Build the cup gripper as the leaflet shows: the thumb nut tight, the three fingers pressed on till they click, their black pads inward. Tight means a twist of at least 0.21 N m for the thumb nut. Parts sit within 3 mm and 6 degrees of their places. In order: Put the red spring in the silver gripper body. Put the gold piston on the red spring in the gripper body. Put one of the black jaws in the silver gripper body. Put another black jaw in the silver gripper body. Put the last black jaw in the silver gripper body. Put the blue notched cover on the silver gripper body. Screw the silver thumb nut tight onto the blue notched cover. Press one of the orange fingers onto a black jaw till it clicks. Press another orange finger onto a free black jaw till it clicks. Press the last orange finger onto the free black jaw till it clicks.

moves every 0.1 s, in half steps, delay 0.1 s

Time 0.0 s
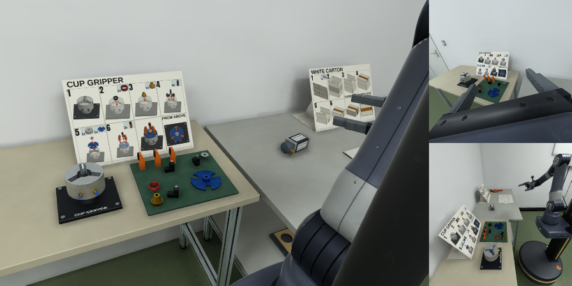C532 R586577419423514562560482578110e579513346

hold
B503504500
B511514500
B520527500
B527536500
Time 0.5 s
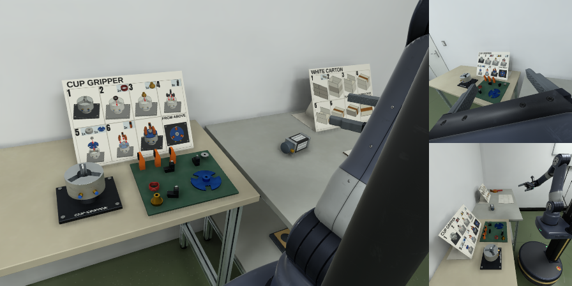C532 R581577420423514563560482578110e575514347

B528537500
B524532500
B516522500
hold
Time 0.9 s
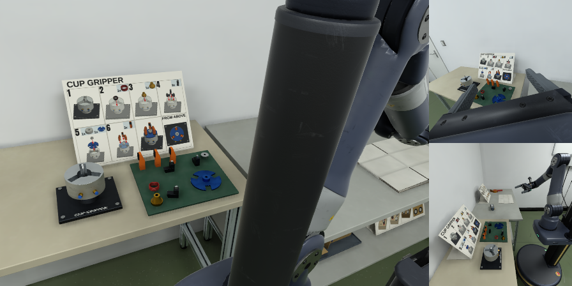C532 R562577423423514563560482578110e557513350

hold
hold
hold
hold
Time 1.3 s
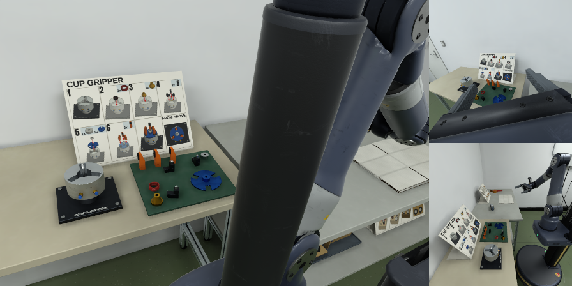C532 R561577423423514563560482578110e554513350

hold
hold
R490506501
R478516502498500498500
R462528504495500494500
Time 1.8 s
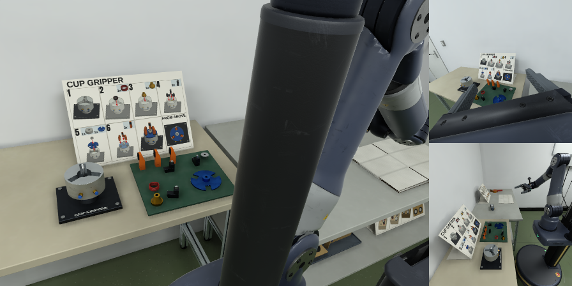C532 R560577423423514563560482578110e554513351

R446540505491498491460
R432552506487498487460
R423562509484498483460
R418566508482498484461
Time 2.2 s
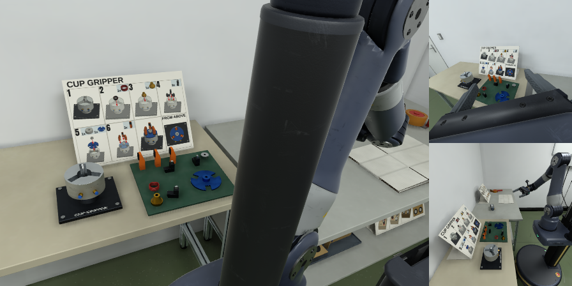C532 R549586425424523561558483579100e550513350

R420566508482498484500
R420566508482498482500
R418566508482498482500
R418564506484500481500
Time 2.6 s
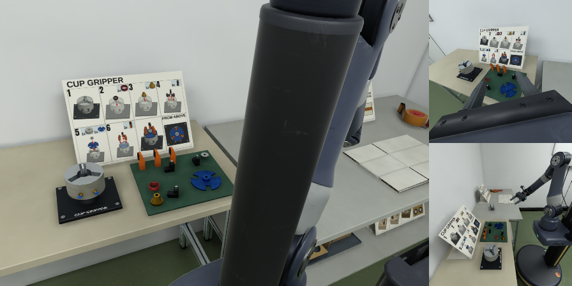C532 R531601427427540555555486582064e544512351

R420564506484500483500
R422564505482498484500
R420566508482498482500
R418566508482498482500
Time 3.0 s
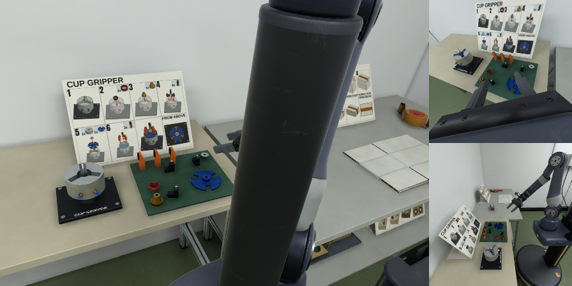C532 R513615429432555549553490584061e540512356

R422564507482498484500
R422564507484500483500
R420566508484500483500
R423566509484498483500
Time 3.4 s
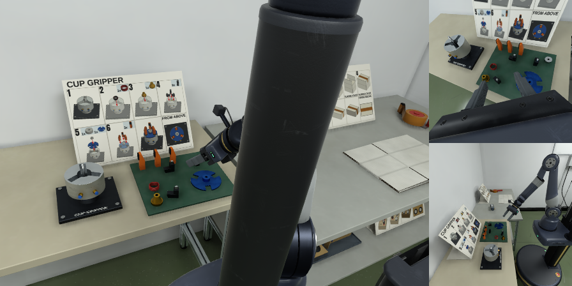C532 R495630431440570540551495586061e532515367

R429564511485498485500
R436558508487498487500
R448548507491500491500
R467534507495500494500
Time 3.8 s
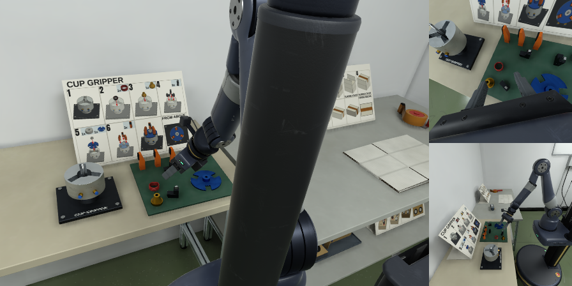C532 R479644433448580530549499587061e521522379

R482524506498500498500
R494510503
hold
hold
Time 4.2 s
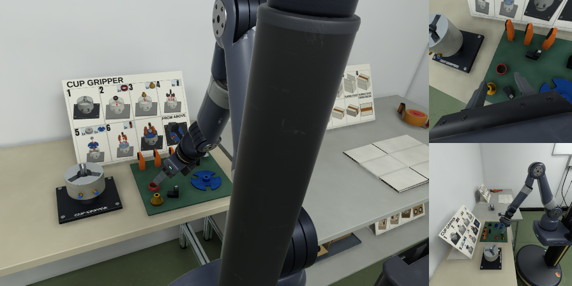C532 R474650434450582528549500587061e516526384

hold
hold
hold
R502498500
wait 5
R496504500500500500492
R490510505
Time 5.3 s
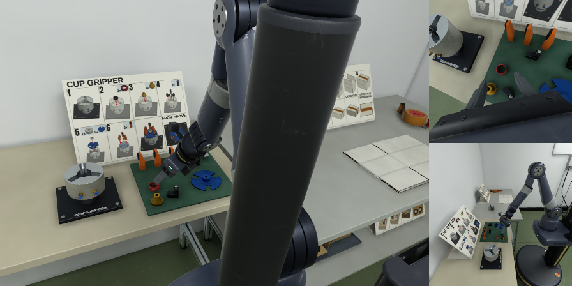C532 R474650434450582528549500587061e516526384

R485520509
R481528512502500500500
R475538514
R473542517502500500493
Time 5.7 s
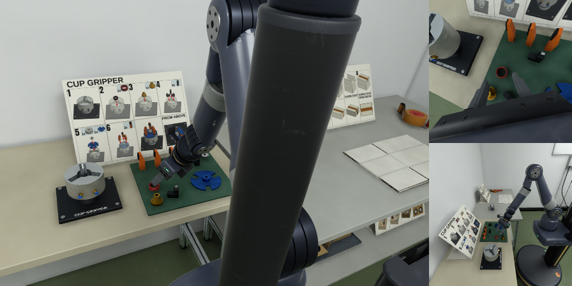C532 R471654436450582528549500587053e513529388

R475540514
R479534510
R487524507
R492514505
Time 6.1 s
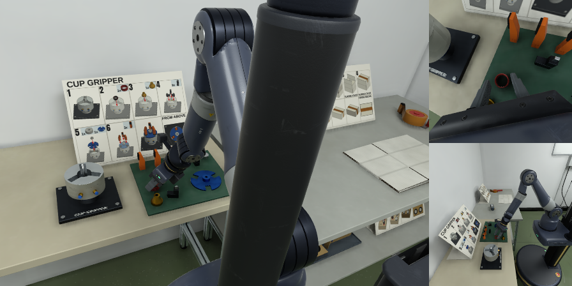C532 R465663440450582529549499587046e507537395

R496506502
hold
hold
R502498498500500500460
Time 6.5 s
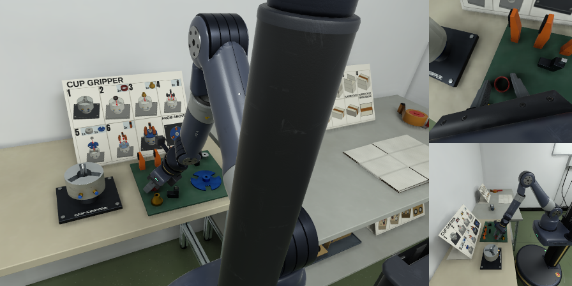C532 R464665441450582529549499587046e505539396

R502498500500500500460
R502498500500500500460
R502498500500500500463
hold
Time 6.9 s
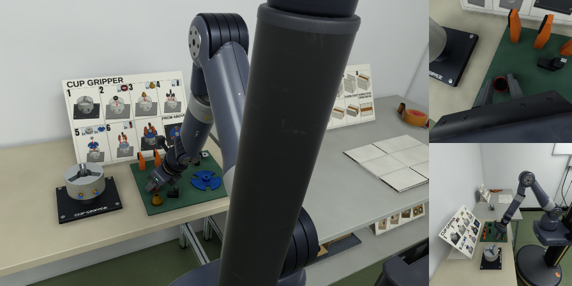C532 R464665441450582529549499587032e506538396

hold
hold
R500500498
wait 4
R502490500
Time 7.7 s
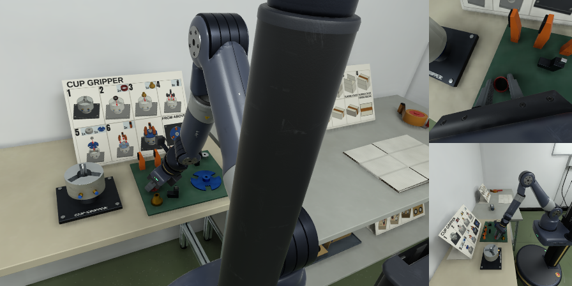C532 R464665441450582529549499587032e505538396

R500476500
R492460497500498500500
R477446492500494500500
R460436486500490500500
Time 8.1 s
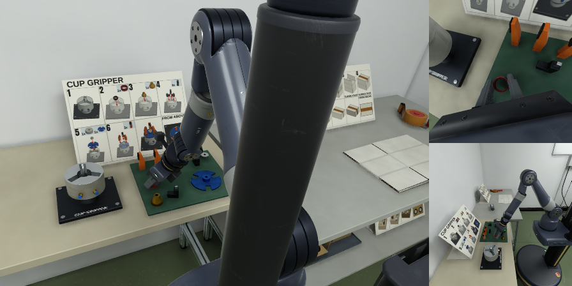C532 R463660440450582529549499587032e506535393

R446430481500486500500
R436428478498484500500
R431432476498484500500
R431436476498486500500
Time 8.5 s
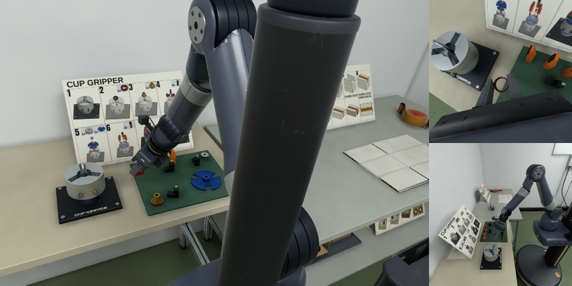C532 R452645436448582523540499592031e506528382

R429436475498486500500
R427438473498484500500
R425440473498484502500
R423446473498484502500
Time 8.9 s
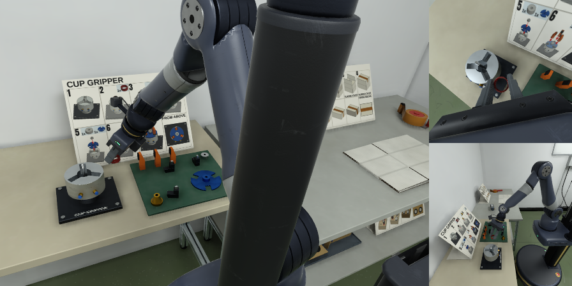C532 R436632431447583516529500596031e504524374

R425456473498486502500
R440484478498490502500
R460512486498492502500
R481524494
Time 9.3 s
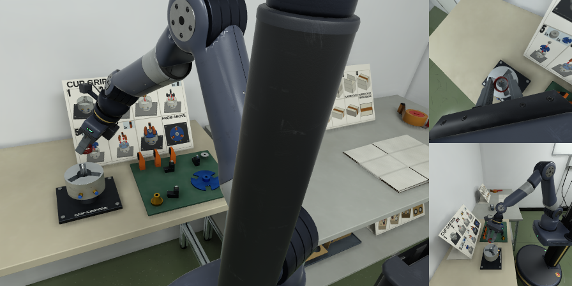C532 R420624425445583510520501598031e499525372

R496522496
R502512498
hold
hold
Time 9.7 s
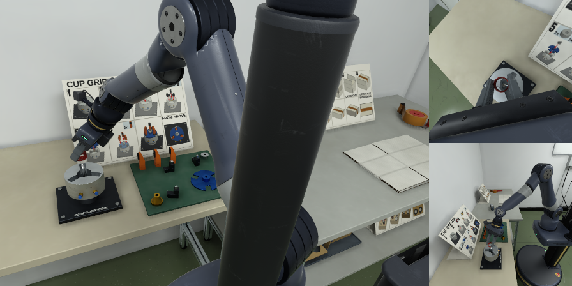C532 R417628425444583508518502598031e496527374

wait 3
R504504500
R504510500
R502518500500500498500
R502524500
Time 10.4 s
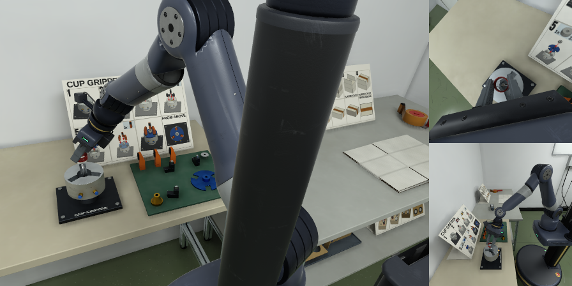C532 R418630425444583508518502598031e496527374

R502530498500500498500
R504534498500500496500
R504532500
R504526500500500498500
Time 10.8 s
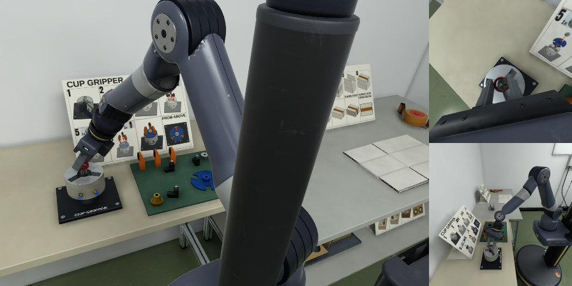C532 R417637425446584508518502598031e493530376

R504520500
R502512500
R502504500
hold
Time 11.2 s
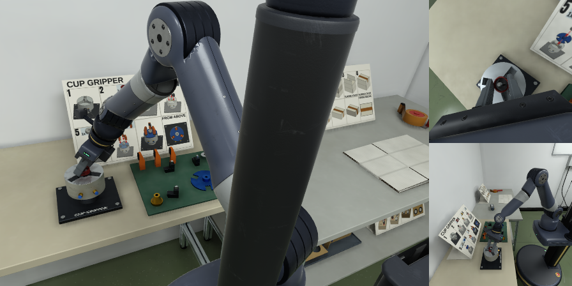C532 R418641425447584508518502598031e491533378

hold
R502498500500500500514
R502498500500500500511
hold
hold
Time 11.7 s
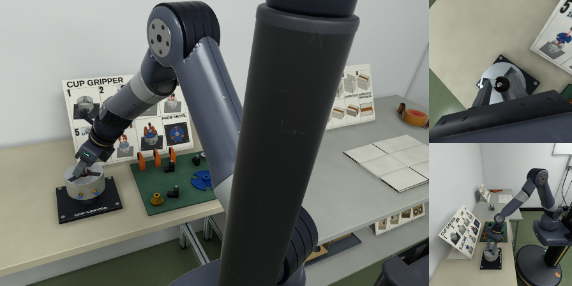C532 R418641425447585508518502598042e491533378

hold
hold
hold
R504488498
R508476497
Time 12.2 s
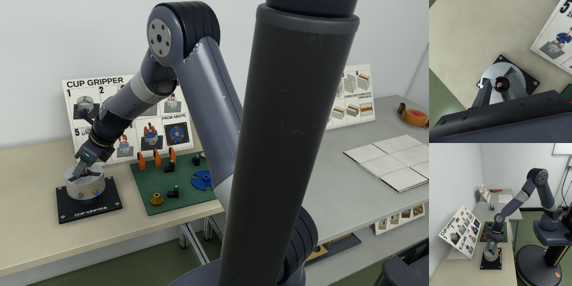C532 R418641425447585508518502598042e491533378

R528472497
R552476497502502500504
R576494495
R594512493502502502500
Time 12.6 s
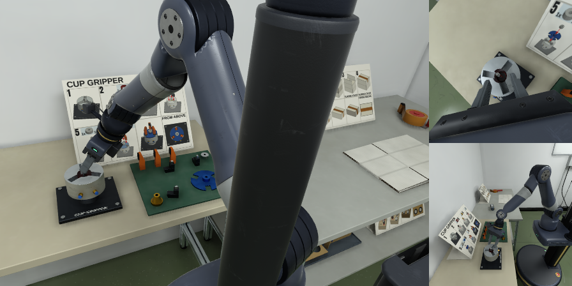C532 R425636424447584509519501598046e496528376

R602526494
R600530494500504500500
R598534493500504500500
R598536493502502500500
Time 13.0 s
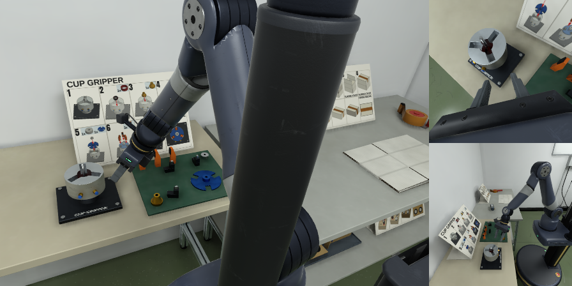C532 R447642423446584511521501598046e505525376

R596540493502502500500
R592542493502502500500
R578544495502502500500
R558542496
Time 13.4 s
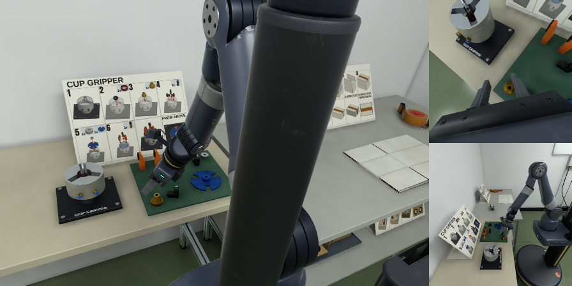C532 R469652422446583514523499597046e513526384

R532536499
R510526501500500500500
hold
R500504500
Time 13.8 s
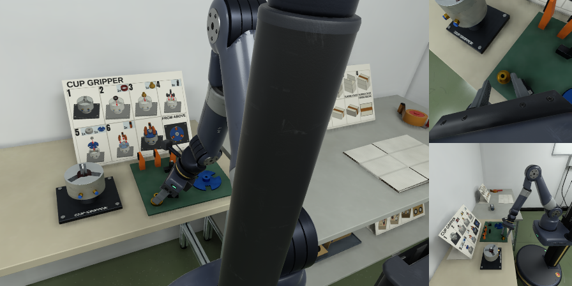C532 R473658422446583514523499597046e514530389

hold
hold
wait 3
R498496502500500500492
R493496507500500500485
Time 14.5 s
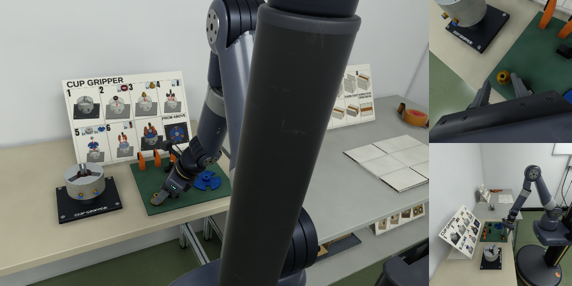C532 R472658422446583514523499597046e513530389

R489500509
R487504509
R489506507
R494508503
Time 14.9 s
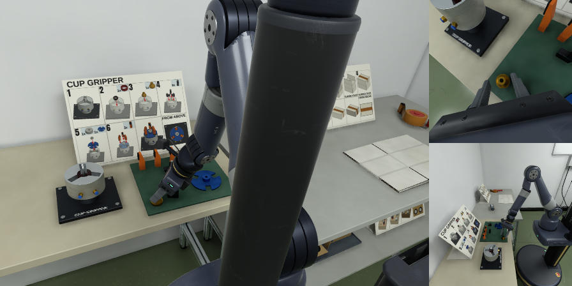C532 R470659424446583514523499597046e512531390

hold
R500500500
hold
R502500500500500500469
hold
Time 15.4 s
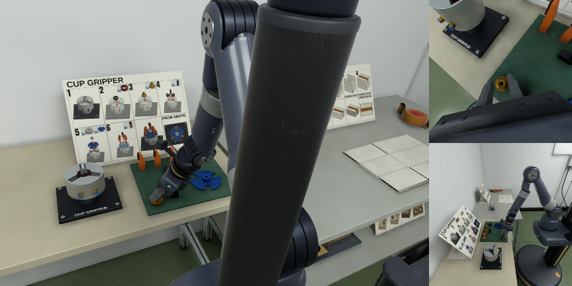C532 R469660424446583514523499597031e511532391

hold
R500498498
hold
hold
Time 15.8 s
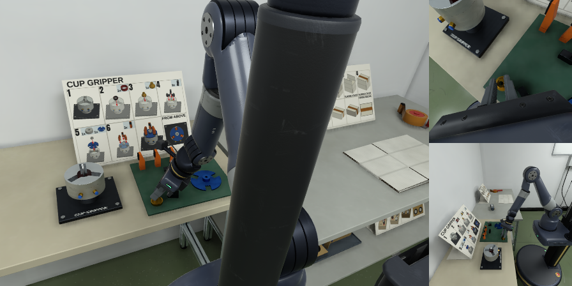C532 R469660424446583513523499597018e511532391

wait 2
R500486500
R498472500
R484454500
R466440499
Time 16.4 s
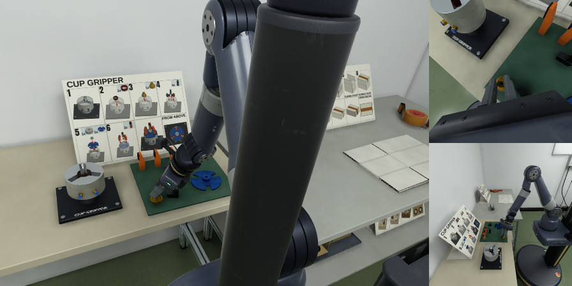C532 R469657424446583514523499597017e512530388

R446432501500498502500
R428428501
R418430500500498500500
R414434500500498500500
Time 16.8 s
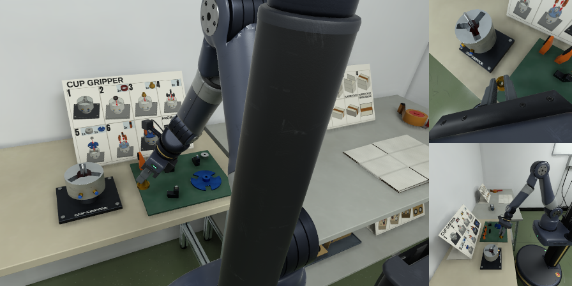C532 R457643424446583513522499598017e511523377

R414438500500498502500
R412440500500498502500
R410444501500498500500
R408450501500498500500
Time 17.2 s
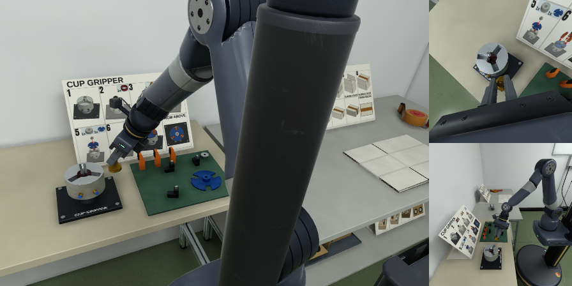C532 R438629424446583512520499598017e507521371

R418468500498498502500
R432486499
R462506500
R490518499
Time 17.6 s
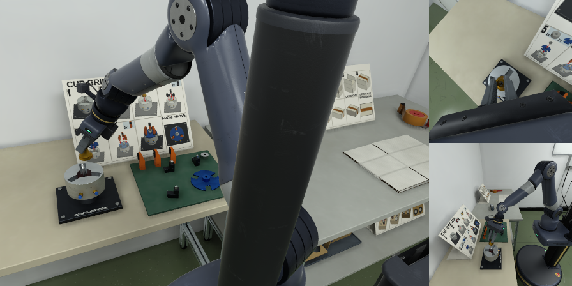C532 R420622425446584510519500598017e499524370

R502514500
hold
hold
hold
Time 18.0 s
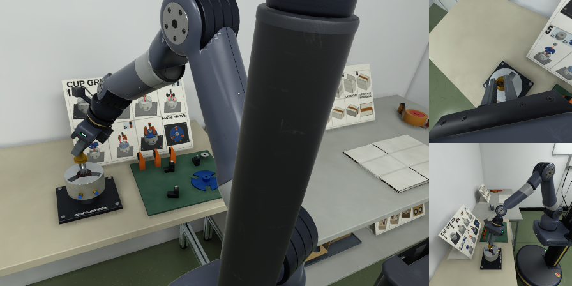C532 R418625424446583511519500598017e497526372

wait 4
R504502500
R504504500
R504504500500500498500
R504506498
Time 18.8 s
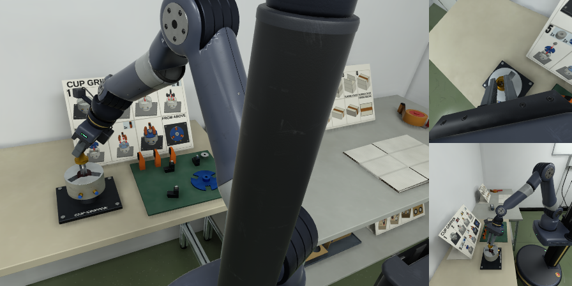C532 R418626425446583511519500598017e497526372

R502508498
R502508500
R504510500
R504510500
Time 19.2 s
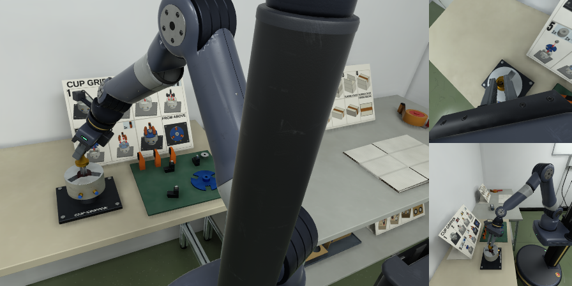C532 R418628425447584510519500598017e496526372

R502508500
R502508500
R502510498
R504510498
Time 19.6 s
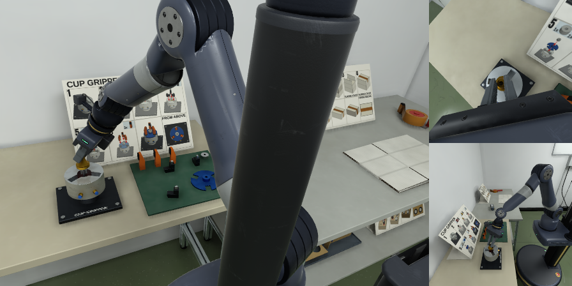C532 R418631425446584510519500598017e496527373

R504508500
R502508500
R502510500
R502508500
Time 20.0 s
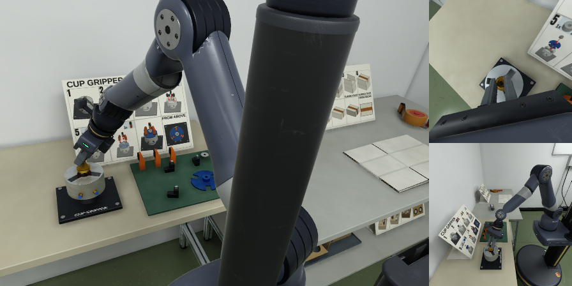C532 R418634424446584510519500598017e495528374

R502508500
R502508500
R504510500
R504510498
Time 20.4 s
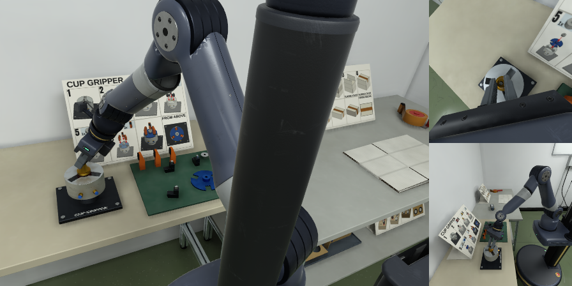C532 R418636425446584510519500598017e494529375

R502508500
R502508500
R502508500
R502510500
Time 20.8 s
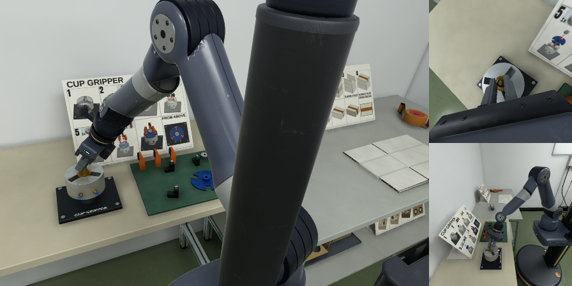C532 R418638425446584510519500598017e493530376

R504510500
R504510500
R504508500
hold
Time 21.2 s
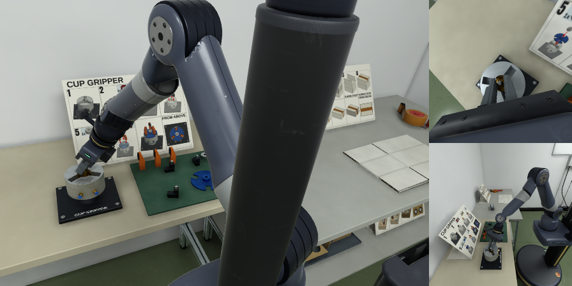C532 R418641425446584510519500598017e492532377

hold
R504498498502500500515
R504498498502500500511
R502498500
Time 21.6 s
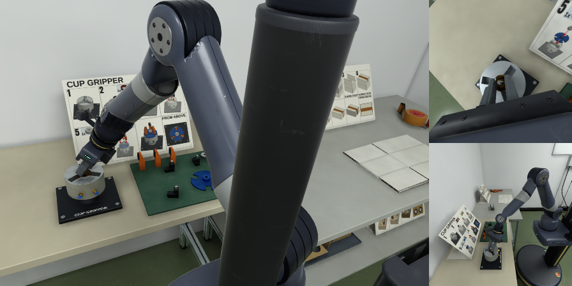C532 R418642424446584511519499598025e491532377

hold
hold
hold
R502486498
R506472499
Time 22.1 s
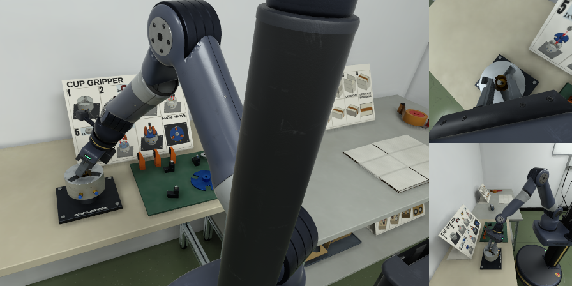C532 R418641425446584511519499598028e491532377

R522458502498498500500
R545456504498494500516
R573472507500492500500
R595496509500492500500
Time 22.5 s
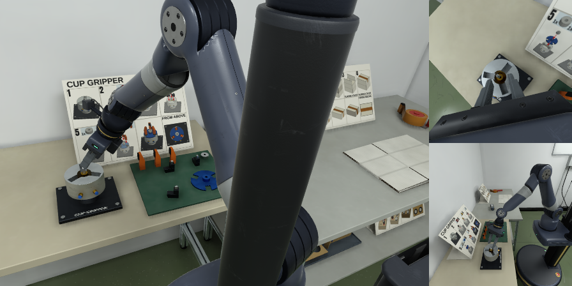C532 R428633425446584509515499599043e500526375

R608510512500490500500
R608518512500490500500
R605524510500490500500
R603528510500490500500
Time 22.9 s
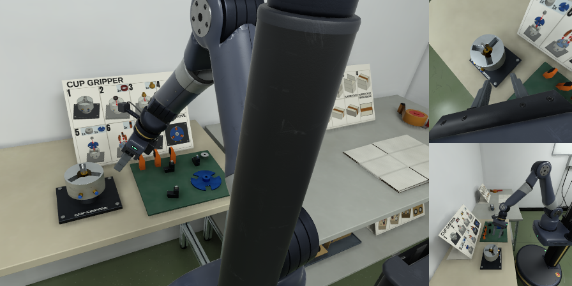C532 R448636428445583505509499600044e508524377

R603528510500490500500
R605530510500490500500
R603532510500490500500
R599532509500490500500
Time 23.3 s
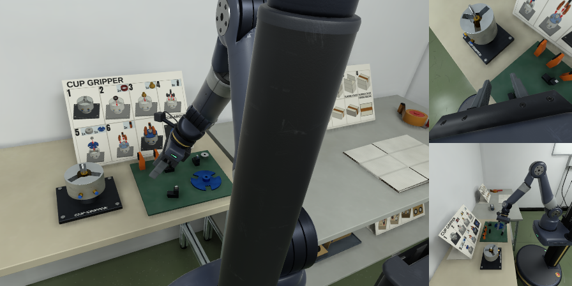C532 R471643430444583501501499600044e517525383

R587536508500490500500
R569538507500492500500
R539532504
R512524501
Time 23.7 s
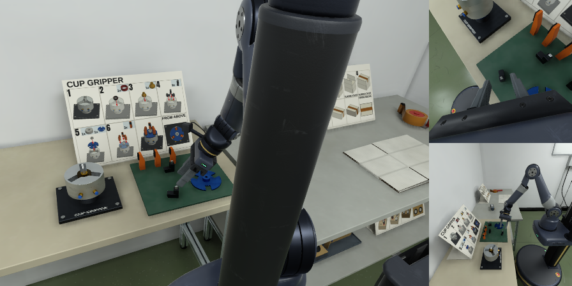C532 R488651432444583498495499600044e526529391

R500514498
hold
hold
hold
hold
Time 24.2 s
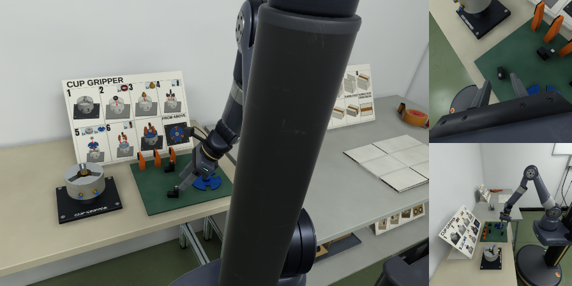C532 R488653432444583498495499600044e526531393

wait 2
R498504500500500500492
R496510500
R492516499500502500500
R488520497500502500493
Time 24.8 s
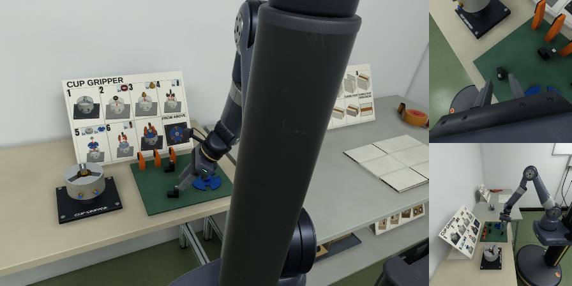C532 R488655432444583498495499600036e526531394

R486522497500502500500
R486522499
R490516499
R494510499
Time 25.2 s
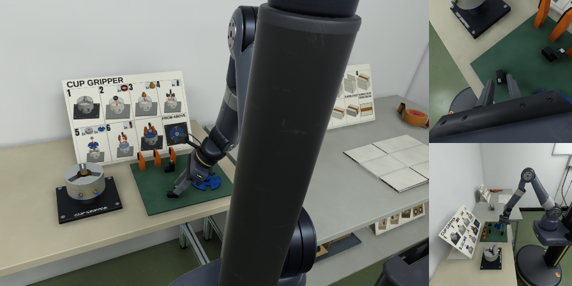C532 R484660432444583499496499600029e523535398

hold
R500500498
R500498498500500500471
hold
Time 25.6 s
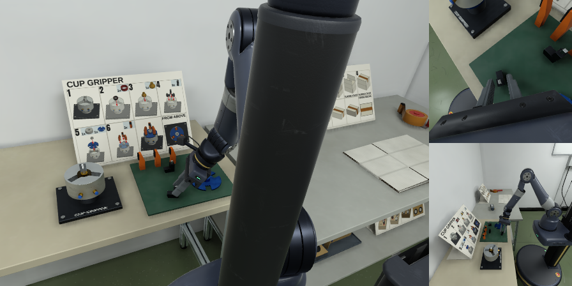C532 R484661432444583499496499600029e522536399

hold
hold
hold
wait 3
R500488500
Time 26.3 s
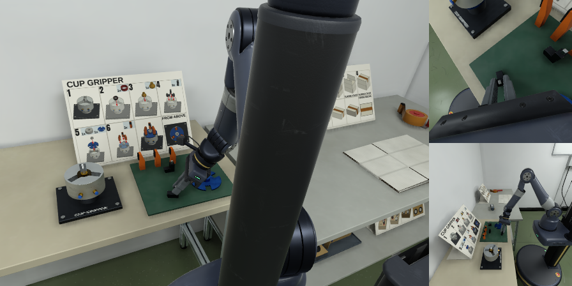C532 R484661432444583499496499600015e522536398

R498472498
R482456496
R461444494500504500500
R437440490
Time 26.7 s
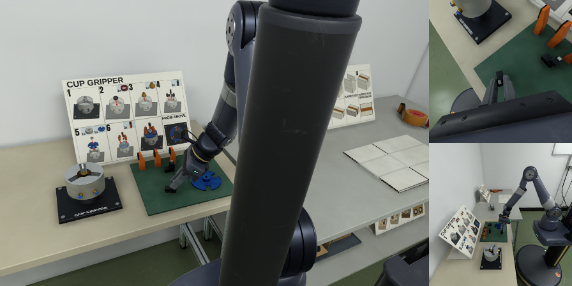C532 R480654431444583499497499600015e522532394

R420440488500504502500
R410442486500506502500
R406448485500506500500
R404452485500506500500
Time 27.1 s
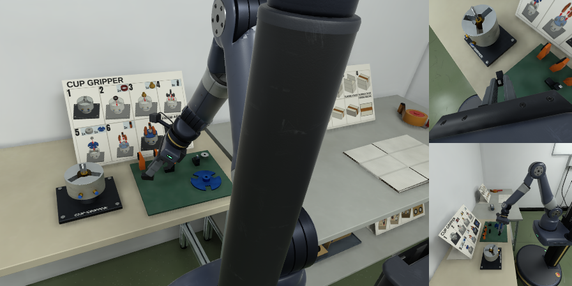C532 R462641429444583501501499600015e515525383

R404454485500506502500
R404458485500504502500
R404466485500504502500
R412482486500504502500
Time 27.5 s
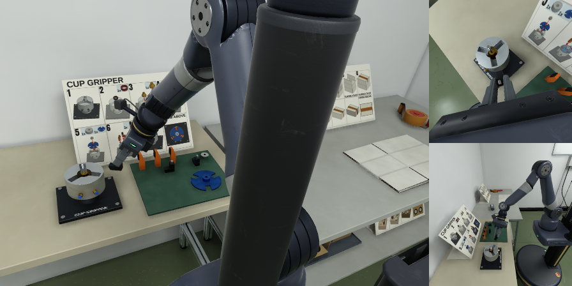C532 R441632425445583503505499600015e508523376

R433500488500504500500
R461514494
R490520497
R502514500
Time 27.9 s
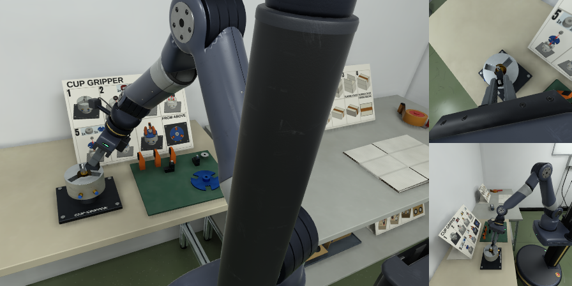C532 R428633424445583504507500600015e500526375

hold
hold
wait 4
R502500498
R502502498
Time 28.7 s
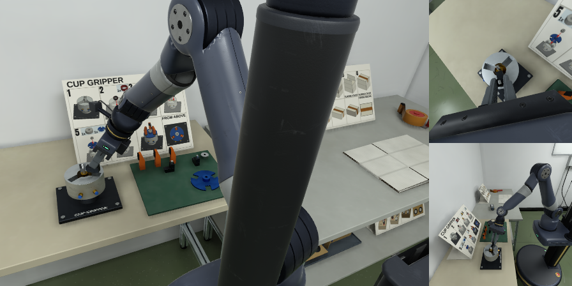C532 R428634424445583504507500600015e500527376

R504504500
R504506500
R502508500
R502508500
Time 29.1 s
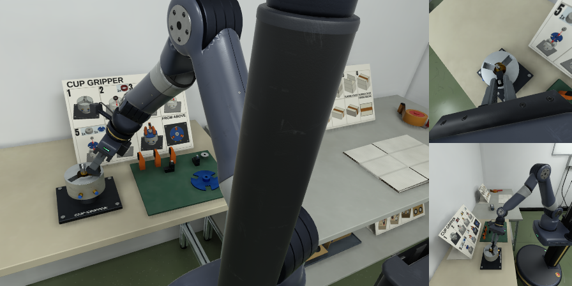C532 R428636424445583504507500600015e499527376

R502508498
R504510498
R502510500
R502508500
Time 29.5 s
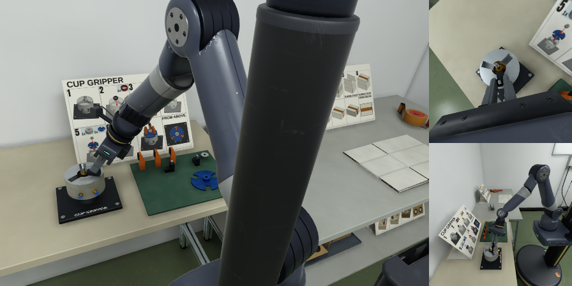C532 R428638423445583504507500600015e498528377

R502508500
R502510500
R502510500
hold
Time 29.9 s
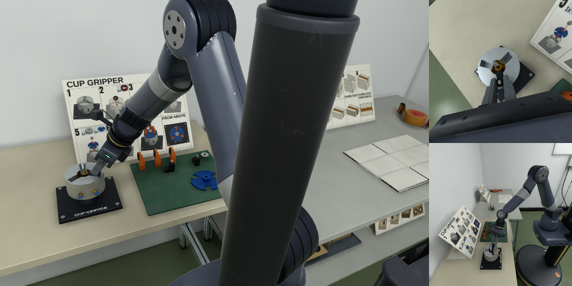C532 R428641424445583504507500600015e497529379

hold
R502500498500502500515
R502498498500500500508
hold
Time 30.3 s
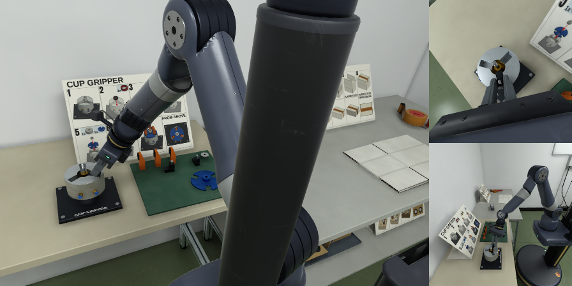C532 R428641424444583505508500600020e497530379

R502496500
hold
hold
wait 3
R502490500
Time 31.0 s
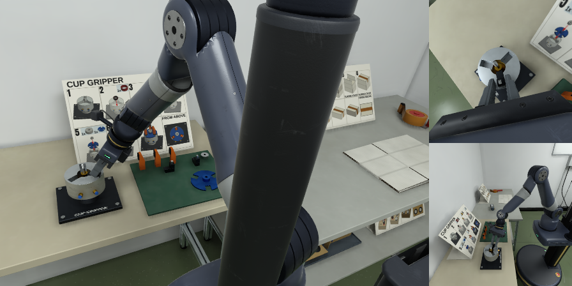C532 R428641424444583504507500600023e497529379

R504478502
R511464509502498496500
R522458518503496492521
R546472536505490485500
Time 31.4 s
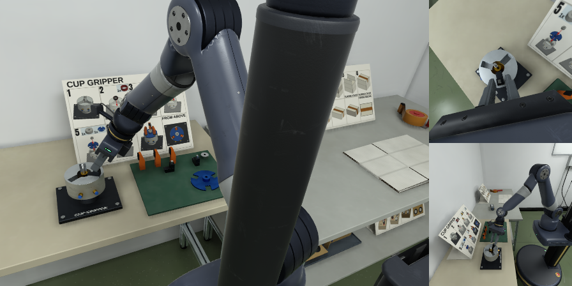C532 R430634426447585504505498600028e500527376

R567490554508484477500
R576508563507482473500
R578518563505482473500
R578524563505480473500
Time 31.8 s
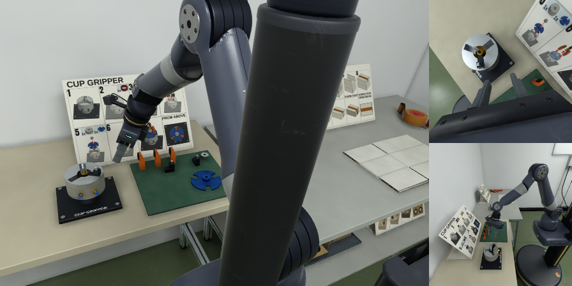C532 R444634437461592503494494600044e503527380

R578526563505480473500
R578528561505480473500
R576528559503480474500
R576532561502480474500
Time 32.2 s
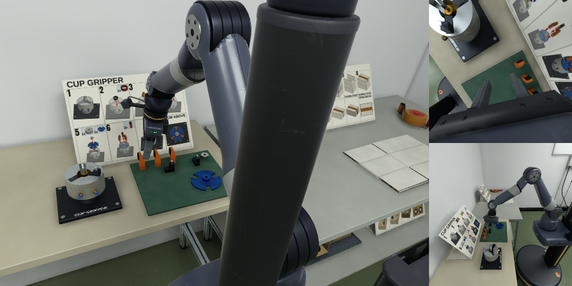C532 R461640451480598502477493597044e505532388

R570534556502482476500
R559536547502484478500
R543534534500486484500
R528530519501492490500
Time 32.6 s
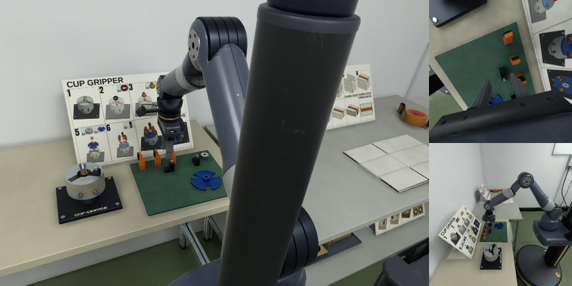C532 R475648462497600501464498593044e505540398

R515522509
R504510502
hold
hold
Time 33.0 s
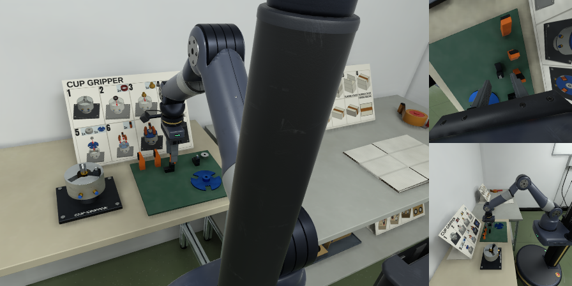C532 R478652464500600501462499592044e505544401

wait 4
R502504498500500500492
R502510498
R502518498500502500500
R502526498500504500493
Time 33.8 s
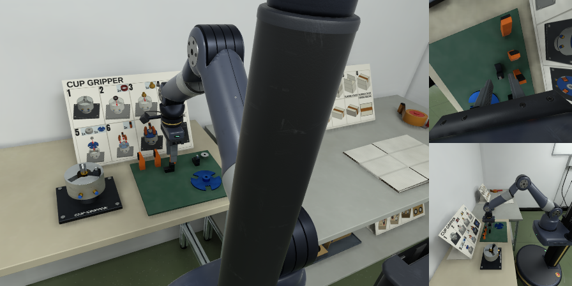C532 R478653464500600501462499592036e505545402

R502528498
R502526500
R502520500
R502514500
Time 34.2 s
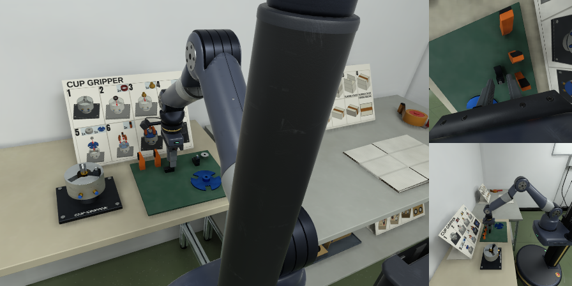C532 R478659464500600501464499593029e504548404

hold
R502500498
R502498498500500500471
hold
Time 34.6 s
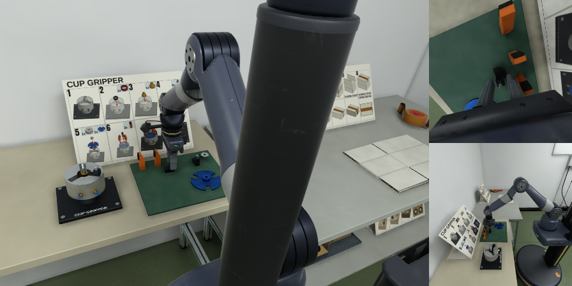C532 R478661464500600501464499593029e503549404

hold
hold
hold
hold
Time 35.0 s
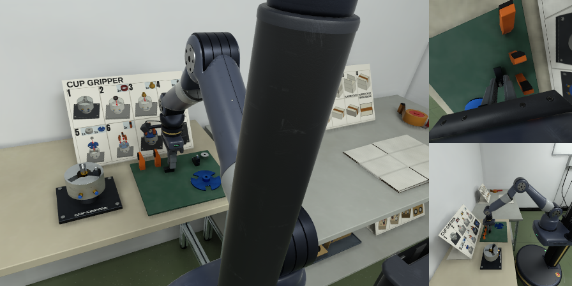C532 R478661464500600501464499593015e503549404

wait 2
R500488498
R498474498500498502500
R489460493500490502500
R479456488500480500500
R468458483500470498500
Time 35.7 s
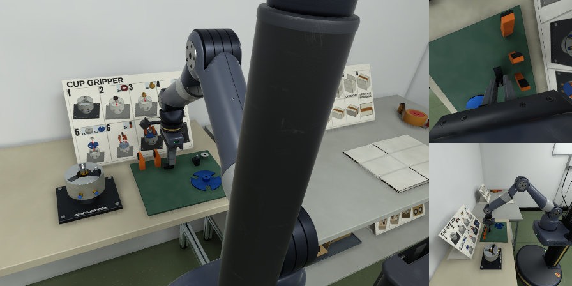C532 R477657464499600501460499592015e504546402

R462462480500466500500
R460466478500466500500
R460470476500466500500
R460474476500464500500
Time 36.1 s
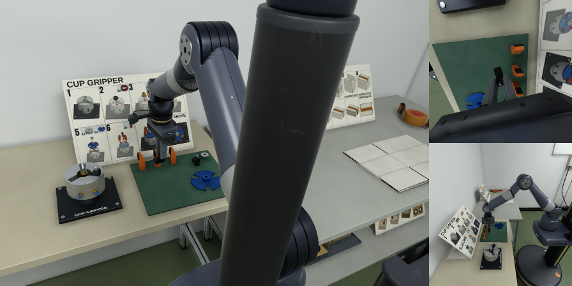C532 R468649460500600501440499580015e501542398

R458474476500466500500
R458474476500464500500
R458474476500464500500
R458476476500466500500
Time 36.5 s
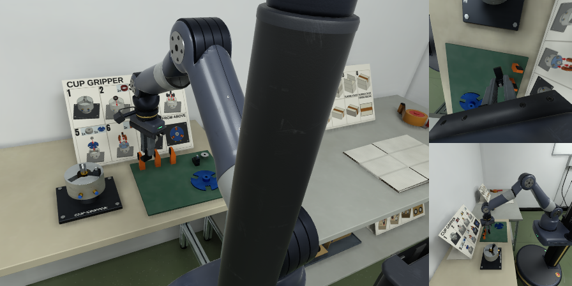C532 R459643455500600501420499560015e497540393

R456476476500466500500
R455478474500466502500
R455478474500466502500
R458476476500466500500
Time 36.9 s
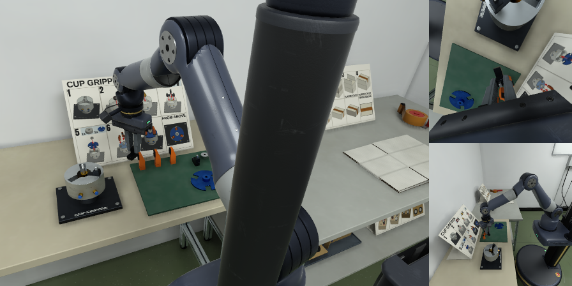C532 R449638449500600501407499537015e493540390

R458478476500466500500
R456478476500464500500
R456478476500464500500
R455480474500464500500
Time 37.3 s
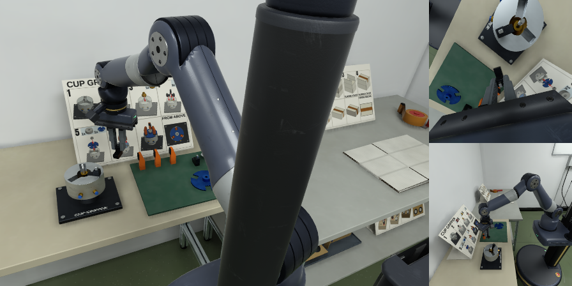C532 R439634444500600501401500511015e489540386

R457482474500466500500
R455482474500466500500
R453484474500466500500
R453488474500466500500
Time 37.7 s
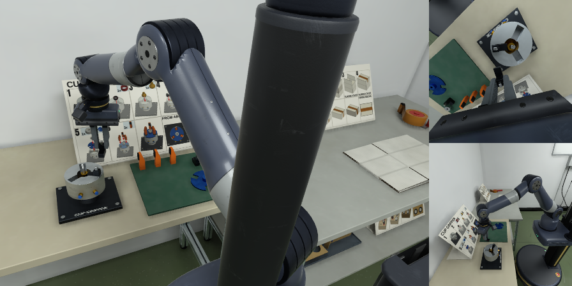C532 R428630439500600501401500484015e485541384

R455494474500466500500
R462510478500472500500
R470526483498480500500
R483528490500490502500
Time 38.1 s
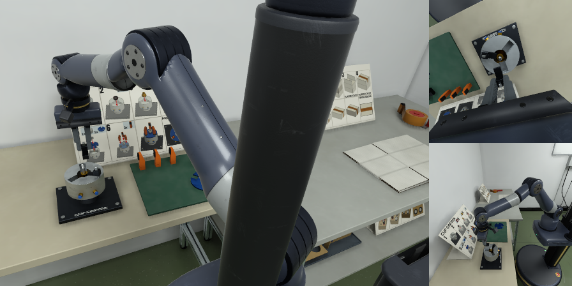C532 R418630434500600501408501461015e479545382

R498524496500496502500
R504512500
hold
hold
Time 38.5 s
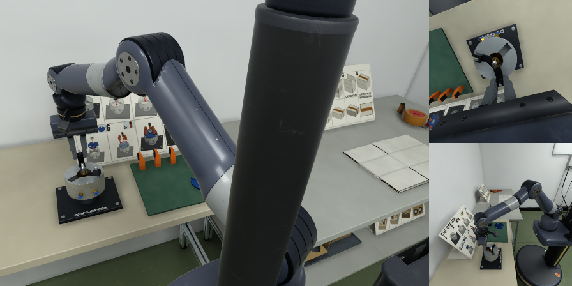C532 R415635433500600501410500456015e477547382

hold
hold
hold
R504496498
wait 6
R504500500
R504502500
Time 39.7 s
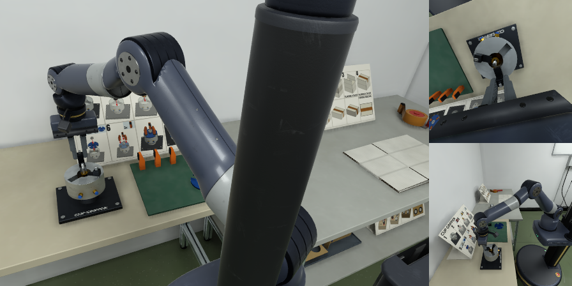C532 R416635433499600501410500456015e477547382

R504504500
R504504500500502498500
R504506500
R504506500502500500500
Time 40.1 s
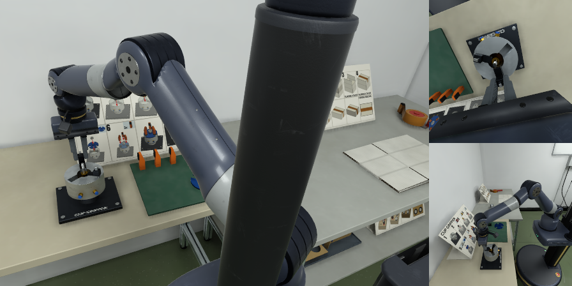C532 R416636433500600501410500457015e477548383

R504508498
R502508498
R502510500
R504508500
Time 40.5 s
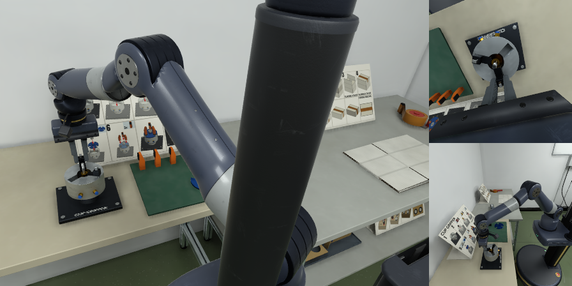C532 R416639433500600501410501457015e476548383

R504508500
R502508500
R502508500
hold
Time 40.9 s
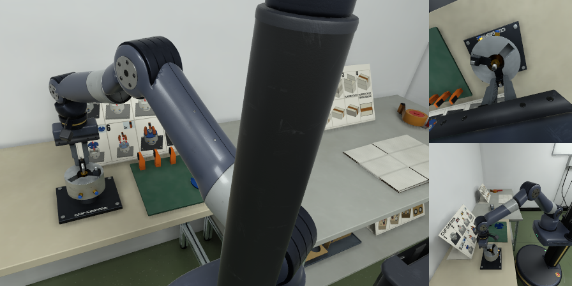C532 R416641433500600501410501457015e476549383

hold
R504498498500500500514
R504496498500500500508
hold
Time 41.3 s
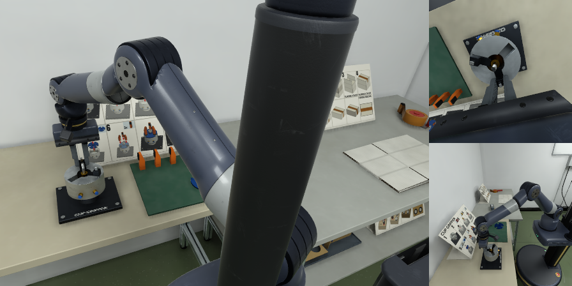C532 R416642433500600501410501457023e476549383

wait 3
R502498500
hold
hold
R502486500
R506474501
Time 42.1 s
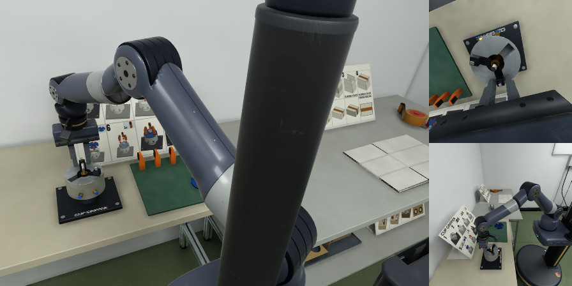C532 R416641433500600501410501457023e475549383

R519460508
R536454517500500500521
R561466528
R584484540
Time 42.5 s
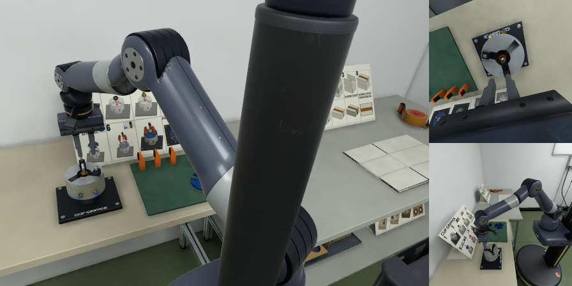C532 R421633436500600502410501457028e479545383

R595498547
R595506547
R595514547
R593516545500500500500
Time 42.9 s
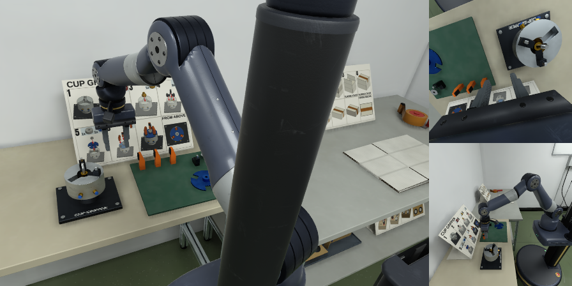C532 R441634446500600501410501457044e489540386

R595516545
R595516545
R595516547500500500500
R595518547
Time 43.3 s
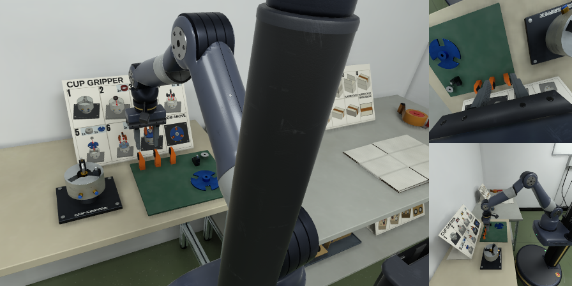C532 R462638456500600501410500457044e498538392

R595518547
R593520545
R593522545
R586524542
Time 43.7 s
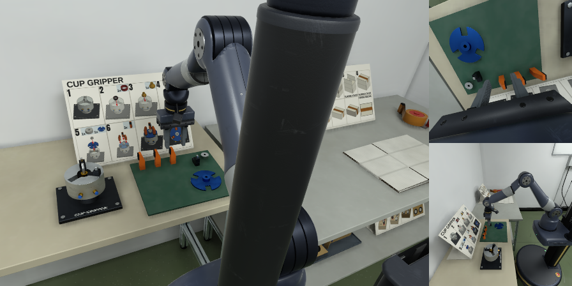C532 R483643466500600501410500457044e508540398

R576528537500500500500
R561530530
R538528516
R519522506
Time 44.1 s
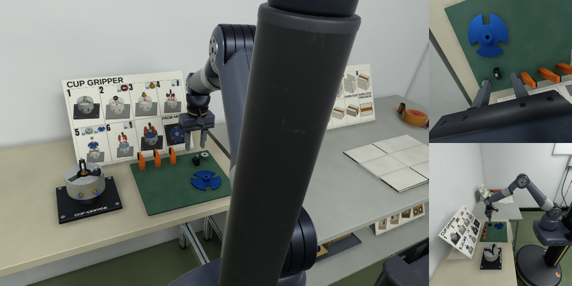C532 R498649474499600500410500457044e515544405

R506512501
hold
R500498498
hold
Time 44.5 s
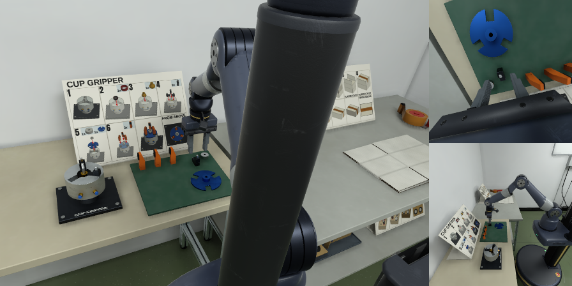C532 R499652475500600501410500457044e516546407

hold
hold
hold
R500498498
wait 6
R502504498500502500492
R502512498
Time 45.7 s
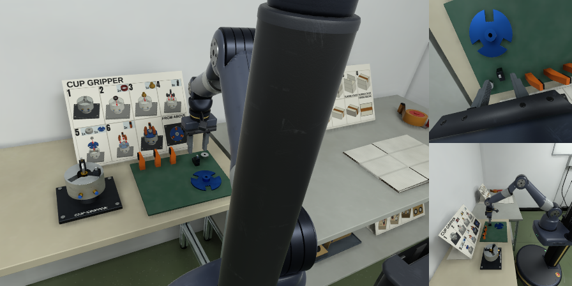C532 R499652475500600501410500457044e516546407

R502520498
R502526498500502500493
R502532498
R502530498
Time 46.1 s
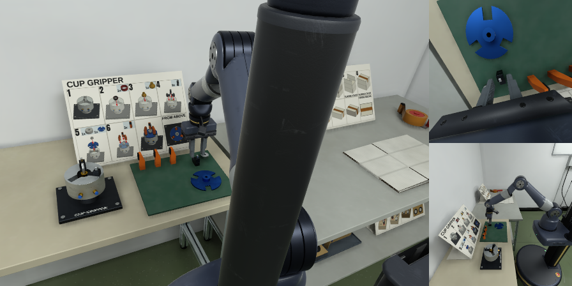C532 R499657475500600500409500458029e515548408

R502520498
R502514498
hold
hold
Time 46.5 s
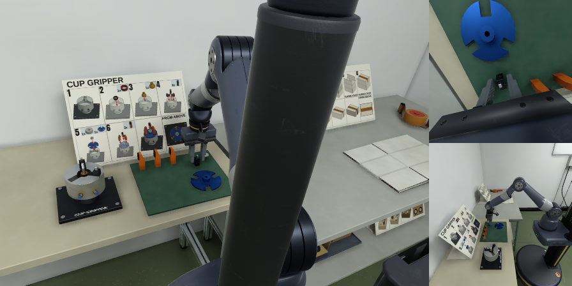C532 R499662475500600500409500458029e515551410

R502498498500500500471
hold
hold
R500498500
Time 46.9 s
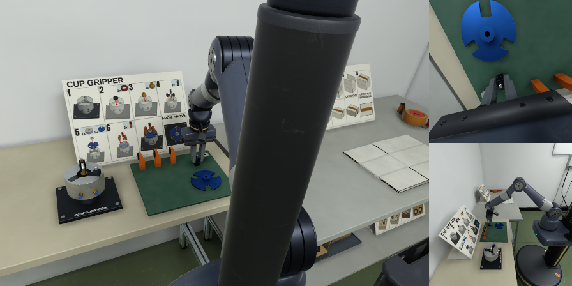C532 R499662475500600500409500458016e515551410

hold
hold
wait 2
R502486498
R500472498
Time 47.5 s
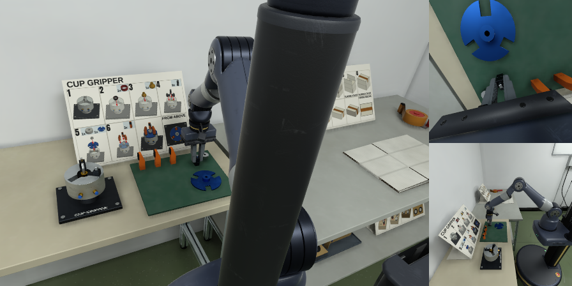C532 R499661475500600500409500458015e515551410

R496452496500502500500
R487440489500506500500
R465434475500514500500
R444438457500524500500
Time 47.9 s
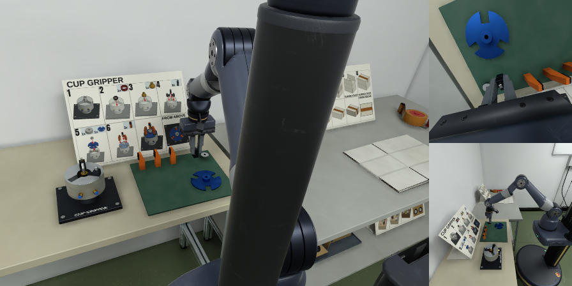C532 R497651473500600501408500461015e515546406

R429446447500528500500
R424456445500528500500
R422466445500528502500
R422472441500528502500
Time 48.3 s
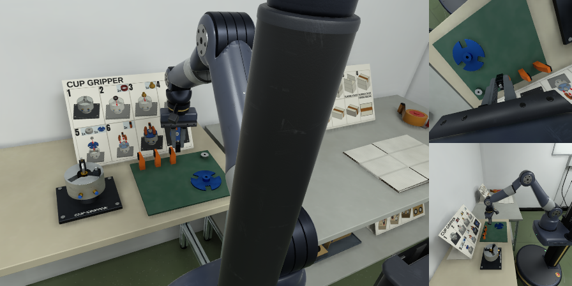C532 R481640462500600501402501482015e509538397

R420474441500528500500
R418474442498528500500
R420474441498528502500
R420472441500530502500
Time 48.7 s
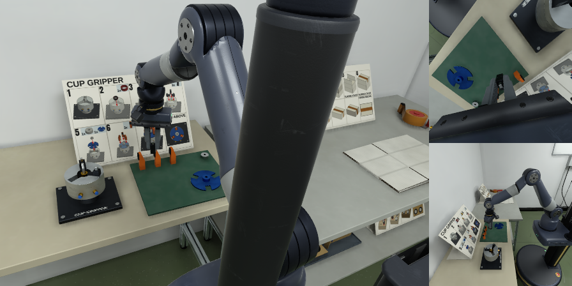C532 R462635449500600500400500503015e502534389

R420472441500530500500
R420474441500528500500
R418476440500528502500
R418476442500528502500
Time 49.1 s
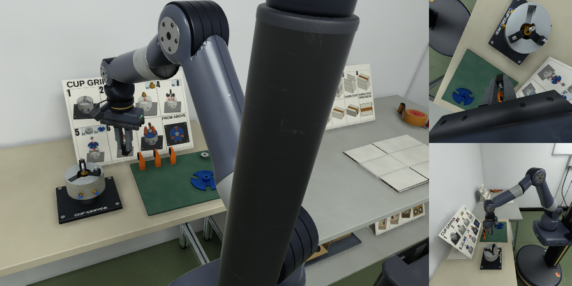C532 R444629437500600501403500526015e495532381

R420478443500528500500
R420482441500528500500
R420492441500528502500
R422504445500528502500
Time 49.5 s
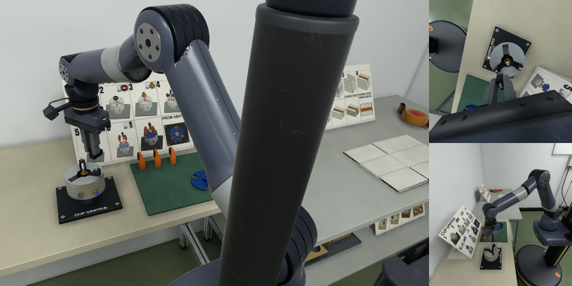C532 R426625424500600501411500546015e487534375

R446528459498518500500
R472544477500508502500
R489542489500504502500
R500528496
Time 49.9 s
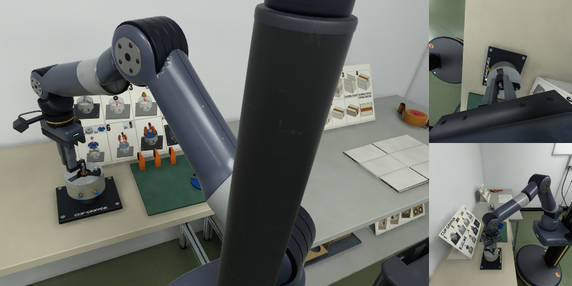C532 R415632416500600501417499556015e479539373

R504512500
hold
R502498500
R502498500
hold
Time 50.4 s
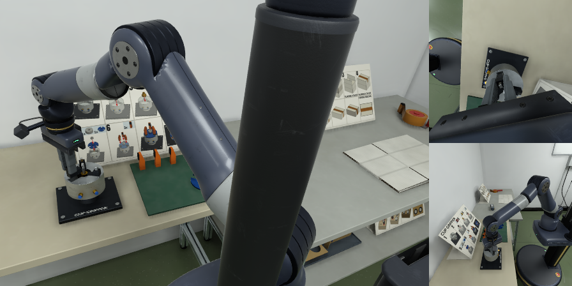C532 R414635416500600501417500556015e477540374

hold
R504496500
R506496501
hold
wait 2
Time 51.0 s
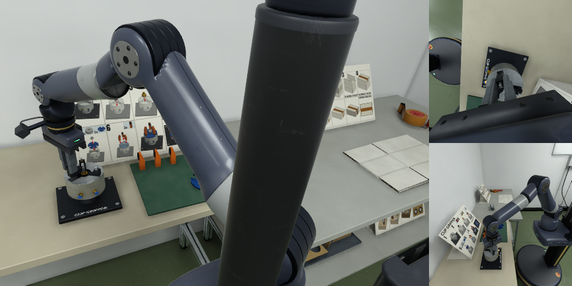C532 R415635417500600501417500556015e478540374

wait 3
R502500498
R502504498
R502506498
R502506498
R502506498
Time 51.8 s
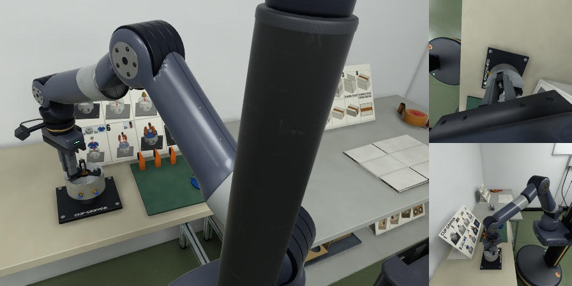C532 R415637416500600501417500556015e477540374

R502508498
R502508500
R502508500
R504508500
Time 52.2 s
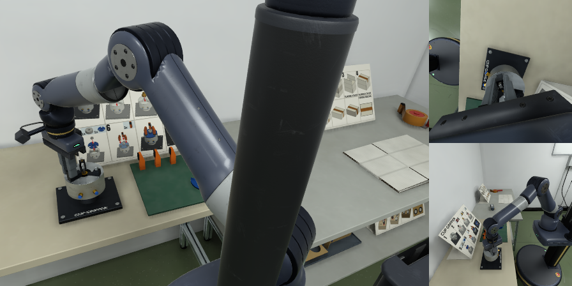C532 R414639416500600501417500556015e476541374

R504508500
R504508500
R502510500
R502508500
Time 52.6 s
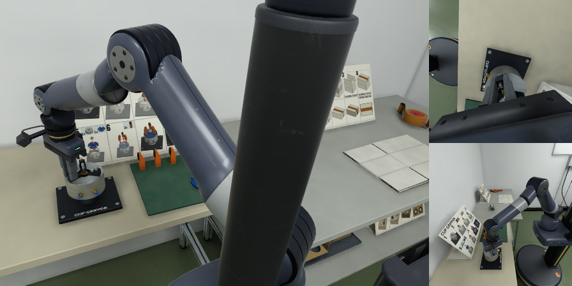C532 R414641416500600501417500556015e476542375

R502504500
hold
hold
R504498498500500500514
R504496498500500500508
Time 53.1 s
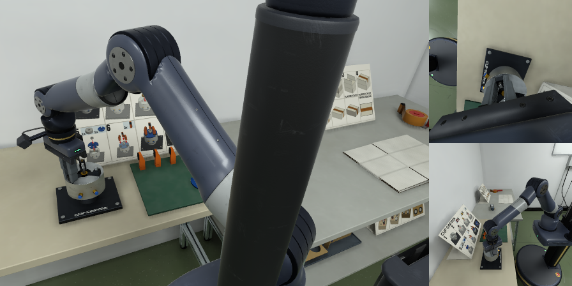C532 R414642416500600501417500556015e475543375

hold
hold
hold
R502488500
R502474502
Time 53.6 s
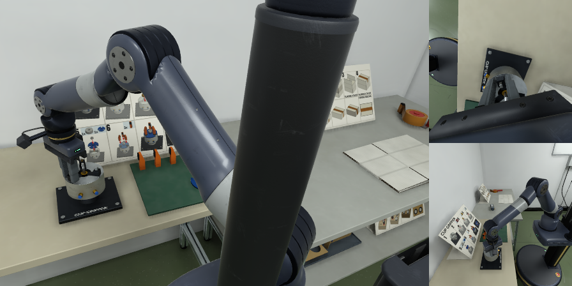C532 R414642416500600501417500556023e476543375

R504454502
R512440503502500500531
R541442512508498497500
R575458525514496495500
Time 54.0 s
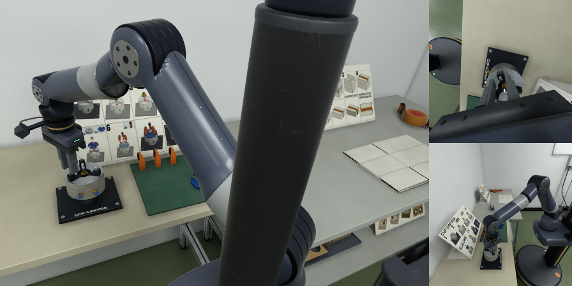C532 R415633416500600501417499556027e478539373

R593484531516494494500
R600504533517494492500
R599518531517494490500
R600522533517494490500
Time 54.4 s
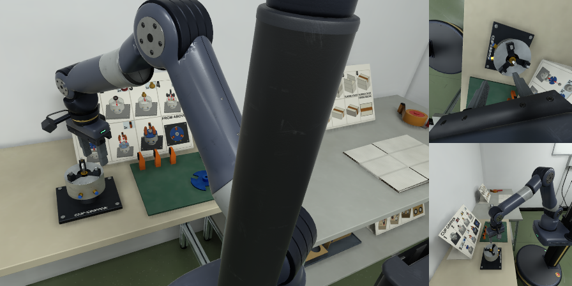C532 R434629423504599513415497553054e489530371

R600524533515494491500
R597526531515494493500
R597528531517494492500
R597528531517494490500
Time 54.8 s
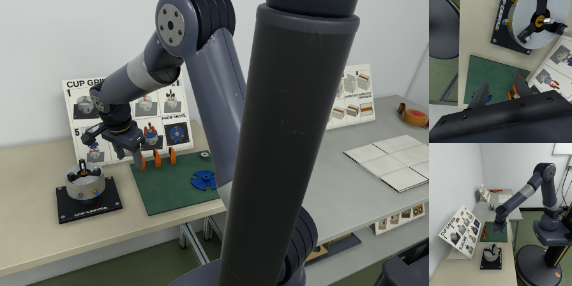C532 R455635430510596525413496549054e497525371

R597526531517496490500
R597526531517496490500
R596528533517494490500
R594528533515494491500
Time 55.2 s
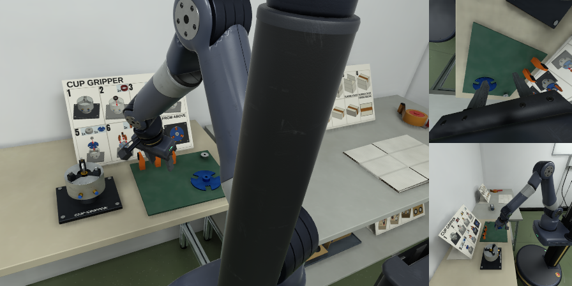C532 R479642438516591539410497544054e504524374

R593530531515496491500
R589532532515496491500
R575532531513496491500
R561532528509498493500
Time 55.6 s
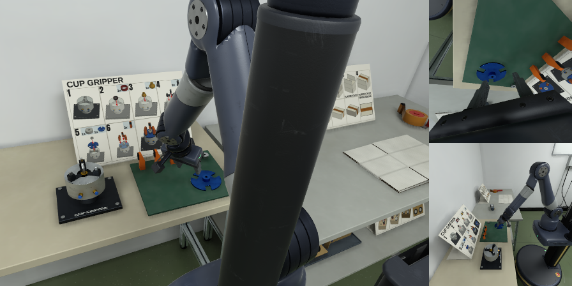C532 R496648444520585548409498541054e507526380

R538526522
R519518514504500498500
R507508507
R502502502
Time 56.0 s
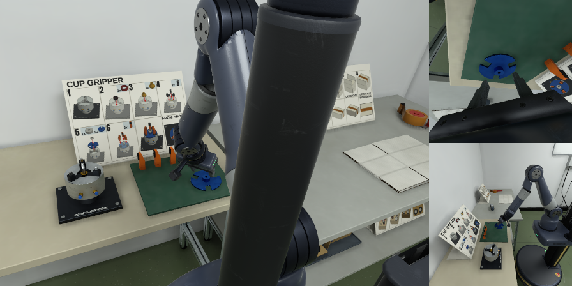C532 R506654449522582552408500540054e508530387

hold
hold
hold
hold
R500500500
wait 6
R504504502500498500492
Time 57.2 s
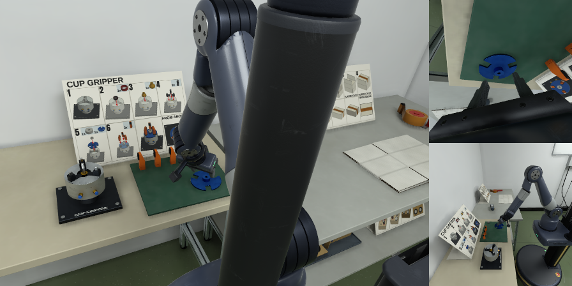C532 R506655449522582553408500540054e508530387

R507508505
R509516509500496500500
R511524515500494500493
R512528517
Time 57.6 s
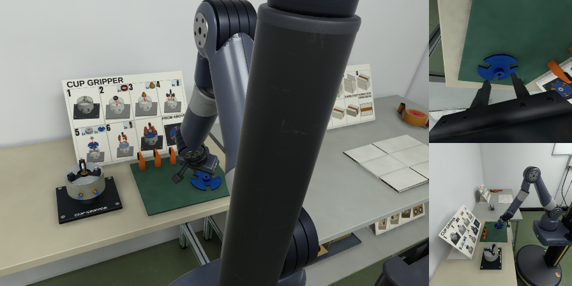C532 R507658452521582553407500537039e508533391

R509526515
R507520513
R505514510
hold
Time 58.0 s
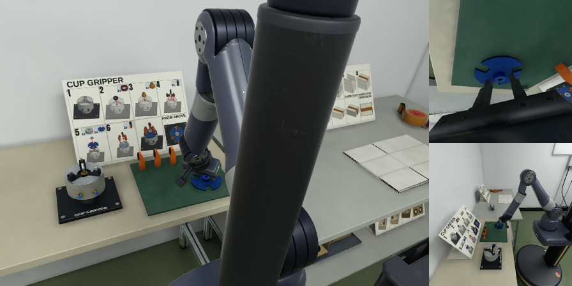C532 R509663455521582553407500536039e508536395

hold
hold
R502500500500500500461
hold
hold
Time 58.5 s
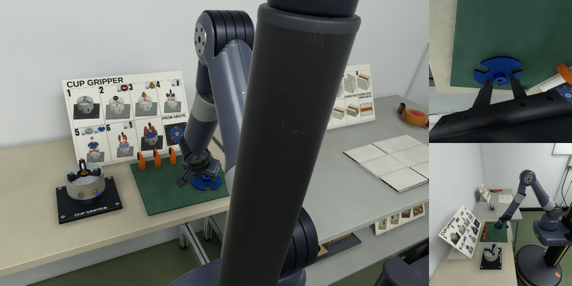C532 R509663455521582553407500536036e508537396

hold
hold
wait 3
R500486498
R498472496500498502500
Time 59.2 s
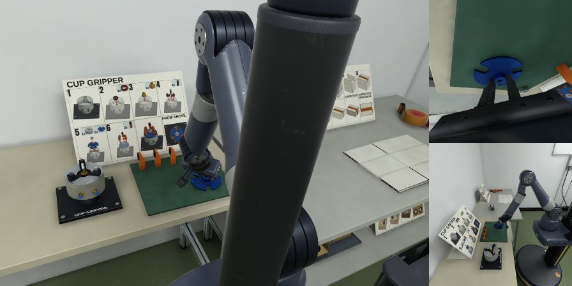C532 R509663455521582553407500536025e508537396

R483458494498492500500
R467450489496484500500
R446448481492476501500
R433452476490470499500
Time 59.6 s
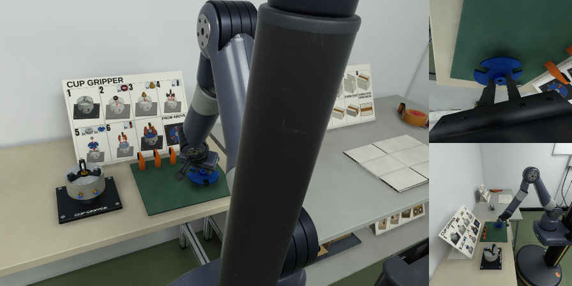C532 R505655454517583553405500530025e509531389

R425456475492466499500
R423460475492466501500
R421462473494466503500
R421464473494464503500
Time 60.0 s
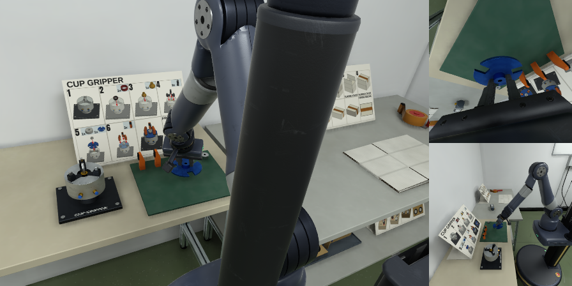C532 R489646448505586550400502507025e509525379

R419464474496464502500
R421466473496466502500
R421468471498464502500
R419466472500464502500
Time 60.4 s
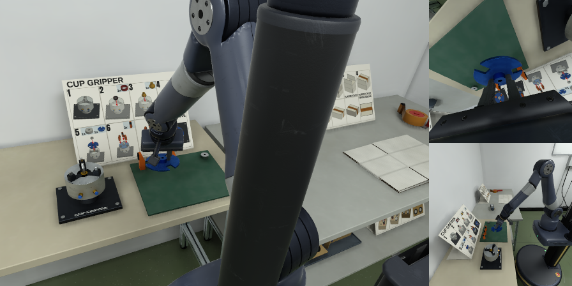C532 R471639443491588546402500481025e507522372

R421466471500466502500
R421466473500466504500
R419466474503464506500
R421466473505464506500
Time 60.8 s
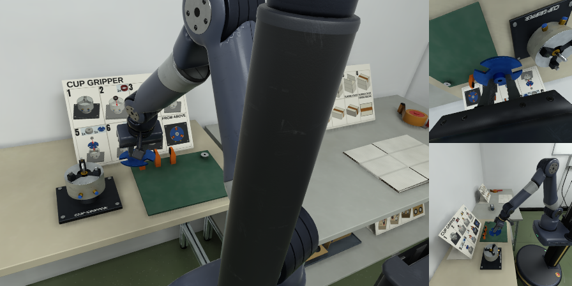C532 R450630436476588542412499452025e505520367

R421468471507466505500
R419470472507466505500
R419476472507466505500
R421484471509468505500
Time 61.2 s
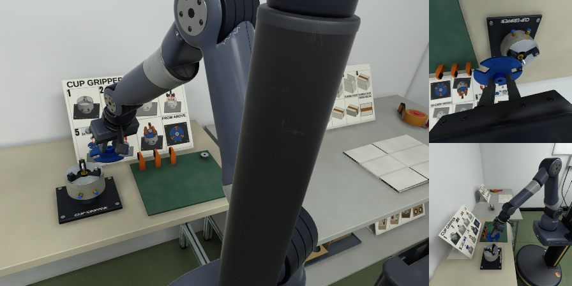C532 R434625431464585538426499433025e503520365

R433504474507476505500
R452524482504486504500
R477530492502494502500
R496524496
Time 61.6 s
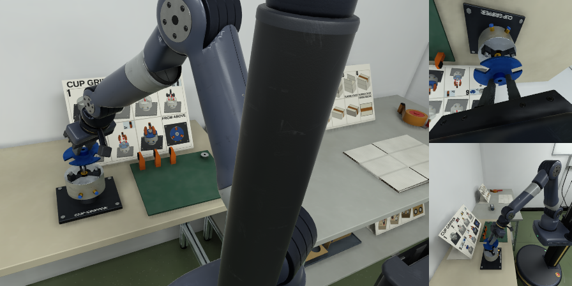C532 R420626425455582535439500421025e497523365

R504512498
R504502500
hold
hold
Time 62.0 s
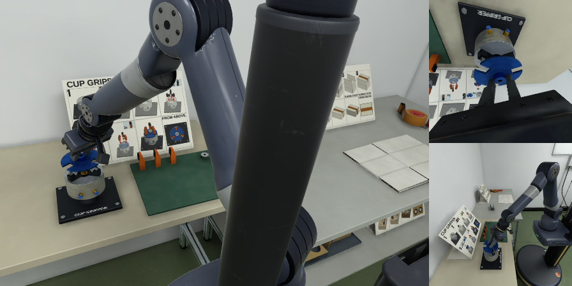C532 R419629425455582535440500420025e494525366

hold
hold
R504498500
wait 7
R502502500
R502506502500498500500
R500508502
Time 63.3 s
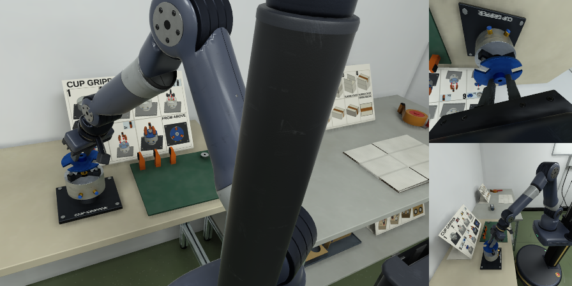C532 R419630425455582535439500420025e494525367

R500506500
R502508498
R504510500
R502510500
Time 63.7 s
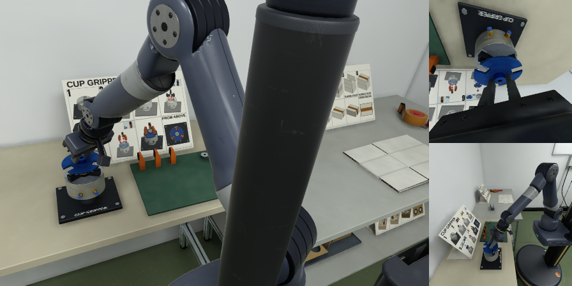C532 R419632425455582534440500420025e493526368

R502508500
R502508500
R504508500
R504510498
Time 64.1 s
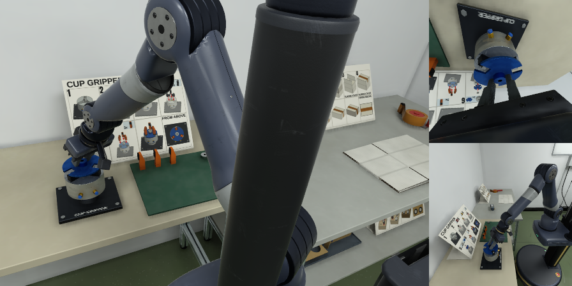C532 R418634426455582534440500420025e492527369

R502510498
R502508500
R502508500
R504508500
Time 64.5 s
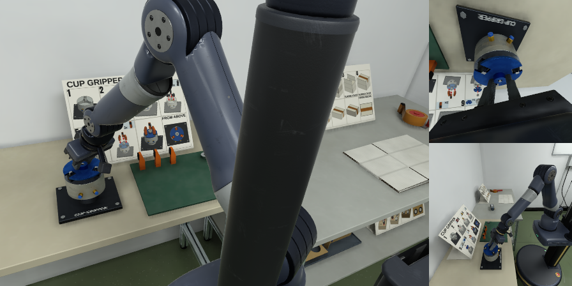C532 R418637425455582534440500420025e491528369

R502508500
R502508500
R502510500
R504510498
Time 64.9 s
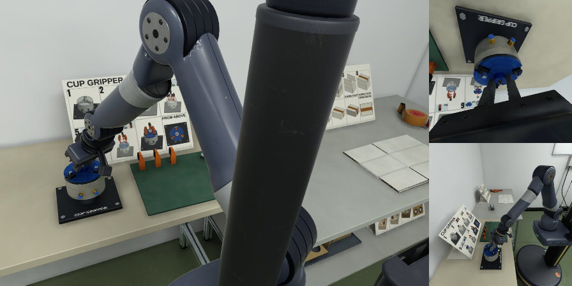C532 R418639426454582534440500420025e490529370

hold
R502498500
R502498500
hold
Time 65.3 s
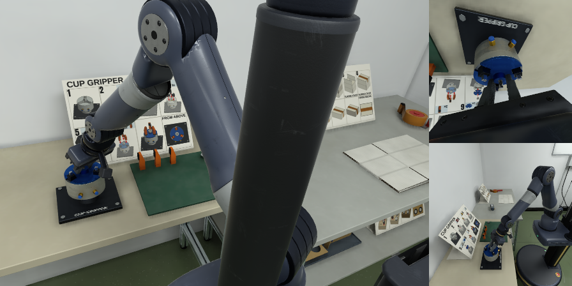C532 R419640425454582534440500420025e489530371

hold
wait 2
R502498500500500500514
R502498500500500500507
hold
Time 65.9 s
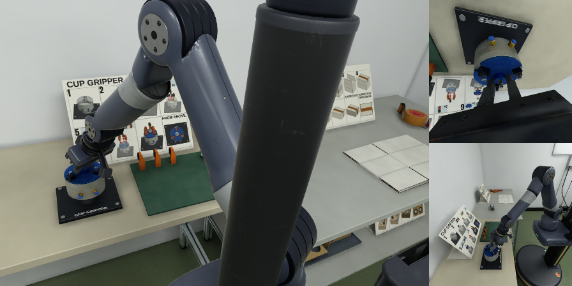C532 R418640426454582534440500420031e489530371

hold
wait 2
R502488498
R504476500
R508456503
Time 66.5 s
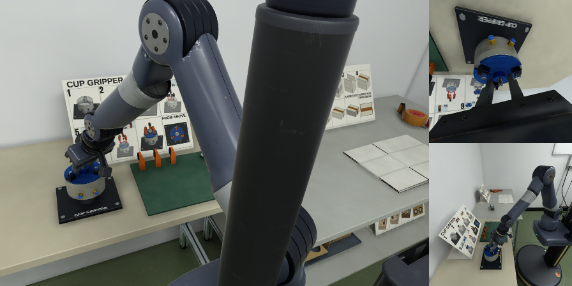C532 R418639425455582534440500420032e490529370

R517444512502496496524
R543456530501486488500
R567476548502480482500
R580494559502476480500
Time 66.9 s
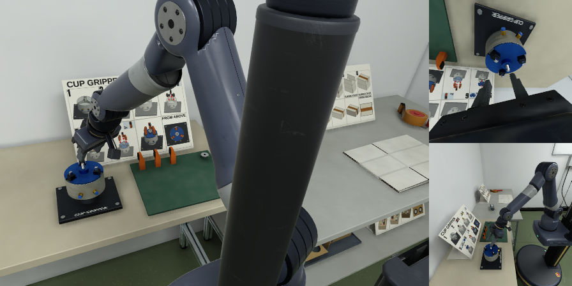C532 R425630430457585532446504416047e496525369

R584508560502474478500
R584518558502472478500
R582520556502472480500
R580522557502472480500
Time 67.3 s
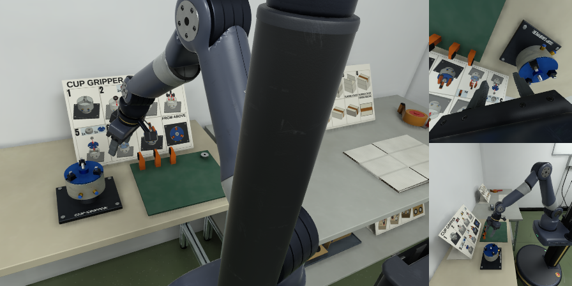C532 R443632443466591525466513407056e502525375

R580524557500472480500
R580524557500472480500
R582524556498472480500
R582524554498472482500
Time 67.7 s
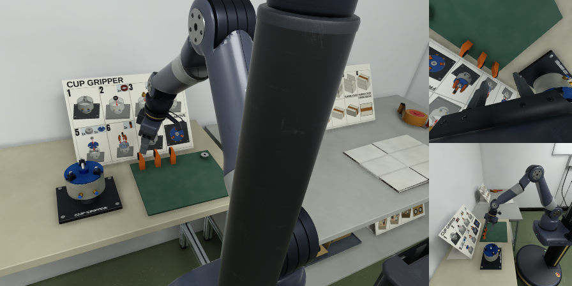C532 R461637456475595518489516402056e506529385

R582524556498470482500
R580522557496470482500
R580522557496470482500
R582524556496472484500
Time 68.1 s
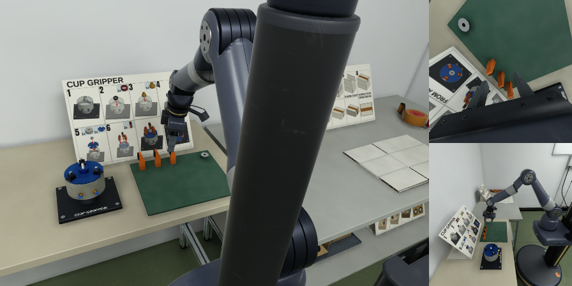C532 R478642468485598511514513402056e511536396

R580526555494472484500
R580528555494470484500
R575530551495470486500
R564532544495476488500
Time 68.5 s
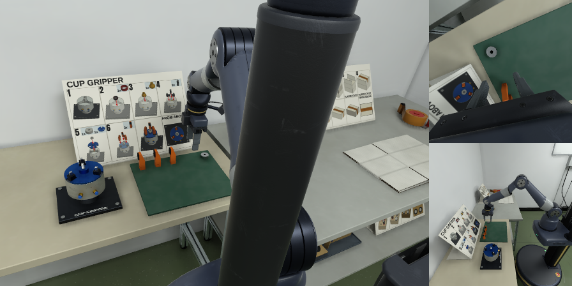C532 R496649481494600504537506407056e515546407

R552534535495484490500
R530530521497490494500
R515522509
R504510502
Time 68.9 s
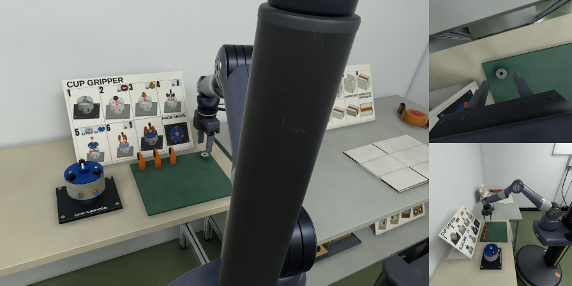C532 R505656487500600500548500412056e519556414

hold
R500500498
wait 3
R500498498
R498498498
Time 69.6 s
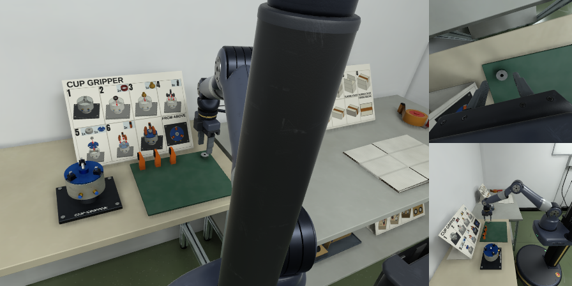C532 R506657487500600500547500412056e519557415

hold
hold
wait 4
R502504496500500500492
R504510496
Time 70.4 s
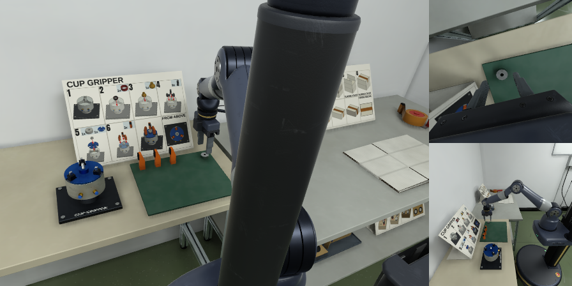C532 R505657487500600501547500412056e519557415

R506518495
R506524495500500500493
R502528496
R500526498
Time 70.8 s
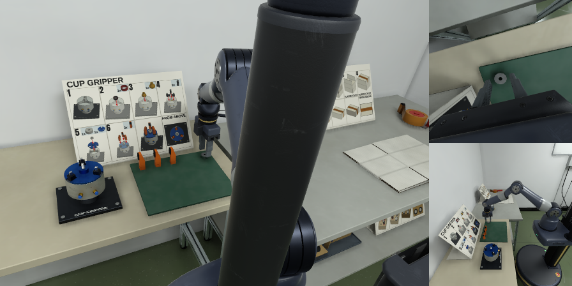C532 R506662487500600500547500412041e519559416

R500520498
R502512498
R502506500
hold
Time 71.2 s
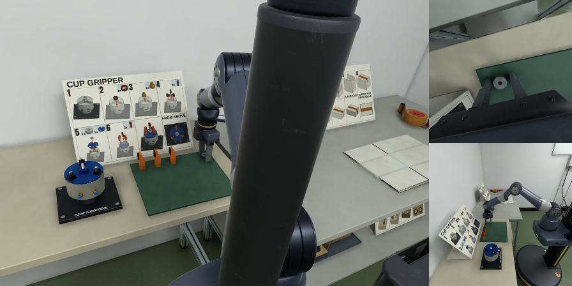C532 R506666487500600500547500412041e518561417

R500498498
R500498498500500500460
hold
hold
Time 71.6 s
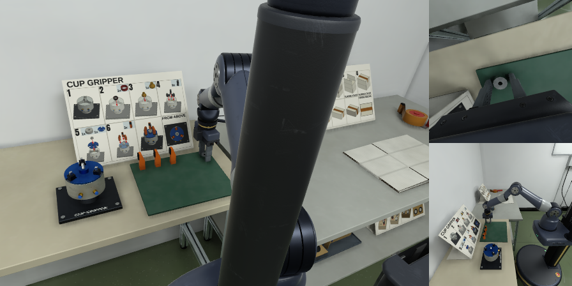C532 R506666487500600500547500412035e518562417

hold
hold
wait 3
R502486498
R500472498
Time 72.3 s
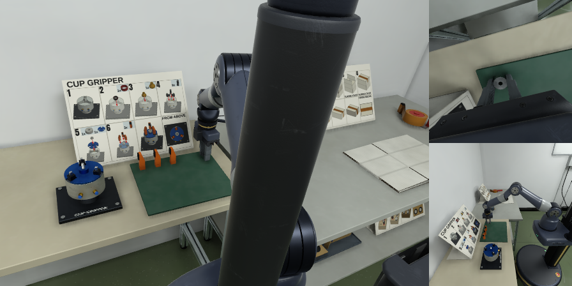C532 R506666487500600500547500412027e518562417

R496454496502498500500
R489440491500494500500
R467436473500486500500
R446440457500476500500
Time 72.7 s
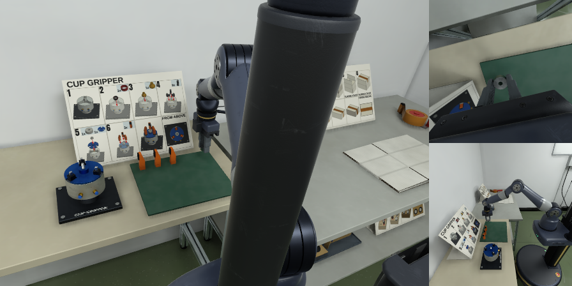C532 R504655485500600501550501414027e518556414

R431448448500470500500
R426460445498470500500
R424468441498470500500
R422470439500470500500
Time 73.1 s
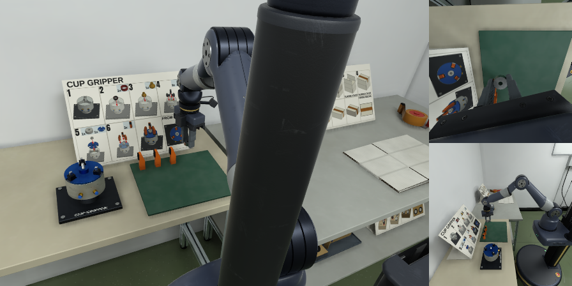C532 R488645474500600501568500427027e512546405

R422472439500470502500
R422476441498470502500
R420476439498470500500
R422476439500470500500
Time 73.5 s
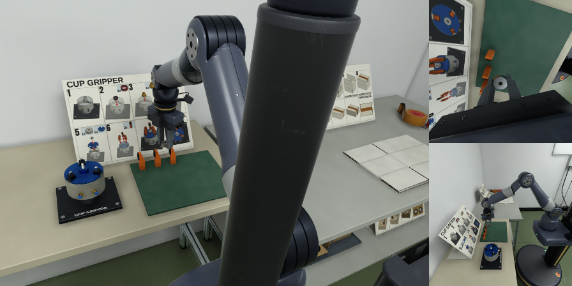C532 R470640461500600500583500445027e504540397

R420474439500470500500
R422476441500470500500
R422476441500470502500
R422476439500470502500
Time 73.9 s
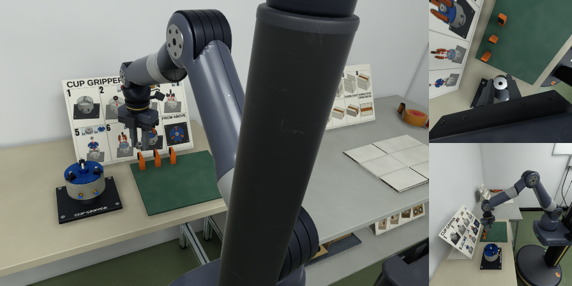C532 R453635448500600501594500465027e497537389

R422476439498470500500
R420478439498470500500
R422482441500470500500
R424486443500472502500
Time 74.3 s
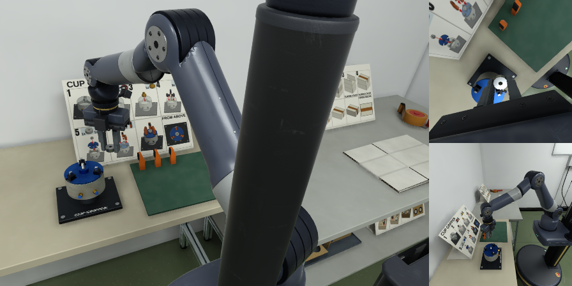C532 R434630435500600500599500488027e489536382

R435494448500476502500
R446504457500482500500
R467512475
R489516489
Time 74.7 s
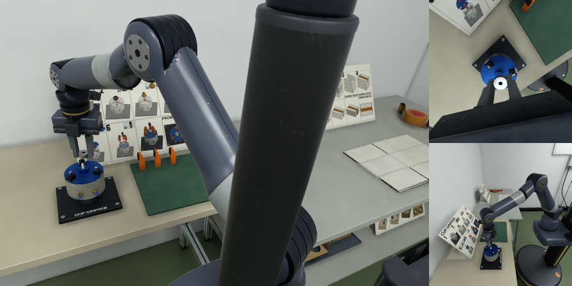C532 R420630425500600501600500504027e482538377

R500510496498500502500
hold
hold
hold
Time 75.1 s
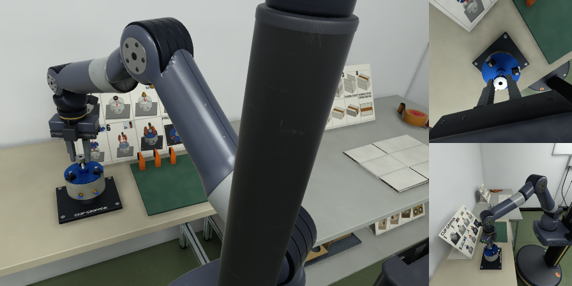C532 R420632424500600500600500504027e481540377

hold
hold
R504498500
hold
hold
R504496500
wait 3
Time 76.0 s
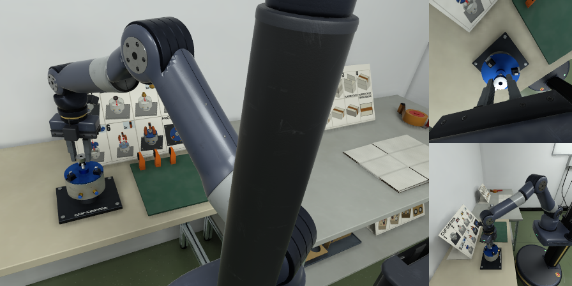C532 R420632424500600500600500504027e481539377

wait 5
R502500500
R504502500502500500500
R504502500
R504502500
R504506500
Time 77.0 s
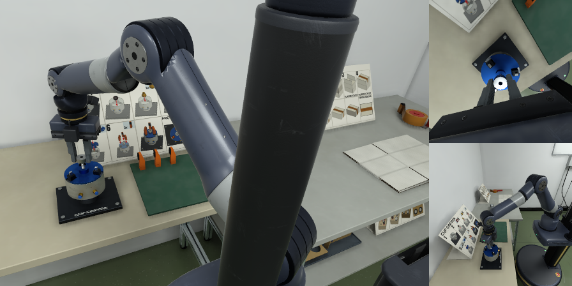C532 R420633425500600501600500504027e481539377

R504508500
R504508498
R502508500
R502512500
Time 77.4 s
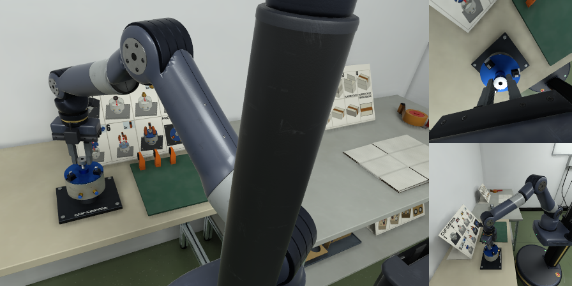C532 R420634425500600501600500504027e480540377

R502498500
hold
hold
hold
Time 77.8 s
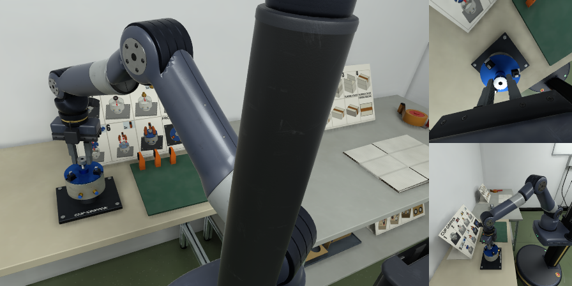C532 R420634425500600501600500504027e480540377

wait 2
R502498498
R500496498
hold
R500502500
R502508500
R502498500
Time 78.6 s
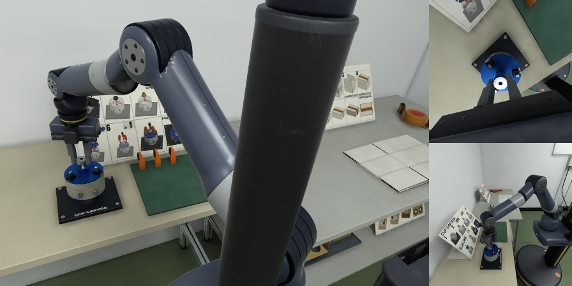C532 R420634425500600500600500504027e480540378

hold
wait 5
R502496500
R502494500
R504496500
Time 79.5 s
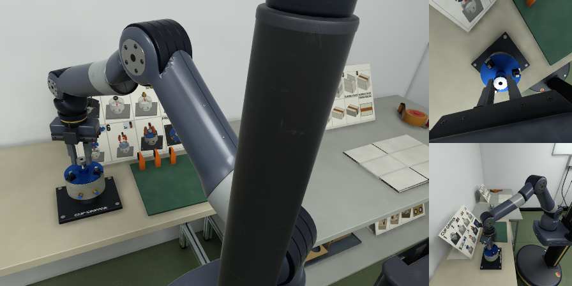C532 R420634424500600500600500504027e480540377

R504504500
R504508500
R502498500
hold
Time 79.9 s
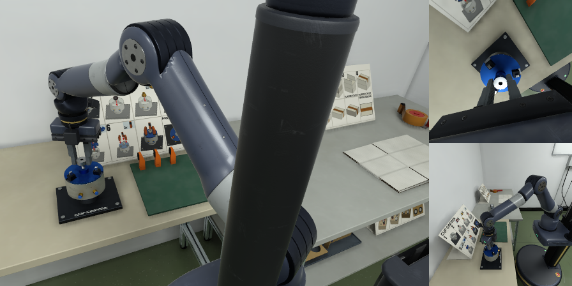C532 R420635425500600500600500504027e480540378

hold
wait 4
R502500500
R502502500
R502506500
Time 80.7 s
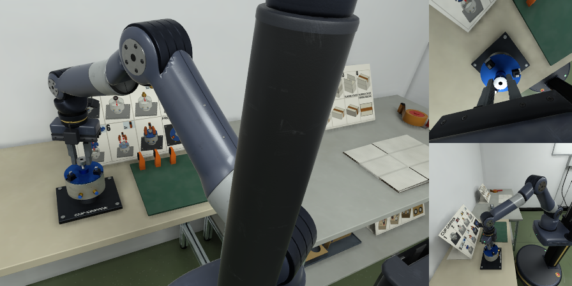C532 R420635424500600500600500504027e480540377

R502506500
R502506500
R502506500
R502506500
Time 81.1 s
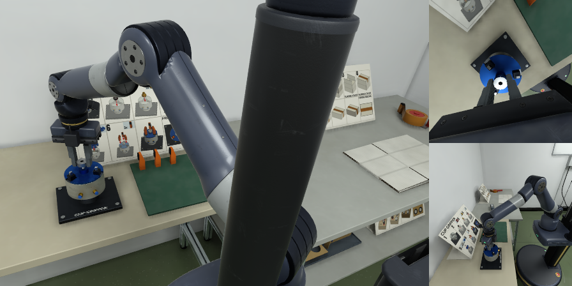C532 R420636424500600500600500504027e480541378

R502504500
R502504500
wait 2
R502506502
R502506500
R504504500
hold
R500506498
hold
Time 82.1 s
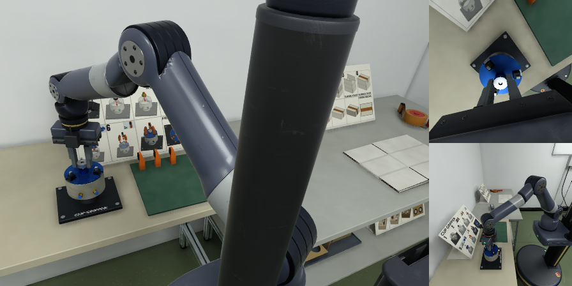C532 R420637424500600500600500504027e479541378

R502504500
R500504502
hold
R500506502
R502506504
R502504504
R504504502
hold
R506506501
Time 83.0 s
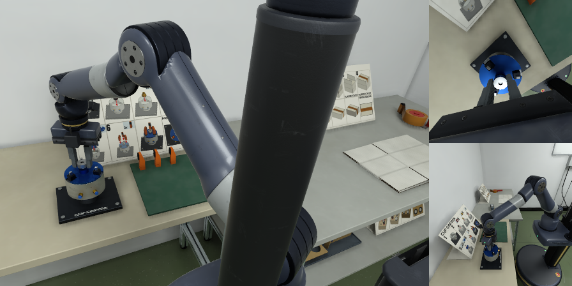C532 R420637424500600500600500504027e479541378

hold
R506504499
R506504497
R506506495
hold
R504506496
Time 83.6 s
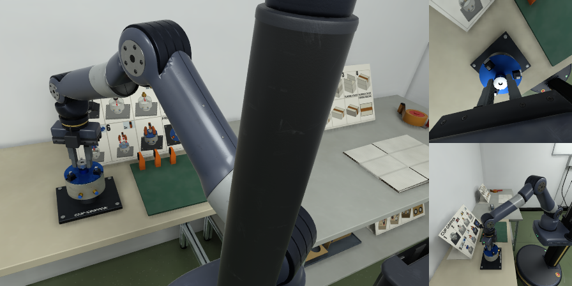C532 R420637424500600501600500504027e480541378

R502506496
R501506494
R499506494
R498506496
hold
R496504498
hold
R494506501
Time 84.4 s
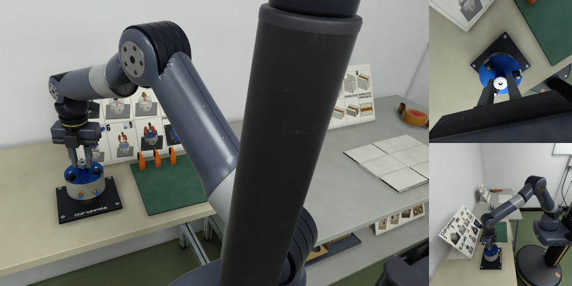C532 R420637424500600501600500504027e479541378

R494506503
R496504502
R500504502
R502504502
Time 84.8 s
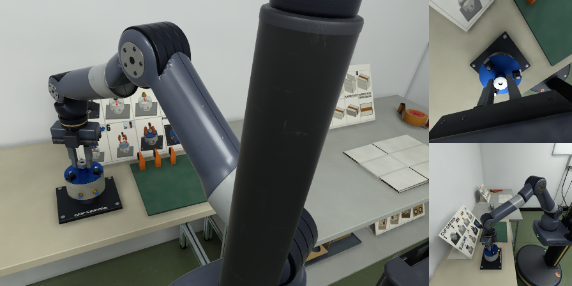C532 R420637424501600500600499504027e479542378

R506504499
hold
R508504497
R508506497
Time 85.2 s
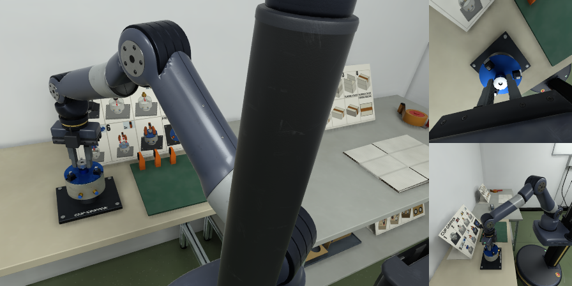C532 R420637424500600501600500504027e479541378

R506506497500502500500
hold
R510506499
hold
R512506497
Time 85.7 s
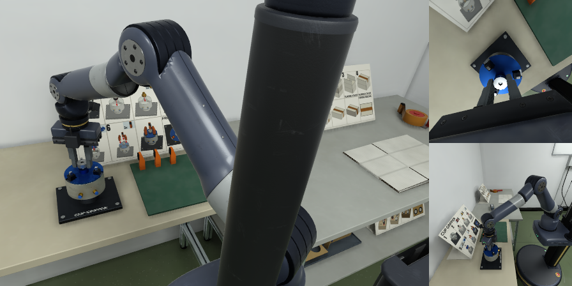C532 R420637424499600501600501503027e480541378

R514506497
R516506498
R504498500500500500500
hold
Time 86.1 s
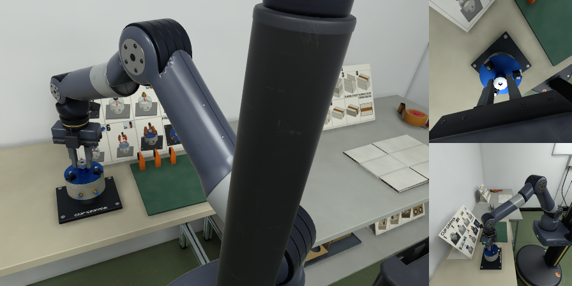C532 R420637424498600501600502503027e480540378

hold
R504498500
hold
R504498500500512500500
R502498500500536500500
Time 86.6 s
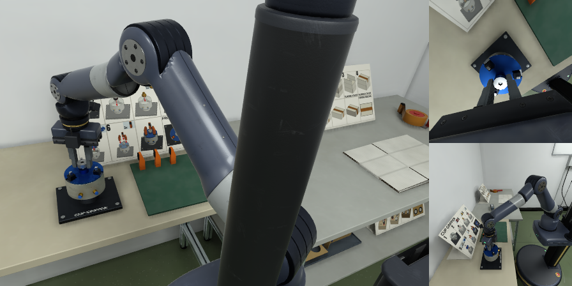C532 R420637424498600501600501502027e480540378

R502498500500564500500
R502498500498586500500
R502498500498598502500
R502498500498604502500
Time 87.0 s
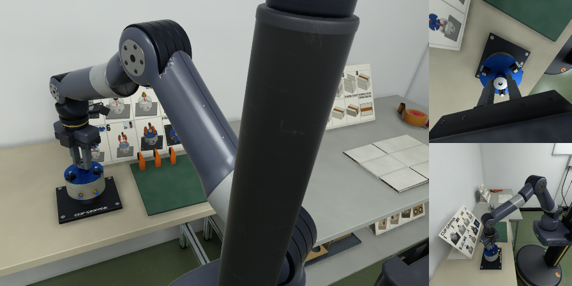C532 R420637424499600501587501451027e480541378

R502498500498604502500
R502498500500604502500
R502498500500604502500
R502498500498604502500
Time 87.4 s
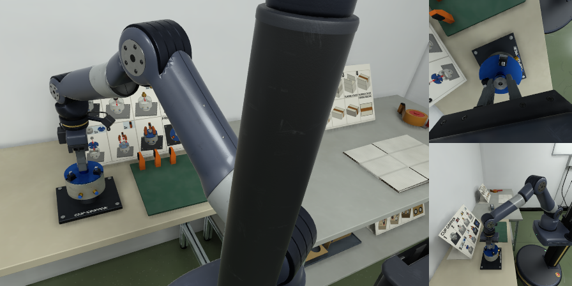C532 R420637424499600501527501404027e480541378

R502498500498604502500
R502498500498602502500
R502498500498604502500
R502498500498604502500
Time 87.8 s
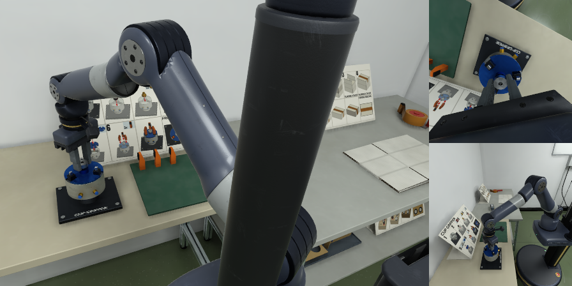C532 R420637424499600501450501413027e480541378

R502498500498604502500
R502498500498604502500
R502498500498602502500
R502498500500604502500
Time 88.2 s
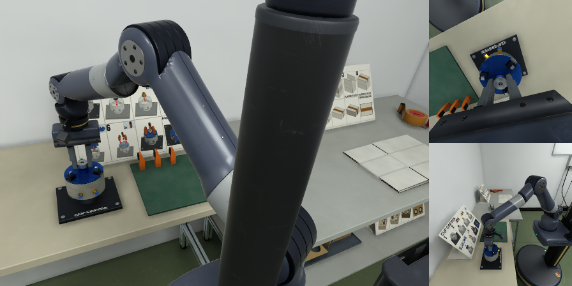C532 R420637424500600501401500484027e480541378

R502498500500604504500
R502498500500604504500
R502498500498604504500
R502498500498604504500
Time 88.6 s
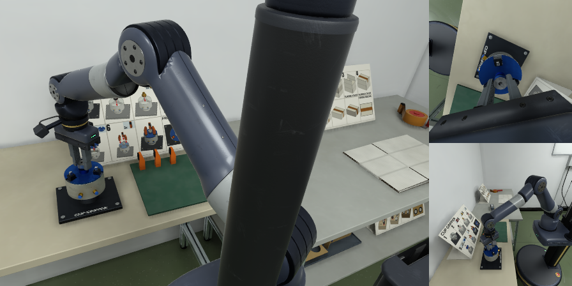C532 R420637424499600501414499551027e480541378

R502498500500604504500
R502498500500604502500
R502498500500604502500
R502498500500604502500
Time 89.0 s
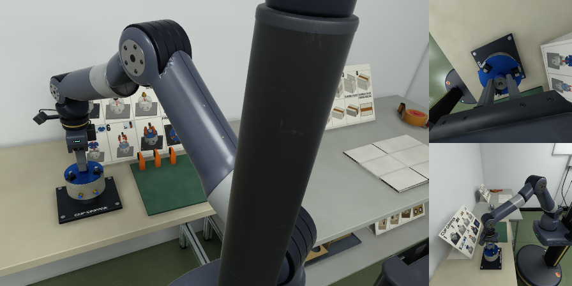C532 R420637424499600501475499597027e480541378

R502498500498594502500
R502498500500566502500
R502498500500540500514
R502498500498518500509
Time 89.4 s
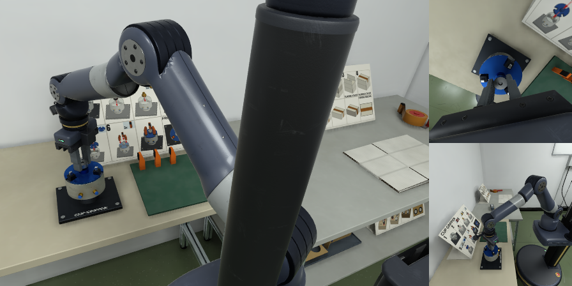C532 R420637424499600501534499594029e480541378

hold
hold
hold
hold
R502498500502474500500
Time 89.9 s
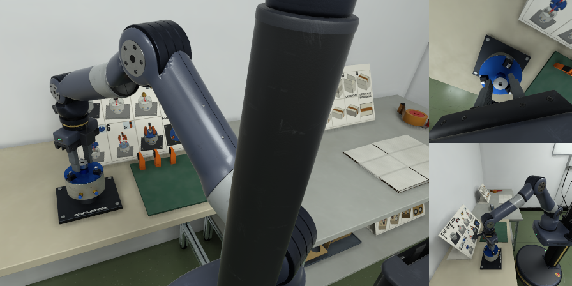C532 R420637424499600501539500592036e480541378

R502498500502444500500
R502498498500420500500
R504498498500402500500
R504500500502394500500
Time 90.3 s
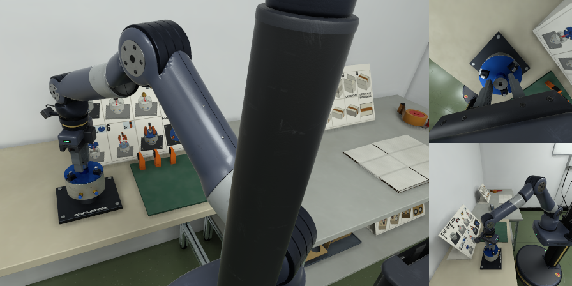C532 R420637424499600501493499600036e480541378

R502498500502394500500
R502498500500394500500
R504498500500396500500
R504498500502396498500
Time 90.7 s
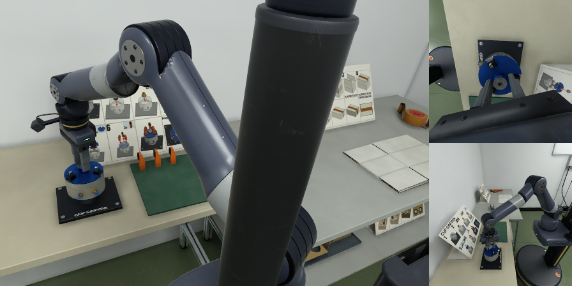C532 R420637425498600501423498564036e480541378

R502498498502394498500
R502498498500394500500
R502498500500396500500
R502498500502396500500
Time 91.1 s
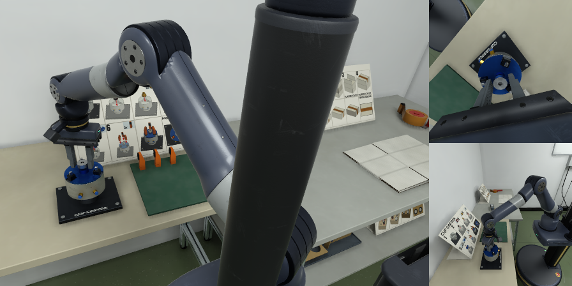C532 R420637424499600501401499488036e480541378

R502498500502394500500
R504498500502394500500
R504498500502396500500
R504498498502394498500
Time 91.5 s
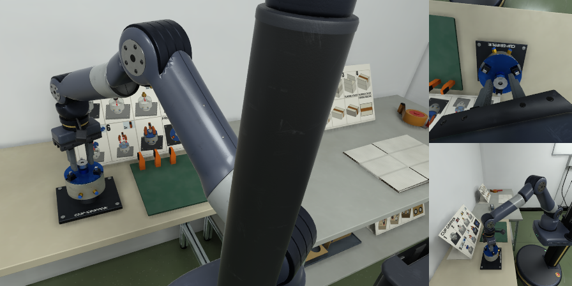C532 R420637425498600501440500420036e480541378

R502498498502396498500
R502498500500396500500
R502498500500394500500
R504498500502394500500
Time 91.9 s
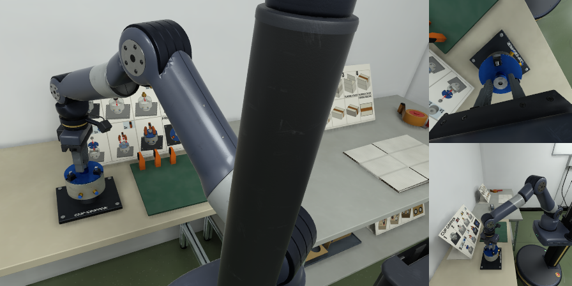C532 R420637425498600501515501401036e480541378

R502498498502394500500
R502498500502396498500
R502498500502394498500
R502498500502394500500
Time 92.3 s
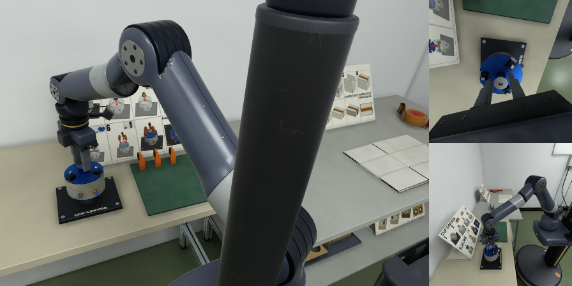C532 R420637424499600501582501443036e480541378

R502498500502400500500
R504498500500422500500
R504498498500448500500
R502498500500474500500
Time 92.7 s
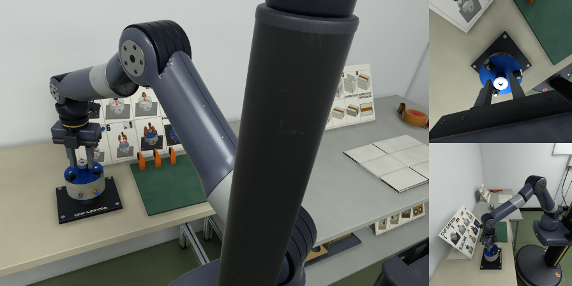C532 R420637424499600501600501505036e480541378

hold
hold
R504498500500500502464
hold
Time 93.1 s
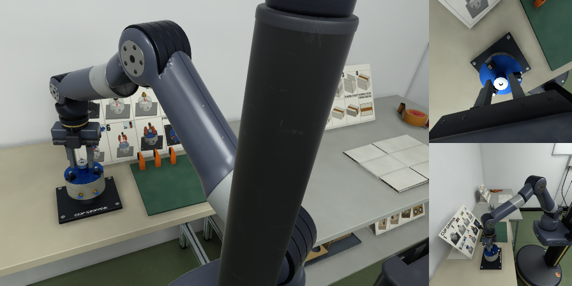C532 R420637425499600501599501513036e480541378

hold
hold
hold
hold
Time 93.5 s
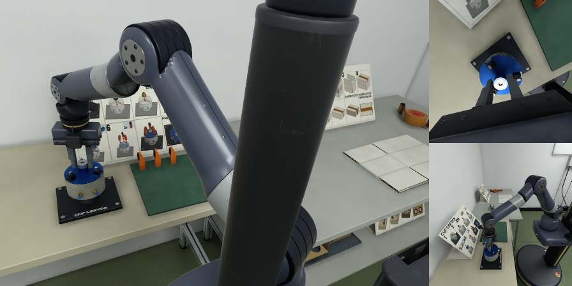C532 R420637425498600501599502513028e480541378

hold
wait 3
R502498498500528500500
R502498498500558500500
R502498498500580500500
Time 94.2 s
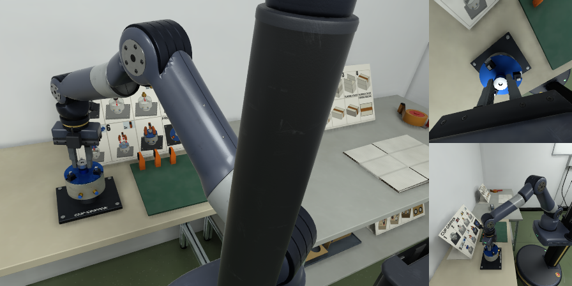C532 R420637425499600501600501504028e480541378

R502498498498596500500
R502498498498604502500
R502498498498604502500
R500498498498604502500
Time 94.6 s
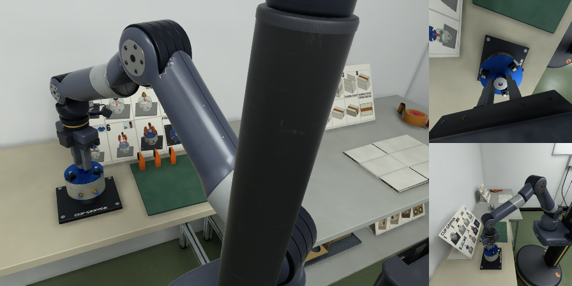C532 R420637425499600501579502439028e480541378

R500498500498606502500
R500498500498606502500
R500498500498606502500
R500498500498606502500
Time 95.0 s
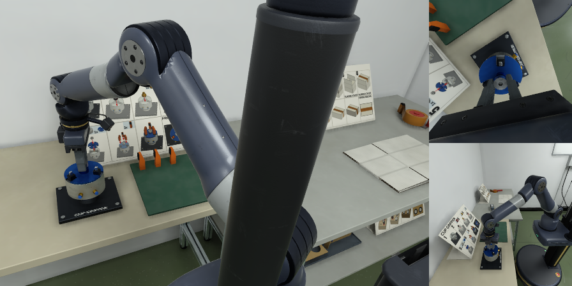C532 R420638424499600501512501401028e480541378

R500498500498606502500
R500498500498606502500
R500498500500606502500
R500498500500604504500
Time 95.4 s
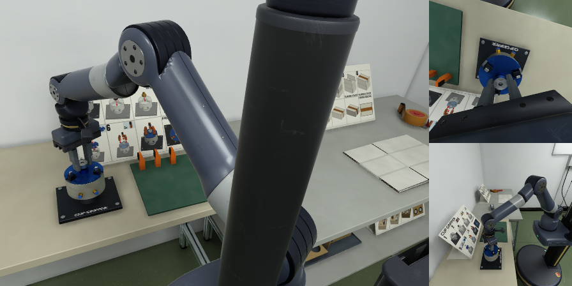C532 R420638424500600501436501423027e480541378

R500498502498604504500
R500498502498606504500
R500498502500606502500
R502498502500604502500
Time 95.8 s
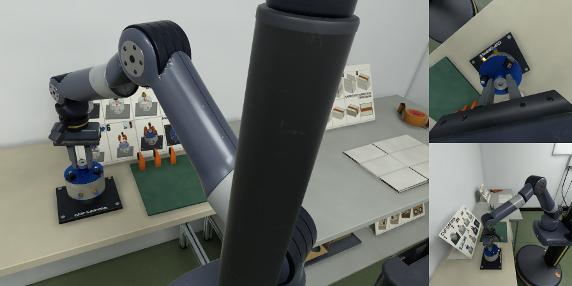C532 R420638424499600501400500493028e480541378

R502498502500606504500
R502498502500606502500
R502498502500606502500
R502498502500606502500
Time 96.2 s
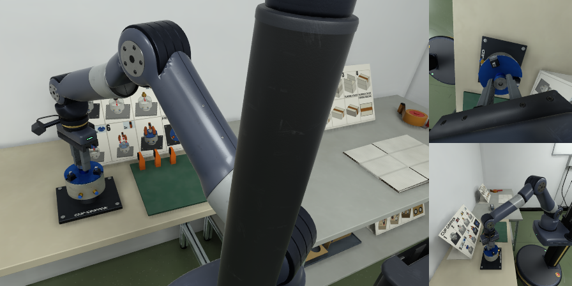C532 R420638424500600501426499567027e479541378

R502498500500606502500
R502498500500606502500
R502498500500602502500
R504498500500580502500
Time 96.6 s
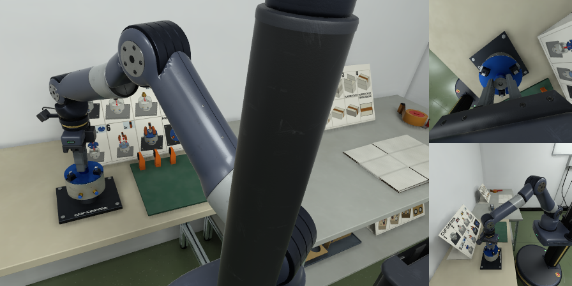C532 R420638424499600501497499600027e479541378

R504498500500550502514
R504498500500526502509
hold
hold
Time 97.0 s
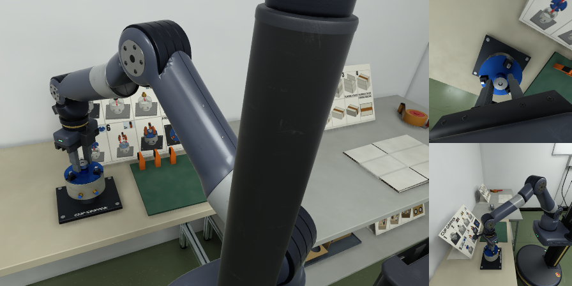C532 R420638425499600501539499592037e480541378

hold
hold
R502498500500472500500
R502498500500442500500
R502498498502418500500
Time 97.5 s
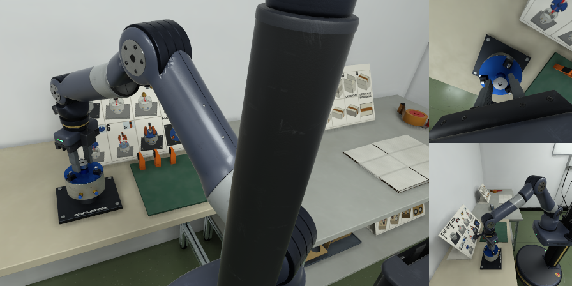C532 R420638425499600501532499595036e480541378

R502498498502404498500
R502498500502396498500
R504500500500396500500
R504498500500396500500
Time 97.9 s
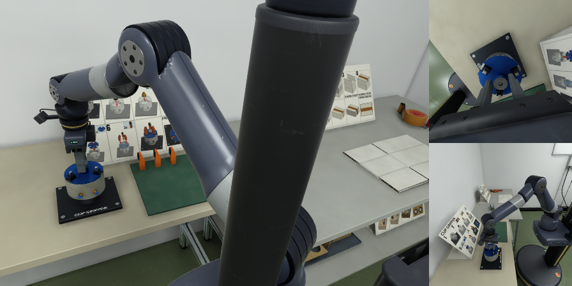C532 R420638424499600501463498593036e480541378

R502498500502394500500
R502498500502394500500
R502498498500396498500
R504498500500394498500
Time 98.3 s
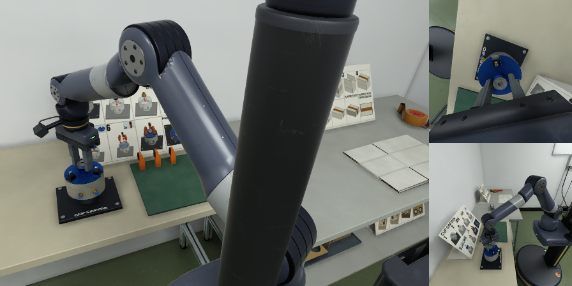C532 R420638424498600501408498539036e480541378

R502498500502394500500
R502498500502394500500
R502498498502396500500
R504498500500394500500
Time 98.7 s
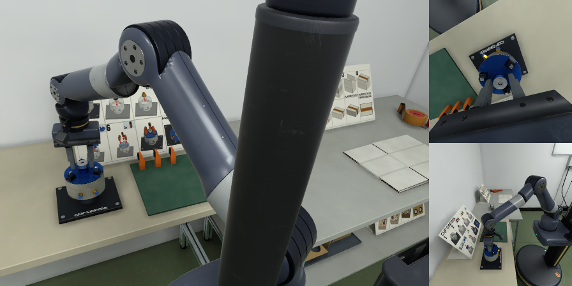C532 R420638425499600501408499460036e480541378

R504498500500394498500
R502498500502396498500
R502498498502394500500
R502498498502396500500
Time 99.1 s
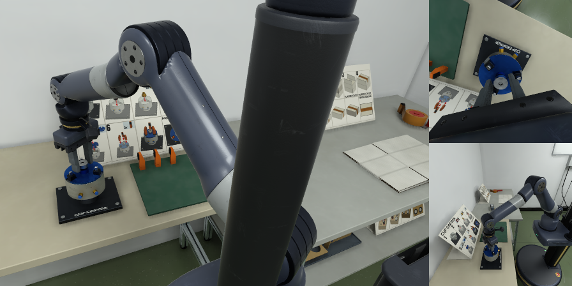C532 R420638425499600501466501406036e480541378

R504498500502394500500
R502498500500396500500
R502498500500396500500
R502498500502394498500
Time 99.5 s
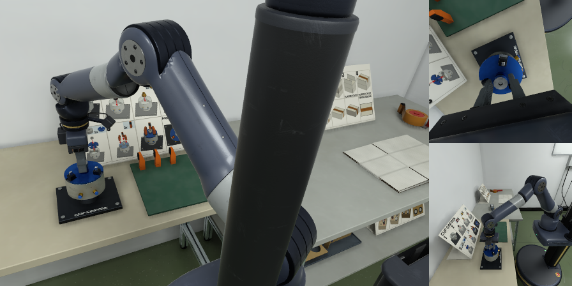C532 R420638424498600501543501410036e480541378

R504498500502394500500
R502498498502396500500
R502498500502400500500
R502498500502420500500
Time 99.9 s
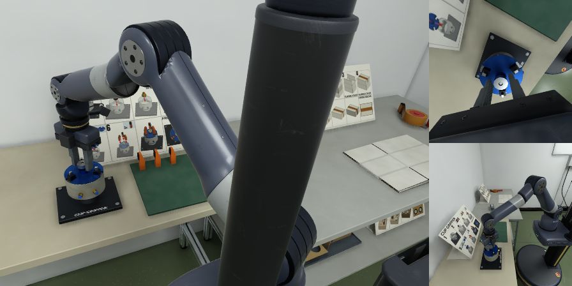C532 R420638424499600501595502469036e480541378

R504498500500448500500
R504498498500474500500
hold
hold
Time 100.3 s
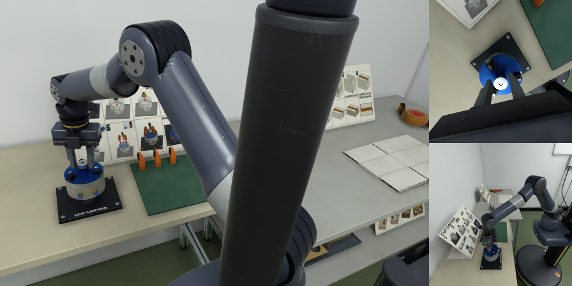C532 R420638424499600501599501512036e480541378

R502498500500500500464
hold
hold
hold
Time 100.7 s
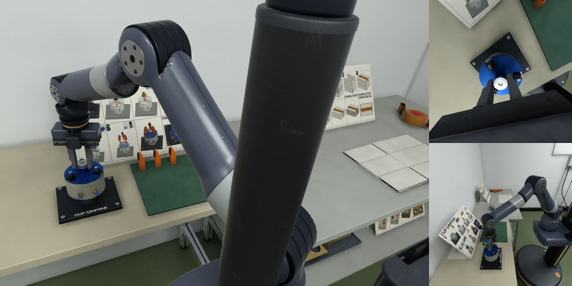C532 R420638424499600501599501513028e480541378

hold
hold
R502498500500528500500
R502498500500558502500
R502498500500580502500
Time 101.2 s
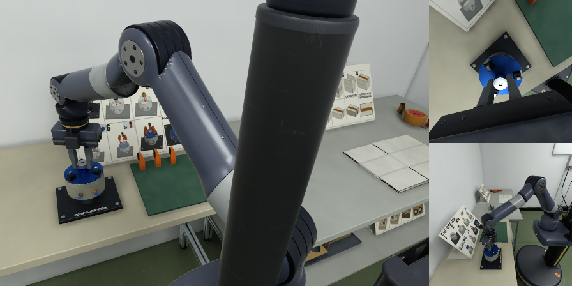C532 R420638424499600501600501492028e480541378

R502498500498598502500
R502498500498604502500
R502498500498606502500
R502498500500606502500
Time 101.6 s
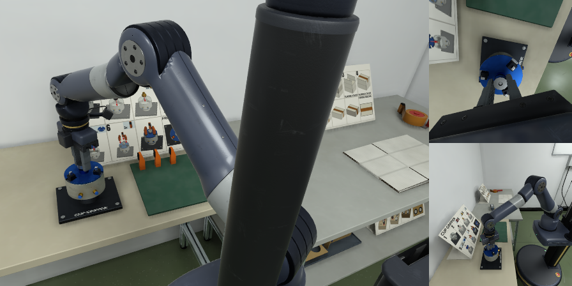C532 R420638424499600501573501432028e480541378

R502498500500606502500
R502498500498606502500
R500498500498606502500
R502498500498606502500
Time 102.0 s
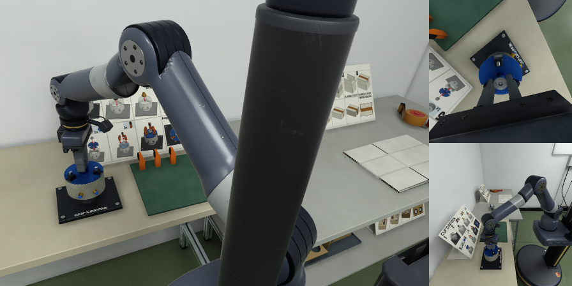C532 R420638424499600501502501400028e480541378

R500498500498606502500
R502498500498606502500
R502498500498606502500
R502498500498606502500
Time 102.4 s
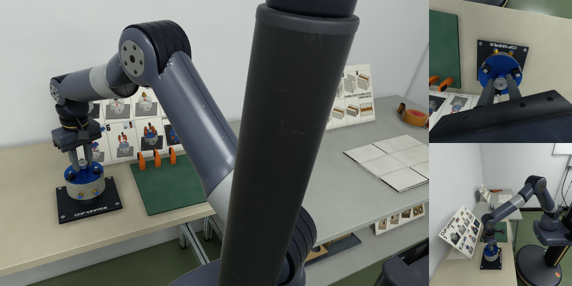C532 R420638424499600501429500430028e480541378

R502498500498606502500
R502498500498604502500
R502498500500604502500
R502498500500604502500
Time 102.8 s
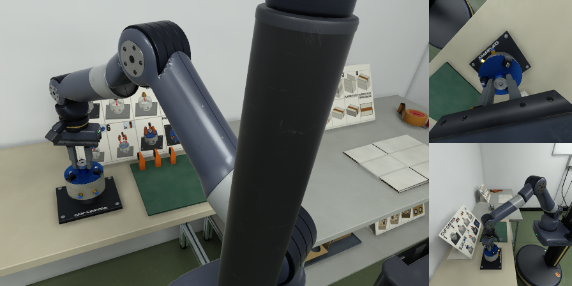C532 R420638424500600501400500503028e479541378

R502498500500606504500
R502498500500606504500
R502498500500604502500
R502498500500606502500
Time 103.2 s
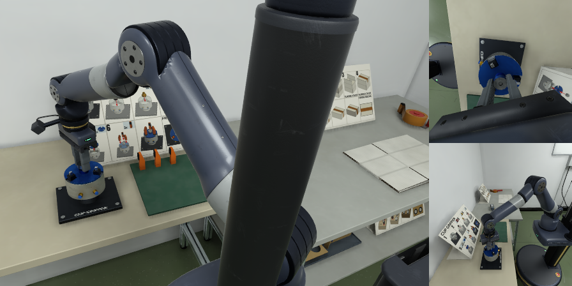C532 R420638424499600501433499574028e479541378

R502498500500606502500
R502498500500606502500
R502498500500602502500
R502498500500580502500
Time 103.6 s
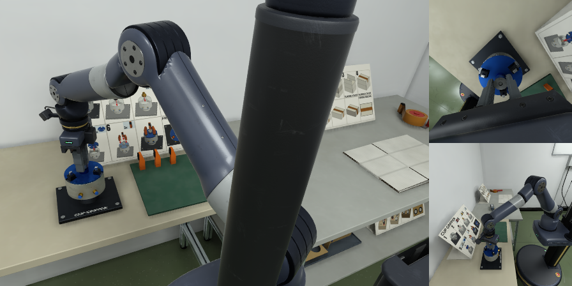C532 R420638424499600501507499600028e479541378

R502498500500552502515
R502498500500526502509
hold
hold
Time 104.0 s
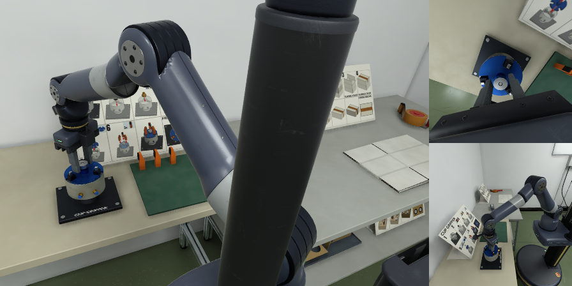C532 R420638424499600501539499592037e480541378

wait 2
R502498500500474500500
R502498500500444500500
R504498500500420500500
R504498498502404500500
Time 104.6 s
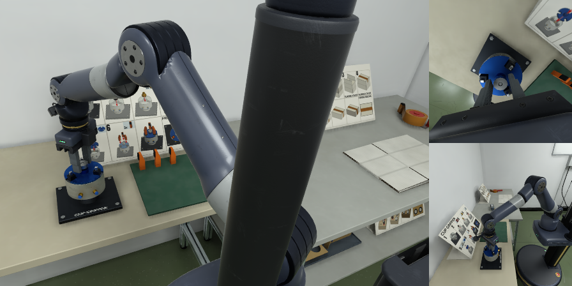C532 R420638425499600501519499598037e480541378

R502498498502396500500
R502498498502392498500
R502498500502394498500
R502498500500394500500
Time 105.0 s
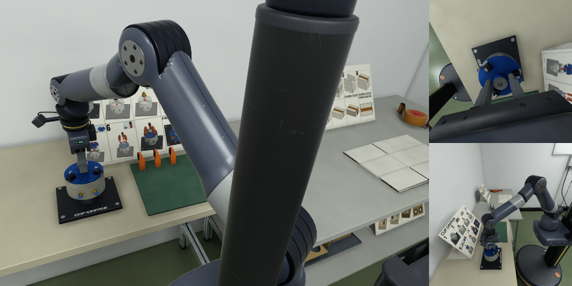C532 R420638424499600501446498584037e480541378

R504498500500396500500
R504498500502392500500
R502498500502394498500
R502498500502394498500
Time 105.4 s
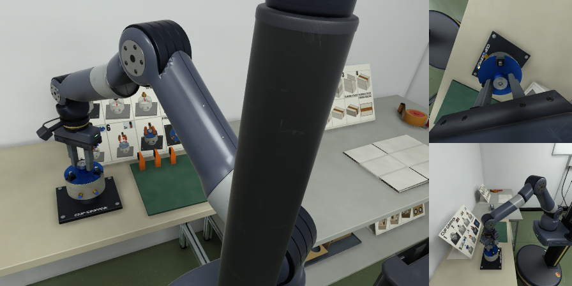C532 R420638424498600501402498519037e480541378

R502498498500396500500
R504498498500394500500
R504498500502394500500
R502498500502392500500
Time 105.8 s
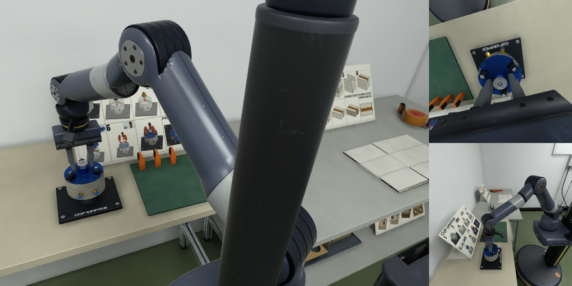C532 R420638424499600501418499443037e480541378

R502498500502394498500
R502498500502396498500
R502498500502394500500
R504498500500394500500
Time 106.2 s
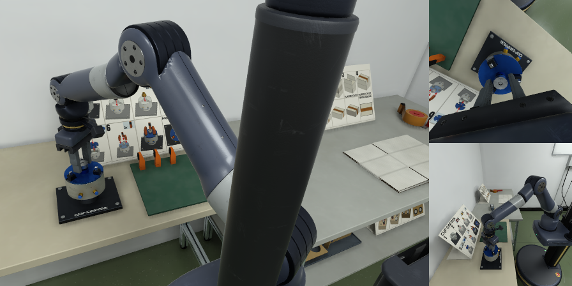C532 R420638424499600501485501401037e479541378

R504498500500394498500
R502498498502394500500
R502498498502396500500
R502498500502394500500
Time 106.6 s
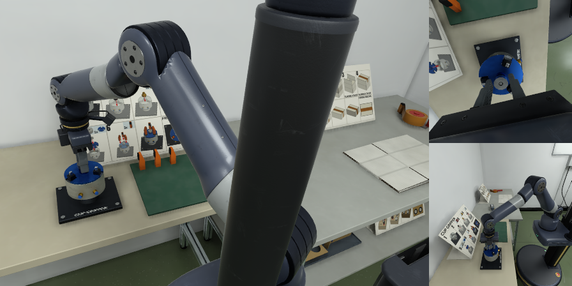C532 R420638424499600501561501421037e480541378

R502498500502396500500
R504498500502400500500
R504498500500422500500
R502498500500446500500
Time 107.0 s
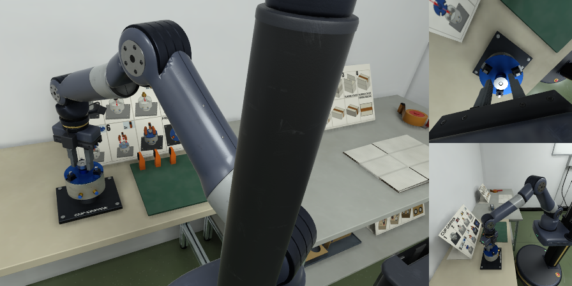C532 R420638424499600501599502487037e480541378

R502498498500474500500
R502498498
R502498500500500500500
R502498500500500500464
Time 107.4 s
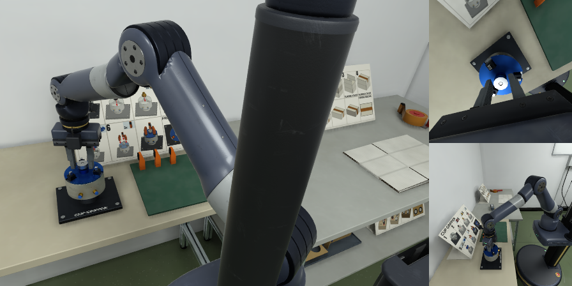C532 R420638424499600501599501512037e480541378

hold
hold
hold
hold
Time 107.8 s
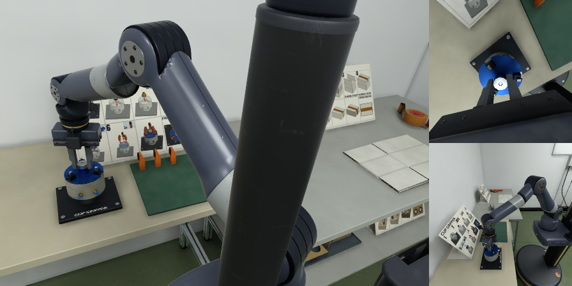C532 R420638424499600501599501512028e480541378

hold
R502498500500526502500
R502498500500556502500
R502498500500582502500
R502498500500598502500
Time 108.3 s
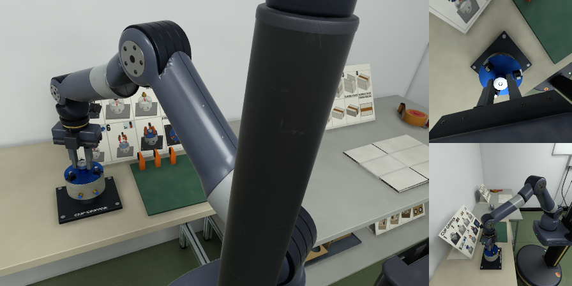C532 R420638424499600501600501492028e480541378

R502498500500604502500
R502498500498604502500
R502498500498604502500
R500498500500606502500
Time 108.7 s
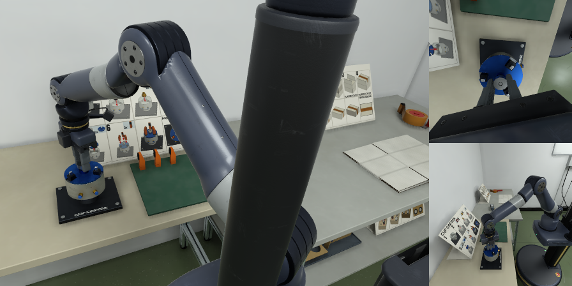C532 R420638424499600501566501425028e480541378

R500498500500606502500
R500498500500604502500
R500498500498604502500
R500498500498606502500
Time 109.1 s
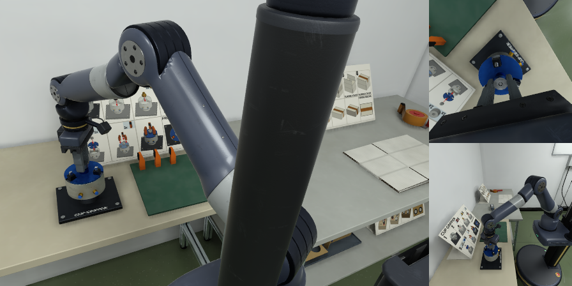C532 R420638424499600501492501400028e480541378

R500498500498606502500
R500498500500606502500
R500498500500606502500
R502498500498606502500
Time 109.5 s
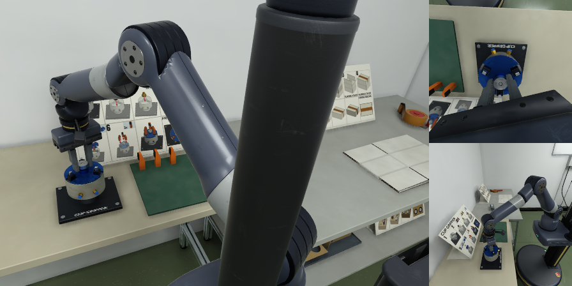C532 R420638424499600501422500437028e479541378

R502498500498606502500
R502498500500604502500
R502498500500606502500
R502498500500604504500
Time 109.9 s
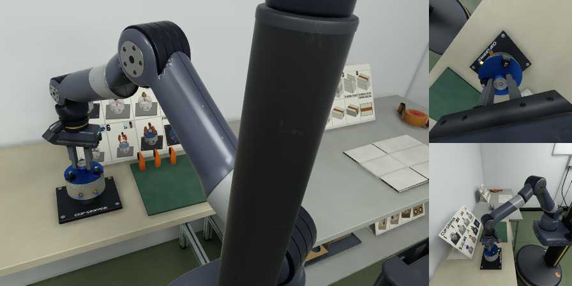C532 R420638424500600501401500513028e479541378

R502498500500604504500
R502498500500606502500
R502498500500604502500
R502498500498606502500
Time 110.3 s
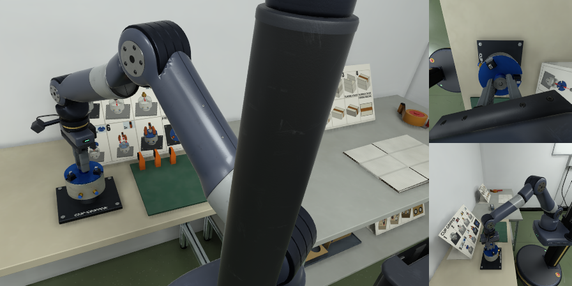C532 R420638424499600501440499580028e479541378

R502498500498606502500
R502498500500600500500
R502498500500580500500
R502498500500554502514
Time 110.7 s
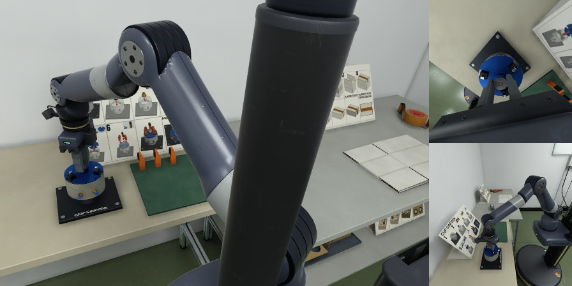C532 R420638424499600501515499599028e479541378

R502498500500526502508
hold
hold
hold
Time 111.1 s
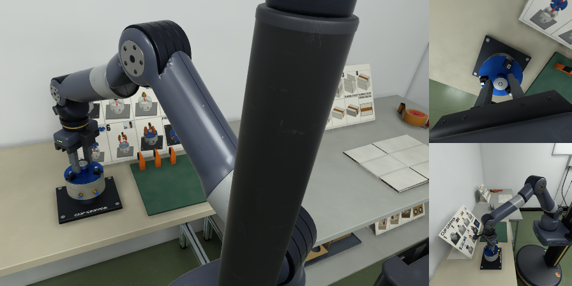C532 R420638425499600501539499592036e480541378

R504498500500500500500
hold
hold
R502498498
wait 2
R502498500500474500500
R502498500500444500500
R504498500500418500500
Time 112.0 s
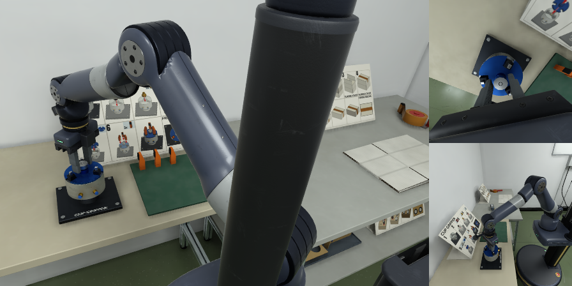C532 R420638424499600501531499595036e480541378

R504498500502402500500
R502498500502398500500
R502498498502394498500
R502498498502394498500
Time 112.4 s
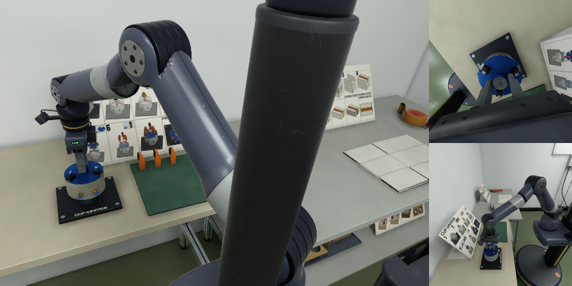C532 R420638425498600501463498593036e480541378

R502498500500394500500
R504498500500396500500
R504498500502394500500
R502498500502394500500
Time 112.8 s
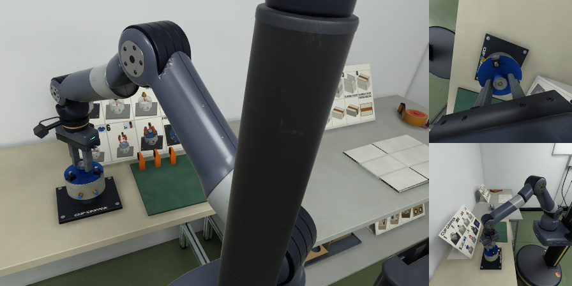C532 R420638424499600501408499538036e480541378

R502498500502394498500
R502498500502394498500
R502498498500396500500
R504498500500394500500
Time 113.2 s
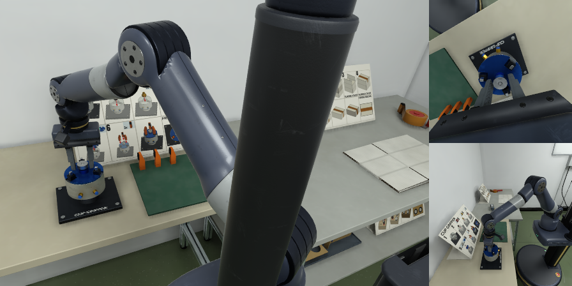C532 R420638425499600502408500460036e479541378

R504498500502394500500
R502498500502394500500
R502498498502392498500
R502498500502394498500
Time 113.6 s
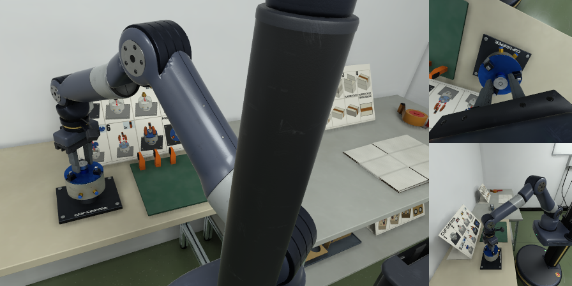C532 R420638424498600501465501406036e480541378

R502498500500396500500
R504498500500394500500
R504498500502396500500
R502498498502394500500
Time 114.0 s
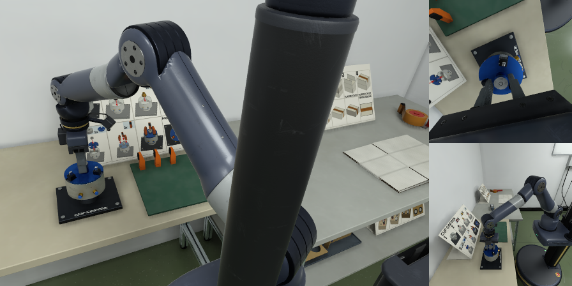C532 R420638425499600501544501410036e480541378

R502498498502392500500
R502498500502394500500
R504498500502400498500
R504498500502420498500
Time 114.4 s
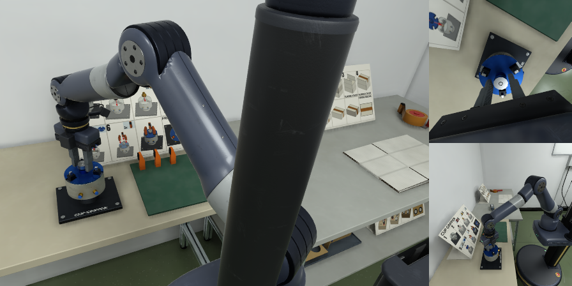C532 R420638424498600501595502469036e480541378

R502498498500448500500
R502498500500474502500
hold
R502498500500500500500
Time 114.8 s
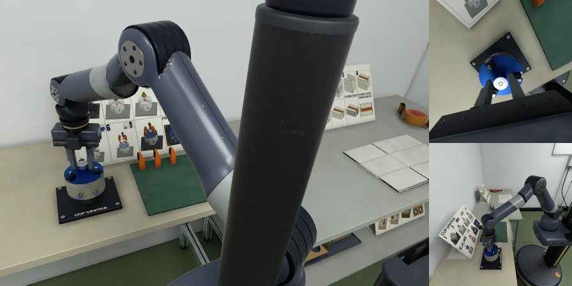C532 R420638424499600501599501513036e480541378

R502498498500500500464
hold
hold
hold
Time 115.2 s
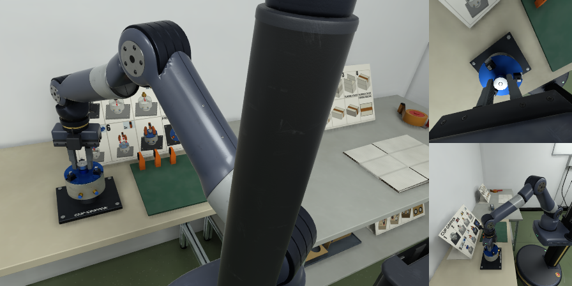C532 R420638424499600501599501513029e480541378

hold
hold
R502498500500528500500
R502498500500558500500
R502498500498580502500
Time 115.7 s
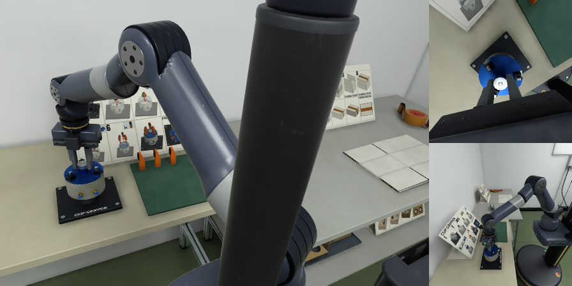C532 R420638424499600501600501491028e479541378

R502498500498596502500
R502498500500604502500
R502498500500604502500
R502498500498606502500
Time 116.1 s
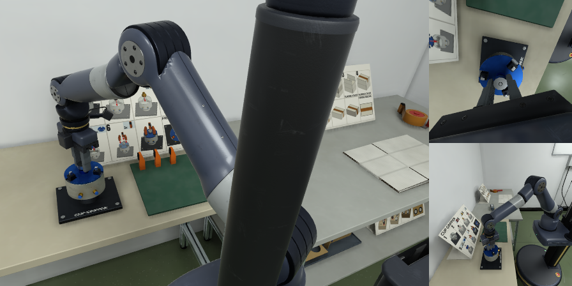C532 R420638424499600501574501432028e479541378

R502498500498606502500
R502498500500606502500
R502498500498606500500
R500498500498606502500
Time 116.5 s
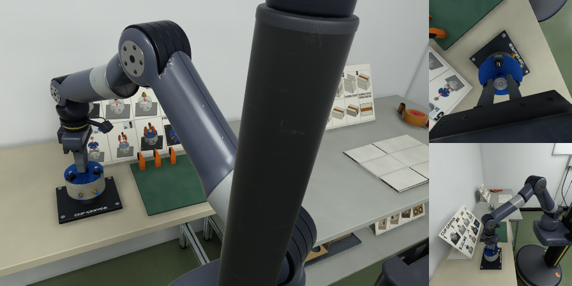C532 R420639424499600501502501400028e480541378

R500498500500606502500
R500498500500604502500
R502498500498606502500
R502498500498606502500
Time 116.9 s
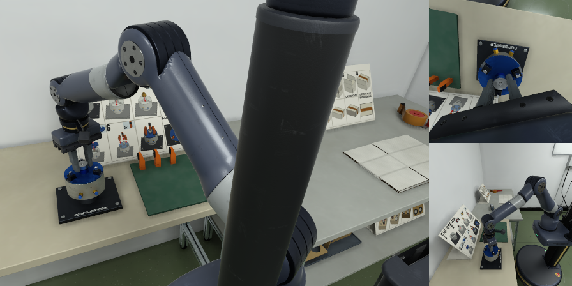C532 R420639424499600501430500429028e479541378

R502498500498608502500
R502498500500606502500
R502498500500606502500
R502498500498606502500
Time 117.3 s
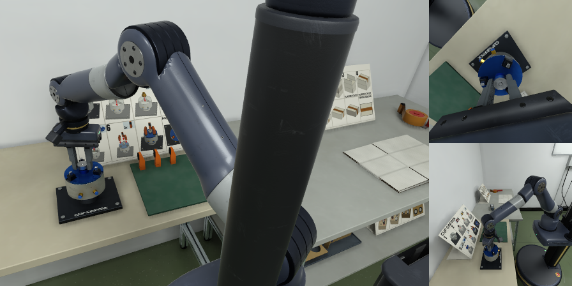C532 R420639424500600501400500502028e479541378

R502498500498602504500
R502498500500580502500
R502498500500554502500
R502498500500540502500
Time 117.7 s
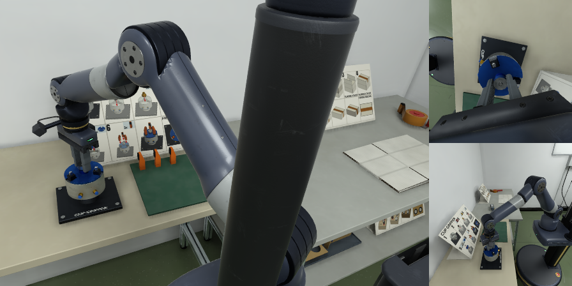C532 R420639424499600501422499563028e479541378

R502498500500534500500
R502498500502532500500
R502498500500532500500
R502498500500530502500
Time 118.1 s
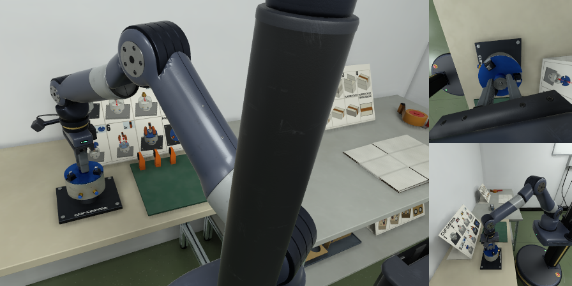C532 R420639424499600501442499581028e479541378

R502498500500532502500
R502498500500532500500
R502498500500530500500
R502498500500532502500
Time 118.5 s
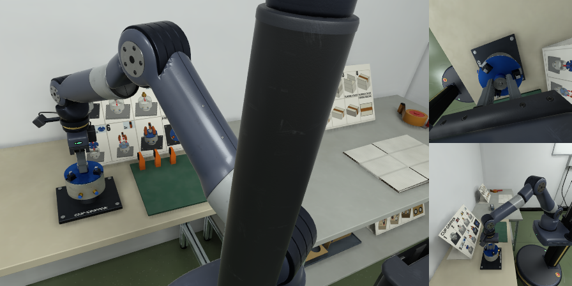C532 R420639424499600501462499593028e479541378

R502498500500532502500
R502498500500532500500
R502498500500532500500
R502498500500524502500
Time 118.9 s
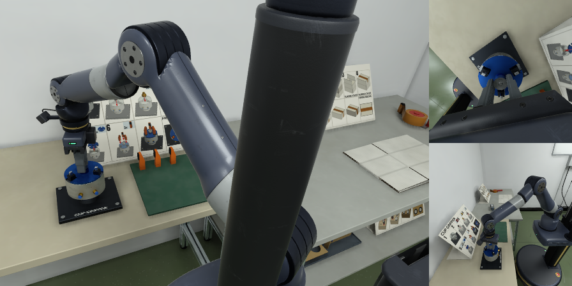C532 R420639424499600501485499599028e479541378

R502498500500516502500
R504498500500512500500
R504498500500512500500
R502498500500512500500
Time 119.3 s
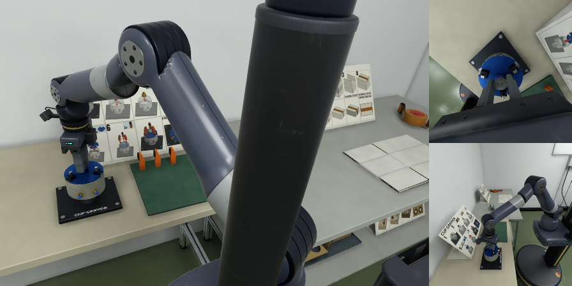C532 R420639424499600501497499600028e479541378

R502498500500514500500
R502498500500520500500
R502498500500528500500
R502498500500532500500
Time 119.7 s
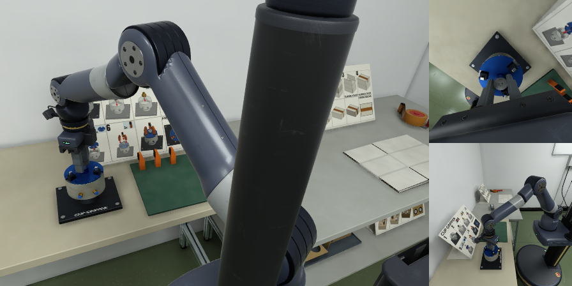C532 R420639424499600501510499599028e479541378

R502498500500532502500
R504498500500532502500
R504498500500532500514
R502498500500498500508
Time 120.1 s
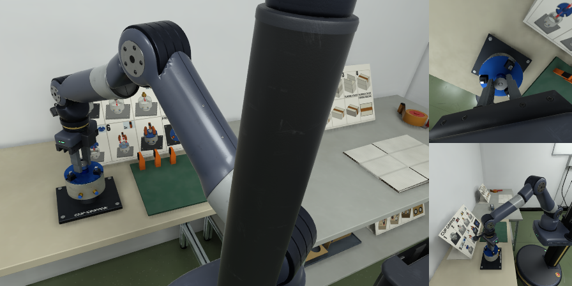C532 R420639424498600501533500594028e480541378

hold
hold
hold
hold
R504498498500510500464
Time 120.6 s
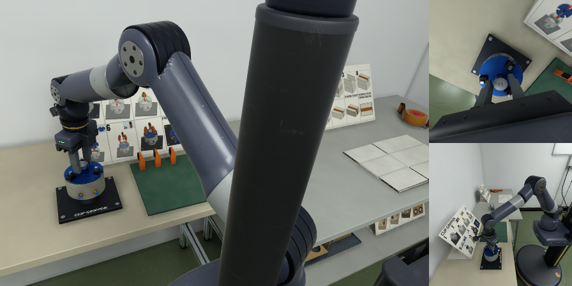C532 R420639425498600501530500596036e479541378

R504498498500518500500
R502498500500514500500
hold
hold
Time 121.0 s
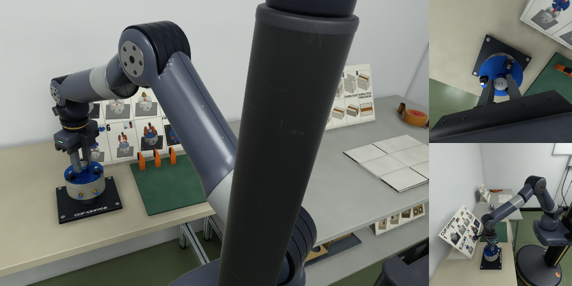C532 R420639424499600501538500593028e479541378

R502498500500498502500
R502498500500494502500
hold
R502498500500498500500
hold
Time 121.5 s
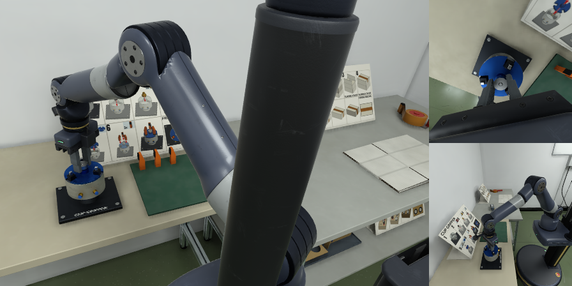C532 R420639424498600501535500594028e480541378

hold
R502498500500500500515
R502498500500500500508
hold
hold
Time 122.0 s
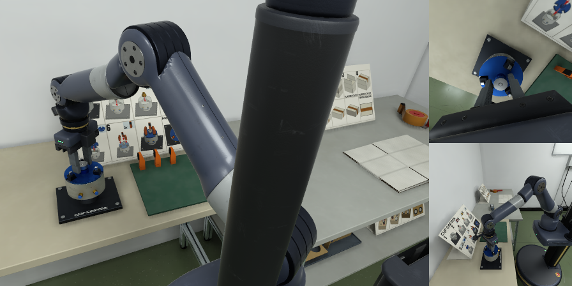C532 R420639425498600501535500594037e479541378

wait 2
R504486498
R506472501500498500500
R515458515500490500500
R527454530500482500508
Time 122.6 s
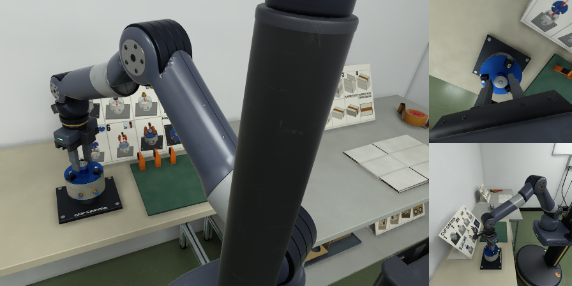C532 R420636425499600501534500594036e480540378

R541470548500472500500
R554494563500466500500
R559510569500464500500
R557516567502464500500
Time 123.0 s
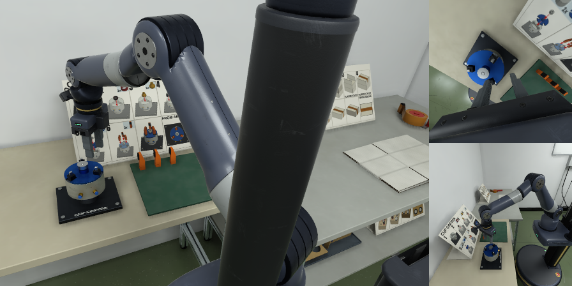C532 R428630435499600500515500599044e485539381

R559522567502462498500
R556524565500464498500
R556528563500464500500
R554530563502464500500
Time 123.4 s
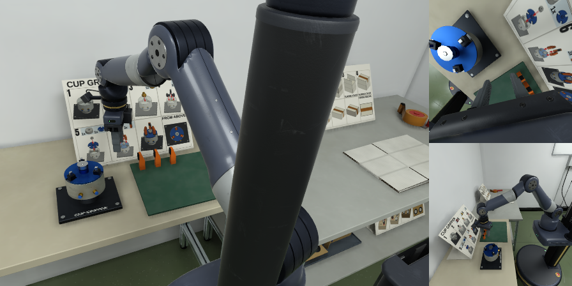C532 R440635449499600500487500599044e489542390

R550534558502466498500
R543536548500470498500
R529532529500480500500
R513526513
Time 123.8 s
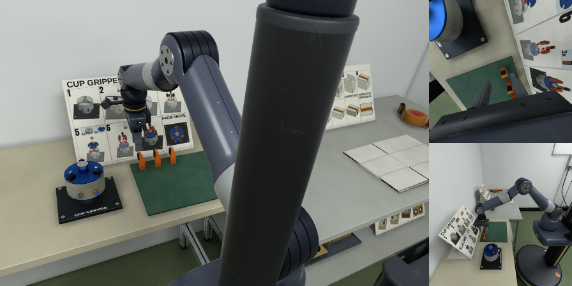C532 R451643462500600500462500593044e493549398

R504514504
hold
R502498498
hold
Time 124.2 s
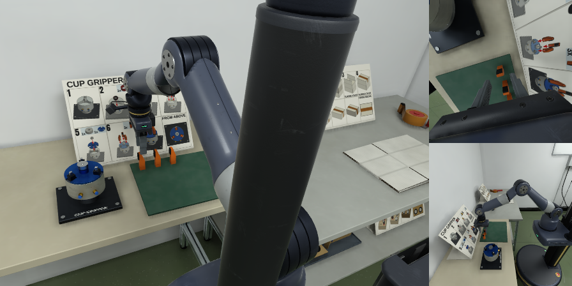C532 R453647464500600500459500591044e493551400

hold
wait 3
R502506500500498500492
R502514500
R502526500
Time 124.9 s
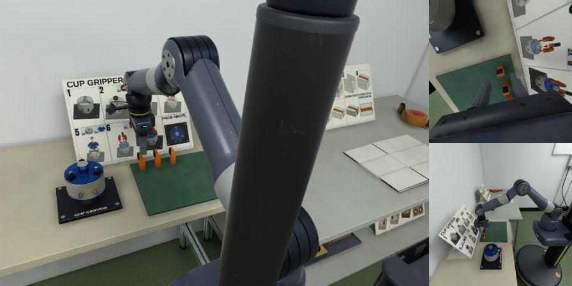C532 R453647464500600500459500591042e493551400

R502538498500498500494
R502544498
R502540498
R502532498
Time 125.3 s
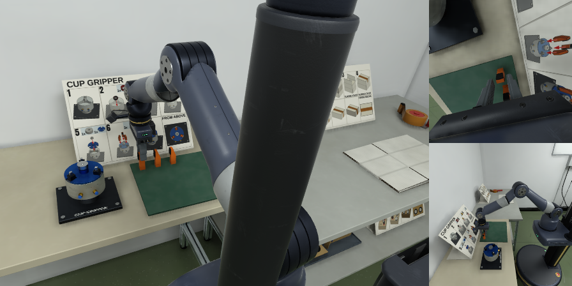C532 R453655464500600500458500591030e491555402

R502520500
R502508500
hold
hold
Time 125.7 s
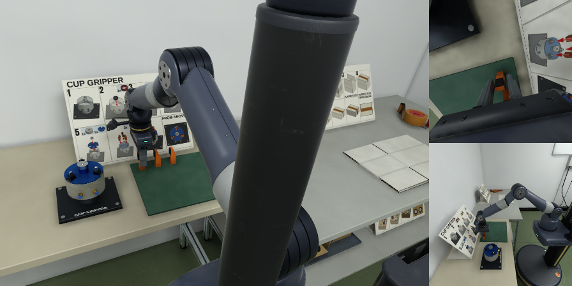C532 R453660464500600500458500591030e491557403

R502498498500500502471
hold
R502498500
hold
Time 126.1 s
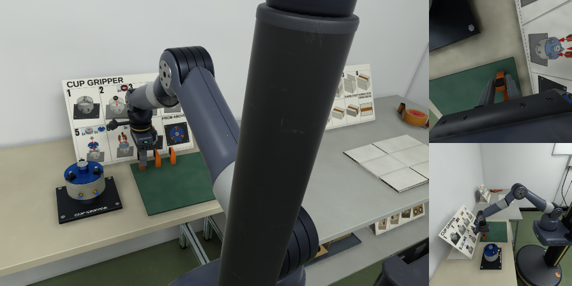C532 R453660464500600500458500591021e491557403

hold
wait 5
R500498498
hold
hold
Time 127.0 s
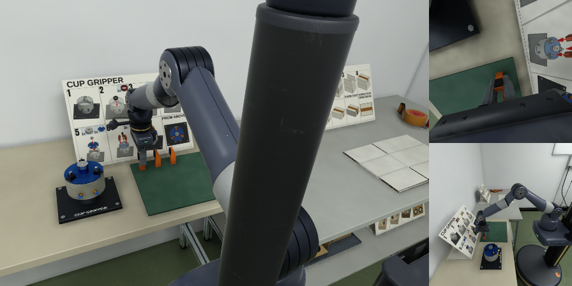C532 R453660464499600500458499591015e491557403

hold
R502488498
R502474496500502500500
R497456490500504500500
R490442483500508500500
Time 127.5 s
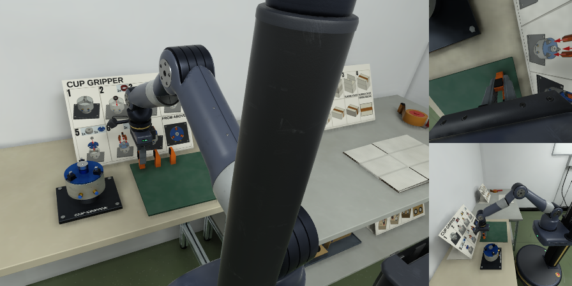C532 R453658464500600500458500591015e491556403

R480434464500516500500
R473430444500524500500
R465434433500526500500
R461438429500526498500
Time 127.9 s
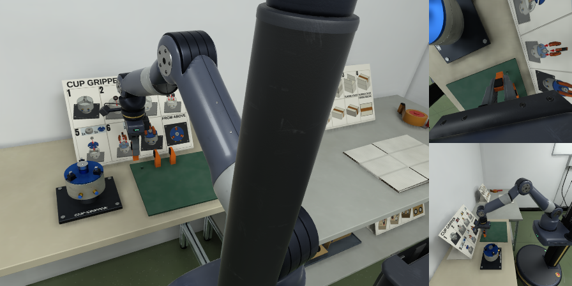C532 R448644456500600501469499595015e491546395

R461442427500526498500
R461446425500526500500
R460448421500526500500
R461454425498526500500
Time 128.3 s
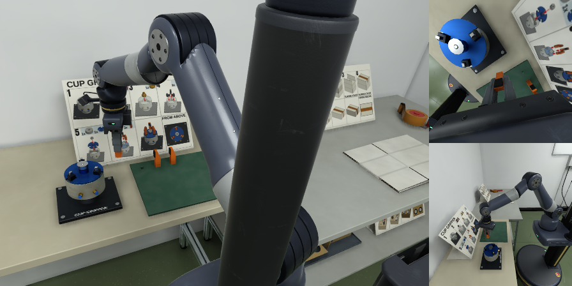C532 R439632440501600501489499599015e490537384

R463466433498522500500
R470480443500516500500
R482498464500510500500
R494512484
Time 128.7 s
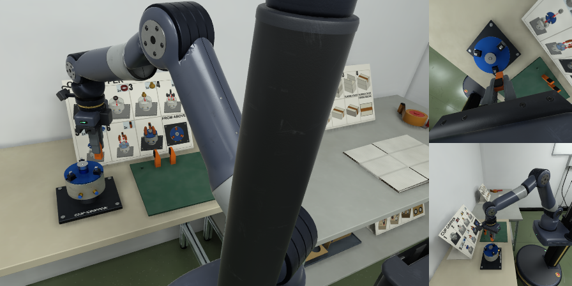C532 R431624426501600501505499600015e488532375

R500510496
hold
hold
hold
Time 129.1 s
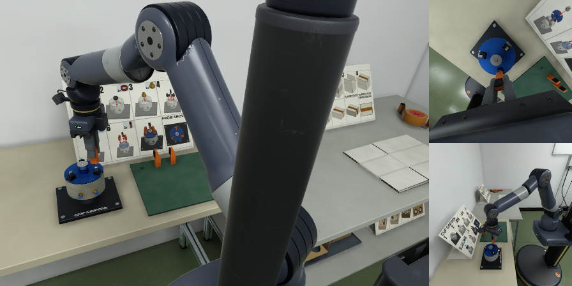C532 R429626424501600500507500600015e488533374

hold
hold
R504498500
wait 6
R502500500
R502504500
R504506500
R504506500
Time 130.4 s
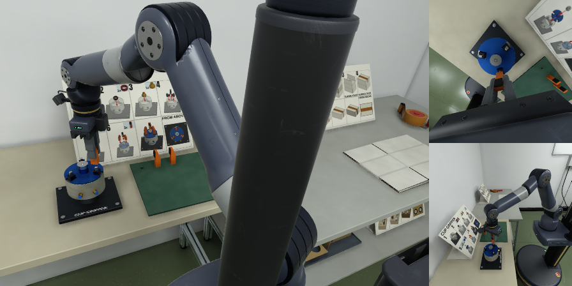C532 R430627424501600500507500600015e487533375

R502506500
R502506500
R504508498
R504508498500500502500
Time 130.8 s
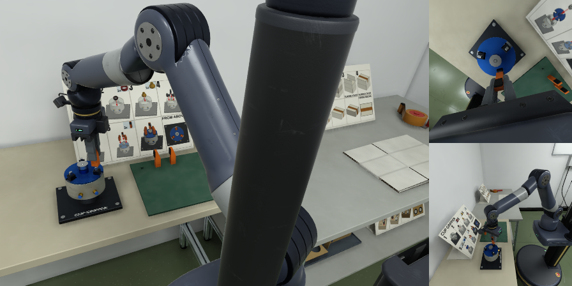C532 R430629424501600500507500600015e487533375

R502508500
R502508500
R502510500
R502510500
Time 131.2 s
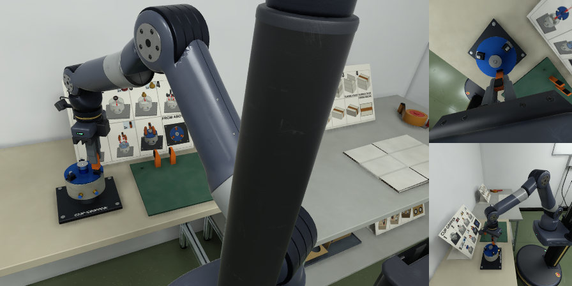C532 R430631424500600500507500600015e487534375

R502510500
R504508498
hold
R502504500
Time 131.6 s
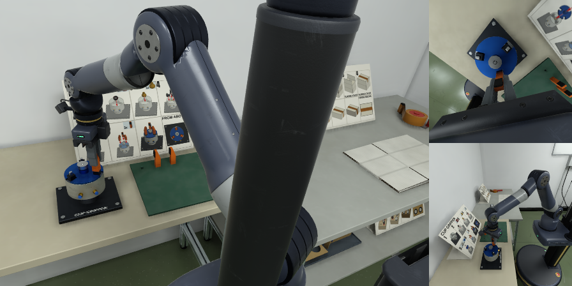C532 R430633424500600501507499600015e486534376

hold
hold
R502500500
R502496500
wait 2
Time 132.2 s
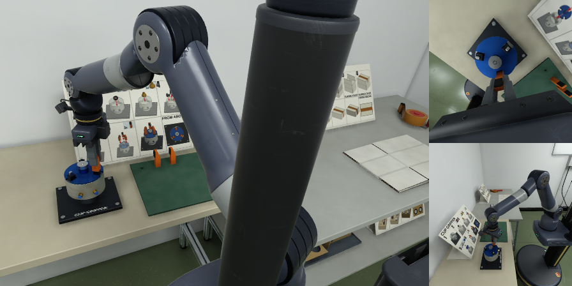C532 R430633424500600500507500600015e486534376

hold
R502498500500500500515
R504498500500500500513
hold
R502500498
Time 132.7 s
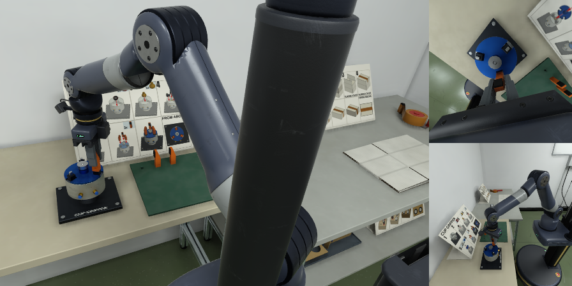C532 R430633424501600500507500600026e486534376

R502500498
hold
hold
R502486500
R502470502
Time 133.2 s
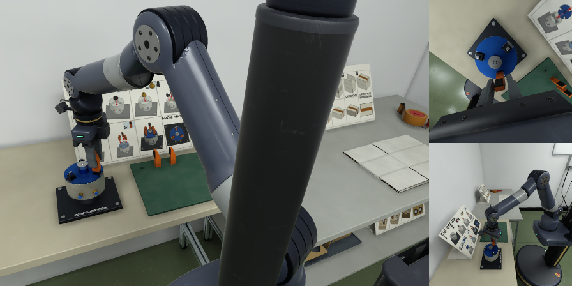C532 R430633424500600500507500600028e486534376

R502450504
R509440507500496500516
R529452531500488500500
R548474560500482500500
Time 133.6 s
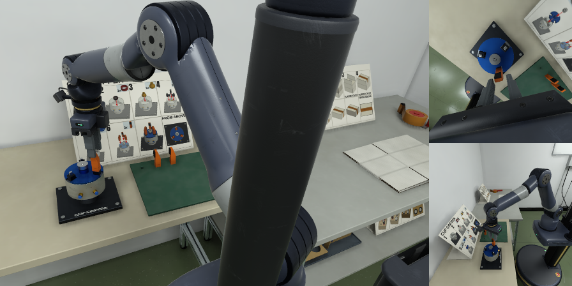C532 R430624424500600500506500600030e489532374

R557502575498480500500
R562522578498478500500
R562534576500476500500
R557540573502478502500
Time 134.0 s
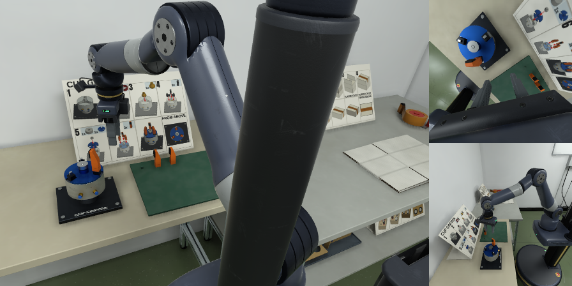C532 R442623440500600499490501600044e493533382

R557542571502478502500
R559546571500478500500
R557548571500478500500
R553548567502478500500
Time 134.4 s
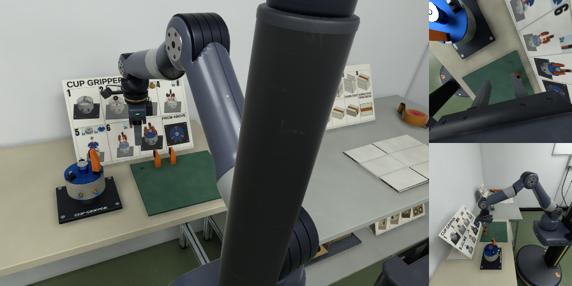C532 R454632456500600499473500596044e497539392

R546548556502480500500
R534544541502484500500
R520534524
R509524509500498500500
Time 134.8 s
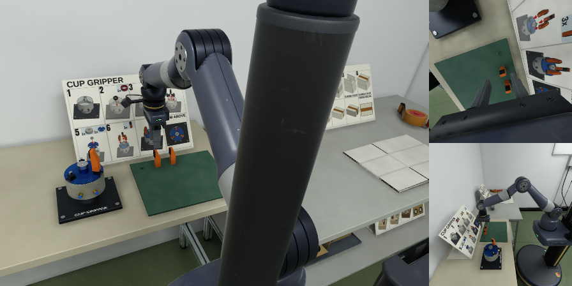C532 R464644469500600500459500591044e499549402

R504514502
hold
hold
hold
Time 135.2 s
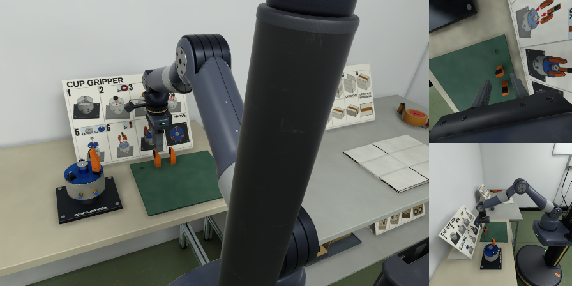C532 R465647470500600500458500591044e499550403

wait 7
R502506498500500500492
R502514496
R502528496
R502538498502498502493
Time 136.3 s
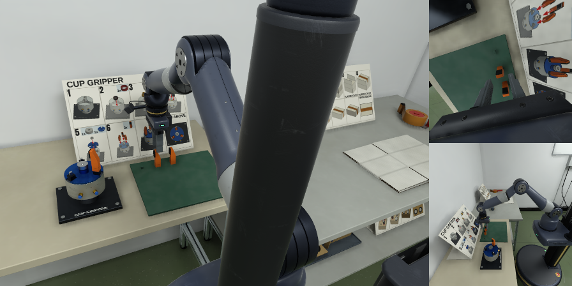C532 R465649470500600500458500591036e499551403

R502542498
R502540498
R502532498
R502520500500500500500
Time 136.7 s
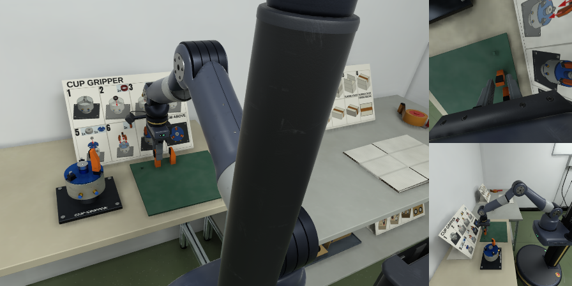C532 R465658469500600501458499591029e498554406

R502508500
hold
R500498498500500500471
hold
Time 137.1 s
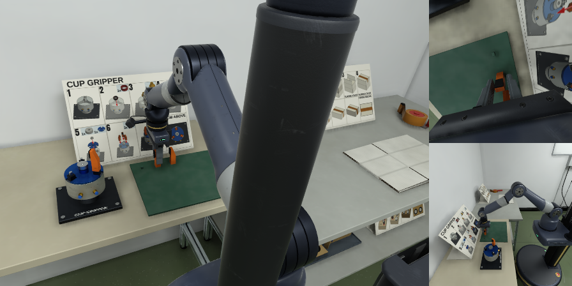C532 R465660469500600500458500591029e497556406

hold
hold
hold
hold
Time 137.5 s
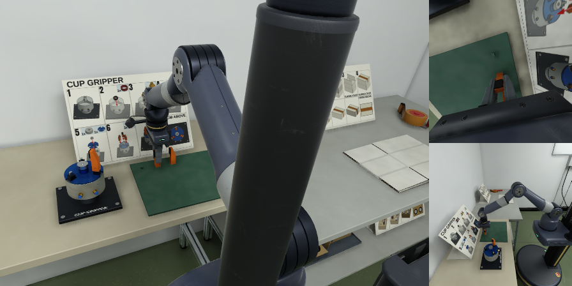C532 R465661469500600500458500591015e497556406

R504486500
R502472498
R495458494500492500500
R487450489500482500500
R478452482500474500500
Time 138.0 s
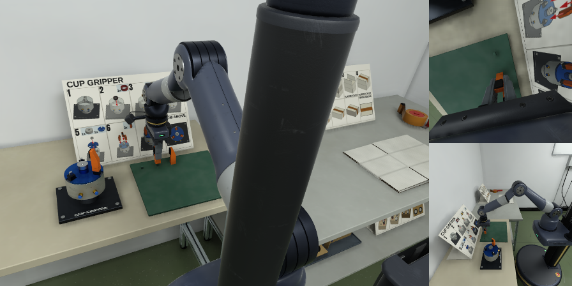C532 R464655469500600500455500589015e498553405

R474460476500468500500
R467466475500464500500
R467468473500464500500
R465470471500466500500
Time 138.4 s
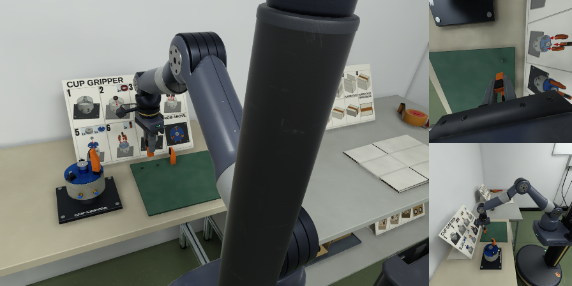C532 R458646465500600500436500577015e496548400

R465470471500464500500
R465472471500464500500
R465472471500464500500
R463474469498464500500
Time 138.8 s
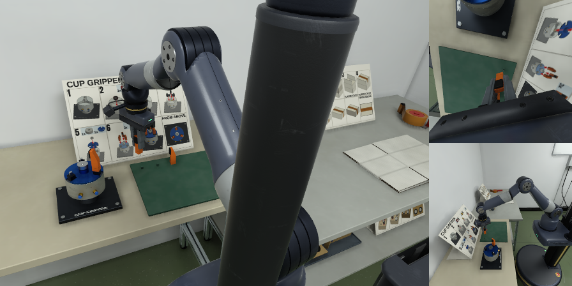C532 R450640459500600501417500556015e493545395

R463476471500466500500
R463476471500464500500
R465474469500464500500
R465476471500466500500
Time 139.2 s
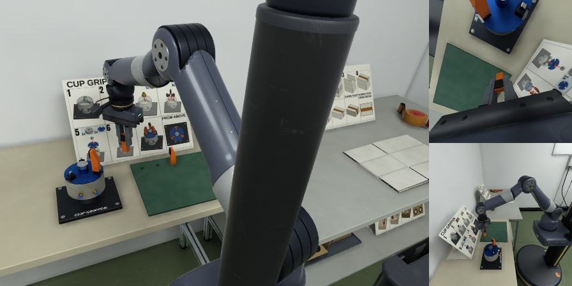C532 R442635452500600501405500531015e490543391

R463476469500464502500
R463478469500464500500
R463476469500464500500
R463478469500466500500
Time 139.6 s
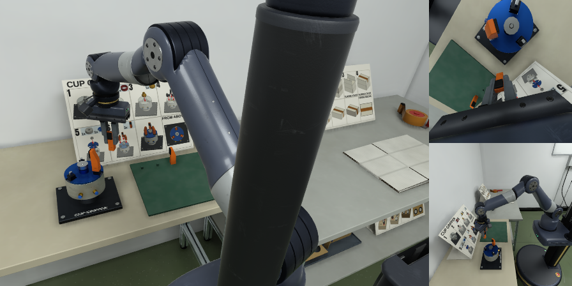C532 R433630446500600501400500505015e486542387

R465478469498466500500
R463480469498464500500
R461482470500464500500
R461486468500466500500
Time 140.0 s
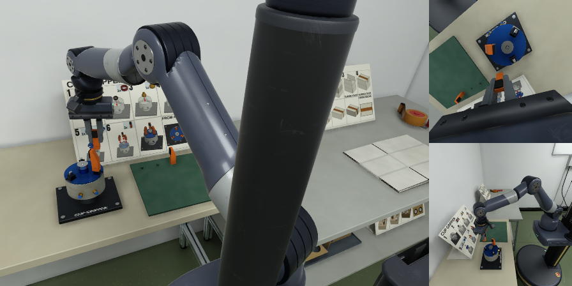C532 R423625439500600500403500474015e482543383

R463492467500468500500
R476504476500480502500
R489514489
R498510496500498500500
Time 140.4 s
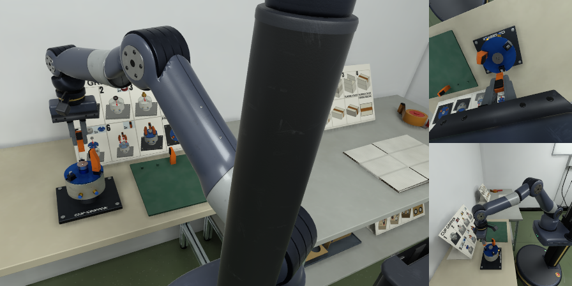C532 R416625433500600501410500457015e479544381

hold
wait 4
R504496500
hold
R504498500
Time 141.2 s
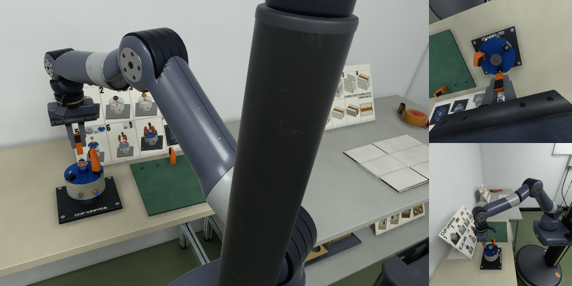C532 R416626433500600500410501456015e478545381

hold
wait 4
R504500498
R504502498
R504504498
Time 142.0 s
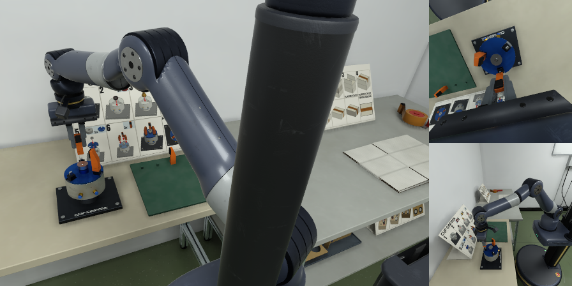C532 R416626433500600500410501456015e478545381

R504506498500500502500
R502508498
R502506498
R504506498
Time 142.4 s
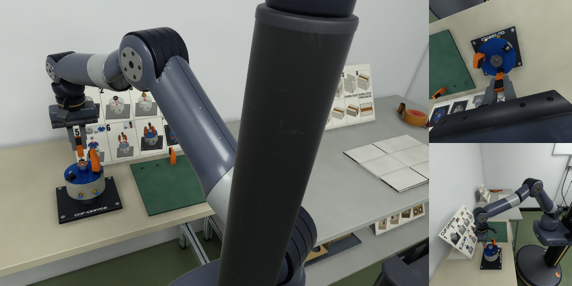C532 R416628433500600501410500456015e478545381

R504508498
R504508498
R502508500
R502510500
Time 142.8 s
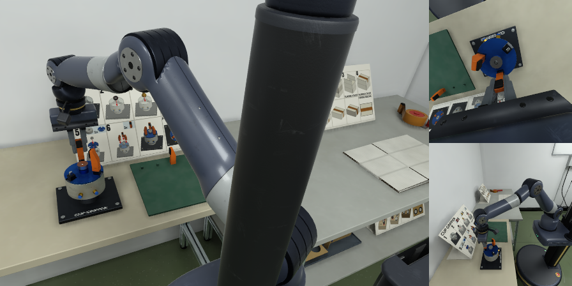C532 R416630432500600500410500456015e478545381

R504510500
R504510498
R502508498
hold
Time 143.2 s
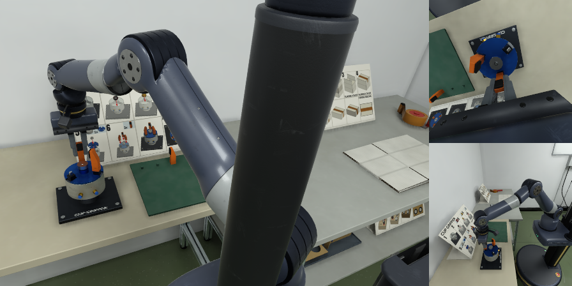C532 R416633433500600501410500456015e478546382

R502502498500502500500
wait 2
R504498498
R504494500
hold
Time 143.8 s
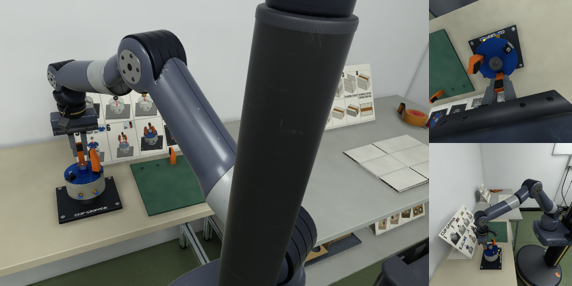C532 R416633432500600501410500457015e478546382

hold
R502494498
hold
R502494498500500500514
R504496498500500500513
R504500500
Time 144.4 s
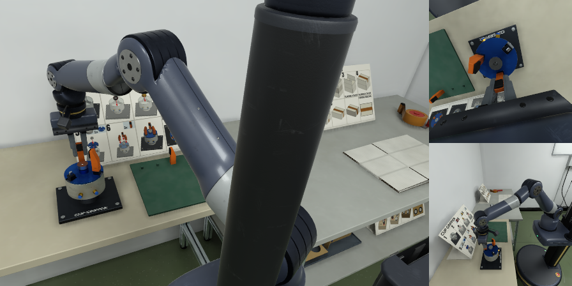C532 R416633432500600501410500457018e478546382

hold
hold
hold
R502484498
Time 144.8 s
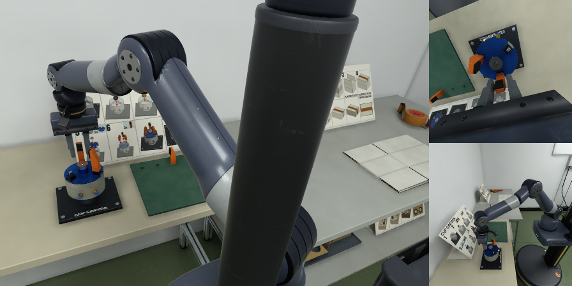C532 R416633433500600501410500457028e478546382

R502466500
R502444500500498502500
R508432501500494500500
R523438512500484500500
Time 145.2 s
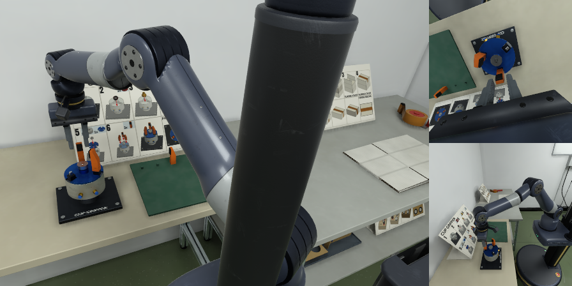C532 R416624433499600501410500456028e479544381

R539454524500472500516
R549478533500466500500
R556496537500462500500
R556508537500462500500
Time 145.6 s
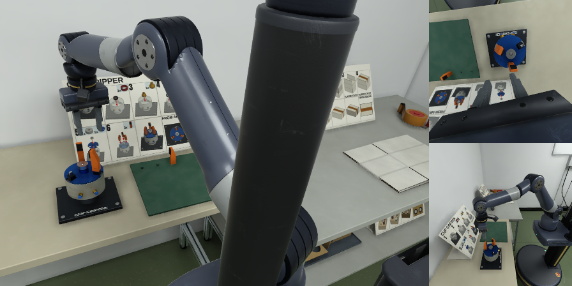C532 R425617438499600501422500438044e484539381

R556514537500464498500
R554518535500464498500
R556520535500462500500
R554520535500464500500
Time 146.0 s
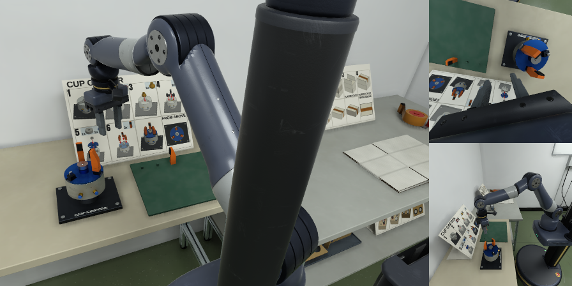C532 R436620447500600500443500418044e489538385

R554522535500464500500
R554524535500462500500
R554524535500462500500
R554524535500462500500
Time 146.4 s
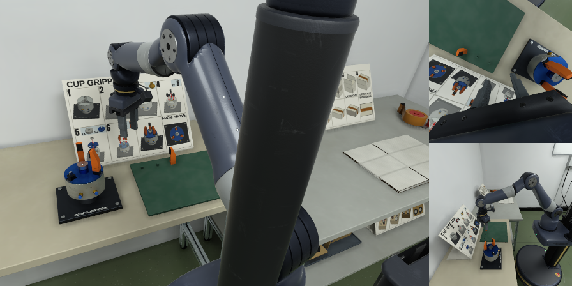C532 R448626455500600500469500405044e494539389

R551524533502464500500
R551524533502464500500
R554524535500464500500
R552526535500464500500
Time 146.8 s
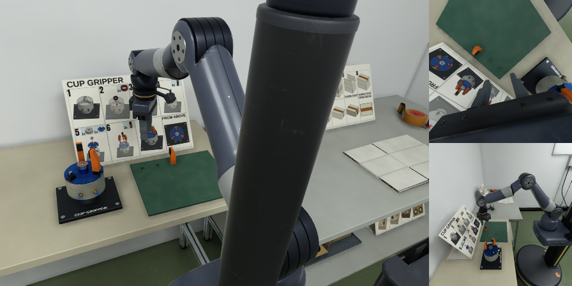C532 R459631462500600500496500400044e498541394

R551528533500462500500
R551528531500462500500
R549530531502464500500
R547534530502466500500
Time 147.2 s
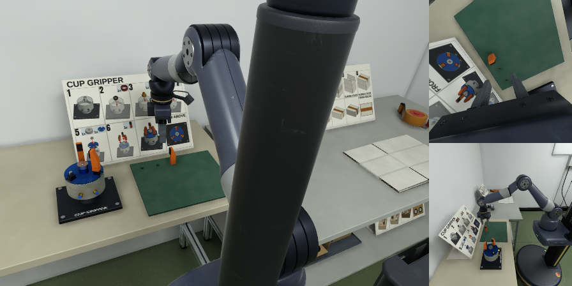C532 R470638470499600500525500403044e502544400

R543536528500468500500
R528532519500480500500
R515526507
R506514499
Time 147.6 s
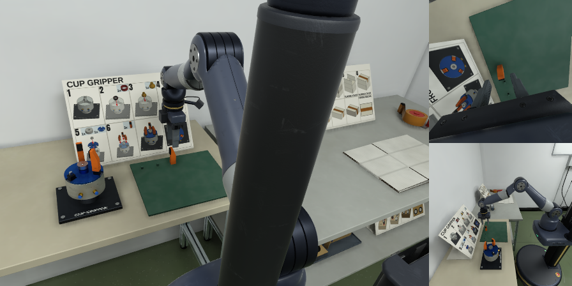C532 R477646475500600500543500409044e505549405

hold
hold
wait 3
R500498498
hold
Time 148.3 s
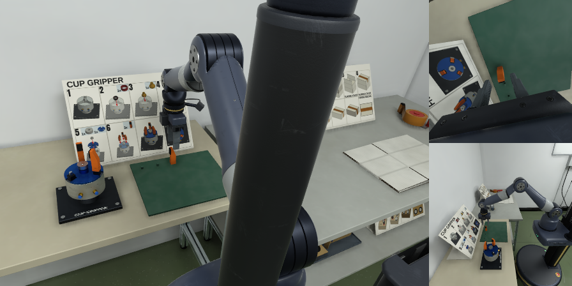C532 R478647475500600500542500409044e506550406

R500498498500498500500
hold
hold
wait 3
R502506500500502500492
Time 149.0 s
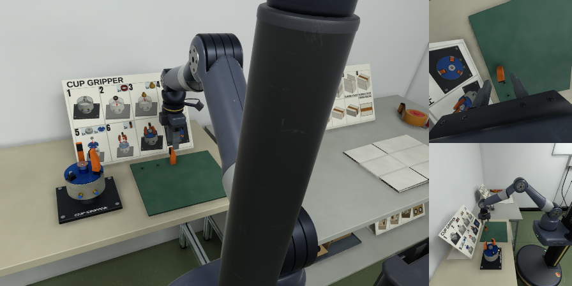C532 R478647475500600500543500410044e505550406

R500516498
R500528498
R500536498500500500493
R502540498
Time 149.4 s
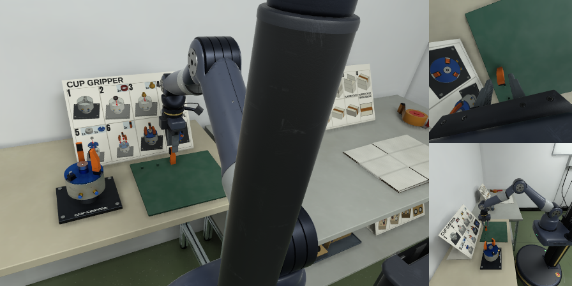C532 R477652475500600500542500409032e505551407

R502540498
R502530498
R502520498
hold
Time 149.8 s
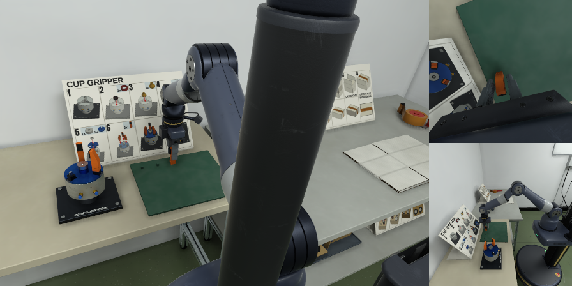C532 R477660475500600500542500409029e504556409

R500500500
R500498500502500500471
hold
R502498498
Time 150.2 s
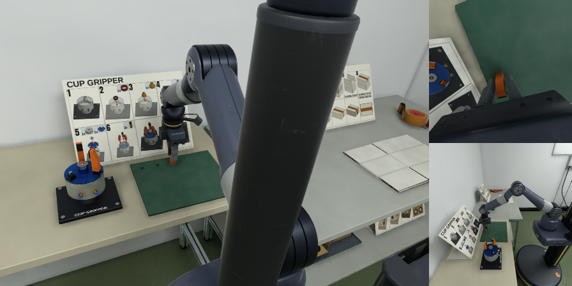C532 R477661475500600500542500409022e504556410

hold
hold
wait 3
R502486500
R500472498500502500500
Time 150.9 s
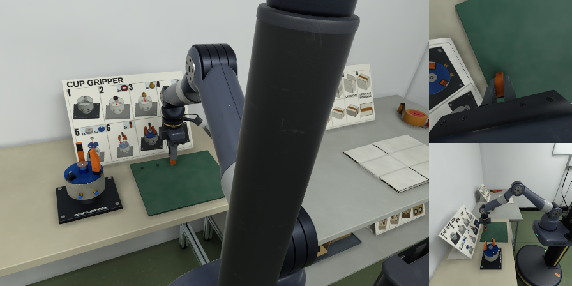C532 R477660475500600501542500409015e504556409

R495456492500510500500
R487446485500518500500
R480450480500526500500
R476458476500534500500
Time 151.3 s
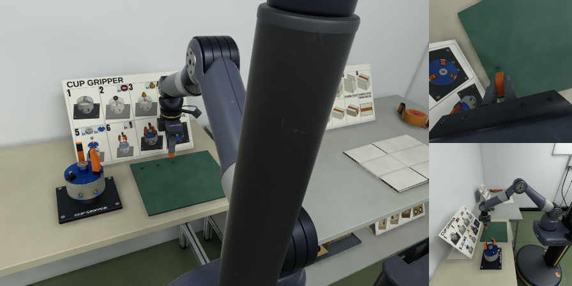C532 R475651473500600501533501406015e504551406

R475464474498536500500
R473466472500536500500
R473470470500536500500
R471468471500538500500
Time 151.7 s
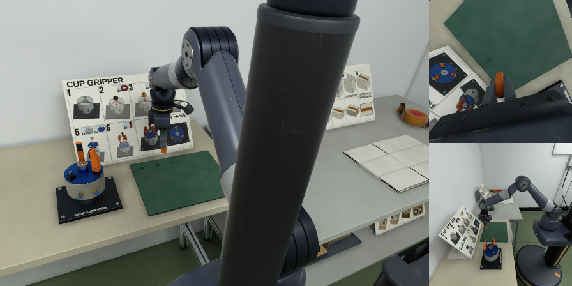C532 R469643467500600501506501400015e502546401

R473470472500536500500
R471470471500536502500
R471472469498536502500
R471472469500538500500
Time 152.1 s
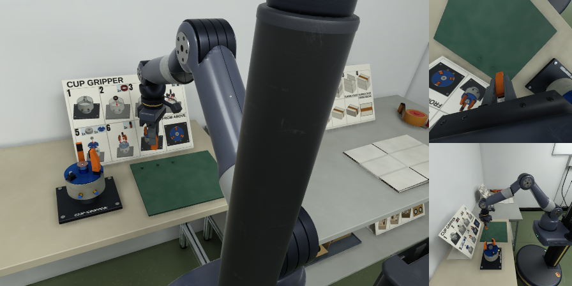C532 R463637461500600500478500402015e500541396

R471472471500538500500
R471472469500536500500
R471472469500536500500
R471474469500536500500
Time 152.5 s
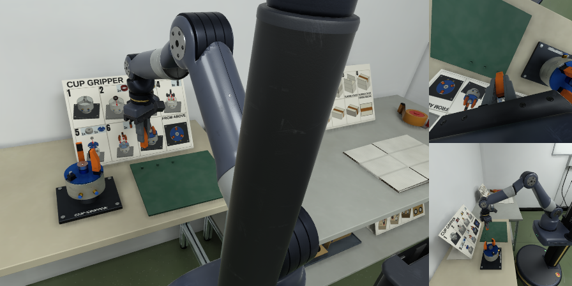C532 R456631455500600500451501413015e498538391

R471472469500538500500
R471474471500536500500
R469474471500536502500
R471472469498538502500
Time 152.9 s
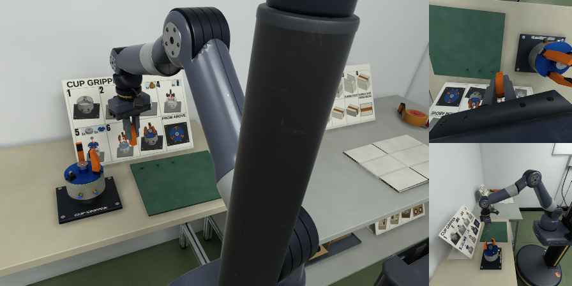C532 R449626448500600501429501430015e496535387

R471472469498538500500
R471474471500536500500
R471474471500536500500
R471472469500536500500
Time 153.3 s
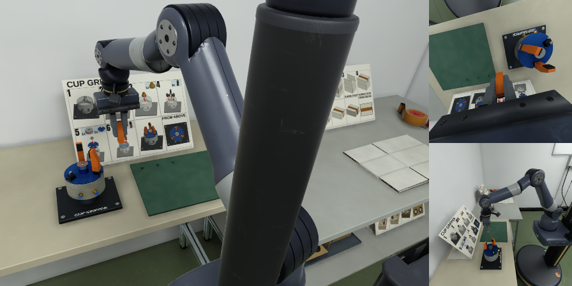C532 R442620442500600500412500453015e494534382

R471474469500536500500
R471474469500538500500
R471474469500536500500
R471472471500536502500
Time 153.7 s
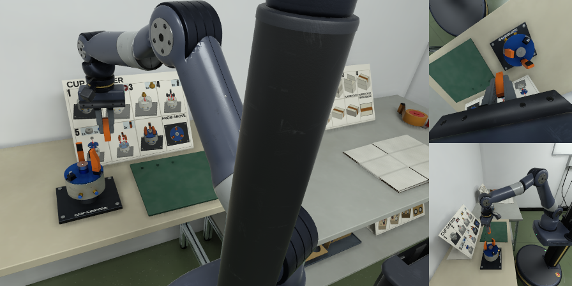C532 R435614435501600500402501480015e492532379

R471474469500538502500
R471476469500536500500
R469478469500536500500
R469480467500538500500
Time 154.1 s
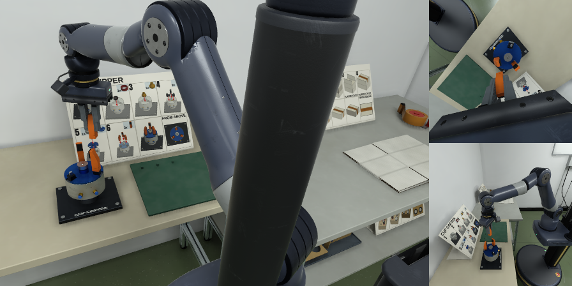C532 R428609429500600500400500508015e490532375

R469484467500536500500
R467488465500536500500
R467498467500536502500
R469510467500536502500
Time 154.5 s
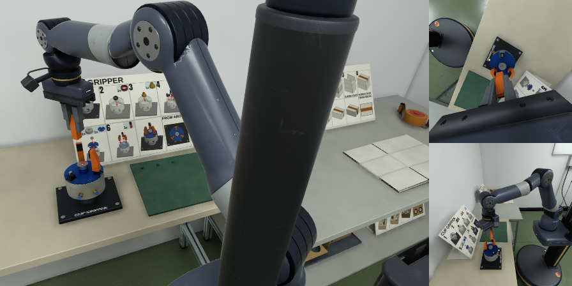C532 R420606421500600500406500535015e486532372

R477532474500532500500
R484552481500528500500
R495566490500516500500
R502568496
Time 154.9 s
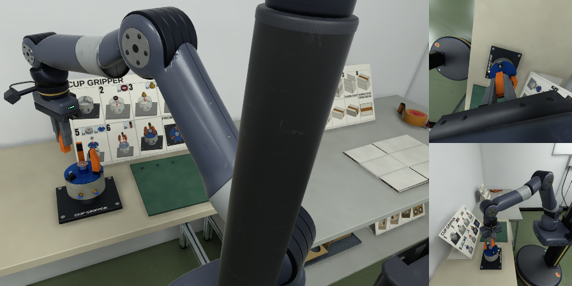C532 R414615416500600500417500556015e482535371

R504554500
R502532500
R504516500
hold
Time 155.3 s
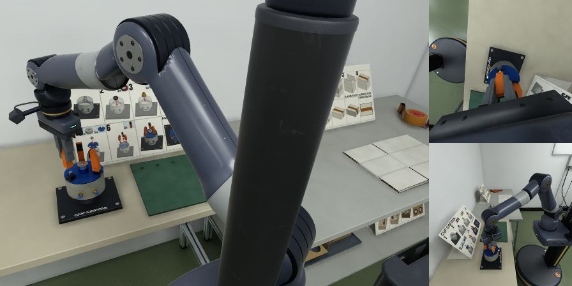C532 R414626416501600500417500556015e479538372

hold
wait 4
R504496500
hold
hold
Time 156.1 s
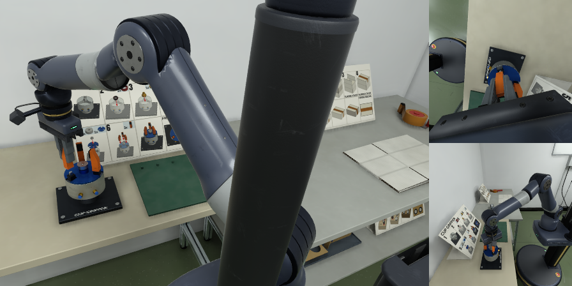C532 R415626416500600500417500556015e480538372

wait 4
R502500500
R502504500
R502506500
R504508500
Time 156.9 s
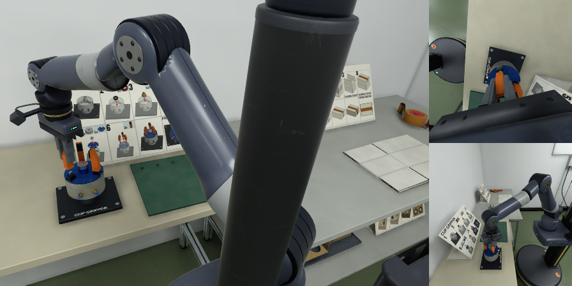C532 R415627416501600500417500556015e479538372

R504508500
R502508500500502500500
R502508500
R502508500
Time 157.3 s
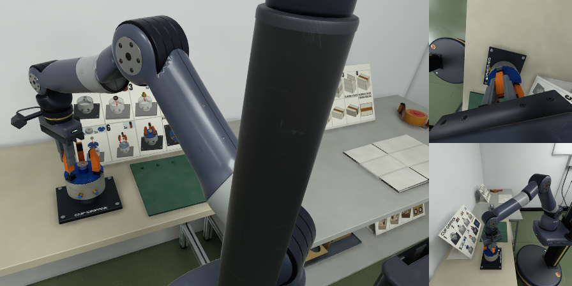C532 R415629417501600500418500557015e479538373

R502508500
R502508500
R504510498
R504510498
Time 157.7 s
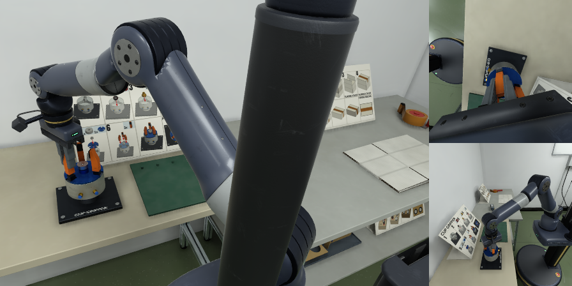C532 R414631417501600500418500557015e478539373

R502508500
R502508500
hold
hold
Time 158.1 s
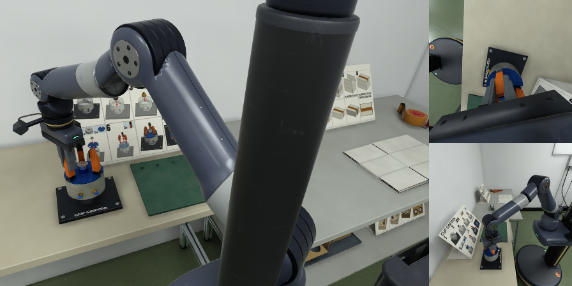C532 R415633417500600500418500557015e478540374

R504500500
R502496500
R502494500
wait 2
R504496500502500500515
R504498500502500500513
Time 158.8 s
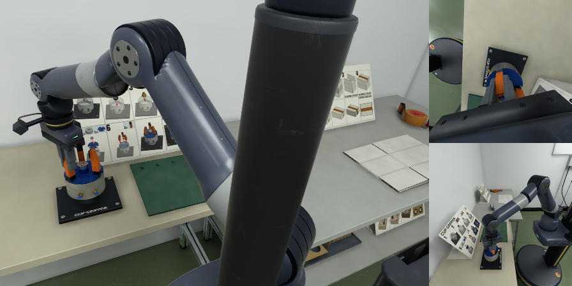C532 R414633417501600500418501557015e478540374

hold
hold
R502490498
R502476498
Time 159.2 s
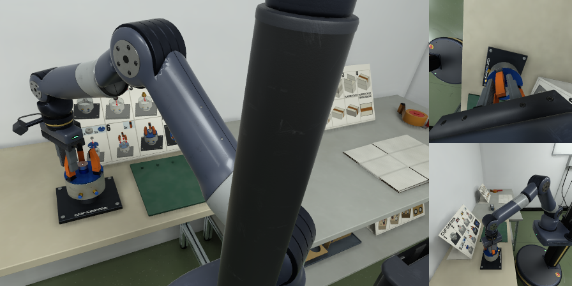C532 R415632416501600501418500557028e478540373

R504456500
R506440499500500500540
R513426493500500500540
R527416483500500500540
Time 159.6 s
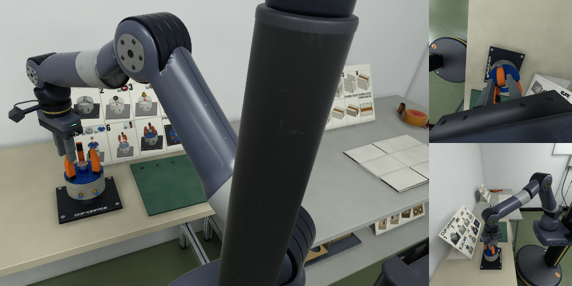C532 R415622416501600501418500557033e480537372

R547428469500500500532
R564450460
R564472458
R557486464
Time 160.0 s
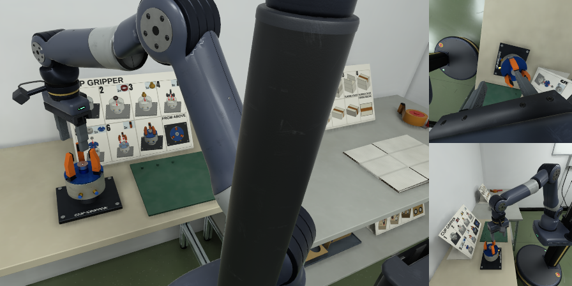C532 R426609409501600501418500557069e490527365

R542492474
R527494483
R513498493
hold
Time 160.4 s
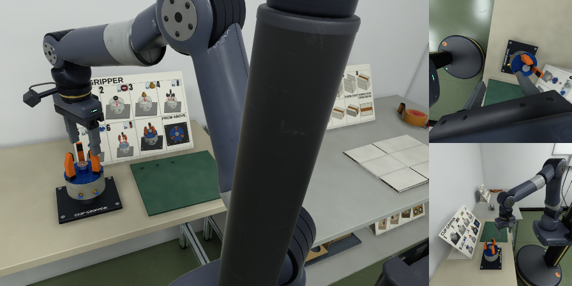C532 R433608404501600501418500557070e498521360

hold
hold
hold
hold
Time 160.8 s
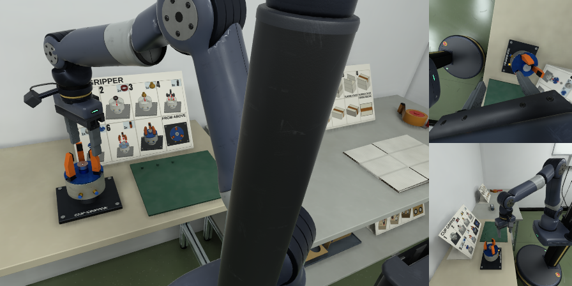C532 R433608404501600501418500557070e498521360

hold
hold
hold
hold
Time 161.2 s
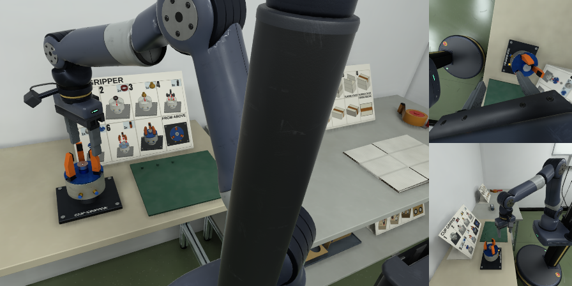C532 R433608404501600501418500557070e498521360

done
